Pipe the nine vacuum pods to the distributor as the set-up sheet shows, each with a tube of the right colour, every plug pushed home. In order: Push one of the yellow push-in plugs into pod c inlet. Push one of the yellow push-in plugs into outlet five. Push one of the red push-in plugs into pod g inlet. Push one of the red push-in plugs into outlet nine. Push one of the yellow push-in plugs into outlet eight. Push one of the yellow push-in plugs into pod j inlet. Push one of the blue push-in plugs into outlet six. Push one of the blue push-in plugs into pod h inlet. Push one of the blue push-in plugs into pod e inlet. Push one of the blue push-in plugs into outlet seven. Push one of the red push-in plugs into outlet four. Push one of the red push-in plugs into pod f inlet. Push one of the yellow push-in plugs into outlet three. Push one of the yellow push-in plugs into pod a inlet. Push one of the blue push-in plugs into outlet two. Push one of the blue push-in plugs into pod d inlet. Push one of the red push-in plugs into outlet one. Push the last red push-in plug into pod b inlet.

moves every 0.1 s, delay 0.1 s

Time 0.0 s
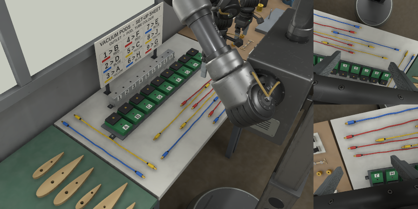C544 R614713599500600500443500417110e666612594 L558682495500600500444500417110e519581458

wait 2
R501499501500499500500
R501498502500497501500
R502497504501496502500
R504496505501494502500
R504494506501492503500e513502496
R504494506501490504500e515503495
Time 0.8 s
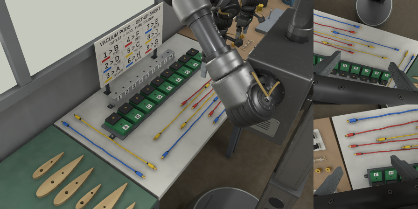C544 R615712601498600501448499414110e670614593 L558682496500600500444500417110e519581458

R504494506502489504500e518505494
R504495506502487504500e520508494 L500500499
R502495505502485505500e520511494
R500496504502483506500e520513494
R498497503502481507500
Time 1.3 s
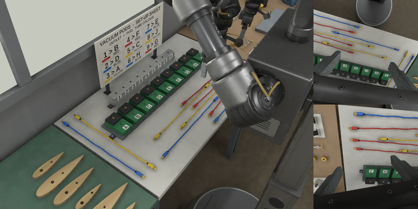C544 R617709604490599502468498405110e679617590 L559682495500600500444500417110e519581458

R495498502502480507500
R491499501503478508500e514523496
R487499499504477508500e509526498
R482499497505475509500e506528499
R480499496505473509500e503526501
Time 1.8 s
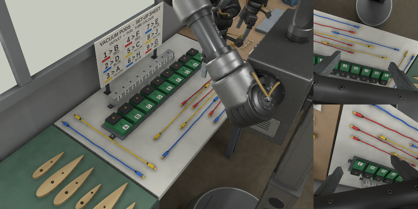C544 R613708605476597500505501400110e687628588 L559682495500600500444500417110e519581458

R476498496506473509500
R472496495507472509500
R470495493508472509500e490525506
R469494493509472509500e488519506
R467491493510472509500e483516508
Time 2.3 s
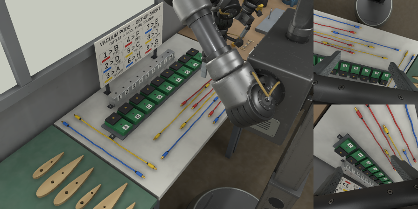C544 R601706602462592495550516415110e685642590 L559682495500600500444500417110e519581458

R468490493510474508500e481516508
R469489493510475508500e481511508
R471489493510476507500e482508507
R473487493510478507500e482506507
R477488493509481506500e484504506
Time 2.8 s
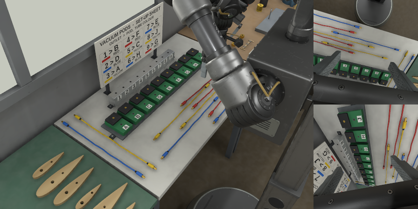C544 R584701599452587490579538452110e676648593 L559682495500600500444500417110e519581458

R480489494508484505500e486502505
R483490495507486504500e486500505
R487491496506489503500e488501504
R491494497504492502500e491500503
R494496498503495501500
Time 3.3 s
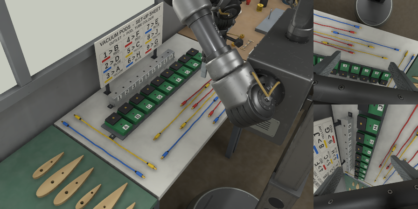C544 R575696596448585488585549481110e669650596 L559682495500600500444500417110e519581458

R497498499
hold
hold
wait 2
R498502497500498501500
R493505492500494501500
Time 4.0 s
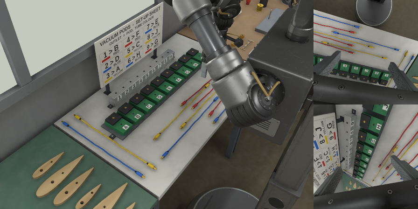C544 R573695595448585488585550486110e667650597 L559682495500600500444500417110e519580458

R486508484501490500500e485503504
R479512477502484500500e478506505
R474515469503479501500e470507506
R469517461504474501500e462508506
R467517454505469502500e453505506
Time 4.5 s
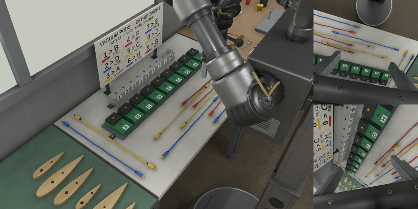C544 R565700586451584479586551506110e658652598 L559682495500600500444500417110e519581458

R467518450507465502500e448503504
R469518446508461502500e442498502
R471517444510458503500e438491499
R476517446512456503500e435485495
R482517450513454502500e432481490
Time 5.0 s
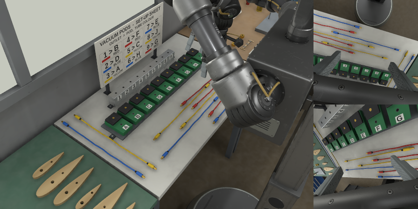C544 R549709560467587463561549562110e631652600 L559682495500600500444500417110e519581458

R488517458515454501500e434474486
R494515468516455500500e439467481
R498513479517455499500e441464477
R500511490517458498500e447464473
R503510501517461496500e453462471
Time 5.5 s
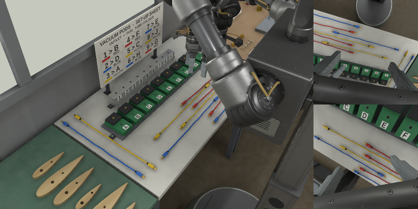C544 R543718541495596472491527596110e598638591 L558681495500600500444500417110e519580458

R504505510517464495500e459461469
R503501517516468495500e466462469
R502497520515472494500e472468471
R501494521513477494500e478473474
R501494520511482495500e483479478
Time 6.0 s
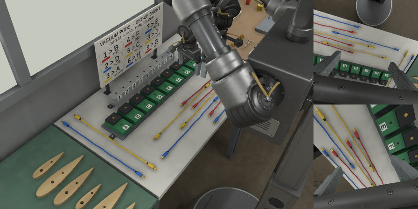C544 R545720546511599503437505577110e578620576 L558682495500600500444500417110e519581458

R501495516508487496500e489484484
R501496511506492498500e493487488
R500497506503496499500e496493493
hold
hold
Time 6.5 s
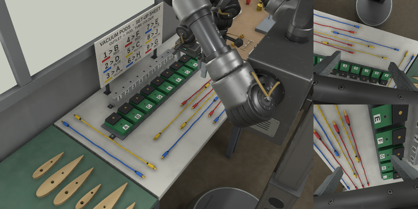C544 R545718553515597519422500562110e573612568 L558682495500600500444500417110e519581458

hold
B504500495
B514500481
R500501501 B527499463
B536498449
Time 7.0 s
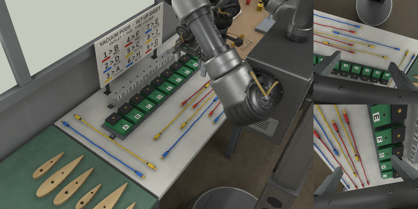C544 R546717555515597519423500564110e573612571 L558681497500600500442500419110e517581461

R499504506 B541498444
L499501506 B539498449
B530499460
R502497496 B515500479
R502495493 L503498491 B504500498
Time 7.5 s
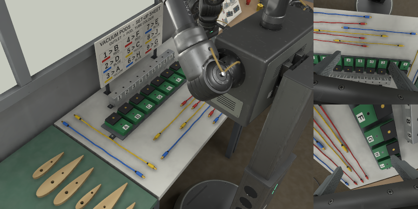C544 R552719581519597515436501577110e583612589 L553682522500600499428500430110e507581491

R502495491 B500500511
B499500522
R497501500 B499500532
R496503504 B500500541
L497501503 B501500549
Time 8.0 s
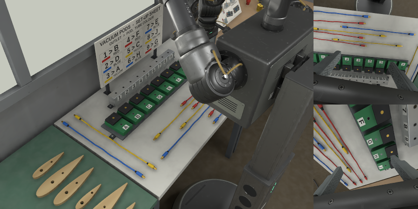C544 R547717577517597517432500573110e576612588 L551681517500600500431500427110e505580488

R499499499 B501500557
B500500564
R500498496 B500500571
B500500576
B500500578
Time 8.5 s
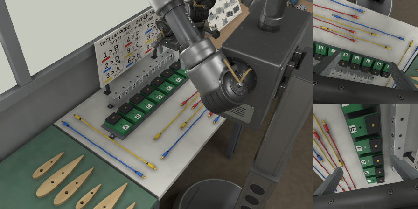C544 R521717563514597520418500557110e548612580 L538681506500600500449500414110e501580466

B500500580
L500500500 B500500581
B500500583
B500500582
B501500580
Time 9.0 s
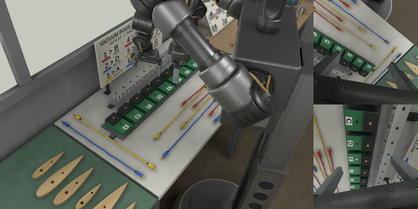C544 R493718535507597523405500530110e514612559 L526682486500600500476500403110e502581436

B501500574
B500500569
B500500564
B500500555
B500500549
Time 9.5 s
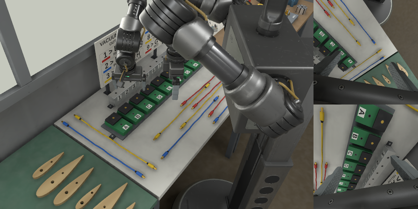C544 R476718503501597524400500504110e490612532 L521682465500600500503500400110e511581411

B500500540
R500500501 L500500501 B500500530
R500500502 B500500519
B500500509
R501500503 L501500502
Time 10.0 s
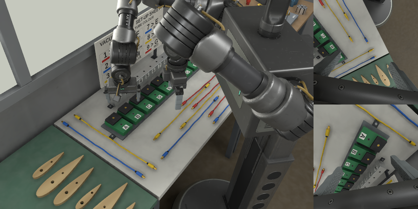C544 R471718486498597524400500490110e481612516 L521682454500600500517500401110e518581399

R501500502
hold
hold
R499500500501499500460 L500501499500496501460
R498501500501497500460 L499502499500491502460
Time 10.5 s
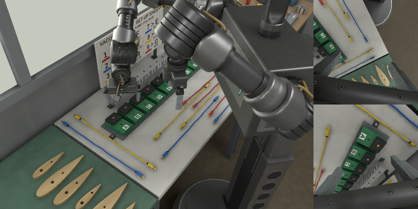C544 R471718486498597524401500490110e481612516 L521682454500600500517500401110e519581399

R495503502501496500460 L498506498499486502460
R492505503502496500460 L496509497499483503500
R489507504502496500460 L495513497499482503460
R488507503502496501460 L494513496499483503460
R492504502501497501460 L496509497499488502460
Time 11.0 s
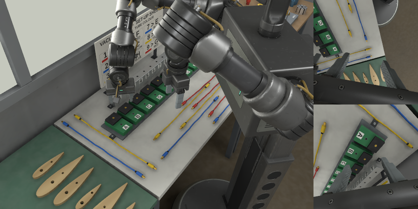C544 R468720487496596526401500484070e480614515 L520685453496600498540500408070e517583401

R497501501500499500460 L499503499499495501463
R500499500500500500500
R501499500
hold
hold
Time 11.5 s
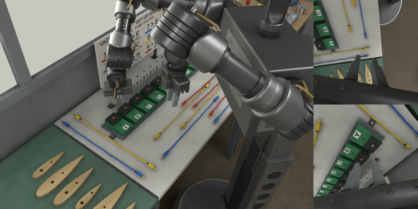C544 R466721488495596527402500481025e480614514 L519688452495600496550500413025e516584403

hold
hold
hold
hold
hold
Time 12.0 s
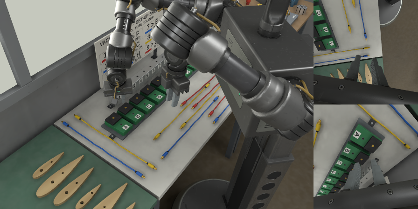C544 R466721488495596527402500481025e480614514 L519688452495600496550500413025e517584403

Re501501501 Le503500498
Re502501501 Le505501496
Re502502502 L500499500e506502495
Re502502502 Le505503495
Re503503502 Le505504495
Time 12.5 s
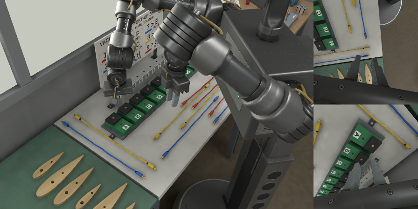C544 R466721488495596527402500481025e481615514 L519687452495600497550500413025e518585402

R500499500e503503502 Le507505495
Re504504503 Le508505494
Re504504503 Le508506494
Re505504503 Le509507494
Re506505503 Le510508493
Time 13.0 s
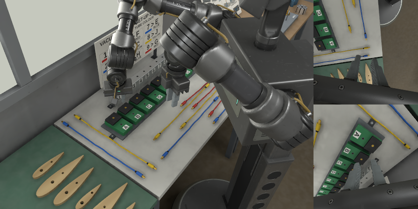C544 R466721488495596527402500481025e483617516 L519687452495600497550500413025e522588399

R500499500e506506503 L500499500e511509493
Re506506504 Le511509493
Re506507503 Le511510494
Re507507503 Le511510494
Re507507502 Le511510494
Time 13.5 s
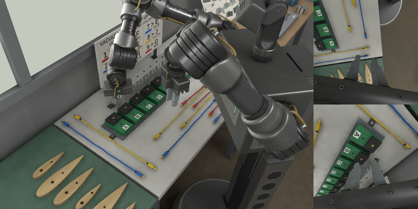C544 R466720488495596527402500481025e486620517 L519687452495600497550500413025e527592396

Re507507502 Le511511495
Re507507502 Le512511495
Re508508502 Le512511496
Re508508502 Le512512496
Re508508502 Le512512496
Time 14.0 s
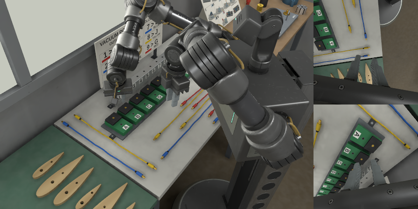C544 R466720488495596527402500481025e489624519 L519687452495600497550500413025e533598394

Re508508501 Le512512497
Re508508501 Le513512498
Re509509500 Le513512498
Re509509500 L500501500e513513498
R500501500e509509500 Le513513499
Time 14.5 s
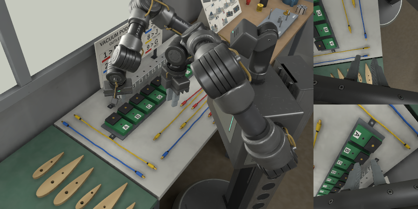C544 R466720488495596527402500481025e494628520 L519687452495600497550500413025e539604393

Re508509500 L500501499500500500500e512512499
Re507507500 Le510510500
Re505506500 Le508508501
Re504505500 Le506506501
Re503504499 Le505505501
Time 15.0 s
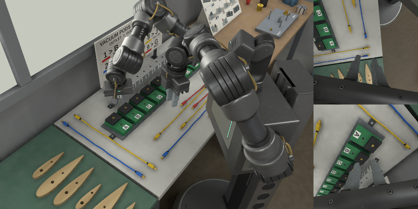C544 R466721488495596527402500481025e498632520 L519687452495600497549500413025e545610392

hold
Re502503500 Le503503501
hold
hold
hold
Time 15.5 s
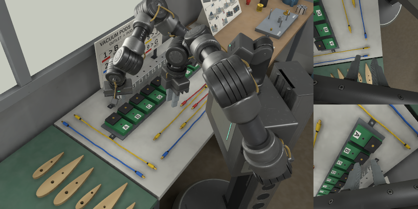C544 R466721488495596527402500481025e499634519 L519687452495600497549500413025e547612393

hold
R494505502501497500500e501499496 L498508499499493502500
R488509505502495500500e502498492 L496516497499485503500
R484511506502494501500e499500491 L494520495498481503500
R482511505502494501500 L493520494498481502500
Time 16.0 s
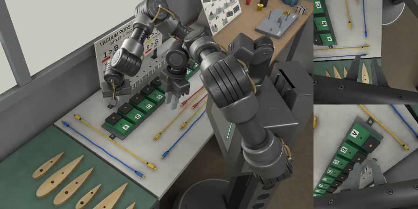C544 R463723489494596529403500477025e499633518 L518691451492600495561500421025e545613393

R482511505503493501500 L493520493498481502500
R482511506503493501500 L493521493498481503500
R482511506503492501500 L494522493497481503500
R482512506504491502500 L495523493497481502500
R481513506504491502500e492512495 L494523493497481501500
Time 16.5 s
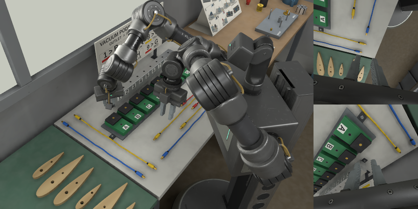C544 R454728492488594532406500465025e496636514 L514702448491599487584500446025e538617396

R480513506504490502500e491513496 L493523492497481501500
R480513506504490502500 L494524492497481501500
R480513506504490502500 L494524493497481502500
R480512506504490503500 L495524493497482501500
R480512506504490503500 L494523493497482501500
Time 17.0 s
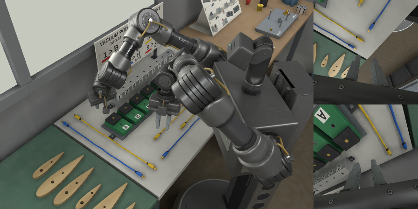C544 R443735495479591536414501449025e493642512 L511715444495598480597500477025e530624399

R480512506503491503500e493512500 L494523493497481501500e491511509
R480511506503492503500e492513502 L494523494497481500500e495508511
R481510506503492503500e491516505 L494522495496481500500
R481509506503492502500e491516506 L494521495496482500500
R481510506502493502500 L494522495496482500500
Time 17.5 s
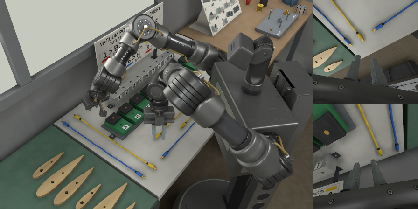C544 R433741498469587537423500436025e489649512 L508726441503596473599500511025e525630404

R480510505502494502500 L493521495497481500500
R481510505502494502500 L493521495497481499500
R482509504502494502500e494514503 L494521496497481499500
R483509505502495502500e493516507 L494521496496482499500
R483510506501495502500 L494522497496482498500
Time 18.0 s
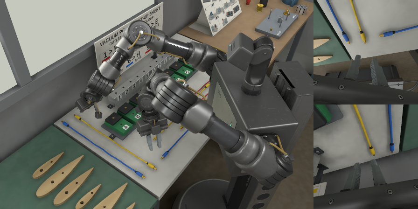C544 R423746500463585537430500428025e486655513 L505738438514594470590500543025e517641407

R483511505501495502500 L494522498497482498500
R485511504502495502500e494516503 L495524497497481498500
R486511502502496502500e494518505 L495525497497481498500
R488513503501496502500 L496526498497482497500
R492514503501496502500 L497524499498485498500
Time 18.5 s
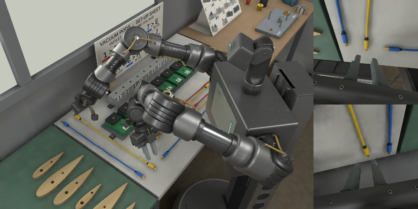C544 R415752503457583536436501423025e482664515 L502750437528592472571500570025e510654408

R496513502501496502500e497510505 L499520499499489499500
R499507500e498507504 L500511499499494499500
Re499504503
L500500500
L500500500500500501500
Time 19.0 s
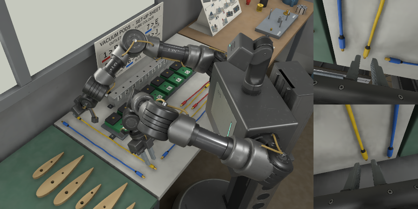C544 R413756503454582535440500420025e481668517 L501757437534590474561500579025e506662407

hold
hold
hold
hold
R500505500 L500504500
R499510499 L500510500
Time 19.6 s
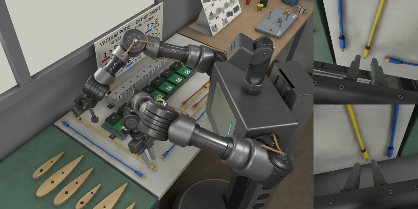C544 R413756503454582535440500420025e481668517 L501757437533591474561501579025e506662407

R499514499 L500514500
R499515500e497513502 L500515500
R500513500e497514505 L500512500
R501509500e498511505 L500508500
R501504500 L501504500501500500500
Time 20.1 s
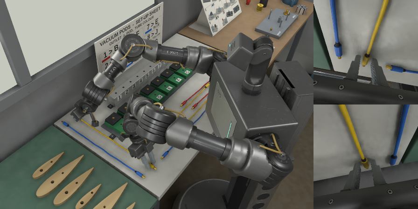C544 R413763503454582535440500420025e479674517 L501763436534590474561501580025e505666408

L501502500
hold
R500500500500500500475 L500500500500500500475
hold
hold
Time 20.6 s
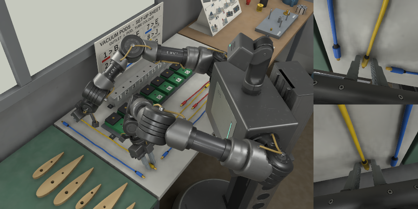C544 R413763503454582535440500420025e479675518 L501764437534591475561500580024e505667407

hold
hold
hold
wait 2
R502488499498502498500 L499488498501501502500
R504476497496506495500 L497475495503503504500
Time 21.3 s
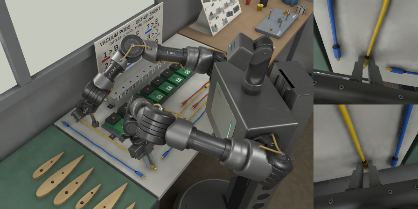C544 R413763503454582535439500420013e479675518 L501764437534591475561500579013e505667407

R509468495494510493500 L495467489505505507500
R514469492492513491500e505480491 L493466484507506508500
R517472491491515491500e506480492 L490470480508506508500
R518476490490515491500e506480492 L487473478509507508500
R520479489489515491500e506482496 L486476477509507508500
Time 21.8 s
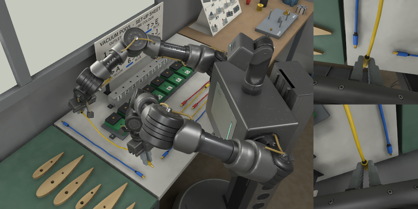C544 R419749500473591531424500435013e481666516 L497748429519597482568500573013e508654393

R521479488489515492500e507481499 L486476476508507508500
R523478487488515492500e507481504 L485475475509507508500
R525475486488515493500e508480509 L484474474509507508500
R527471484487515494500e510476513 L481471472510507508500
R528468481487515494500e511477516 L480469471510508508500
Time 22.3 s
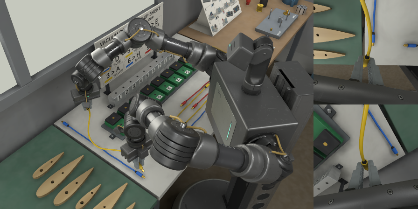C544 R431737493492598516410499457013e485656517 L490735417504600496577499564013e516644371

R530464479487515495500e514474518 L477466469511509509500
R530463478487515496500e515474520 L476466469511509508500
R529464477487515496500 L473467469512509508500
R527466477486515497500e512484525 L471469471513509508500
R523471478486515498500e512488527 L471474472514510508500
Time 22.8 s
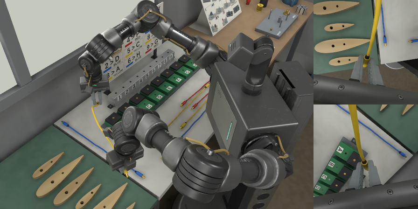C544 R446719482501600494401500483013e492644526 L477718401490598517586500551013e529639348

R519477480487515499500 L474479476514510507500
R512485486489512499500 L482487483512508506500
R506492492491509500500 L489493491508505504500
R502497497494505500500 L495497497504503502500
L498499500502501501500
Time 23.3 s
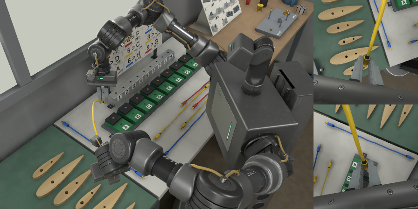C544 R453710475498597475400500504013e496642539 L467710391484591538592500539013e535644335

L500500501
hold
hold
hold
hold
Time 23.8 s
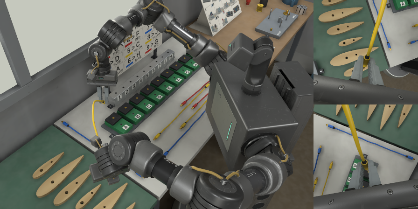C544 R453710475499597474400500505013e496642541 L467710391484591539592500538013e536645334

B496500494
B489500483
B481501470
R503498503 L503497503 B474501458
R503498504 B468502448
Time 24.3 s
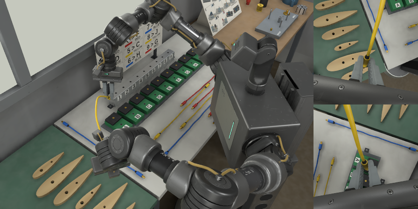C544 R459711484497597475401500511013e504642546 L468711400487591540595500532013e534645337

R502499503 L501499502 B462502438
L501500501 B458503431
B455503427
L501499500500501500500 B452503424
L501499500 B451503423
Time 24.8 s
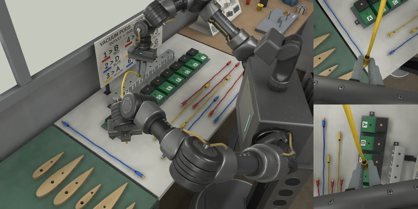C544 R492710520491597476406500535013e548642568 L480710436497591542600500508013e528645358

B451504422
B453504423
B457503432
B462502441
B467502448
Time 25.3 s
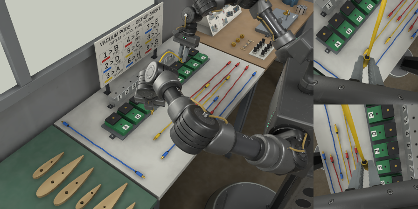C544 R539710548484596479419500559013e606642579 L504710471508591541598500480013e529645383

B473502456
R499500500 L499500499 B480501469
B488501482
R497501499 B496501491
R496501498 L497502498500499500500 B505500486
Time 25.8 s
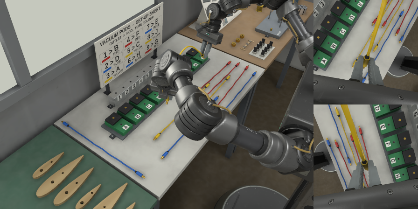C544 R562710556482596481427500569013e636642578 L518710483513591540595500468013e532645395

L497502500 B514500469
B522500451
R501502506 L501500506 B526499441
B527499438
L501500501500501500500 B524499446
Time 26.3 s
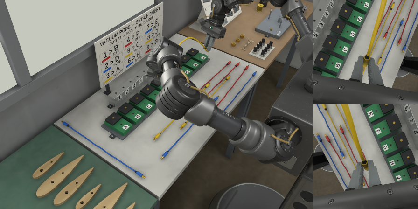C544 R569710574480597484437500578013e645642584 L516710508518591538590500456013e520645414

R501498497 B516500462
L500499496 B507500482
R501497496
R500498496 L501498496501499500500
L499499498
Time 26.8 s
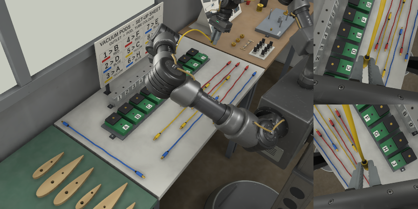C544 R576710585478597486445500583013e655642589 L517710524522591536585500448013e511645435

hold
hold
L501500500
hold
hold
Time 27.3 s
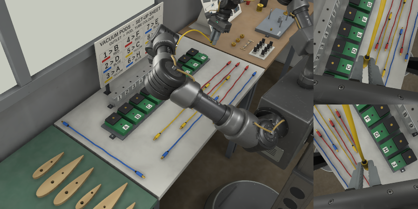C544 R576710585478597486444500583013e654642589 L517710523522591536586500448013e511645434

hold
hold
R490503499499502502500 L498503500503500498500
R478506498497504504500 L495506500506499496500
R462511496497505506500 L490512499508498495500
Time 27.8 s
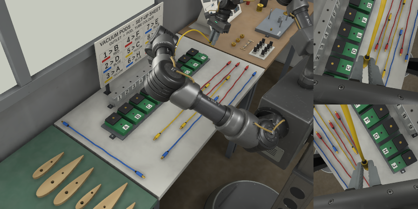C544 R573711584476596485446500584013e653643589 L517711523523589539586500449013e511646433

R451514495497505506500 L486517499509498495500
R446517494496505507500 L485520499510498494500
R445518495496506508500 L485520500510498494500
R446519495496507510500 L484522500510498494500
R447519495496508511500 L484524501510498495500
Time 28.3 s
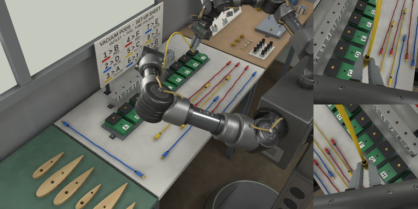C544 R548719582465592481454501589013e638652588 L510720523530579553588500452013e503659423

R446519495495510513500 L483526500511498495500
R445517495494510515500 L482524500511498494500
R444515495495511516500 L482521500511498494500
R444513496496511515500 L483519500511498494500
R443511496496511515500 L484516499511498495500
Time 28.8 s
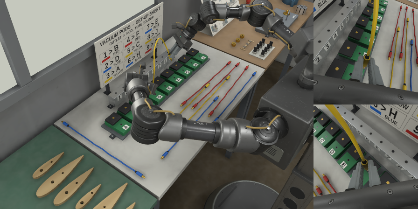C544 R520728579442579481470500595013e625668586 L500732523535565568589500455013e499675416

R443511496497510515500 L484516498511498495500
R445514496498510514500 L485518498512498495500
R449518496498510514500 L487523498511498494500
R463522497499509512500 L491525498509499495500
R478522499500506509500 L495523499507499497500
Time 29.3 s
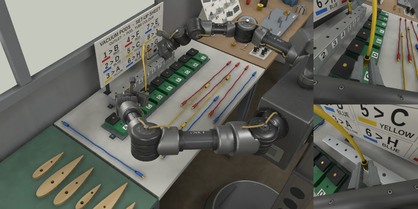C544 R493736577423562489487501599013e610685576 L493742522538547580590500457013e497690410

R491514501500503505500 L498515500504499499500
hold
hold
hold
hold
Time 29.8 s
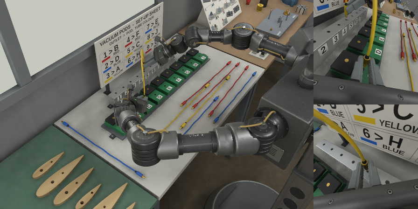C544 R489741577419558492491500600013e608692574 L492747522538542582591500458013e497697409

R500502500499500501500 L500502500502501498500
R501504500499500502500 L501504500503502498500
R501505501 L501506500503502498500
R501505501 L501506501
R501506500 L500506500
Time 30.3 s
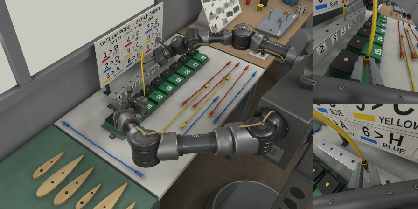C544 R489742577418556492491501600013e609694575 L492749522541539583590499456013e497699410

R500508499 L500507500
R500510500500500499500 L501510500499500501500
R500513500500500498500 L501515501497499501500
R500518500500500496500 L500519501495500502500
R500520500500500494500 L500521501493500502500
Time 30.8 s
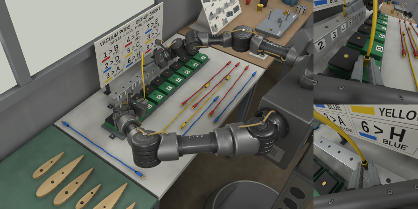C544 R489746577418556492491500600013e608696574 L492752522540540583590500457013e497701411

R500520500500500493500 L500522500493500502500
hold
R500509500499500498500 L500511500498500499500
R500503500499499500500 L500504500500500497500
R500501500499499500500 L500503500
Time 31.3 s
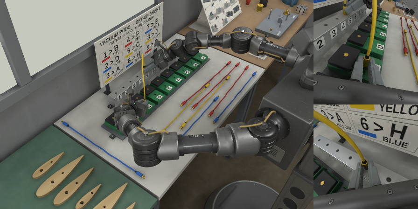C544 R489747577418557493491500600013e607697572 L492754522539541582590501457013e497701412

L500502500499500499500
hold
hold
R500501500500500500512 L500502500499500500512
hold
hold
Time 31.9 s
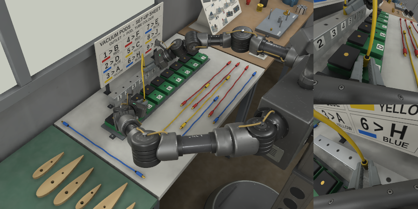C544 R489747577418557492490501600013e608697574 L492754522540541582590499456021e497701411

hold
R500500500
hold
R506497501500499498500 L499498496499500501500
R516491503500498496500 L496493488497501502500
R529487506501496493500 L498489483493502504500e499477492
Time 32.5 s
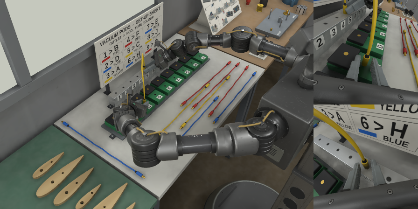C544 R490747577419558491490501599025e608696574 L492754521540541582590499456025e497701411

R543488509502493488500 L506490482488503506500e501468496
R550493512502492485500 L514493487485503508500
R551500514502491484500 L521498494484504509500
R550505515503491483500 L525501500483504509500
R548507515504491483500 L527504503483504509500
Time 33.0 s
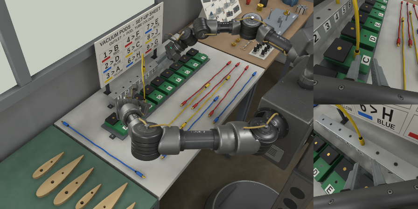C544 R511743581434573485479501598025e619684585 L496750514538561570588500452025e498687410

R549508515504490483500 L527504506483504509500
R550509515505490484500 L527504507484504510500
R552509515506491484500 L527504508484503510500
R553508515506491484500 L525504509484502510500
R554505515506491484500 L522503509484502510500
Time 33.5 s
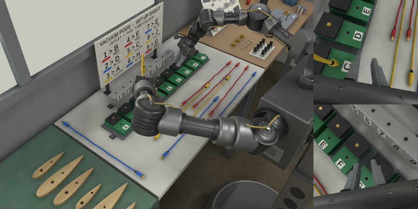C544 R536747589459590484464500593025e626674588 L510752517529584546585499447025e499674425

R554505516507491484500 L520503509484503511500
R555504516508490484500 L519502509484503511500
R556503516508490484500e512477499 L519501509484502511500
R557502517508491485500 L519500508485502511500
R557502518509491486500e514485503 L520498508485502511500
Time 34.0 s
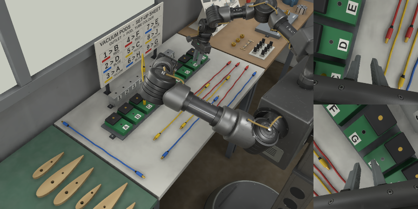C544 R563749597486599492449500586025e633664590 L520754522514597519583499444025e507663450

R556502519510491486500e515493506 L521498509485502511500
R555501520510490486500 L522497510485502511500
R553501520510490486500 L523497510485503511500
R552502519511491486500 L524498510485503512500
R548505519512491487500 L523500509485503512500
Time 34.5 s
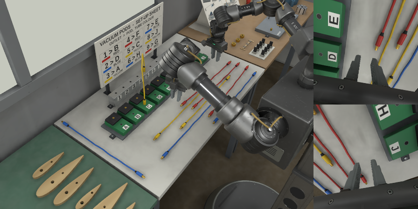C544 R591750607510599508435500576025e641658592 L531753527495600493580500440025e525656476

R543508518512491488500 L522503508485503512500
R533511514511491489500 L518507506487503511500
R521514509509493491500 L512511504489503509500
R510512504506496494500 L505510502493502506500
R503506501503498497500 L501506500
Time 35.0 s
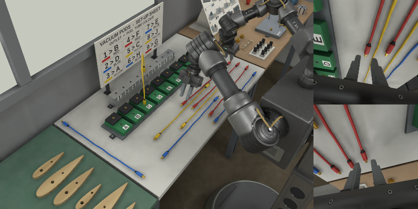C544 R611755615525592530425500566025e643657593 L541755531475592470577500436025e549660498

hold
R500499499
hold
R500501500 L500501500
R500506500 L499505501
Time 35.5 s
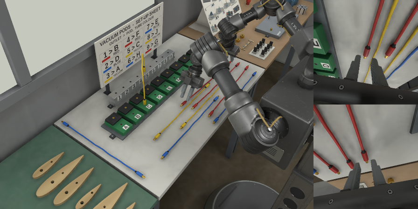C544 R611756615527591533423500564025e641658593 L541756531473591468577500436025e552661500

R500510500500499500500 L498511500500499500500
R500514500 L499514500
R500515500 L499515500
R500512500 L500512500
R500508500 L500509500
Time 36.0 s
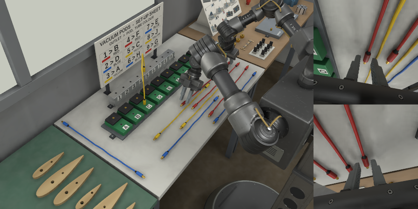C544 R611762616527591533423500564025e640662594 L541761531473591467577500437025e552665502

L500504500
hold
hold
R500500500500500500475 L500500500500500500475
hold
hold
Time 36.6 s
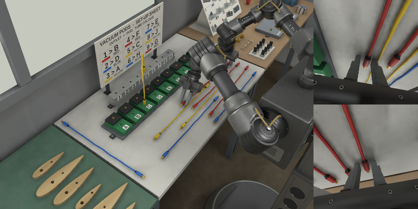C544 R611764616527591533423500564025e640663594 L540764531473591467577500437025e551667502

hold
hold
hold
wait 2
R497489500497502503500 L500490501503500498500
R494479501494503506500 L499480503506499495500
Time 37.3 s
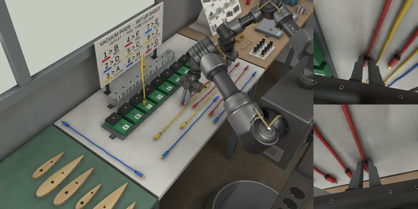C544 R611764616527591533423500564013e640663594 L540764531473591467577500437013e552667502

R487474503490505509500 L498475507510498491500
R480476504488506511500 L498478511513497489500
R473480505487506512500 L496483515514497488500
R471485507487506513500 L495487516515497488500
R470489507487506513500 L496490517515497488500
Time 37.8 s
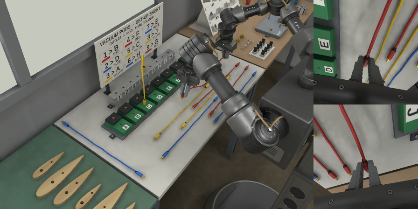C544 R604753617514598515429500570013e648659596 L539754535488598484579500439013e539659491

R470490507488507514500 L497492517515497489500e471500474
R469491506488507515500e503515507 L497493517515497489500e472503474
R469493506489507515500 L499494516516498489500
R469494507489506514500 L500494516516498489500
R468494507489506515500 L501494515516498489500
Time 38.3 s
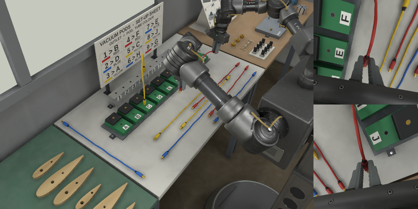C544 R588748621490599492437500578013e649664598 L538750544507599511582500443013e525659478

R467493506489506515500 L502493514516498489500
R467493505490507516500 L505492515516498489500
R465492504491507516500 L507490516516499489500
R464492504491507516500 L508490518516499489500
R461490502491506516500 L507489522516498490500
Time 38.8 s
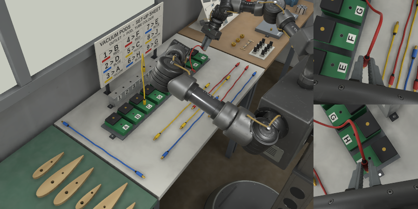C544 R571744623463590477447500585013e647673600 L540746552525589538584500446013e513667466

R457490501491507516500 L507490526516498490500
R452489499492507517500 L507490532516498490500
R448488497492507517500 L505491538516496490500
R447488495493508517500 L503494544515495491500
R445489494493508517500 L502497547515495492500
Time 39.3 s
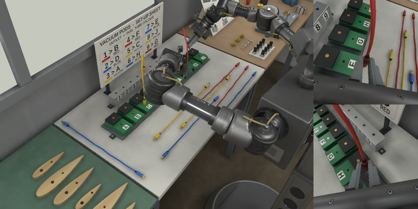C544 R548739624437572470457500590013e641683599 L543741567537570561586500449013e508680463

R448495495493508517500 L501504546515495492500
R453502494494507517500 L501511541515495493500
R467510495496506514500 L500518529513496494500
R481514497497505511500 L500520517510497496500
R493510499498503507500 L501514507506498497500
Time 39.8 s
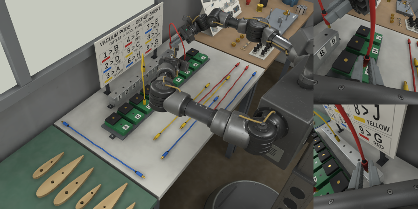C544 R524738621417548472468500595013e631697595 L543744588539547579590500456013e511698471

hold
hold
hold
hold
hold
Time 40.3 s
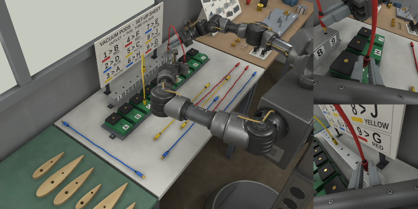C544 R522741620413542473470500596013e632702595 L543747590538542582591500458013e512704471

L500500500
hold
R500501500500500501500 L500501499501501499500
R500503500499499502500 L500503499501502499500
R500506500 L500506499501502499500
R500506500 L500506500
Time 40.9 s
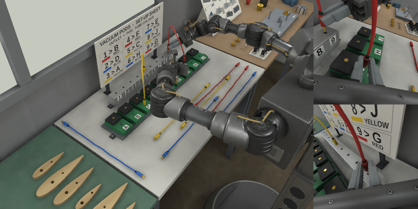C544 R522741620413541472470500595013e632702595 L543748590540541582590499457013e512705471

R500506500 L500506500
R500507500 L500507500
R500510500500500499500 L501510500499500501500
R500514500501500497500 L500514500497500501500
R500519500501500495500 L500519500494500502500
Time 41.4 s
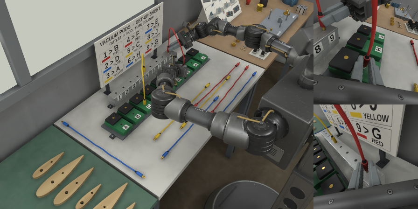C544 R522744620413540472469500595013e631704594 L543751590541540582590500456013e512707471

R500521500501500493500 L500521500493500502500
R500522500 L500522500493500502500
R501517500500500495500 L499517499
R500510500499500498500 L499510499498501500500
R500503500498500500500 L499503499500501499500
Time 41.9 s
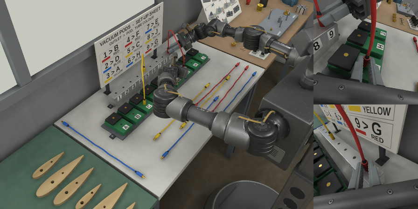C544 R522747620414543473470499595013e628705592 L543754590539543581590500456013e514707473

R500502500498500500500 L500501499500500499500
hold
hold
R500502500500500499512 L500501500499500500512
hold
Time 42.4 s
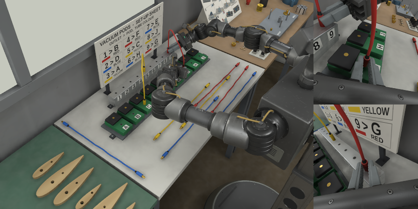C544 R522747620413542472470501595013e630705593 L543754590540542582590500456013e513708472

hold
hold
R503498500 L499499498
R512494501501499497500 L494494489497501502500e494486494
R523490500502497494500 L490490477494501504500e488474487
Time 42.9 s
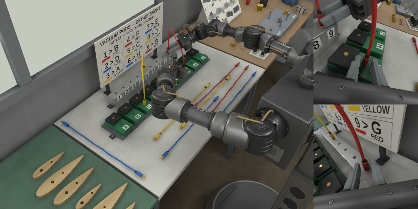C544 R522747620414542472469501595025e630705593 L543754590540542581590499456025e513707471

R534489491504495489500 L486488465489502506500
R540492481506493485500e532475519 L486491457486502507500
R538496473507492483500e526474513 L486494456484503508500
R533501468507492482500 L488499457483503509500
R528505465507492482500 L489501459483503509500
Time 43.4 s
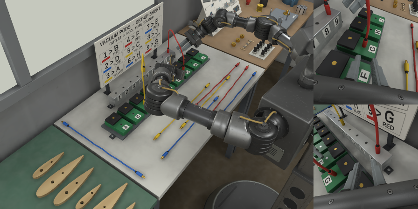C544 R538743614426560469461500592025e644694602 L537750572537561570589500454025e506691462

R527507464508492482500 L489503458483503509500
R525508464508492483500 L489504457483503510500
R524508465509492483500 L489505456483503510500
R522508468509493483500 L487505454483503510500
R521508471510493484500 L486505451483503509500e504472493
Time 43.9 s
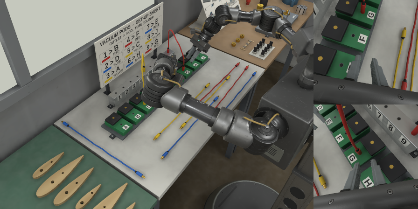C544 R552747597452583472450500586025e646683602 L531751551528583548586500449025e506676457

R520508473510492484500 L484505449483503509500
R520507474510492484500 L484505447484503510500
R518506476511493484500 L483504446484502511500
R516505477511493485500 L483502446484502511500
R515503478512492485500e472476476 L483500446484502510500
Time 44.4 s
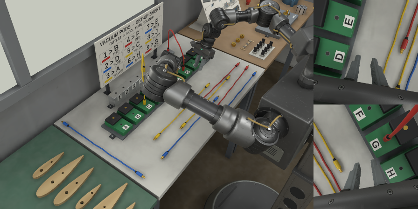C544 R562751583480597484439500579025e637674596 L523753525514597521584500446025e507664452

R514502479512493486500e471470471 L483500446484503510500
R513501480513493486500e470471467 L483499447484503511500
R512500480513493486500e468475463 L483497448484502511500
R511500481513493487500e468479460 L483497451484502511500
R510501482513493487500e469481457 L484498455484502511500
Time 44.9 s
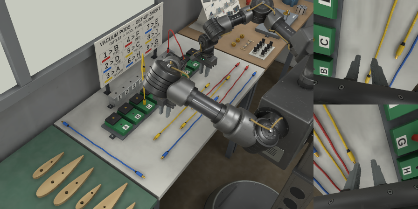C544 R570752573505600506429500571025e622661581 L515753497496600494582500443025e509655447

R509504483513492487500e467487454 L486501458484502511500
R507507486513493488500e469496457 L488505464485502511500
R504511490512494491500e474506466 L492510475487501510500
R502512495509496494500 L496511487491501507500
R501508498504498496500 L499507496495501504500
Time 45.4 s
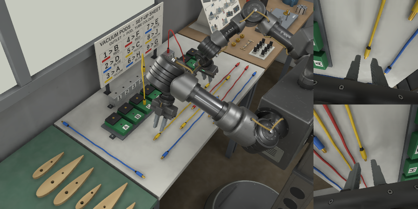C544 R574754565523593530421500562025e607657560 L508755478478593470580500440025e512653452

L500502499
hold
hold
R500501500 L500501500
R501505501 L500506500
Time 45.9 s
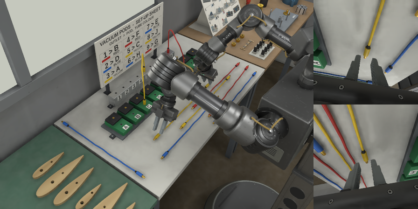C544 R574756564526591534420500560025e604659556 L508756476474591466580500439025e513654455

R501510501 L500511500500499499500
R501514501 L500514500
R500515500 L500514500
R500512500 L500512499e500506506
R500508500 L500508499e501503505
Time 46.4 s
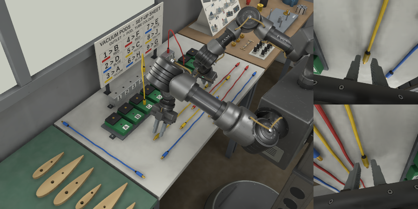C544 R574762565526591534420500560025e603662557 L508762476475591466580499440025e511658457

R500504500 L501504500e500502502
hold
hold
R500500500500499500475 L500500500500500500475
hold
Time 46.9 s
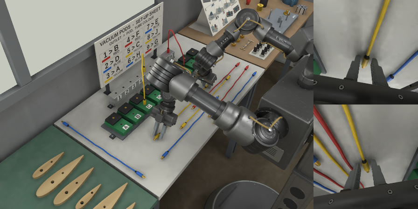C544 R574764565526591534420500560025e603664557 L508764476475591466580500440025e512659458

hold
hold
hold
hold
R501490502498502503500 L501490504503499498500
R501480506495504505500 L501480510506497496500
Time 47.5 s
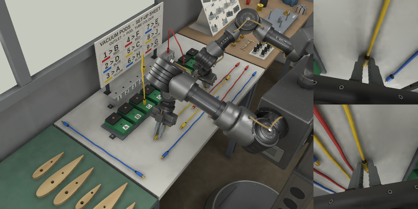C544 R574764565525591534420500560013e603664557 L508764476475591466580500440013e512659458

R501474513491507508500 L503474522510496493500
R501477519488508510500 L505477533512495492500
R500482525487509511500 L506482544513494491500
R500487528487509512500 L506487549514494491500
R500491529488509512500 L506490552515495491500
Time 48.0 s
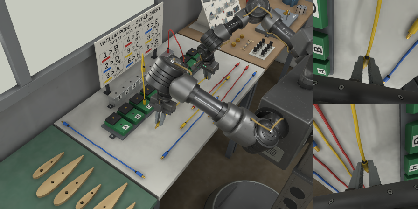C544 R574753572515597517427499568013e617656572 L509754489488597481584500446013e511654451

R500492529488509513500 L507492553515495491500
R499494528489509513500 L507493554515495492500
R498495528490509514500 L507493555515494492500
R498496526490509514500 L507493556516494492500e500510510
R498496526490509514500 L507493557516494493500
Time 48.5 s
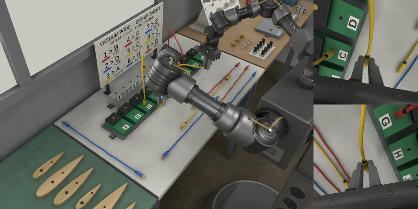C544 R574750587494600496439500579013e637659590 L512749516504600506589499455013e510658454

R497495524491509514500 L507492556516494493500
R496495522492509514500 L506490556517494493500
R496495521492509515500 L505489556517493494500
R495494521492509516500 L505489557517493494500
R496494521493509516500 L505488558517493495500
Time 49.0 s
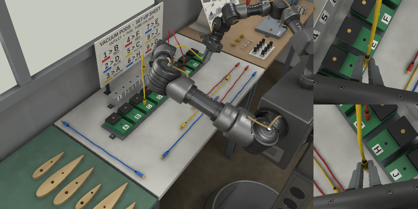C544 R572747599468593483453500588013e655667601 L515745545514593534594499465013e511665461

R496493521493509515500 L504488557517493495500
R496493520494509516500 L501487557517492495500
R496493521494509516500 L500487556517492496500
R497493521495509516500 L499487557518492497500
R498493521495509517500 L499488557518492497500
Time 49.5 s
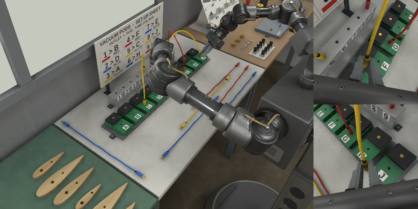C544 R569744610441578480468500595013e671677607 L516738575515578561597499477013e513674470

R498494520496509517500 L498491555517491497500
R498497520496509517500 L498494552517491498500
R498502518497509517500 L498501547517491499500
R498508516498509517500e519525501 L497508540517492499500
R499513511498507514500e514524500 L497515528515493499500e507521509
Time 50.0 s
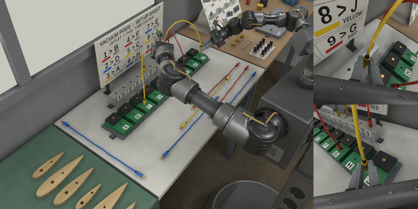C544 R568742620418556486483500599013e684690609 L515734602508556582600500491013e520687483

R500515506499505510500 L498518515511495500500
R501511502499503506500 L500513506506498500500e502524500
hold
hold
hold
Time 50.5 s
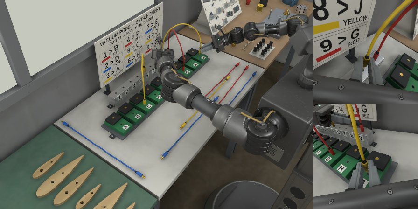C544 R568747624410542492492500600013e688698609 L514740610502542591600500498013e523699486

L501501500
hold
hold
L500500500
L501500500
hold
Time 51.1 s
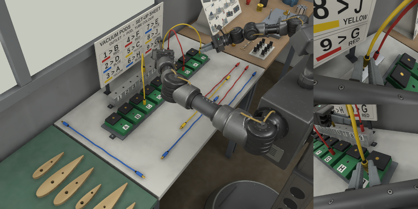C544 R568747624410542492491500600013e688698609 L514741610502542590600500498013e523699486

hold
hold
R499502499500499501500 L499501499502500500500
R499504499500499503500 L499503498504501499500
R500506500 L499505499
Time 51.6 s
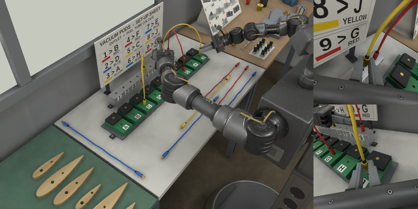C544 R568748623409541491491500600013e688698609 L514741610502541591600500498013e523699486

R500505500 L500506500
R500506500 L501506500
R500507500 L500507499
R500510500500500499500 L499510499499500500500
R499514500500500497500 L500514500497500500500
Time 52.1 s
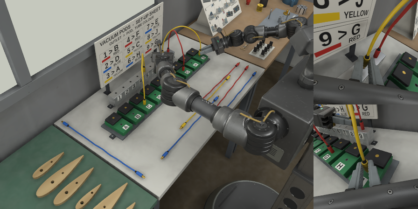C544 R568751623409540491491500600013e688701609 L514744610503539592600499497013e523703485

R500519500500500495500 L501519500495500500500
R500521500500500493500 L501522500493500500500
R500523500500500493500 L500523500493501500500
L500518500494501499500
R500511500499499498500 L500511500497501499500
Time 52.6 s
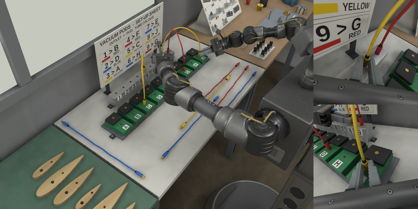C544 R568754623410543492491499600013e686702609 L514747610503542591600500497013e525704487

R500504500499499500500 L500504500500500499500
R500502500499500500500 L500502500501500499500
hold
R500502500
hold
hold
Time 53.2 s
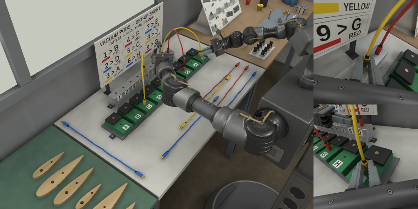C544 R568754623409541492491500600013e687702609 L514747610503541591600499497013e524704486

R500502500500500499512 L500502500499500500512
hold
hold
hold
R505496499500499499500 L501495493500501500500
R515489500500498498500 L502490483498502500500
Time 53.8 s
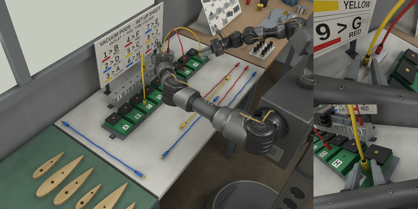C544 R568754624410542492491500600025e687702609 L514747610503541591600499497025e524704486

R524481500501497494500 L505481472494503500500
R529472497502495489500 L512473465489506501500
R527467495503493485500 L518467463485509502500
R520466494503491484500 L522468466483510502500
R515466493503491483500 L524468470482510502500
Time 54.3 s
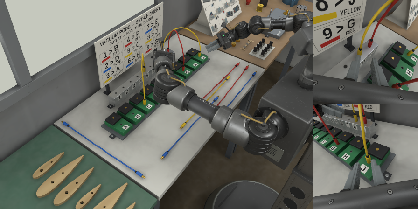C544 R579744623417554487484499599025e695691608 L519737597509553584599500489025e515689476

R513467492503491482500 L524470473482509503500
R514464491504491482500 L524469471482510504500
R516461491505491482500 L524468467482510504500
R520461491506491483500 L521467463483509505500
R522459491506490483500e481449484 L520466461483509506500
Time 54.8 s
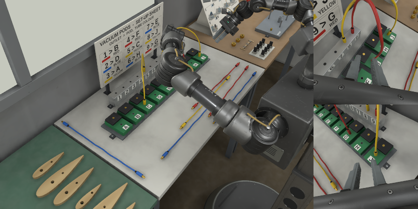C544 R587726619439576480469499595025e688670606 L531721581518576562596500473025e519665474

R524458491507490483500 L519465459483510506500
R524456491507491483500 L519465458483510507500
R523459492507491483500 L518466459483509507500
R520461492508491484500 L518466462483509508500
R515469494508492486500 L514473470485508507500
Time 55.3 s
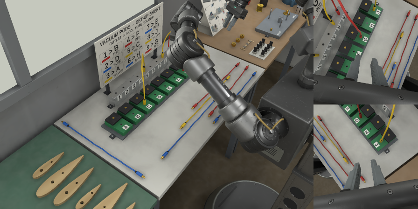C544 R599705615466592483453499588025e678645596 L540704561516592536591500458025e531642472

R509479496507493488500e474467471 L510482481488507506500
R504489498504495492500e479477478 L506491491492505504500
R501496500502498496500e489489489 L502497497496502502500
Re496497497
hold
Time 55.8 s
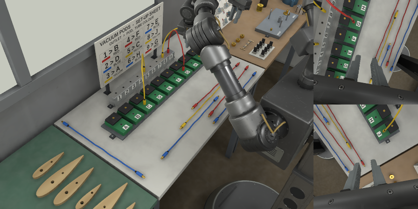C544 R603695613483598489445500583025e668632585 L545695552511598518586500449025e544632474

hold
hold
hold
L499500500
hold
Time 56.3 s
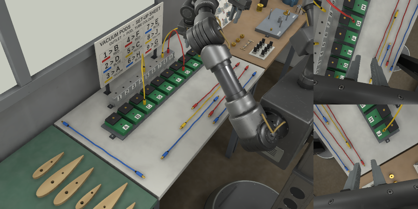C544 R603695613483598489445500583025e668631584 L545695552510598518586500449025e545632475

hold
L500500499
hold
hold
B500500501
B500500511
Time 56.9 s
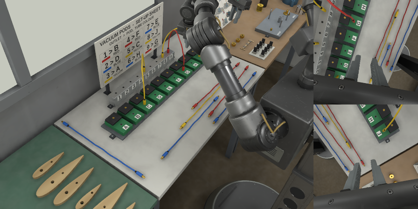C544 R603695613483598489445500583025e668631584 L544695552510598518586500449025e545632474

B500500528
R498500498 L498500498 B500500545
R496500497 L497500497500500500500 B500500555
L497500497 B500500556
R499499499 B500500547
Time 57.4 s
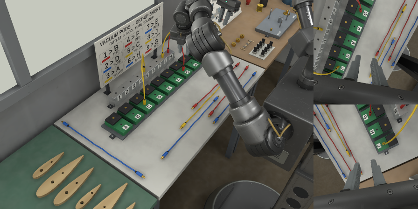C544 R585695607484598487435500576025e653632586 L534695539508598518591500459025e543632462

L502499501 B500500529
R503500502 B500500512
R504500503 L503499503 B503500509
B507500517
R498500500 B512500529
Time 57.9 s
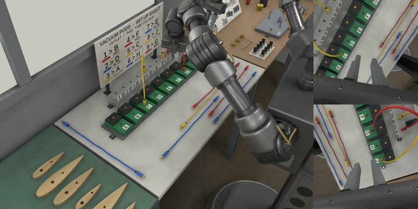C544 R570695600486598486428499569025e639631586 L526695527506598519595500469025e543632452

R495501498 L495502498 B516501539
R495501497 B520501549
L498501498 B524501557
B527501565
B529502571
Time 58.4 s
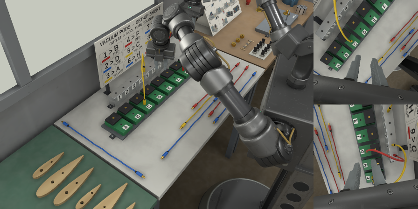C544 R539695589488598484418499557025e610632587 L508695510503598520599500484025e536632439

B531502576
B532502578
R500499498 B533502581
R500499499500499500500 L501499499 B532503581
B531502578
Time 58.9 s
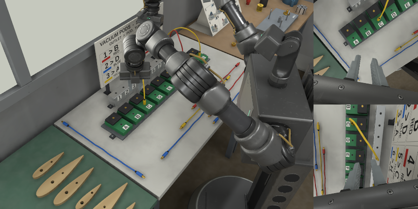C544 R491695560493598481405500532025e560632577 L482695475497598520599500512025e530632415

B530502574
B528502568
B526502564
B522501553
R502499501 L501499501 B519501546
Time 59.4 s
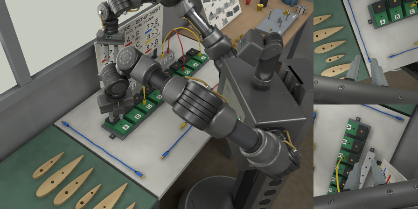C544 R454695520499598480400500505025e517631555 L469695436492598519592500538025e531632391

R502499502 L501499502 B515501537
R502499502500501500500 B510501527
B505501514
R502499503 L502499503
hold
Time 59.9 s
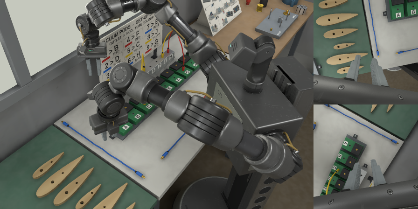C544 R442695500501598481400500494025e499631542 L466695418490598518587500549025e533632381

L501499502
hold
hold
hold
hold
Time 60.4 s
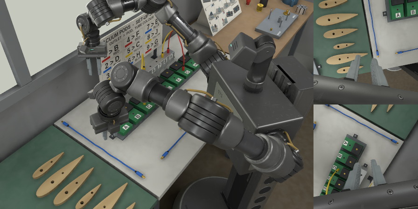C544 R442695501501598480400500493025e500631542 L466695419490598517587500549025e533632381

hold
hold
hold
R499506499503497500500 L501503500499499499500 B500500500
R498514499507494501500 L503507501497497498500
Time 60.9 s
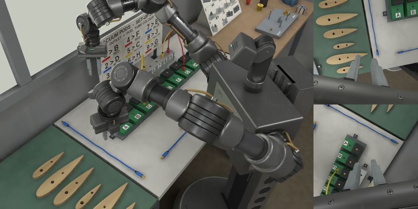C544 R442695501501598480400500493025e499631542 L466695419490598517587500549025e533632381

R494530498511490501500 L506517502495495497500
R490544497513487502500 L509526503495494497500
R487550497513486503500 L511531504495495497500
R486550498514486504500 L512533503495495497500
R486544500513486504500 L512532504496495497500
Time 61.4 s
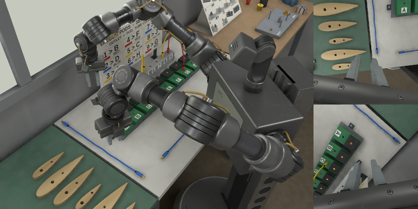C544 R439712499500600499403500475025e493636533 L470705420494599510583500556025e531635382

R486539501513486505500e484520481 L512531504497496497500
R485535502513486506500e485520483 L512531504497496498500
R484532502513486507500e488518482 L512531504496496498500
R482529501513486508500e488519482 L512531504496496497500
R480526500512487508500e489520482 L512530504496496496500
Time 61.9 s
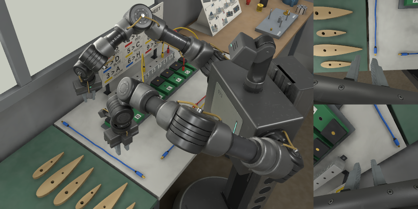C544 R431732500489597521412500452025e486645522 L476721422498600502578500562025e526642381

R476523498512487509500e490519479 L513530504496495496500
R473522496512487510500e490522478 L514532504495495496500
R469520493512487510500e490526475 L515533504494493495500e491512516
R464518490512488511500e491528472 L515534505493492493500e491512522
R460518487512489513500e491534470 L515535505493490492500
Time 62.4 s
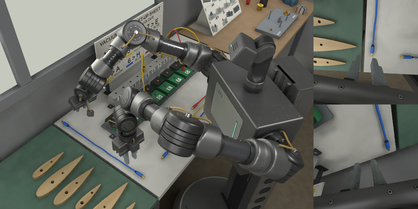C544 R418745498468587536426500433025e480657511 L483738424506600494572500569025e520649385

R461519486511490513500e492538473 L515536504493490492500
R470520488509491511500e493536483 L511535503494492493500
R482518492507493508500e495528492 L506528502496494495500
R493511497504496505500e497516499 L504516501497497497500
R498504499
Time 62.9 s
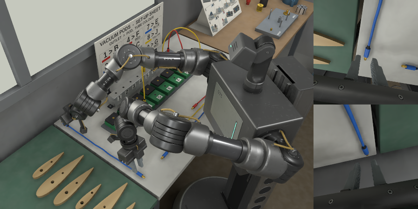C544 R401755493446572543438501421025e476674500 L489756426520597485561500579025e515661395

L501500500
hold
hold
hold
R500505501499499500500 L500504500
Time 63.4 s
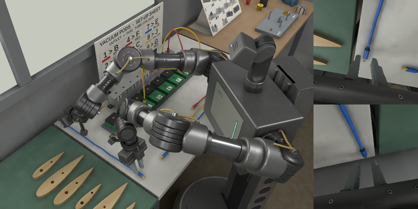C544 R401756492444571543439500421025e476676499 L489757426521596484560500580025e514662397

R500510501499498500500 L501510499501499500500
R499514500 L501514499
R499515500e497514502 L500515499
R500512500e497514504 L499512500
R501509501 L500509501
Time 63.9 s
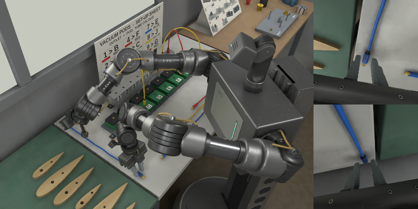C544 R400761492443571542441500419025e475679500 L489762426521597485560499580025e513666396

R500504500
L501501500
hold
R500499500500500500475 L500500500500500500475
R500500500
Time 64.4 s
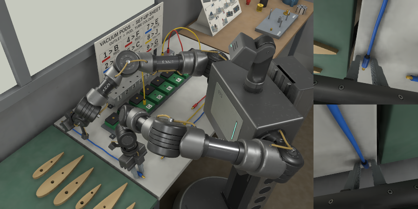C544 R401763492443571542441500420025e475682501 L489764426521597485560499580025e513668396

hold
R501500500
hold
hold
hold
R503489500499502498500 L500487499501501503500
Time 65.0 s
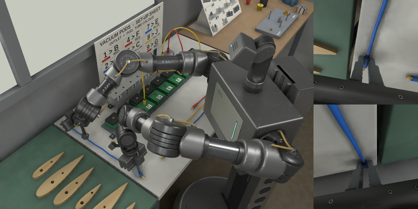C544 R401763492443571542441500420013e475682501 L489764426521597485560499580013e513668396

R507477500497504495500 L500475497503503505500
R518469501493506492500 L499465493507506508500
R528470502490508489500 L499463490510508510500
R534474503488509487500 L497465487511509512500
R536479502488509486500e506470522 L496469486511509512500
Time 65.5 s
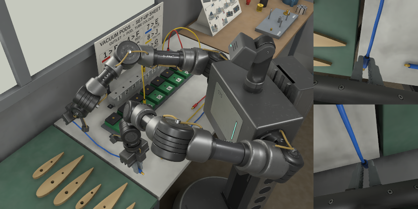C544 R407753493454580539435499424013e475672506 L489752424510599492566500575013e517657384

R536480501487510487500e509467520 L494471486511509511500
R536479500488511488500e511467518 L494471485511509510500
R536474499488513489500e513467518 L493468484511509509500
R534468497488513490500e514467516 L492465484511508508500
R531462494488515491500e515469514 L490462484511506507500
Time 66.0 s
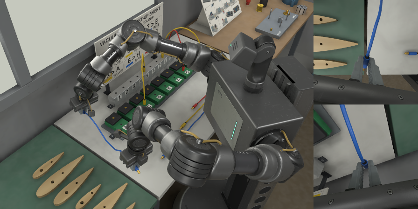C544 R425742493478594526422499437013e480656517 L486736416490599511577500564013e528648360

R528458492489516493500e517468510 L489460484510505507500
R525454490490516494500e519468506 L487459484509505507500
R523451489491517495500e521468503 L486457484509505506500
R521450486491517496500e521470500 L485457484510504506500
R518449485490518496500e522471499 L484457484510503506500
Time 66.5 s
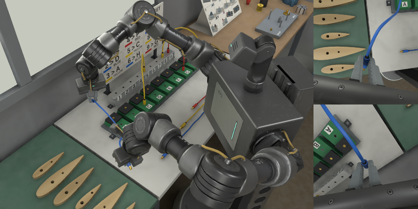C544 R439720489494599512408499461013e489640522 L480716408480594529583500556013e540644345

R516451484490517497500e521474500 L484460484510503506500
R514457485490516498500e518480503 L485465486510504506500
R510469489491513498500e513487507 L488475490509504506500
R506482494493510498500e510492509 L493486494507503504500
R502493498496505499500 L497494498504502502500
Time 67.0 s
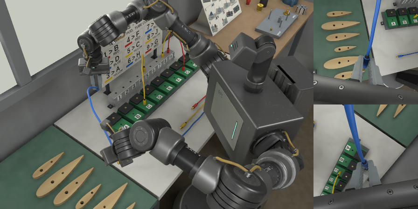C544 R447697482500600495401499489013e499628524 L473697400473584547587500550013e548643337

R500498500498502500500
hold
R500500500 L500500500
hold
B499500497
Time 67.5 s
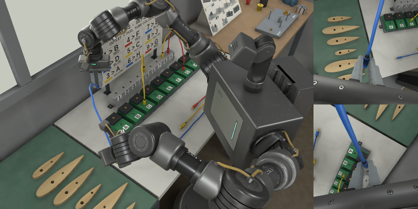C544 R448695481500600491400500494013e500627525 L472695400473582550588500548013e549644335

B496500490
B491500478
R501499503 L501499502 B486500466
B482501455
R502499503 L501499503 B479501446
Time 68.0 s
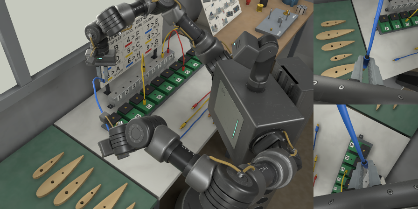C544 R454695494500600492400500501013e507627532 L471695411477582552591499542013e545644340

B476501439
R501500500 L500500501 B472502432
B470502427
B469502424
R502499501 B469502422
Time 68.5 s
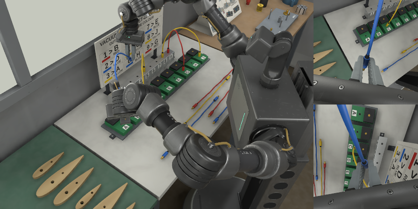C544 R481695532498600492403500526013e540627555 L477695448490582556598500518013e530644359

B469502421
B469502422
L500500499501500500500 B470502426
L501499499 B472502431
B476502440
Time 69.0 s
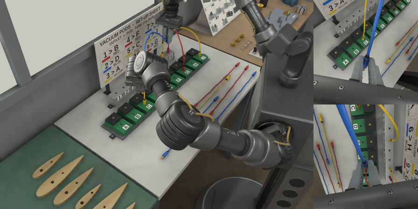C544 R522695567495600492415500552013e586627572 L495695486506582557599500489013e521644386

B479501449
B483501458
R498500498 B487501468
L499500499 B492501478
R498500499 L499500499 B496501489
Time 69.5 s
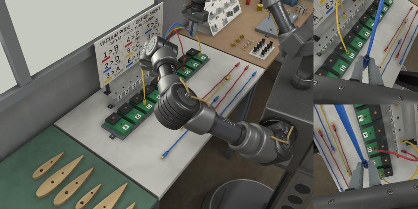C544 R550695580494600493424500565013e616627575 L509695505516582555596500473013e519645404

R497500499 L498501498 B499501489
B499501476
R500500501 L500500501 B497501457
B495501443
B495501437
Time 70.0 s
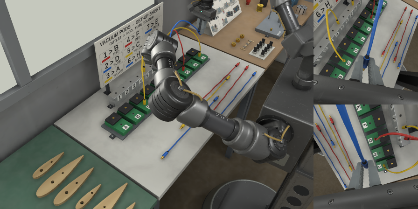C544 R562695587494600494431500572013e627627575 L515695516521581554593499464013e516645413

R504499501 B495501438
B496501445
B497501459
R497500498 B498501477
L499500499
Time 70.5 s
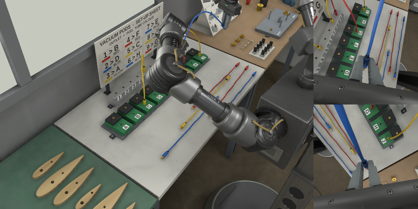C544 R592695600492600495446500584013e655627576 L532695540531582548585500447013e512644440

R498500499 L498500498
hold
hold
hold
hold
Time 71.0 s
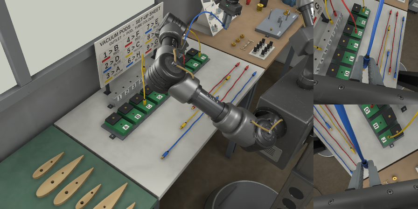C544 R592695600493600496446500584013e656627575 L531695540531582549585500447013e512645441

R499501500499502502500 L499501502502497499500 B500500500
R496504500498503504500 L496504506504493497500
R492510500496505507500 L492510513507489496500
R487515501495506509500 L490516521509487496500
R484520503494507510500 L488522528510485496500
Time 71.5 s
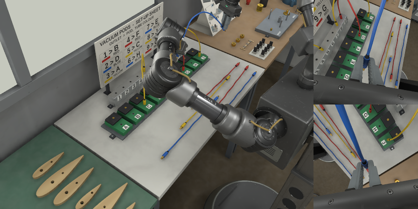C544 R589698600486599492451500587013e659630579 L529698543528577557590500456013e509648440

R480523503495508510500 L488525531511485496500
R476527502495509512500 L487531532511485496500
R473529501495509513500 L487533533511485497500
R472531502495509513500 L487534533511485498500
R472533503495509513500 L486532533511485499500
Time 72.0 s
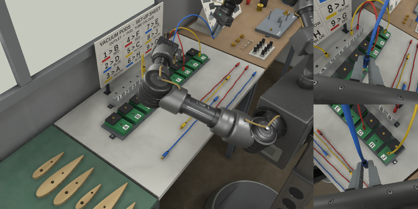C544 R578711601465593487465500593013e664643592 L523713560515563576598499481013e503664444

R474532504496509513500 L483529532511485499500e498530518
R476530505497508512500 L480524530512484500500
R479527505498507511500 L476520528512484501500
R480526505498506510500 L474517527511485501500
R482527506498506510500 L472516526511485501500
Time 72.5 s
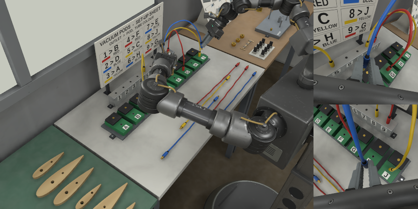C544 R565727603446583488478500598013e665661601 L512726575493547588600500508013e502680453

R483529507499506509500 L473517526511485502500
R485530506499506509500 L474519524511485503500
R487532505499506509500 L477521521510485504500
R491531503499505508500e503527506 L483523514509487503500
R495527502500504506500e503521504 L490522508507491503500
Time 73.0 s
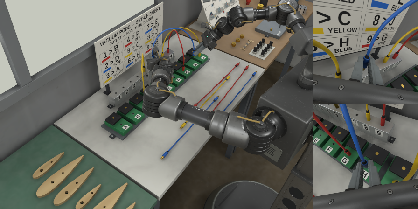C544 R557742606432573492489501599013e665676605 L499736587468531590594500533013e505696463

R499515501 L495513503504495502500
L499505500
R500500499
hold
hold
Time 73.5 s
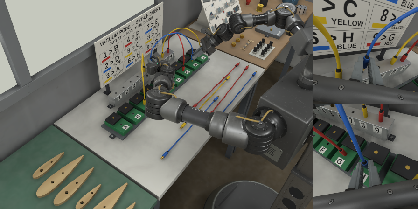C544 R556748606429571494491500600013e666682606 L498740588462526589592500539013e507703466

hold
hold
L500499501
hold
L500499501
hold
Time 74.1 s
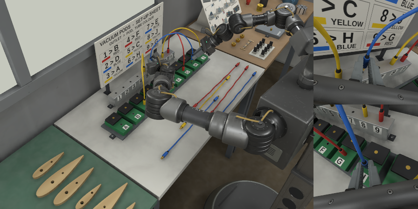C544 R556748607430571494491500600013e666682606 L498740589462526589592500539013e507703466

hold
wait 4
R500501500 L500502499501500500500
R501503500499499501500 L500504498502500501500
R500505500 L500506499502500501500
R500506501 L500506500
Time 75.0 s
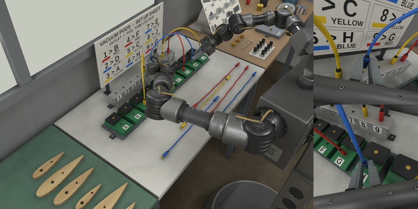C544 R556749607429570493491500600013e666682606 L498741588462524589592500539013e507704466

R500506500 L500507500
R500507500 L500507499
R500506499 L500506500e501500501
R500507499 L500506501
hold
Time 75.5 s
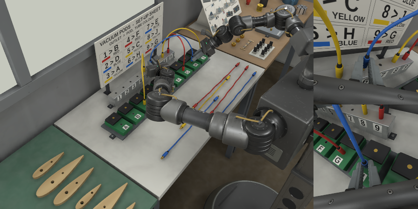C544 R556751607429570493491500600013e666684606 L497743588462523590592500539013e508705467

R500508500
hold
hold
R500505500
R500502500
R500498500500500499500
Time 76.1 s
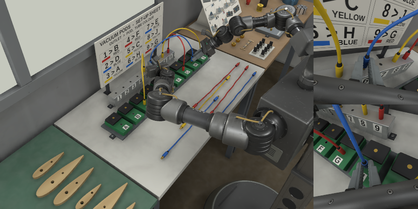C544 R556751607428569493491500600013e666685607 L497744588462523590592500539013e508705467

R501494500500500500500
R500492500500500501500
R500493501500500501500
hold
hold
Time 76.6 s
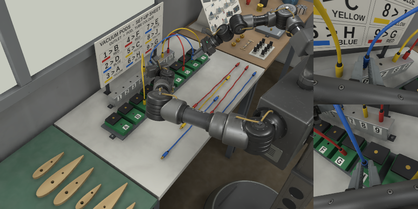C544 R557748607428569493491500600013e667683606 L497744588462523590592500539013e508705467

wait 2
R500500500
R499501500 L501505500
R498503500500500501500 L501509500498500499500
R498506500500500502500 L501510500
R499506500 L501508500
R500507500 L501507500498500499500
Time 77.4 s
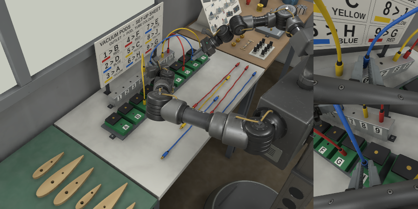C544 R556749607427568493491500600013e667684607 L497745588461523589592500540013e508706467

R500508500
R500508501
R500506501
R500505501 L501512500496501498500
L501521500493501497500
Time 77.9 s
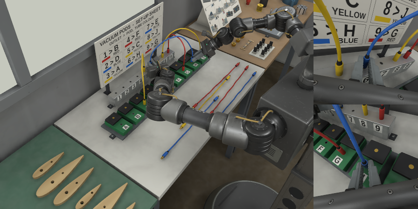C544 R556752606426567493491500600013e667687607 L497745588461523589592500540013e508706467

R500504501 L501525500491500497500
L501523500492500497500
L501517499495500498500
L501507499500501500500
L501501499502501501500
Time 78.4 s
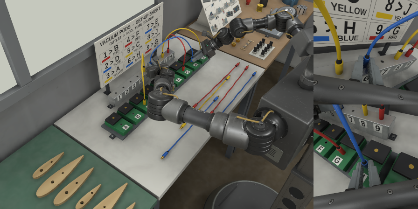C544 R556752606426567494491499600013e667687607 L497747588461527588592500540013e508706468

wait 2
L501501500
hold
R500502500
R500505500500500499500
R500509500500500497500
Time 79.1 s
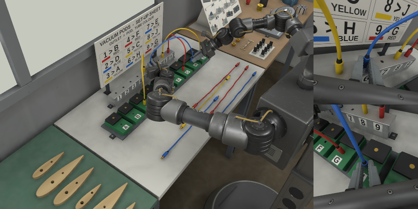C544 R556752607427568493491500600013e667687607 L497746588462525589592500539013e508706467

R500514500500500496500
R501519500500500495500
R501520500500500495500
hold
R501509501500500498500
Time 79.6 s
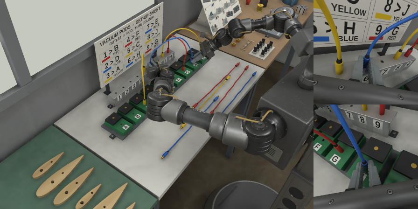C544 R556754607428569493491500600013e665687607 L497746588462525589592500540013e508707467

R501503501499500500500
R501501501e500498500
R501501500e500497500
Re500498500
hold
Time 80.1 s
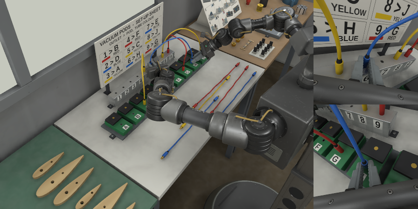C544 R556754607428569493490501600013e666687607 L497746588462525589592500539013e508706467

hold
R501501500500500500512 L501501500500500500512
hold
hold
hold
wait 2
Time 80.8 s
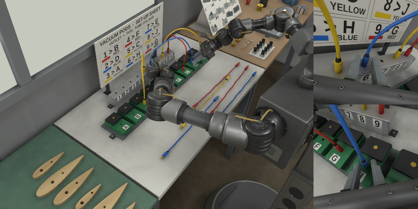C544 R556755607428569493491501600025e666687607 L498747588462525589592500539025e508706467

R504496499500499499500 L502497494498501499500
R511489498500498498500 L507495484495503498500
R516485494500497496500 L511494473491505497500
R518485487501496494500 L514496466486508495500
R516490481501495493500 L514498464483509494500
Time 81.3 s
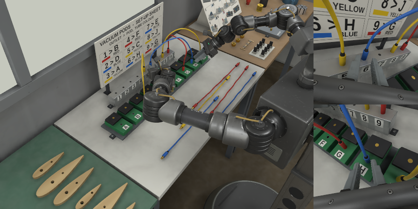C544 R561750605431572490487501599025e669684607 L501745581467534588594500535025e505702462

R511495478501494494500 L513501465482510495500e491470480
R508499476501494494500 L512504466482510495500e494470485
R506501475501495493500e490486496 L511505467481509496500
R505502475501495493500 L510506467481509496500
R504504474502494493500 L509505467481510497500
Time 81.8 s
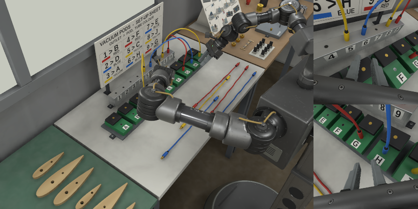C544 R566749593441579486478501598025e668677606 L508746564485562577598501519025e501688452

R504506474502494493500 L509506466481510498500
R504505475502494492500 L508506466481510498500
R504505475502493491500 L507507463481510499500
R504505476503492491500 L507507460481510500500
R505505476503492491500 L506506457481510500500
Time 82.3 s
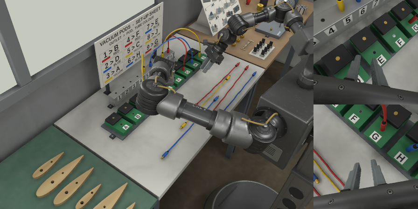C544 R568751580454587483467501595025e660672603 L512749546499584555600501501025e501678449

R506504477504492490500 L505506455482510501500
R507503478505491489500 L505505452481510501500e503481495
R507502479505491489500 L505505450481510502500e504480496
R508502479506491489500 L504504447482510503500
R509502480506490488500 L503504445482510504500
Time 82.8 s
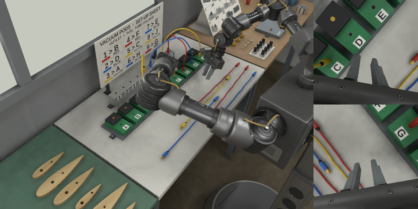C544 R572753569473595485453500588025e648665597 L515752521504597526599500483025e502668446

R509501479507490488500 L502503443482510504500
R509500479507490489500 L501502441482510505500
R509499478508490489500e471483474 L501500440482510505500
R509498477508490489500e470483471 L501499440482510506500e507479496
R509497475508490490500e471485470 L501498441482510507500e510475500
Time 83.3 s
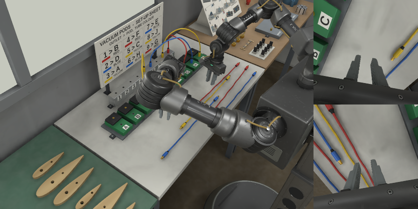C544 R576753558494600495438500579025e633658586 L516753492498600496594501466025e503662441

R509498474508491491500e473488471 L501497441482510507500e509479501
R508498475508491492500 L501497444482510508500e509481504
R508499476508492492500 L500498447483510508500e512481510
R507502476507492492500 L499500450483510509500e511487516
R506505478507492493500 L500503456484510509500e509496524
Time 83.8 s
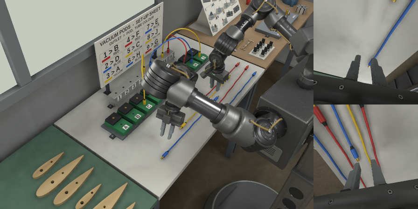C544 R581753545509599510427500568025e619652571 L516752463481593468587500450025e508651441

R505508483507493494500 L500507468486509509500e511499534
R503511489506495496500 L500510480489507508500e513503539
R502510496503497497500 L500508491492504505500
L500504497496502502500
R500501500
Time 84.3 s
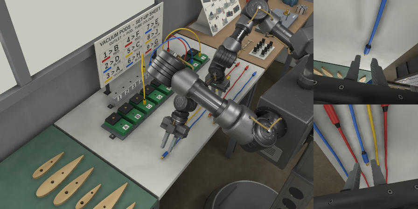C544 R583757539516597520421500561025e609653559 L516756451466582454580500440025e513652456

hold
hold
hold
hold
R500505500501499500500 L500505500
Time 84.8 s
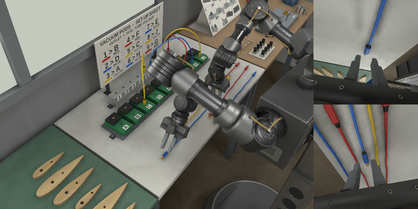C544 R582757539516597520421500561025e609653559 L516756451466582454580500440025e513652457

R500511500 L500511499
R500515500 L500515499
R500515501 L499515500
R500512501 L500512500
R500508500 L501508500
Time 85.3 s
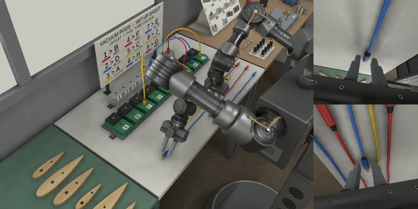C544 R582763539516597521420500560025e607657558 L516762451466582454580500440025e511657459

R501504499 L501504500
hold
L500500500
R500500500500500500475 L500500500500500500475
hold
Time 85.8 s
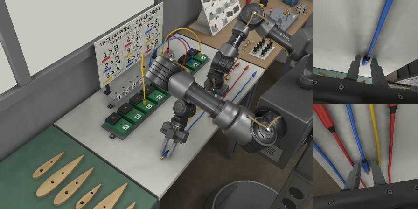C544 R582764539516597521420500560025e606659559 L516764451466582454580500440025e511659460

hold
hold
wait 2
R499491501497503502500 L500492502502499498500
R497483503495506504500 L500484505506497496500
R493478505492510507500 L500480512510496494500
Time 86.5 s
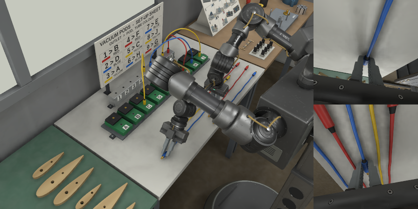C544 R582763539515597519421500561013e607658560 L516763451467583455580500440013e511658458

R490479507491513509500 L500481517512495492500
R487482509490514511500 L499485523513494490500
R486486511490514511500 L498489525514493490500e495491461
R485489510490514511500 L497492527515493491500
R485490510491514512500 L498494528516493491500e491507465
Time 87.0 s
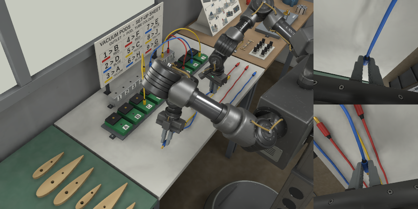C544 R577754543502600502436500577013e620655574 L515754460483594471586500448013e508649438

R485491509492513512500 L498495528516494491500e487517465
R484493509493513512500 L498496528517494492500e488519468
R484494509494514513500 L497497528517493492500e489522470
R485494508494514513500 L497497529517493492500e490523472
R486494506495514514500 L497496529518494493500
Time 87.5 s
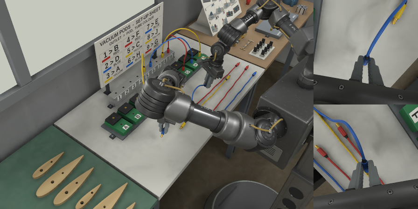C544 R569749548480598491457500590013e631659585 L514752475499600498591500458013e503656422

R486494504495515514500 L497496530518494493500
R488495501496515513500 L498496528518495493500
R488495500497515513500 L498495529519495493500
R488495499498515513500e502502502 L498494529519496494500
R488494499499515513500e498501499 L498492530518497494500
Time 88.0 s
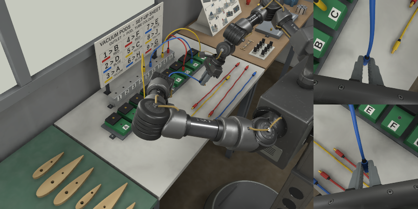C544 R562747550455589492482500598013e638664592 L512750490510595529595500468013e500666410

R485493502500515512500 L500490531516498495500
R481492507500515512500 L501490533515499496500
R476491515501515513500 L502490536513499496500
R471491522502516513500 L503491539512499496500
R466491529502515513500 L504492541510499497500
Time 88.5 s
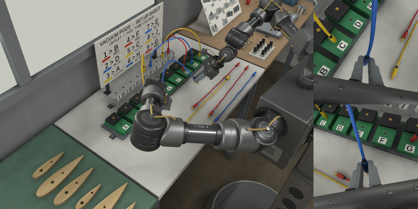C544 R553743553436577506509500600013e635665591 L512745506516582555596500471013e499673408

R462491535503515513500e488509496 L504492543509499498500e498502526
R460491539504515513500e487510495 L505493544508499498500
R458491542505515513500e484513493 L506494544507499498500
R459492543505514513500e484517494 L506496542506499499500
R459493543506514513500e481517491 L506497541506499499500
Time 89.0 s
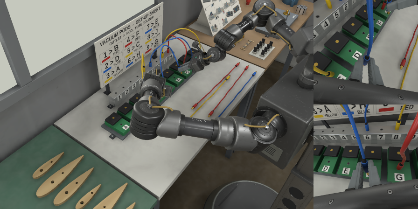C544 R533738570425560529536500593013e629670588 L514741529519572567596500473013e497675421

R459494543507514513500 L506499541506499499500
R460497542508514512500 L506502540507498498500
R463502540508514512500 L505507536507498498500
R467505536508514511500 L504512531507498498500
R476510525508512509500 L503515522507498499500
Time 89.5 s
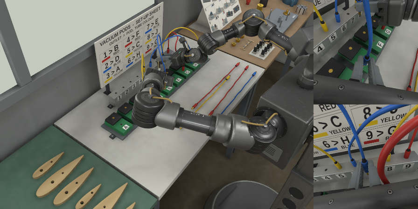C544 R512736592425539553558500582013e618681582 L517742549519564574597500475013e498681437

R486511515507509507500 L502516513506498499500
R494508506504505504500 L501511504504499499500
R498503502
L501500500
hold
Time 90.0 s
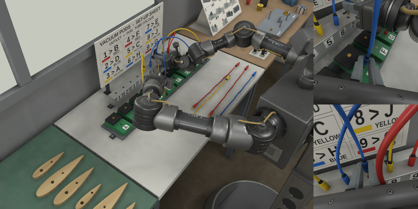C544 R505740599430526566568500573013e610690575 L517748556518557580597500478013e498689440

hold
hold
R500500500
L500500499
hold
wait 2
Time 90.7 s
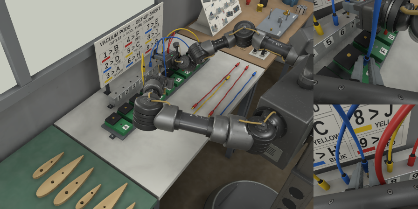C544 R505740599430526566568500573013e610690575 L517748555518557580597500478013e498689440

R499502500501498502500 L500502500501500500500
R499504501502497503500 L500504500502500500500
R500506501501497503500 L500506500
R500506500 L500506501
R500507500 L500506500
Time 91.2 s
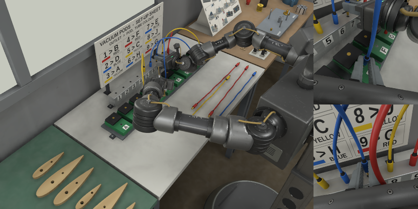C544 R505742599427523564566501575013e610690575 L517749555518556581597500478013e497691440

R499508500500500500500 L500507500
R500511500499500499500 L500510500
R500515500498500498500 L500514500498500500500
R500520500496500496500 L500518500495500501500
R500523500495500495500 L500519500494500501500
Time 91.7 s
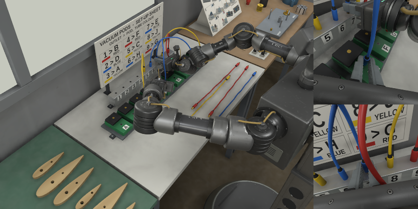C544 R505745599427524564566501575013e610692575 L517752556518556581598501478013e497693440

R500524500495499495500 L500520500494500501500
hold
R500512500498499498500 L500510499497501499500
R500504500501500501500e500497499 L500504499500501498500
R500502500 L500502499
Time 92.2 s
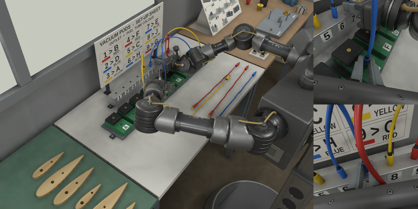C544 R505747599427526564566501575013e609694575 L517754556517557580598501478013e498693442

hold
hold
R501502500500500500512 L500502500499500500512
hold
hold
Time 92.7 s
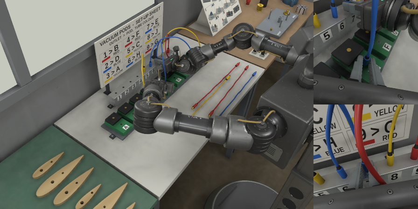C544 R505747599428525564566500575014e609692574 L517754555518557580598500478022e497693441

hold
R502500499 L500499499
R509496492499498500500 L500496495499500500500
R518493485497496498500 L499492490498501501500
R530490476495493494500 L502489484495502502500
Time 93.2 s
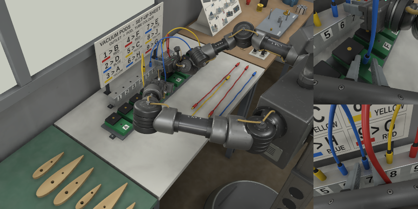C544 R507746597427527562565500576024e610691575 L517753554518558580598500478025e497693440

R539491470493490491500 L505488481492503502500
R540492472492488490500e532473525 L508491482491503502500e503475498
R537496477492487488500 L510495486490503503500e503476503
R532499482492486487500 L511499489490503503500
R529500485492486487500 L512500491490503503500
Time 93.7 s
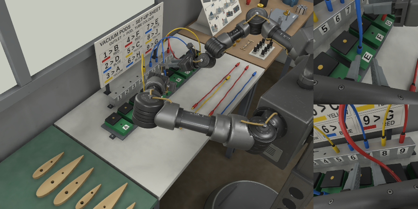C544 R526743584423547543549500587025e624680587 L520749546519569570596501473025e498683438

R527502489493487486500 L514502493490503503500
R526503491494486486500 L514501494490503503500
R525504493495486486500 L514503494490503503500
R525504495495486485500 L514504495490503503500
R524504498496486485500 L514504496490503504500
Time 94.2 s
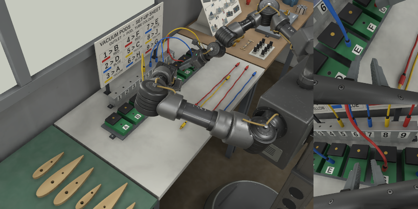C544 R540744579429568520527500596025e638672594 L527750542519581556595500468025e500675445

R525505500497486485500 L513504496490503504500
R526506502498487485500 L513504496489503504500
R527505504498487485500 L513504496489503504500
R529505506499487485500 L512504495489503505500
R531506508500487485500e508487499 L511504494489504505500
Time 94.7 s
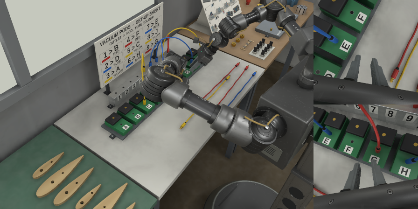C544 R553747580447585501503501600025e645666596 L534752540515591539593500463025e506668456

R533505510500486485500e505486497 L510503495489504505500
R534505512501486485500 L510503494488504505500
R536504515502486485500 L509502493488504506500
R538505517503487486500 L508501493488504506500
R540503519504487486500 L508501493488504506500
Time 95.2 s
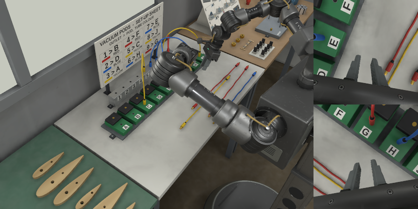C544 R571749586472596493479501598025e648660595 L539754537508598519590501456025e514662468

R541504520504487486500e505496500 L508501492487505506500
R542502521505487486500e505498501 L509500492487505507500
R544503522506486486500e506501503 L510499491488505507500
R543501522506486486500e505497501 L511498491489504507500
R543501522507486486500 L511497490489504507500
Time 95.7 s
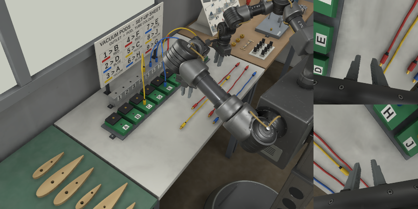C544 R592751597496600498456500590025e652658596 L544754533498600497586500449025e526657481

R542500521508487487500 L513497491489505507500
R541500520509486487500 L514497491489505507500
R539502518509486488500 L514498491490504507500e532494520
R537503517510486489500 L514500491490504507500
R533505515510487489500 L513503492490504507500
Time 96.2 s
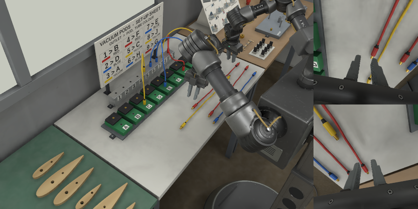C544 R613752608517598514436500577025e655654595 L550753529485597479582500442025e540654491

R526508512510487490500 L511506493491504507500
R517511508509489491500 L508509496492503506500
R509511504507491493500 L504510497494503505500
R503507501 L502507499
R501502500502499499500
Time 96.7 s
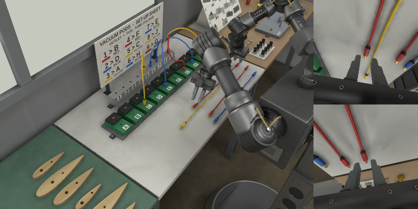C544 R623756612526591532422500562025e652655594 L555756526473591467578500437025e554657501

hold
hold
hold
R500503500 L498502500
R500506500 L497505500499499500500
R501507500 L497508500
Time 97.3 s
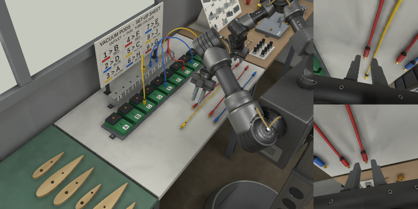C544 R623757612526591533422500563025e651655594 L555757526473591467578500437025e555658501

R501507500 L499510500500500500500
R501510500 L500512500
R500513500e495506501 L501512500
R499512500500499500500 L500510500
R499508500 L500507500
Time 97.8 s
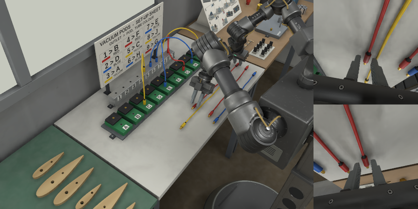C544 R624762612527591533422500563025e650658595 L554762526473590467578500438025e554662503

R500504499 L500504500
hold
hold
R500500500500500500475 L500500499500500500475
hold
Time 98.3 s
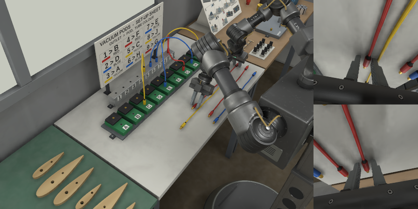C544 R623764612526591533421500562025e649660595 L554764526473591467578500438025e554663503

hold
hold
hold
hold
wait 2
R497489499497502502500 L498488500503499498500
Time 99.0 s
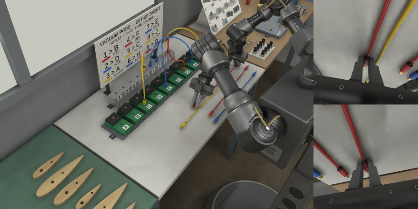C544 R623764612526591533421500562013e649660595 L554764526473590467578500438013e554663503

R493478497494504505500 L495476500506499495500
R482471494491506508500 L486465499510498492500
R472472490489507510500 L478462498513498490500
R462475487487507512500 L469462498515498488500
R457480485487508513500 L464465497515498488500
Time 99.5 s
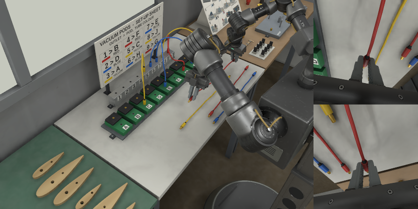C544 R615753610517597518427500569013e655654595 L547750526485597481580501440013e541653491

R455485483488508513500e500508504 L461469496514497489500
R453487482488508513500e497512505 L460470496514497489500
R453489480489508513500 L457472495514498490500
R451489478490508514500 L454475494513498491500
R452489476491508514500 L452477493512498491500
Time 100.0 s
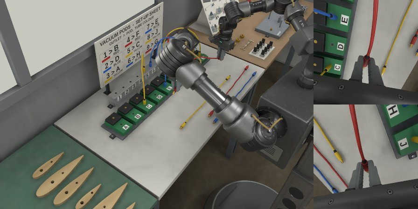C544 R591745600496600496438500578013e654657596 L527734524504600506582500443013e519646462

R452489475490508514500 L452477493511498492500
R452489475491508514500 L452479494511498493500
R452489474491508514500 L451481497511498493500
R453489474492509514500 L452485500511497493500
R454490475492509515500 L454488504511497493500
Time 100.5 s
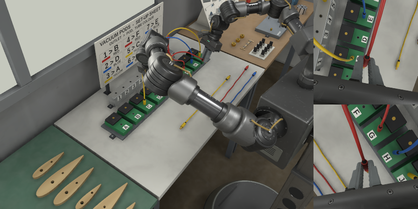C544 R566740587471594483450500587013e649662597 L501723521518595527584500446013e510649442

R457492477493509516500 L459492511512497493500
R460494479493509516500 L465496519513497493500
R464496483493510516500 L473501528514497492500
R467499486494510517500e501523506 L479505535515497492500
R471502490495509517500e502524506 L487511542516497491500
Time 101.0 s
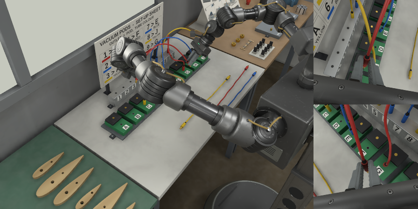C544 R545736576444580479465500594013e646672598 L483721530528583548587499450013e505658442

R474504492495509517500 L493514547517497491500
R477506495496509517500 L497518550517497491500
R480509497497509517500 L501521551517496491500
R484514498497509517500 L504526550517496491500
R487518499497509516500 L506529546517496492500
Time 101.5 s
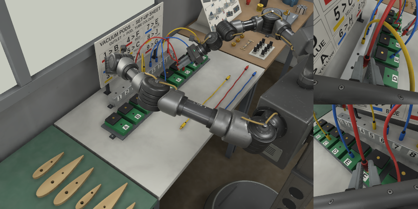C544 R533739573420558484481500598013e647686601 L480729554537561570589499454013e503678454

R492521500498508514500 L505528534515497493500
R496520500499506511500 L504524520512497495500
R499513499500503506500 L503514509507498497500
hold
hold
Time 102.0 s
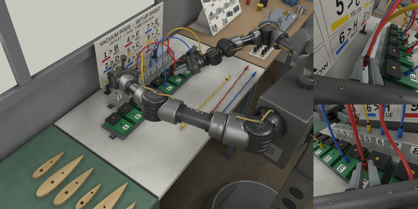C544 R529748573410543492491500600013e649704602 L481741566538543582591500458013e504699460

R501500500500500500500 L501500500
hold
R500501500500500501500 L500501500500501499500
R500503500499499502500 L500502500502502498500
R501505501499499503500 L501504500
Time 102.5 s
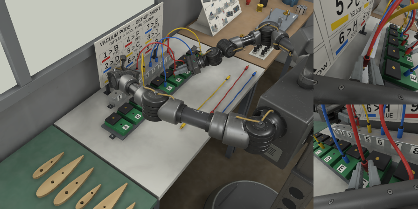C544 R529748572410542492491500600013e650705602 L481741566539542582590499457013e504699461

R501506501 L501506500
R500506500 L501506500
R500506499 L500506500
R500508499500500499500 L500508500
R501512500500500498500 L500512500499500501500
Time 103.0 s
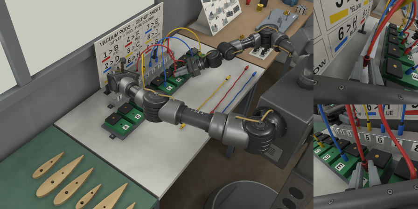C544 R530751573409540491490501600013e651708602 L481744566540540582590499456013e505702462

R500517500500500496500 L500516500497500501500
R500522500500500494500 L500521500494500502500
R500522500501500492500 L500522500493500502500
R500521500 L500520500494500501500
R501515501500499495500 L500515499496500499500
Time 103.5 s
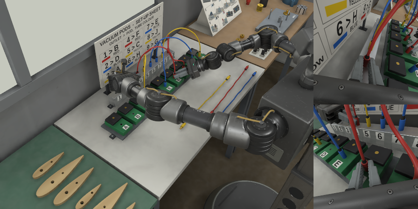C544 R529754572410542492491500600013e649709601 L481747566539543581590501457013e507703465

R501507501499499499500 L500507500499500498500
R501503501499499500500 L500502500500501497500
R501502501
L500502499
hold
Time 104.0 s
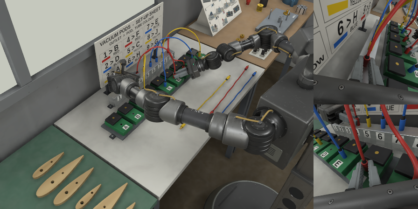C544 R529754573409541490490501599013e650710601 L481747566540542582590499456013e506703464

hold
R501502500500500500512 L500502499500500500512
Re498496500
hold
hold
R506498500500499498500 L498497494498500501500
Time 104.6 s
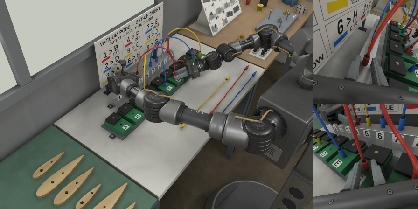C544 R530754573409541490490501599025e650709601 L481747566540542582590499456025e506704464

R515493501500498496500 L494492485495501502500
R525489503501496493500 L491489472491501504500
R532489502502493489500 L491488461487502507500
R533493501502492486500 L493491456484502508500
R529496501503492485500 L495494456483502508500
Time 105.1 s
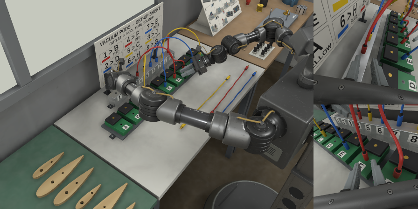C544 R540751574416552485483500598025e656701604 L478743554538556574589500455025e502694456

R525500501503492485500 L499498459483503509500
R523502501503492485500 L501500461483503509500
R523503501504491485500 L504502461483502509500
R523504500505491485500 L507502463483502509500
R523504500505492485500 L510502464483503510500
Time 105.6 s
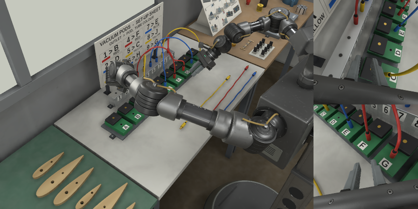C544 R553751574434572478469501595025e658687605 L478743533530579553588499452025e500676446

R524505500505492485500 L513503466482503510500
R526504501506492485500 L518504467482503510500e506479497
R527504501506492486500 L522504470483503509500
R529503501507491486500 L527504472484503509500
R531502502508491486500 L532504474484503510500
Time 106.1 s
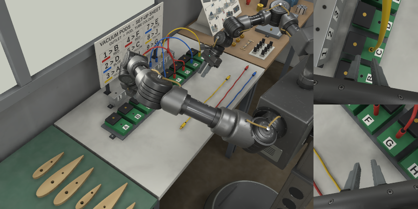C544 R566753575458588479456501590025e655677603 L487745516517595526585499448025e503664442

R532501503508491486500 L536504476484503511500e507487509
R533501504508491486500 L540504478483502511500e508490515
R533500504508491486500 L542504481483502510500e512488523
R532499505509491487500 L543504483484502510500e518483531
R531498506510490487500 L543504484484502511500
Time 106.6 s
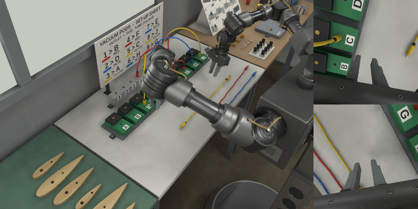C544 R583753577484598488442501581025e652667599 L506747504499600497583499445025e507656447

R530498506510490488500 L543505484484502511500
R529498506510490488500 L543506485484502511500e533486547
R527499506510490489500e489484489 L541507486484502510500e539487550
R525502506510490489500 L538508487485502510500e542493551
R523505505511490489500 L536511488484502511500e544502553
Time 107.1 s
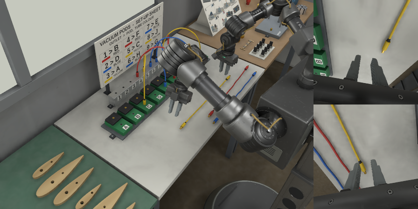C544 R598753580504600505428500570025e648659595 L527750497479593471581500442025e521649468

R516505504509492492500 L526511491488502509500e538505543
R508503502505496496500 L513506496494501504500e521503522
hold
hold
L500500499500500500500
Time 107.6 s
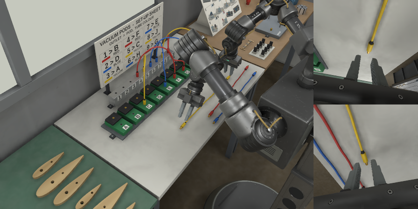C544 R604754581513598515423500563025e643656591 L536753494469586459580500440025e535650485

L500500500
R500500500
R500499500
Re502501498 L500499500e501501497
Re504503497 Le502502495
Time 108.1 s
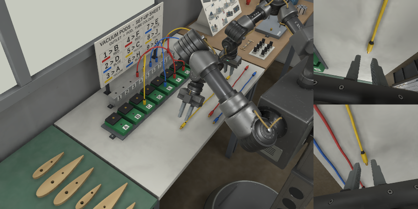C544 R603754581513598515423500563025e643656591 L536753494469586459580500440025e536650485

Re505505497 Le503503493
R500498500e506505496 Le504503492
Re506507495 Le504505492
Re506507495 Le505505491
R500500500e505507495 L500500499e505505492
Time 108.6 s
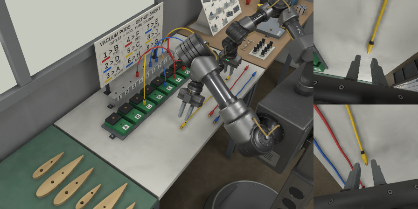C544 R603754581512598515423500563025e646659590 L536753494469586459580500440025e537651481

Re504506496 Le504505493
Re503506497 L500500500e503505495
R500500500e502504497 Le503504496
L500501500
hold
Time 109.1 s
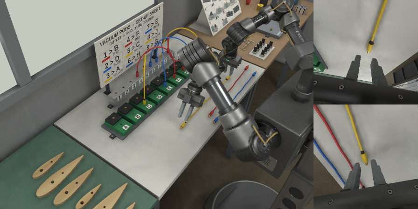C544 R603754581513598515423500563025e648662588 L536753494469586459580500440025e539654478

hold
hold
hold
R502506500503497498500e492497494 L504506499497500502500e513501512
R504510500505496496500e486493489 L506511498494501504500e523503522
R504508500504497497500e488494490 L505509498495501504500e520503518
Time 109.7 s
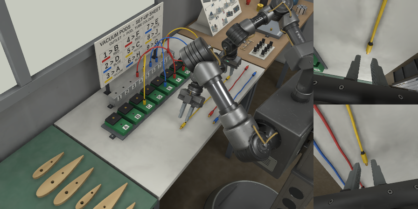C544 R604756581514597518421500561025e647661587 L537755494468584457580500440025e541654479

hold
hold
R500500499
hold
hold
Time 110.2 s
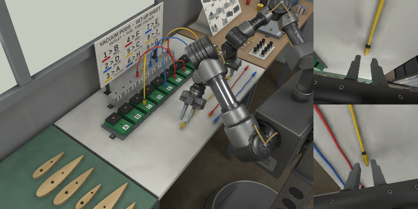C544 R604757581515597521420500560025e644660584 L538756493465582454580500440025e546655484

R501506501500499499500 L500505500500497500500
R501511501 L499511499500495500500
R500515500 L499515500
R499515500 L499515501
R500512500 L500512500
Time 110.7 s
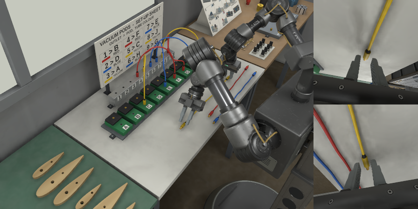C544 R605762581516596521420501560025e643662585 L538761493468582453582500443025e544658485

R500508500 L501509499
hold
hold
hold
R501500500500500500475 L500500500500500500475
hold
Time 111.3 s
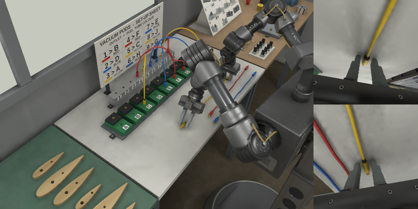C544 R604764582516597521420500560025e641665586 L538764493467582453582500443025e543661487

hold
hold
hold
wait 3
R496489498497503502500 L497490500503499498500
R491478496495506505500 L493480499506498496500
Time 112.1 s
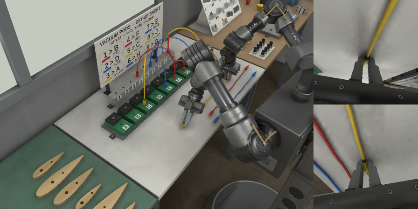C544 R605764582516597521420500560013e642665586 L538764493467582453582500443013e543661487

R479472490492509508500 L484475497510497493500
R468472485490512509500 L475477495514496491500
R459477480489513510500 L467482495516496489500
R453481476489513511500 L462487496517496489500e457498435
R452484471490513512500 L460490497517496490500e458509437
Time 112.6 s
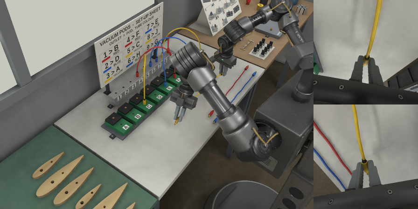C544 R593752576505600505431500572013e646661586 L528753492481593468585500448013e530652465

R453485467491513513500 L459492498516496491500
R457485463492513513500e490503496 L459492500516495491500
R460485458492513513500 L459490502517494492500e472522447
R463484455493513513500 L462489503517494492500e477523453
R465483455493514513500 L463488504516494493500e483520461
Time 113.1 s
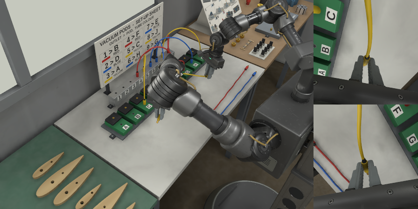C544 R570744558483598490450500586013e640663584 L508748491499600496589499455013e512658435

R465483460494514514500 L467487505515495493500e486521468
R464485468495513515500 L471487505515495494500e488521471
R460488476495513515500 L474489504514495495500e491518474
R454489483495513515500 L475490502514495495500
R450491493497512516500 L477490501513496495500
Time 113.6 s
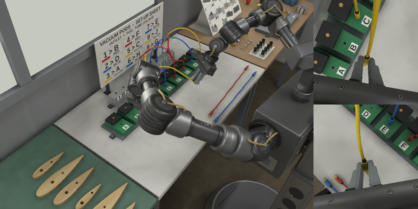C544 R551736539457590488472500596013e632665580 L491742493510597524593500463013e505669418

R448493500498512516500 L479492499513496495500
R445494507498512517500 L481493498513497496500
R443496511499512517500 L481494496513497496500
R442497514500512517500 L482496496512497496500
R442498516501511517500 L483497495512497496500
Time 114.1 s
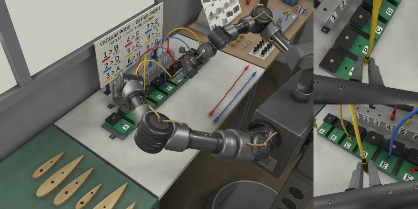C544 R523733539433574495493500600013e621672575 L480738492515587546595500469013e503676406

R441500518501511517500e474523484 L484498495513498497500
R443502519502512517500 L485500495513498497500
R443504520503512517500 L485503495513498496500
R444506520504512517500 L486507495513498496500
R448510520504511517500 L487511496513498497500
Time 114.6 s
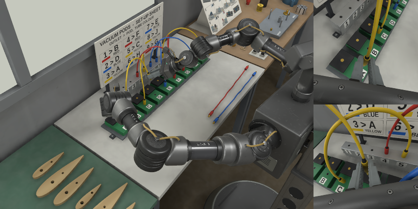C544 R493733547415552512514500599013e607685566 L472738490518574565596500473013e502686396

R454513519505511516500 L489516495512497497500
R466516515505510514500 L492520496511497497500
R480516509504508511500 L495521497509498498500
R492511504 L498514499505499499500
R498504502
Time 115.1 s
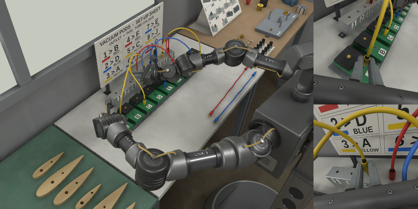C544 R472740554409529530531500595013e596703552 L466747488519559579597500477013e502698388

hold
hold
L500501499
hold
hold
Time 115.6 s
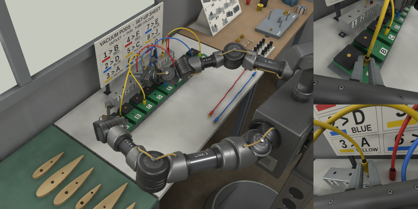C544 R472741555409527531532500595013e595705551 L466748488518558580597500478013e502699387

L501500501
hold
L500501500
hold
hold
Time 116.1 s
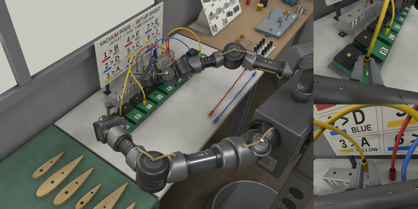C544 R472741555409527531532500595013e595705551 L466748488518558580597500477013e502699387

hold
R500502501500499502500 L501501500502500500500
R500503501500497504500 L500503500503500499500
R500505501 L500505500503500499500
R500506500 L500505501
R500507499 L501506501
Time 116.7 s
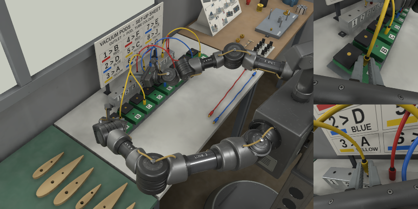C544 R472742555407524529530501595013e596706553 L466749488519555581597500477013e503701386

R500507499 L500507500
R500510500499500499500 L500510500499500500500
R500514500499500497500 L500514500497500500500
R500520500498500494500 L500518500495500501500
R500523500497500492500 L500519500494500501500
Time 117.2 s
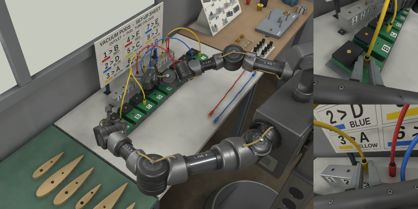C544 R472745555407524529530501595013e595709552 L466753488519555581597500478013e502702387

R500524500497500492500 L500520500494500500500
hold
R500512500500499498500 L500510499498500498500
R500504500501499501500 L500504499500501497500
R500502500 L500502499500501498500
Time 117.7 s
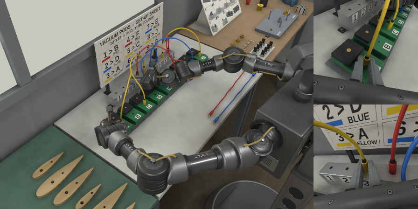C544 R472747555408526529530501595013e595710551 L466754488517557581598502478013e502702387

R500502500500500500500
L500502500
hold
hold
R500502500500500499512 L500502500499500500512
hold
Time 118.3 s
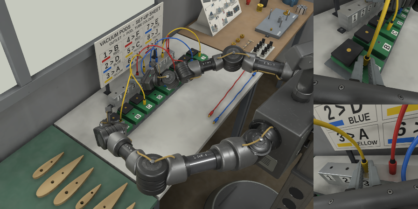C544 R472747555408525529530500595013e595709552 L466754488519556581597500477013e502703387

hold
R500501501
hold
hold
hold
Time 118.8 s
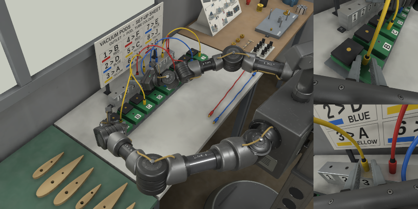C544 R472747555408526529530500595025e595709552 L466755488519556581597500477025e502703387

hold
R506498498 L500498498
R517494494499499500500 L500495495
R531491489499498498500e517475529 L501492491498501501500
R544489485498497495500e521468533 L504490489495502501500
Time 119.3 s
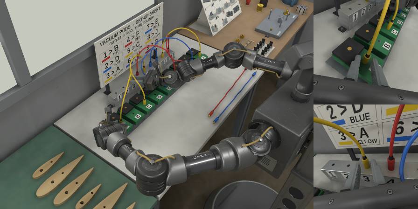C544 R476746553408527528529501596025e597707555 L466754486519557580597500477025e502702386

R551489481498496493500 L508490489493502502500
R552490479497496491500 L512491491492502502500
R553493477497496489500 L519494495490502503500
R552495477497495487500e518477515 L527496500488502504500e502483502
R553499477497494485500e516475511 L536499505486503504500
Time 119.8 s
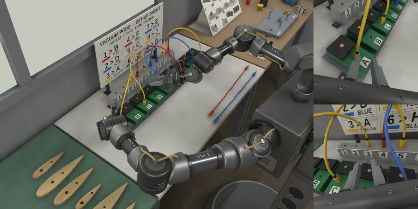C544 R502741543411541520523501597025e608693570 L472749482519568571597500474025e504697385

R552502480496494483500 L543501509484503504500
R551504485496493481500 L548503512484504505500
R549507492497492481500 L549505513485504505500
R548507499498491481500 L547505512486504504500
R547507505499490482500 L545505511488503504500
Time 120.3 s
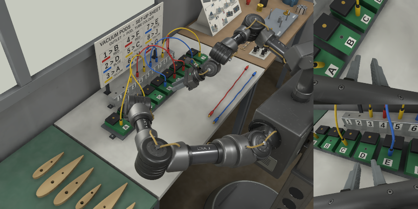C544 R528743536425565507510501599025e617682576 L495751487516585550595501468025e503688392

R548507510499489483500 L543503510489504504500
R549506514499488483500 L541503509490504503500e500480531
R550505519500487483500e535490520 L539503507491504503500e501480531
R551505522501487484500 L537502506492503503500e502482530
R552504524502487485500 L536501505492504503500e503482532
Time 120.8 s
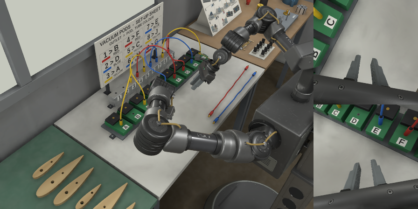C544 R553746543446584494490501599025e632677587 L516753492513594532593501462025e502678407

R552505525502487485500 L534501504492504503500e504484533
R552504528503486485500 L534501504492504503500e507482535
R552504529504486485500 L534501504492503503500
R553503530504486485500 L534500504492503504500
R553503530505486485500 L534499504492504504500
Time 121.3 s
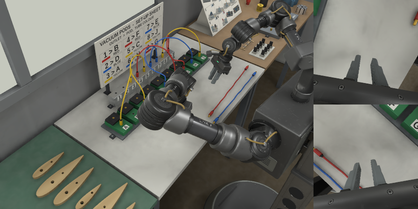C544 R579748557471595490467500594025e650673595 L534753494508598518590500457025e505669424

R553503530506486486500e527488503 L533499504492504504500
R553503530507487486500e526480498 L533499504491504504500
R554503530507487486500e525473492 L535498505490504505500
R553502529508487487500e522475491 L536497506490504506500
R553502528509487487500e519477490 L536497506489504506500
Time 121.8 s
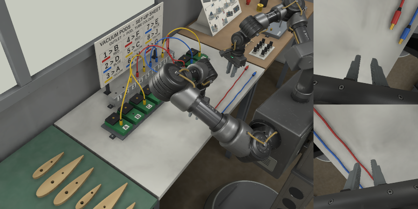C544 R606749572495600497446500584025e664666595 L551752497501600502587500450025e515659447

R553503528510488487500e517479490 L536497507488504507500
R552504526510488487500e514485492 L535498507487503507500
R550504525511488487500e511490495 L535499507487504508500
R545506522511489488500e504488492 L533502507487504508500
R540509520512489488500e496489492 L530506507487504509500
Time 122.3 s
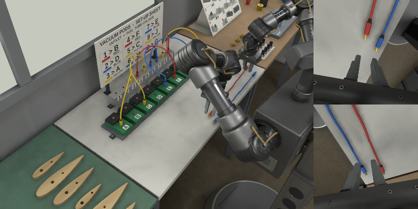C544 R632751586515598516429500570025e673657592 L569751500487597480583500445025e536653474

R531511515511490490500 L522510505489503508500
R519512509510491492500 L514513503491503506500
R508510504507494495500 L506512502495502504500
R502505501 L501507500498501502500
hold
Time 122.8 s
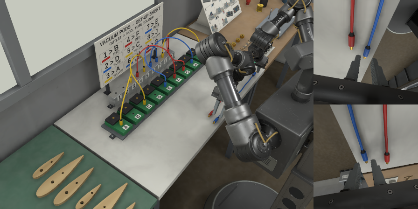C544 R643757591524591534419500559025e668656590 L578757503475591466580500441025e556656491

hold
hold
hold
hold
L500499500
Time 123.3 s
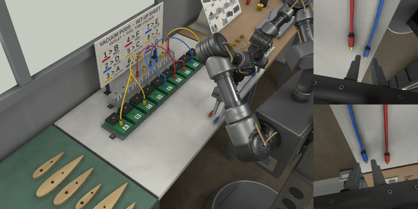C544 R643757591525591534419500559025e668656590 L578757503475591466580500441025e557657492

L500498500
hold
hold
hold
R501505500 L500506500
R501511500 L500511499
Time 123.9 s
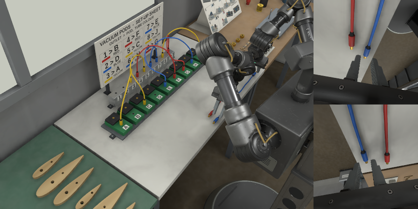C544 R643757591525591534419500559025e668656590 L578756503475591466580500441025e557656492

R500515500500500499500 L499515499
R500514500 L499515500
R500512500 L500512500
R500508500 L501508500
R500504500 L501504500
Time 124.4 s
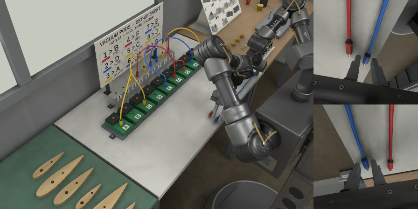C544 R643763591526591534419501559025e664661592 L577763503475591466581500441025e556661495

R500501500 L500502500
hold
R500500499500500500475 L500500499500500500475
hold
hold
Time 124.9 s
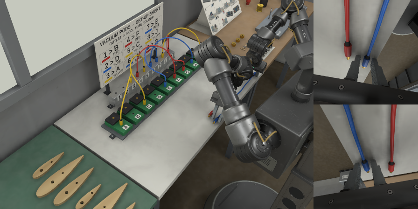C544 R643764591525591534419500559025e663662593 L578764502475591466580500441022e556662495

hold
hold
hold
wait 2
R496489499497502503500 L496489501503499497500
R489478497494504505500 L490478502506499495500
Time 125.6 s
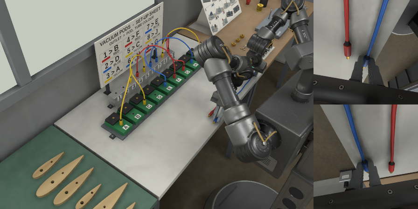C544 R643764591525591534419501559013e663662593 L578764502475591466580500441013e556662495

R475470491490506508500e523481492 L479471504511498492500e464475459
R463470486488507510500e515484492 L468471505514497490500
R453473484487507512500e508490494 L459473507515497489500
R449477484486506512500 L455476509515497489500
R447480483486506513500 L453477511515497490500
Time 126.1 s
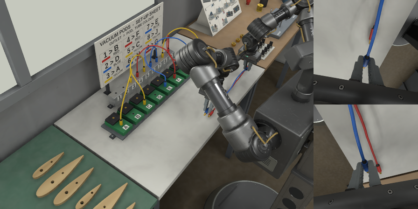C544 R627750586512598513426500568013e672655590 L563750505491599486583500444013e537652474

R447480482487506514500 L453476511515498490500
R448480481487506514500 L453475510515499491500
R449479481487506514500 L453474510515499491500
R450478482488506515500e496505503 L455472511514499492500
R453477482488505515500e497506503 L457469511513499492500
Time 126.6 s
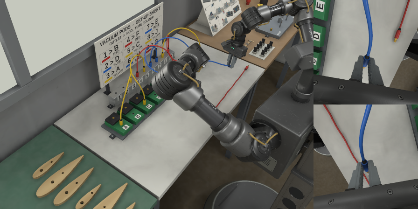C544 R600739576489599490434501575013e669657591 L539737510509599513585499447013e517655444

R454476482488505515500e498508505 L458466512513500492500
R455475482488505516500 L459464512513500492500
R455475482489506516500 L459465513512500493500
R455476482489506516500 L459466514512500493500
R453477481489507516500 L459468516512501493500e499502497
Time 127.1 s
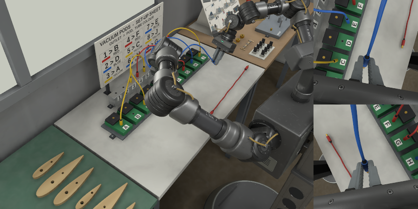C544 R576727566462589473441500581013e667661593 L517719516522591534584500447013e511658429

R451480480490508516500 L458471517512500492500e499503503
R448484479491509515500 L458478519512499492500e496507509
R446489478492509514500 L459485520512498493500
R445495479494510513500 L460493521512498493500
R446500479495511511500 L461500521512497493500
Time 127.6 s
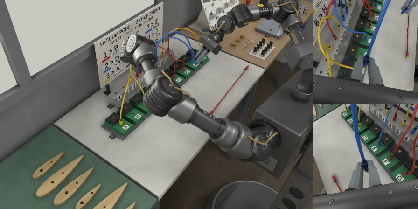C544 R550718556438571467454501589013e657668595 L496707526533578553585500447013e510661432

R446505479496512510500e460512489 L462507521512497493500
R447510480497512510500e459513486 L464513521511496494500
R449515481498511509500 L466519521511496494500
R451521482498511509500 L468524521511496494500
R455527484498511508500 L471531520511496495500
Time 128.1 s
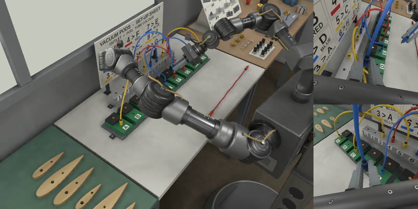C544 R523722545421557476472501596013e636675589 L477713536538562569587499451013e505675442

R459534485499511508500 L474538518511496495500
R466541487499511508500 L478545514511496495500
R474546490500509508500 L483548511509496495500
R485543494500506506500e483535494 L490543507507497496500
R493534498500504505500 L496533504505498498500
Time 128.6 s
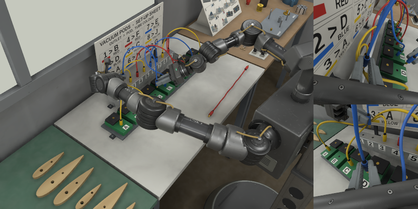C544 R505741539412545489488500599013e618692581 L465734543539545580590499457013e501697449

R499519500 L500518501
R501508499 L501506500
hold
hold
hold
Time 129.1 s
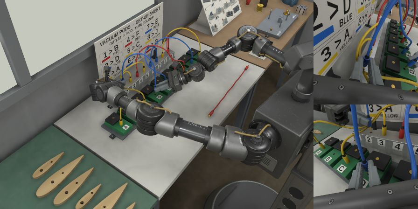C544 R504748539410542492491500600013e616700581 L465740544538542582591500458013e500705449

R500502500500499501500 L500502500501500499500
R500504500500499502500 L500504500502500498500
R501506500 L499506500502500499500
R500506500 L499507500
R500507500 L500507500
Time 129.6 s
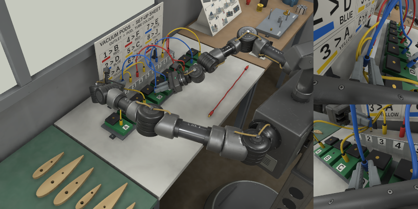C544 R504749539409541491490500600013e616701581 L465742544539540583591500458013e500707449

R500507500 L500508499
R500510500500500499500 L500510500499500500500
R500514500500500497500 L500514500498500501500
R500519500500500495500 L500519500495500502500
R500521500500500493500 L499522500493500502500
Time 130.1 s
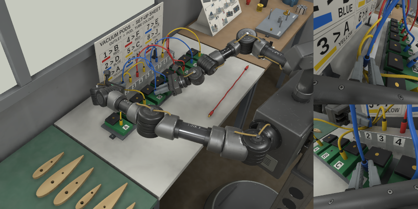C544 R504752539409541491490500600013e616704581 L465745544538540583591501458013e500709449

R500522500501500492500 L499523500493500501500
hold
R501511500500499497500 L499515500497500498500
R501504500499499500500 L499508500499500496500
R500503500 L499506500499500497500
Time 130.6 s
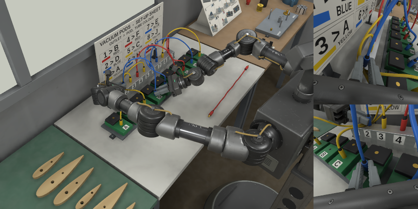C544 R504754539410542492491500600013e615705580 L465746544538542583591502458013e500709449

R500502500500499499500
hold
hold
L499506500499500499500
L499508500
L500515500496500501500
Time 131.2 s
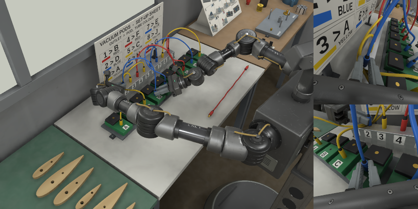C544 R504754539409542491491500600013e616705581 L465745544539540583591501458013e500709449

L500522500493500502500
L499525500492500502500
hold
L499515500497499498500
L499507499500499496500
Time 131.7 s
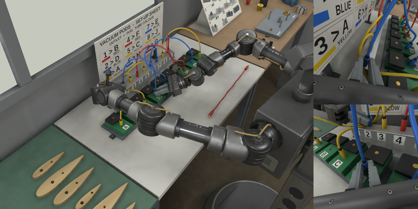C544 R504754538409541492491500600013e615705581 L465746544538543582590502457013e500708450

L499505499500500497500
L499505500499500498500
hold
hold
hold
L500508500498501499500
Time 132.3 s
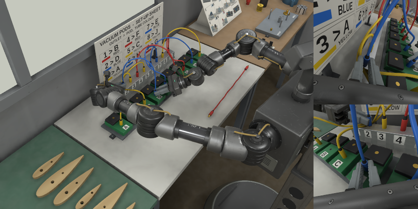C544 R504754539410542491490500600013e616705581 L465746544539540583590500457013e500709449

L500516500495501501500
L500524500492500502500
L499528500492499502500
L499526500
L499516500497499498500
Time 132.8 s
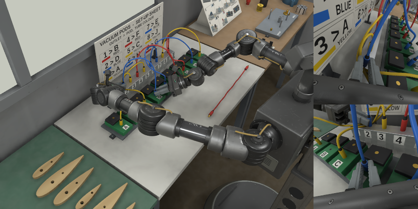C544 R504754538409541492491500600013e615705581 L465746544539543582590502456013e500709451

L499506500500500496500
L499504500500500496500
hold
hold
L500505500499500500510
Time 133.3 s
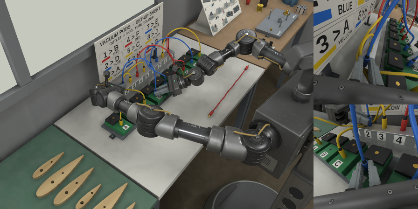C544 R504754539410542491490500600013e616705581 L465746544540540583590500456013e500709450

L500505500499500499505
hold
hold
L499505500
L499501501500499500500
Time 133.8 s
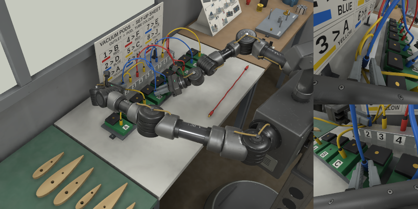C544 R504754539410542491490500600013e616705581 L465746544540539583590500456017e500709450

L500497502501499499500
L500497501
hold
L500500501
L500501501500500500483
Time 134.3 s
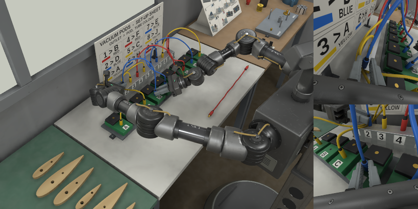C544 R504754539410542491490500600013e616705581 L465744544540538583590499457017e500709449

hold
hold
L500500500
L500501500
L500503500499500501500
L500507500498500501500
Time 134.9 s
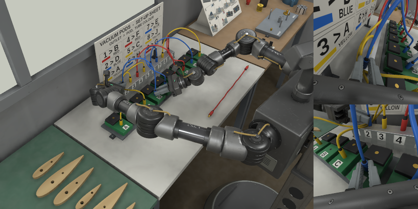C544 R504754539410542491490500600013e616705581 L465744544540538583590499457013e500709449

L500513500495500502500
L500519500493500502500
L499519500494500502500
hold
L499511499498500499500
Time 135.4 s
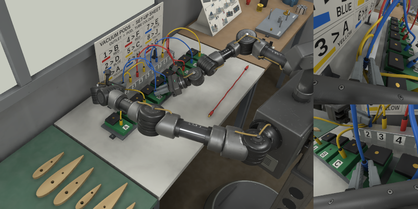C544 R504754539409541491491500600013e616705581 L465745545539542582590501457013e500708451

L499504499500500498500
L499502499500500498500
hold
hold
R500502500500500499512 L500502500500499500512
hold
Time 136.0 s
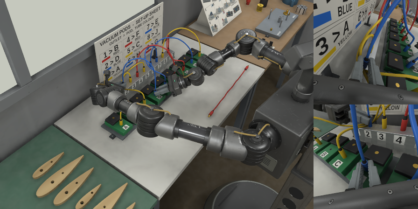C544 R504754539410542491490500600013e616705581 L465745545540540583590500457013e500709450

hold
hold
R502500501 L498502499499500500500
R511495502500499499500 L494495491497501501500
R522490504500497497500 L489486483496501501500e502485501
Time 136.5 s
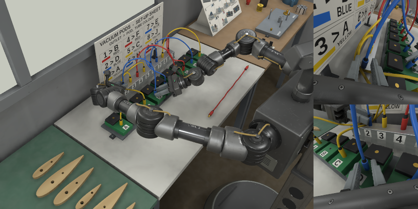C544 R504754538410542491490500600025e616705581 L465745544540540583590500457024e500709449

R534488508501495494500 L486472477495500502500e500476499
R543490512501493491500e531471520 L487461475493500503500
R546493516502491490500 L491453479492500504500
R546497519502490489500 L496449486492500505500
R546503523503490487500 L504450492491501505500
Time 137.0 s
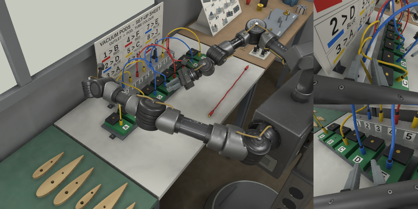C544 R522749543416552484481500598025e629694590 L459730534538549578590499456025e501696448

R547506526504489486500 L512452495490501505500
R548506526504489485500 L525464496488501506500
R549506525505489485500e530477507 L535476493487502507500
R548504523506490485500 L546493490485503507500
R546502521506491485500 L550506488484503508500
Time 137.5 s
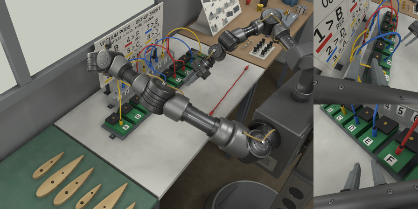C544 R545751556435571474463500593025e646684597 L468710531534566567589500455025e507673446

R542501519506492486500 L551516488484504508500
R539500518506493487500 L550520489485504508500
R537501517506494488500 L549522489486503507500
R536500517506494489500 L549523489487503507500
R536499517506494489500e513481495 L549523490487503508500
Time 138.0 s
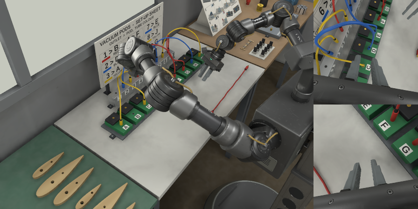C544 R567752566456586475451500587025e656674597 L494717525526586545587500451025e511660436

R537498518506494489500 L549523490487503508500
R538499519506494490500 L549522491487502508500
R539499520507494490500 L549522491487502508500
R539499521507493490500 L549521492487502508500
R541498522508493489500 L550521492486502508500
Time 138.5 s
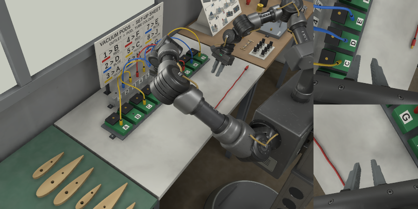C544 R586751575474595482442500582025e664666596 L519729520514596523585501447025e516654440

R543499524508493489500 L550519492486501508500
R544499525509492489500e514494499 L549518493486501508500
R545500526509492489500e515500502 L549518493486501508500
R545500527509491490500e516502503 L550518494486501509500
R546502528510491489500 L550519494486501509500
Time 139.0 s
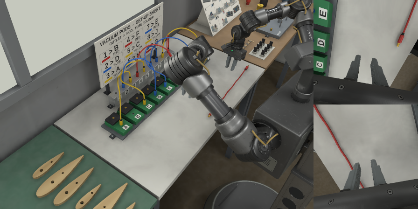C544 R608750587493600494432500573025e672662595 L544739517500600499584500445025e528649459

R546504528511491489500 L548520494486501509500
R545507528512490489500e511492496 L546523494485501510500
R541510526512490490500e509494496 L542525495485501510500
R531512519511491492500 L532526497487500509500
R518514511508494494500 L518523499490500506500
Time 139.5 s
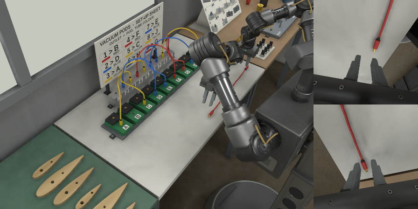C544 R630753602510599513421500561025e680661594 L568750514482595473583500444025e552652486

R507509505505497496500 L507515499495500503500
hold
hold
hold
hold
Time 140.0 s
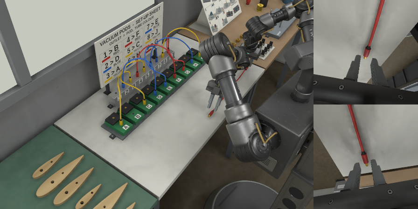C544 R635757605515597521417500556025e678662595 L573756513476591465583500444025e560657494

hold
R499505500 L499506500
R500510500 L499511499
R500514500 L500514500
R500515500 L500514501
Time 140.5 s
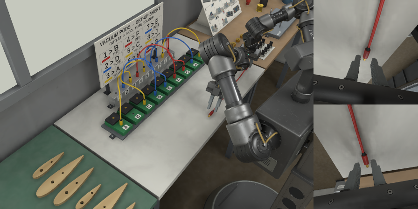C544 R635759605515597521417500556025e678663596 L573759513477591465583500444025e560659495

R500513500 L500512500
R500509500 L500509500
L500505499
hold
hold
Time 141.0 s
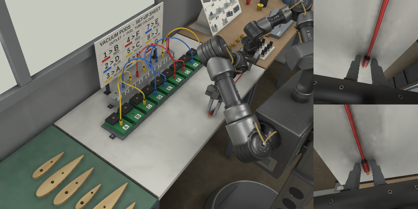C544 R635764605515597521417500556025e676666597 L573764514476591465583500444025e559663497

R500500499500499500475 L500499500500500500475
hold
hold
hold
hold
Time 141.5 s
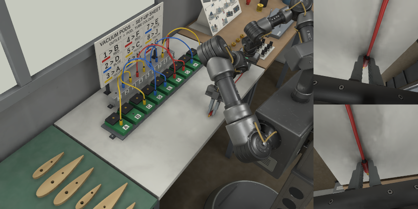C544 R635764605515597521417500556013e676666597 L573764514476591465583500444013e559663497

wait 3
R497489498498502502500 L497489500503500498500
R491479496495504504500 L492476499506499496500
R478470489491506507500 L482466498510498493500
R466468481488507509500 L472463497513498491500
R457470477486508511500e498491495 L462464497516498489500
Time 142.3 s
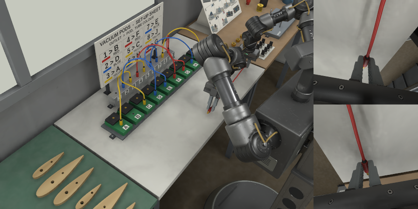C544 R631757603510599514420500560013e679664596 L570756513481594472583500445013e551656489

R452474475486507512500e494495497 L458469497516498489500
R451478473486507513500e492499499 L457473498515498490500
R450480472486508513500 L456474499515497491500
R449482471487508513500 L453475499515497491500
R448483470488507513500 L451477499515497492500
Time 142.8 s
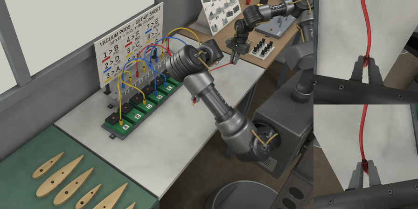C544 R607744590490599490429500570013e676661595 L549740512500600499586500448013e527650457

R448484469488507514500 L451479499514497492500
R450484469488508514500 L451479500513497493500e480511455
R450485469489508515500 L450479502513496493500e484511461
R450485468489508515500 L449480503513496494500e487512468
R451486467490508515500 L447481503512496494500e489513475
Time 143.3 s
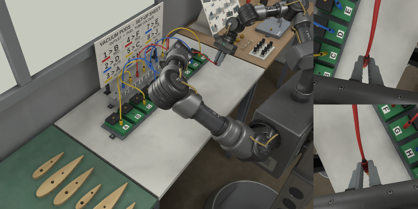C544 R581736574465590473439500579013e669667597 L524728512513596524588500453013e514655431

R451487467490508515500 L446482504511496495500e491512483
R451487467491508515500 L447483505511496495500e492511489
R452487466491508515500 L448484506511496496500
R452488465492508515500 L448485506510496496500
R453490465493508515500e470513495 L450487507510496496500
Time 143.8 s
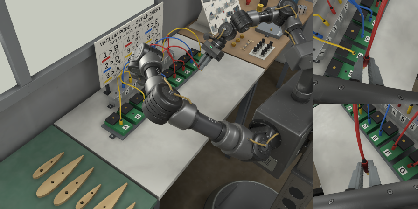C544 R556728556441573465450500587013e658674598 L496719514520587544591500459013e509661423

R453492466494509514500 L452489509509496496500
R453493466494509514500 L453490509509496497500
R453494466495508513500 L456493510509497497500
R453496466496508512500 L460496510509497497500
R453498467497508511500e456513478 L464499511509498497500
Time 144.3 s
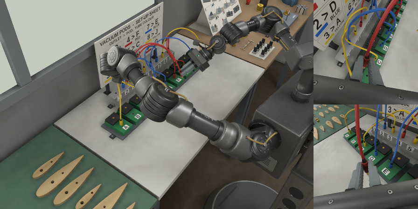C544 R532724538421552468463501593013e640681593 L471713518523578559594499465013e507666432

R453501467497508510500e456513474 L468502512509499498500
R453504468498507509500 L474506513509500498500
R452508469499507508500 L480511514509501497500
R453511472500507506500 L486516514509502497500
R453515472500507505500 L491520514509502496500
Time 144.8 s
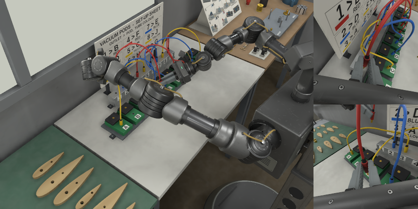C544 R507725522410538476474500597013e617689579 L456715524526566570594500465013e504678445

R455520473500506504500 L497524514509503496500
R457524475500506503500 L502529514509504496500
R460531478500506503500 L506535514510504496500
R466536482500507504500e475531459 L507538512511503496500
R477536488500506505500e483531470 L506534508509502496500
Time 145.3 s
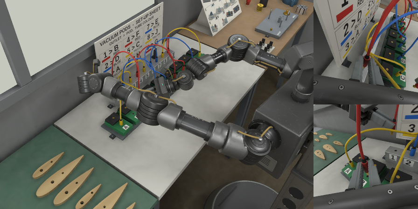C544 R484735508406532485484500599013e599701558 L455729531535552578591500460013e501695450

R488531494500505505500e490525482 L504527504507501497500
R497519499e496515493 L503514502
Re499506498
L501498500500500500500
hold
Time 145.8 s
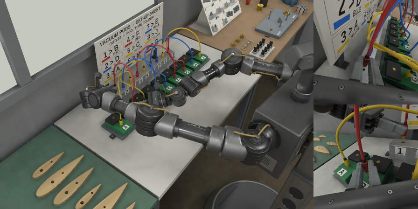C544 R478747504404526491491500600013e594712549 L456741533538543582591500458013e499706448

hold
hold
hold
L501499501
hold
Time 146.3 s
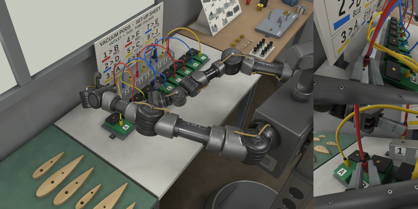C544 R478748504404526491491500600013e594712549 L456741533538543582591500458013e499705448

L501500500
hold
hold
hold
R501502500500498502500 L500501500502501499500
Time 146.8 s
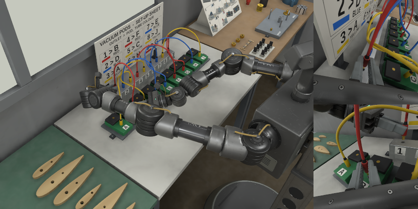C544 R478747504404526491491500600013e594712549 L456741533538543582591500458013e499705448

R501504500500497503500 L500503500503501498500
R500505500 L500505500503501498500
R500505500499499501500 L501506500
R500506500 L501505499
R501507500 L501507499
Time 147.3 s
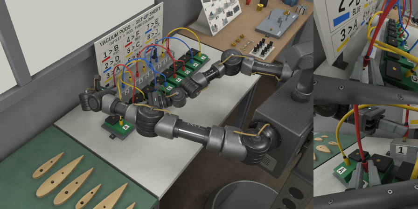C544 R478749504403524488488500599013e594714550 L456742533540539583590500456013e500709449

R500510500500500499500 L500510500498500501500
R500514500501500497500 L500514500497500501500
R500520500501500494500 L500518500495500501500
R500523500501500492500 L500521500494500502500
R500523500501500491500 L500521500493500501500
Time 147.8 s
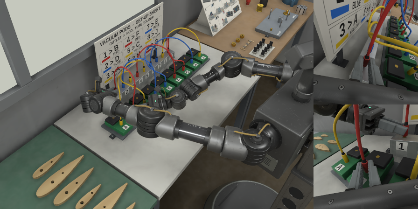C544 R478753505404524489488500599013e594716549 L457745533539541583590501457013e500710450

hold
R500512500500499497500 L500510500498501498500
R500504500500499501500 L500503500501501497500
R500502500500499501500 L500501500
L500501500
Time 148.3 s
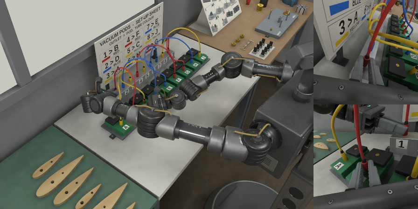C544 R478754505404525489489500599013e594716549 L457747533539541582590500457013e500711449

R500502500
hold
L500501500500500499500
hold
hold
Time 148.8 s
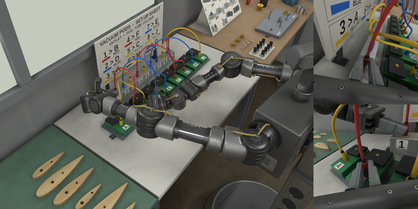C544 R478754505404525488488500599013e594716549 L456747533540541582590499457013e500710450

R500502500500500499512 L500501500500500500512
hold
hold
hold
R506497500500500501500 L499496495
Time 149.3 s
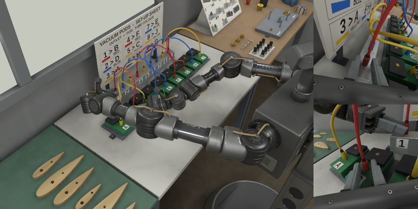C544 R478754504404526488488500599025e594716549 L456747533540541582590499457025e500711449

R516493501 L495491488
R527489503 L491482478e497489490
R535485503 L489474471499500501500e496482485
R537482502 L491465471498499501500
R534479501 L497460477497499501500
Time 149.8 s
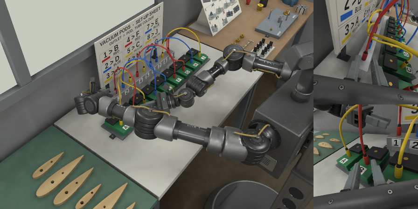C544 R490749506404525489488500599025e598712558 L452739523539542582590500457025e499706445

R528481501 L504458488494497502500
R524486503 L512459501490496504500
R520491505500500500540 L515462501491497504540
R516494505500500500540 L510465486497499502540
R512496504500500499540 L501468469503501499540
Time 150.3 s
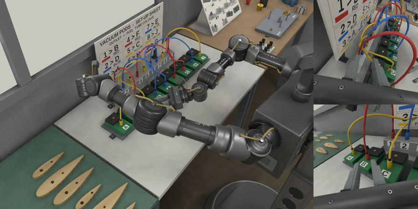C544 R503742507404525489488500599025e605706568 L456718519533552579592499462036e499687434

R508497500500500499540 L495471460507504497527
R506497500500500500527 L494475462508504496500
R506498501 L496481471507504497500
R504498502 L498487482504503498500
Re501495500 L500494492
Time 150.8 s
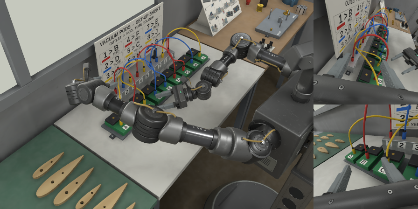C544 R507740508404525489488500599070e607704571 L455705502539542582590500457070e500682422

hold
hold
L500500500
hold
hold
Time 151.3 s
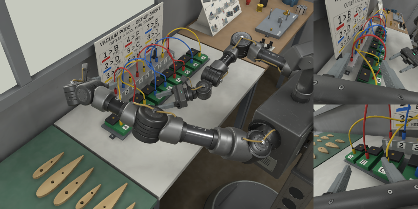C544 R507740508404525489488500599070e607703571 L455705501540541582590499456070e500682422

hold
hold
hold
hold
hold
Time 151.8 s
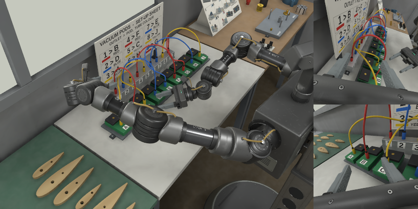C544 R507740508404525489488500599070e607703571 L455705501540541582590499456070e500682422

done
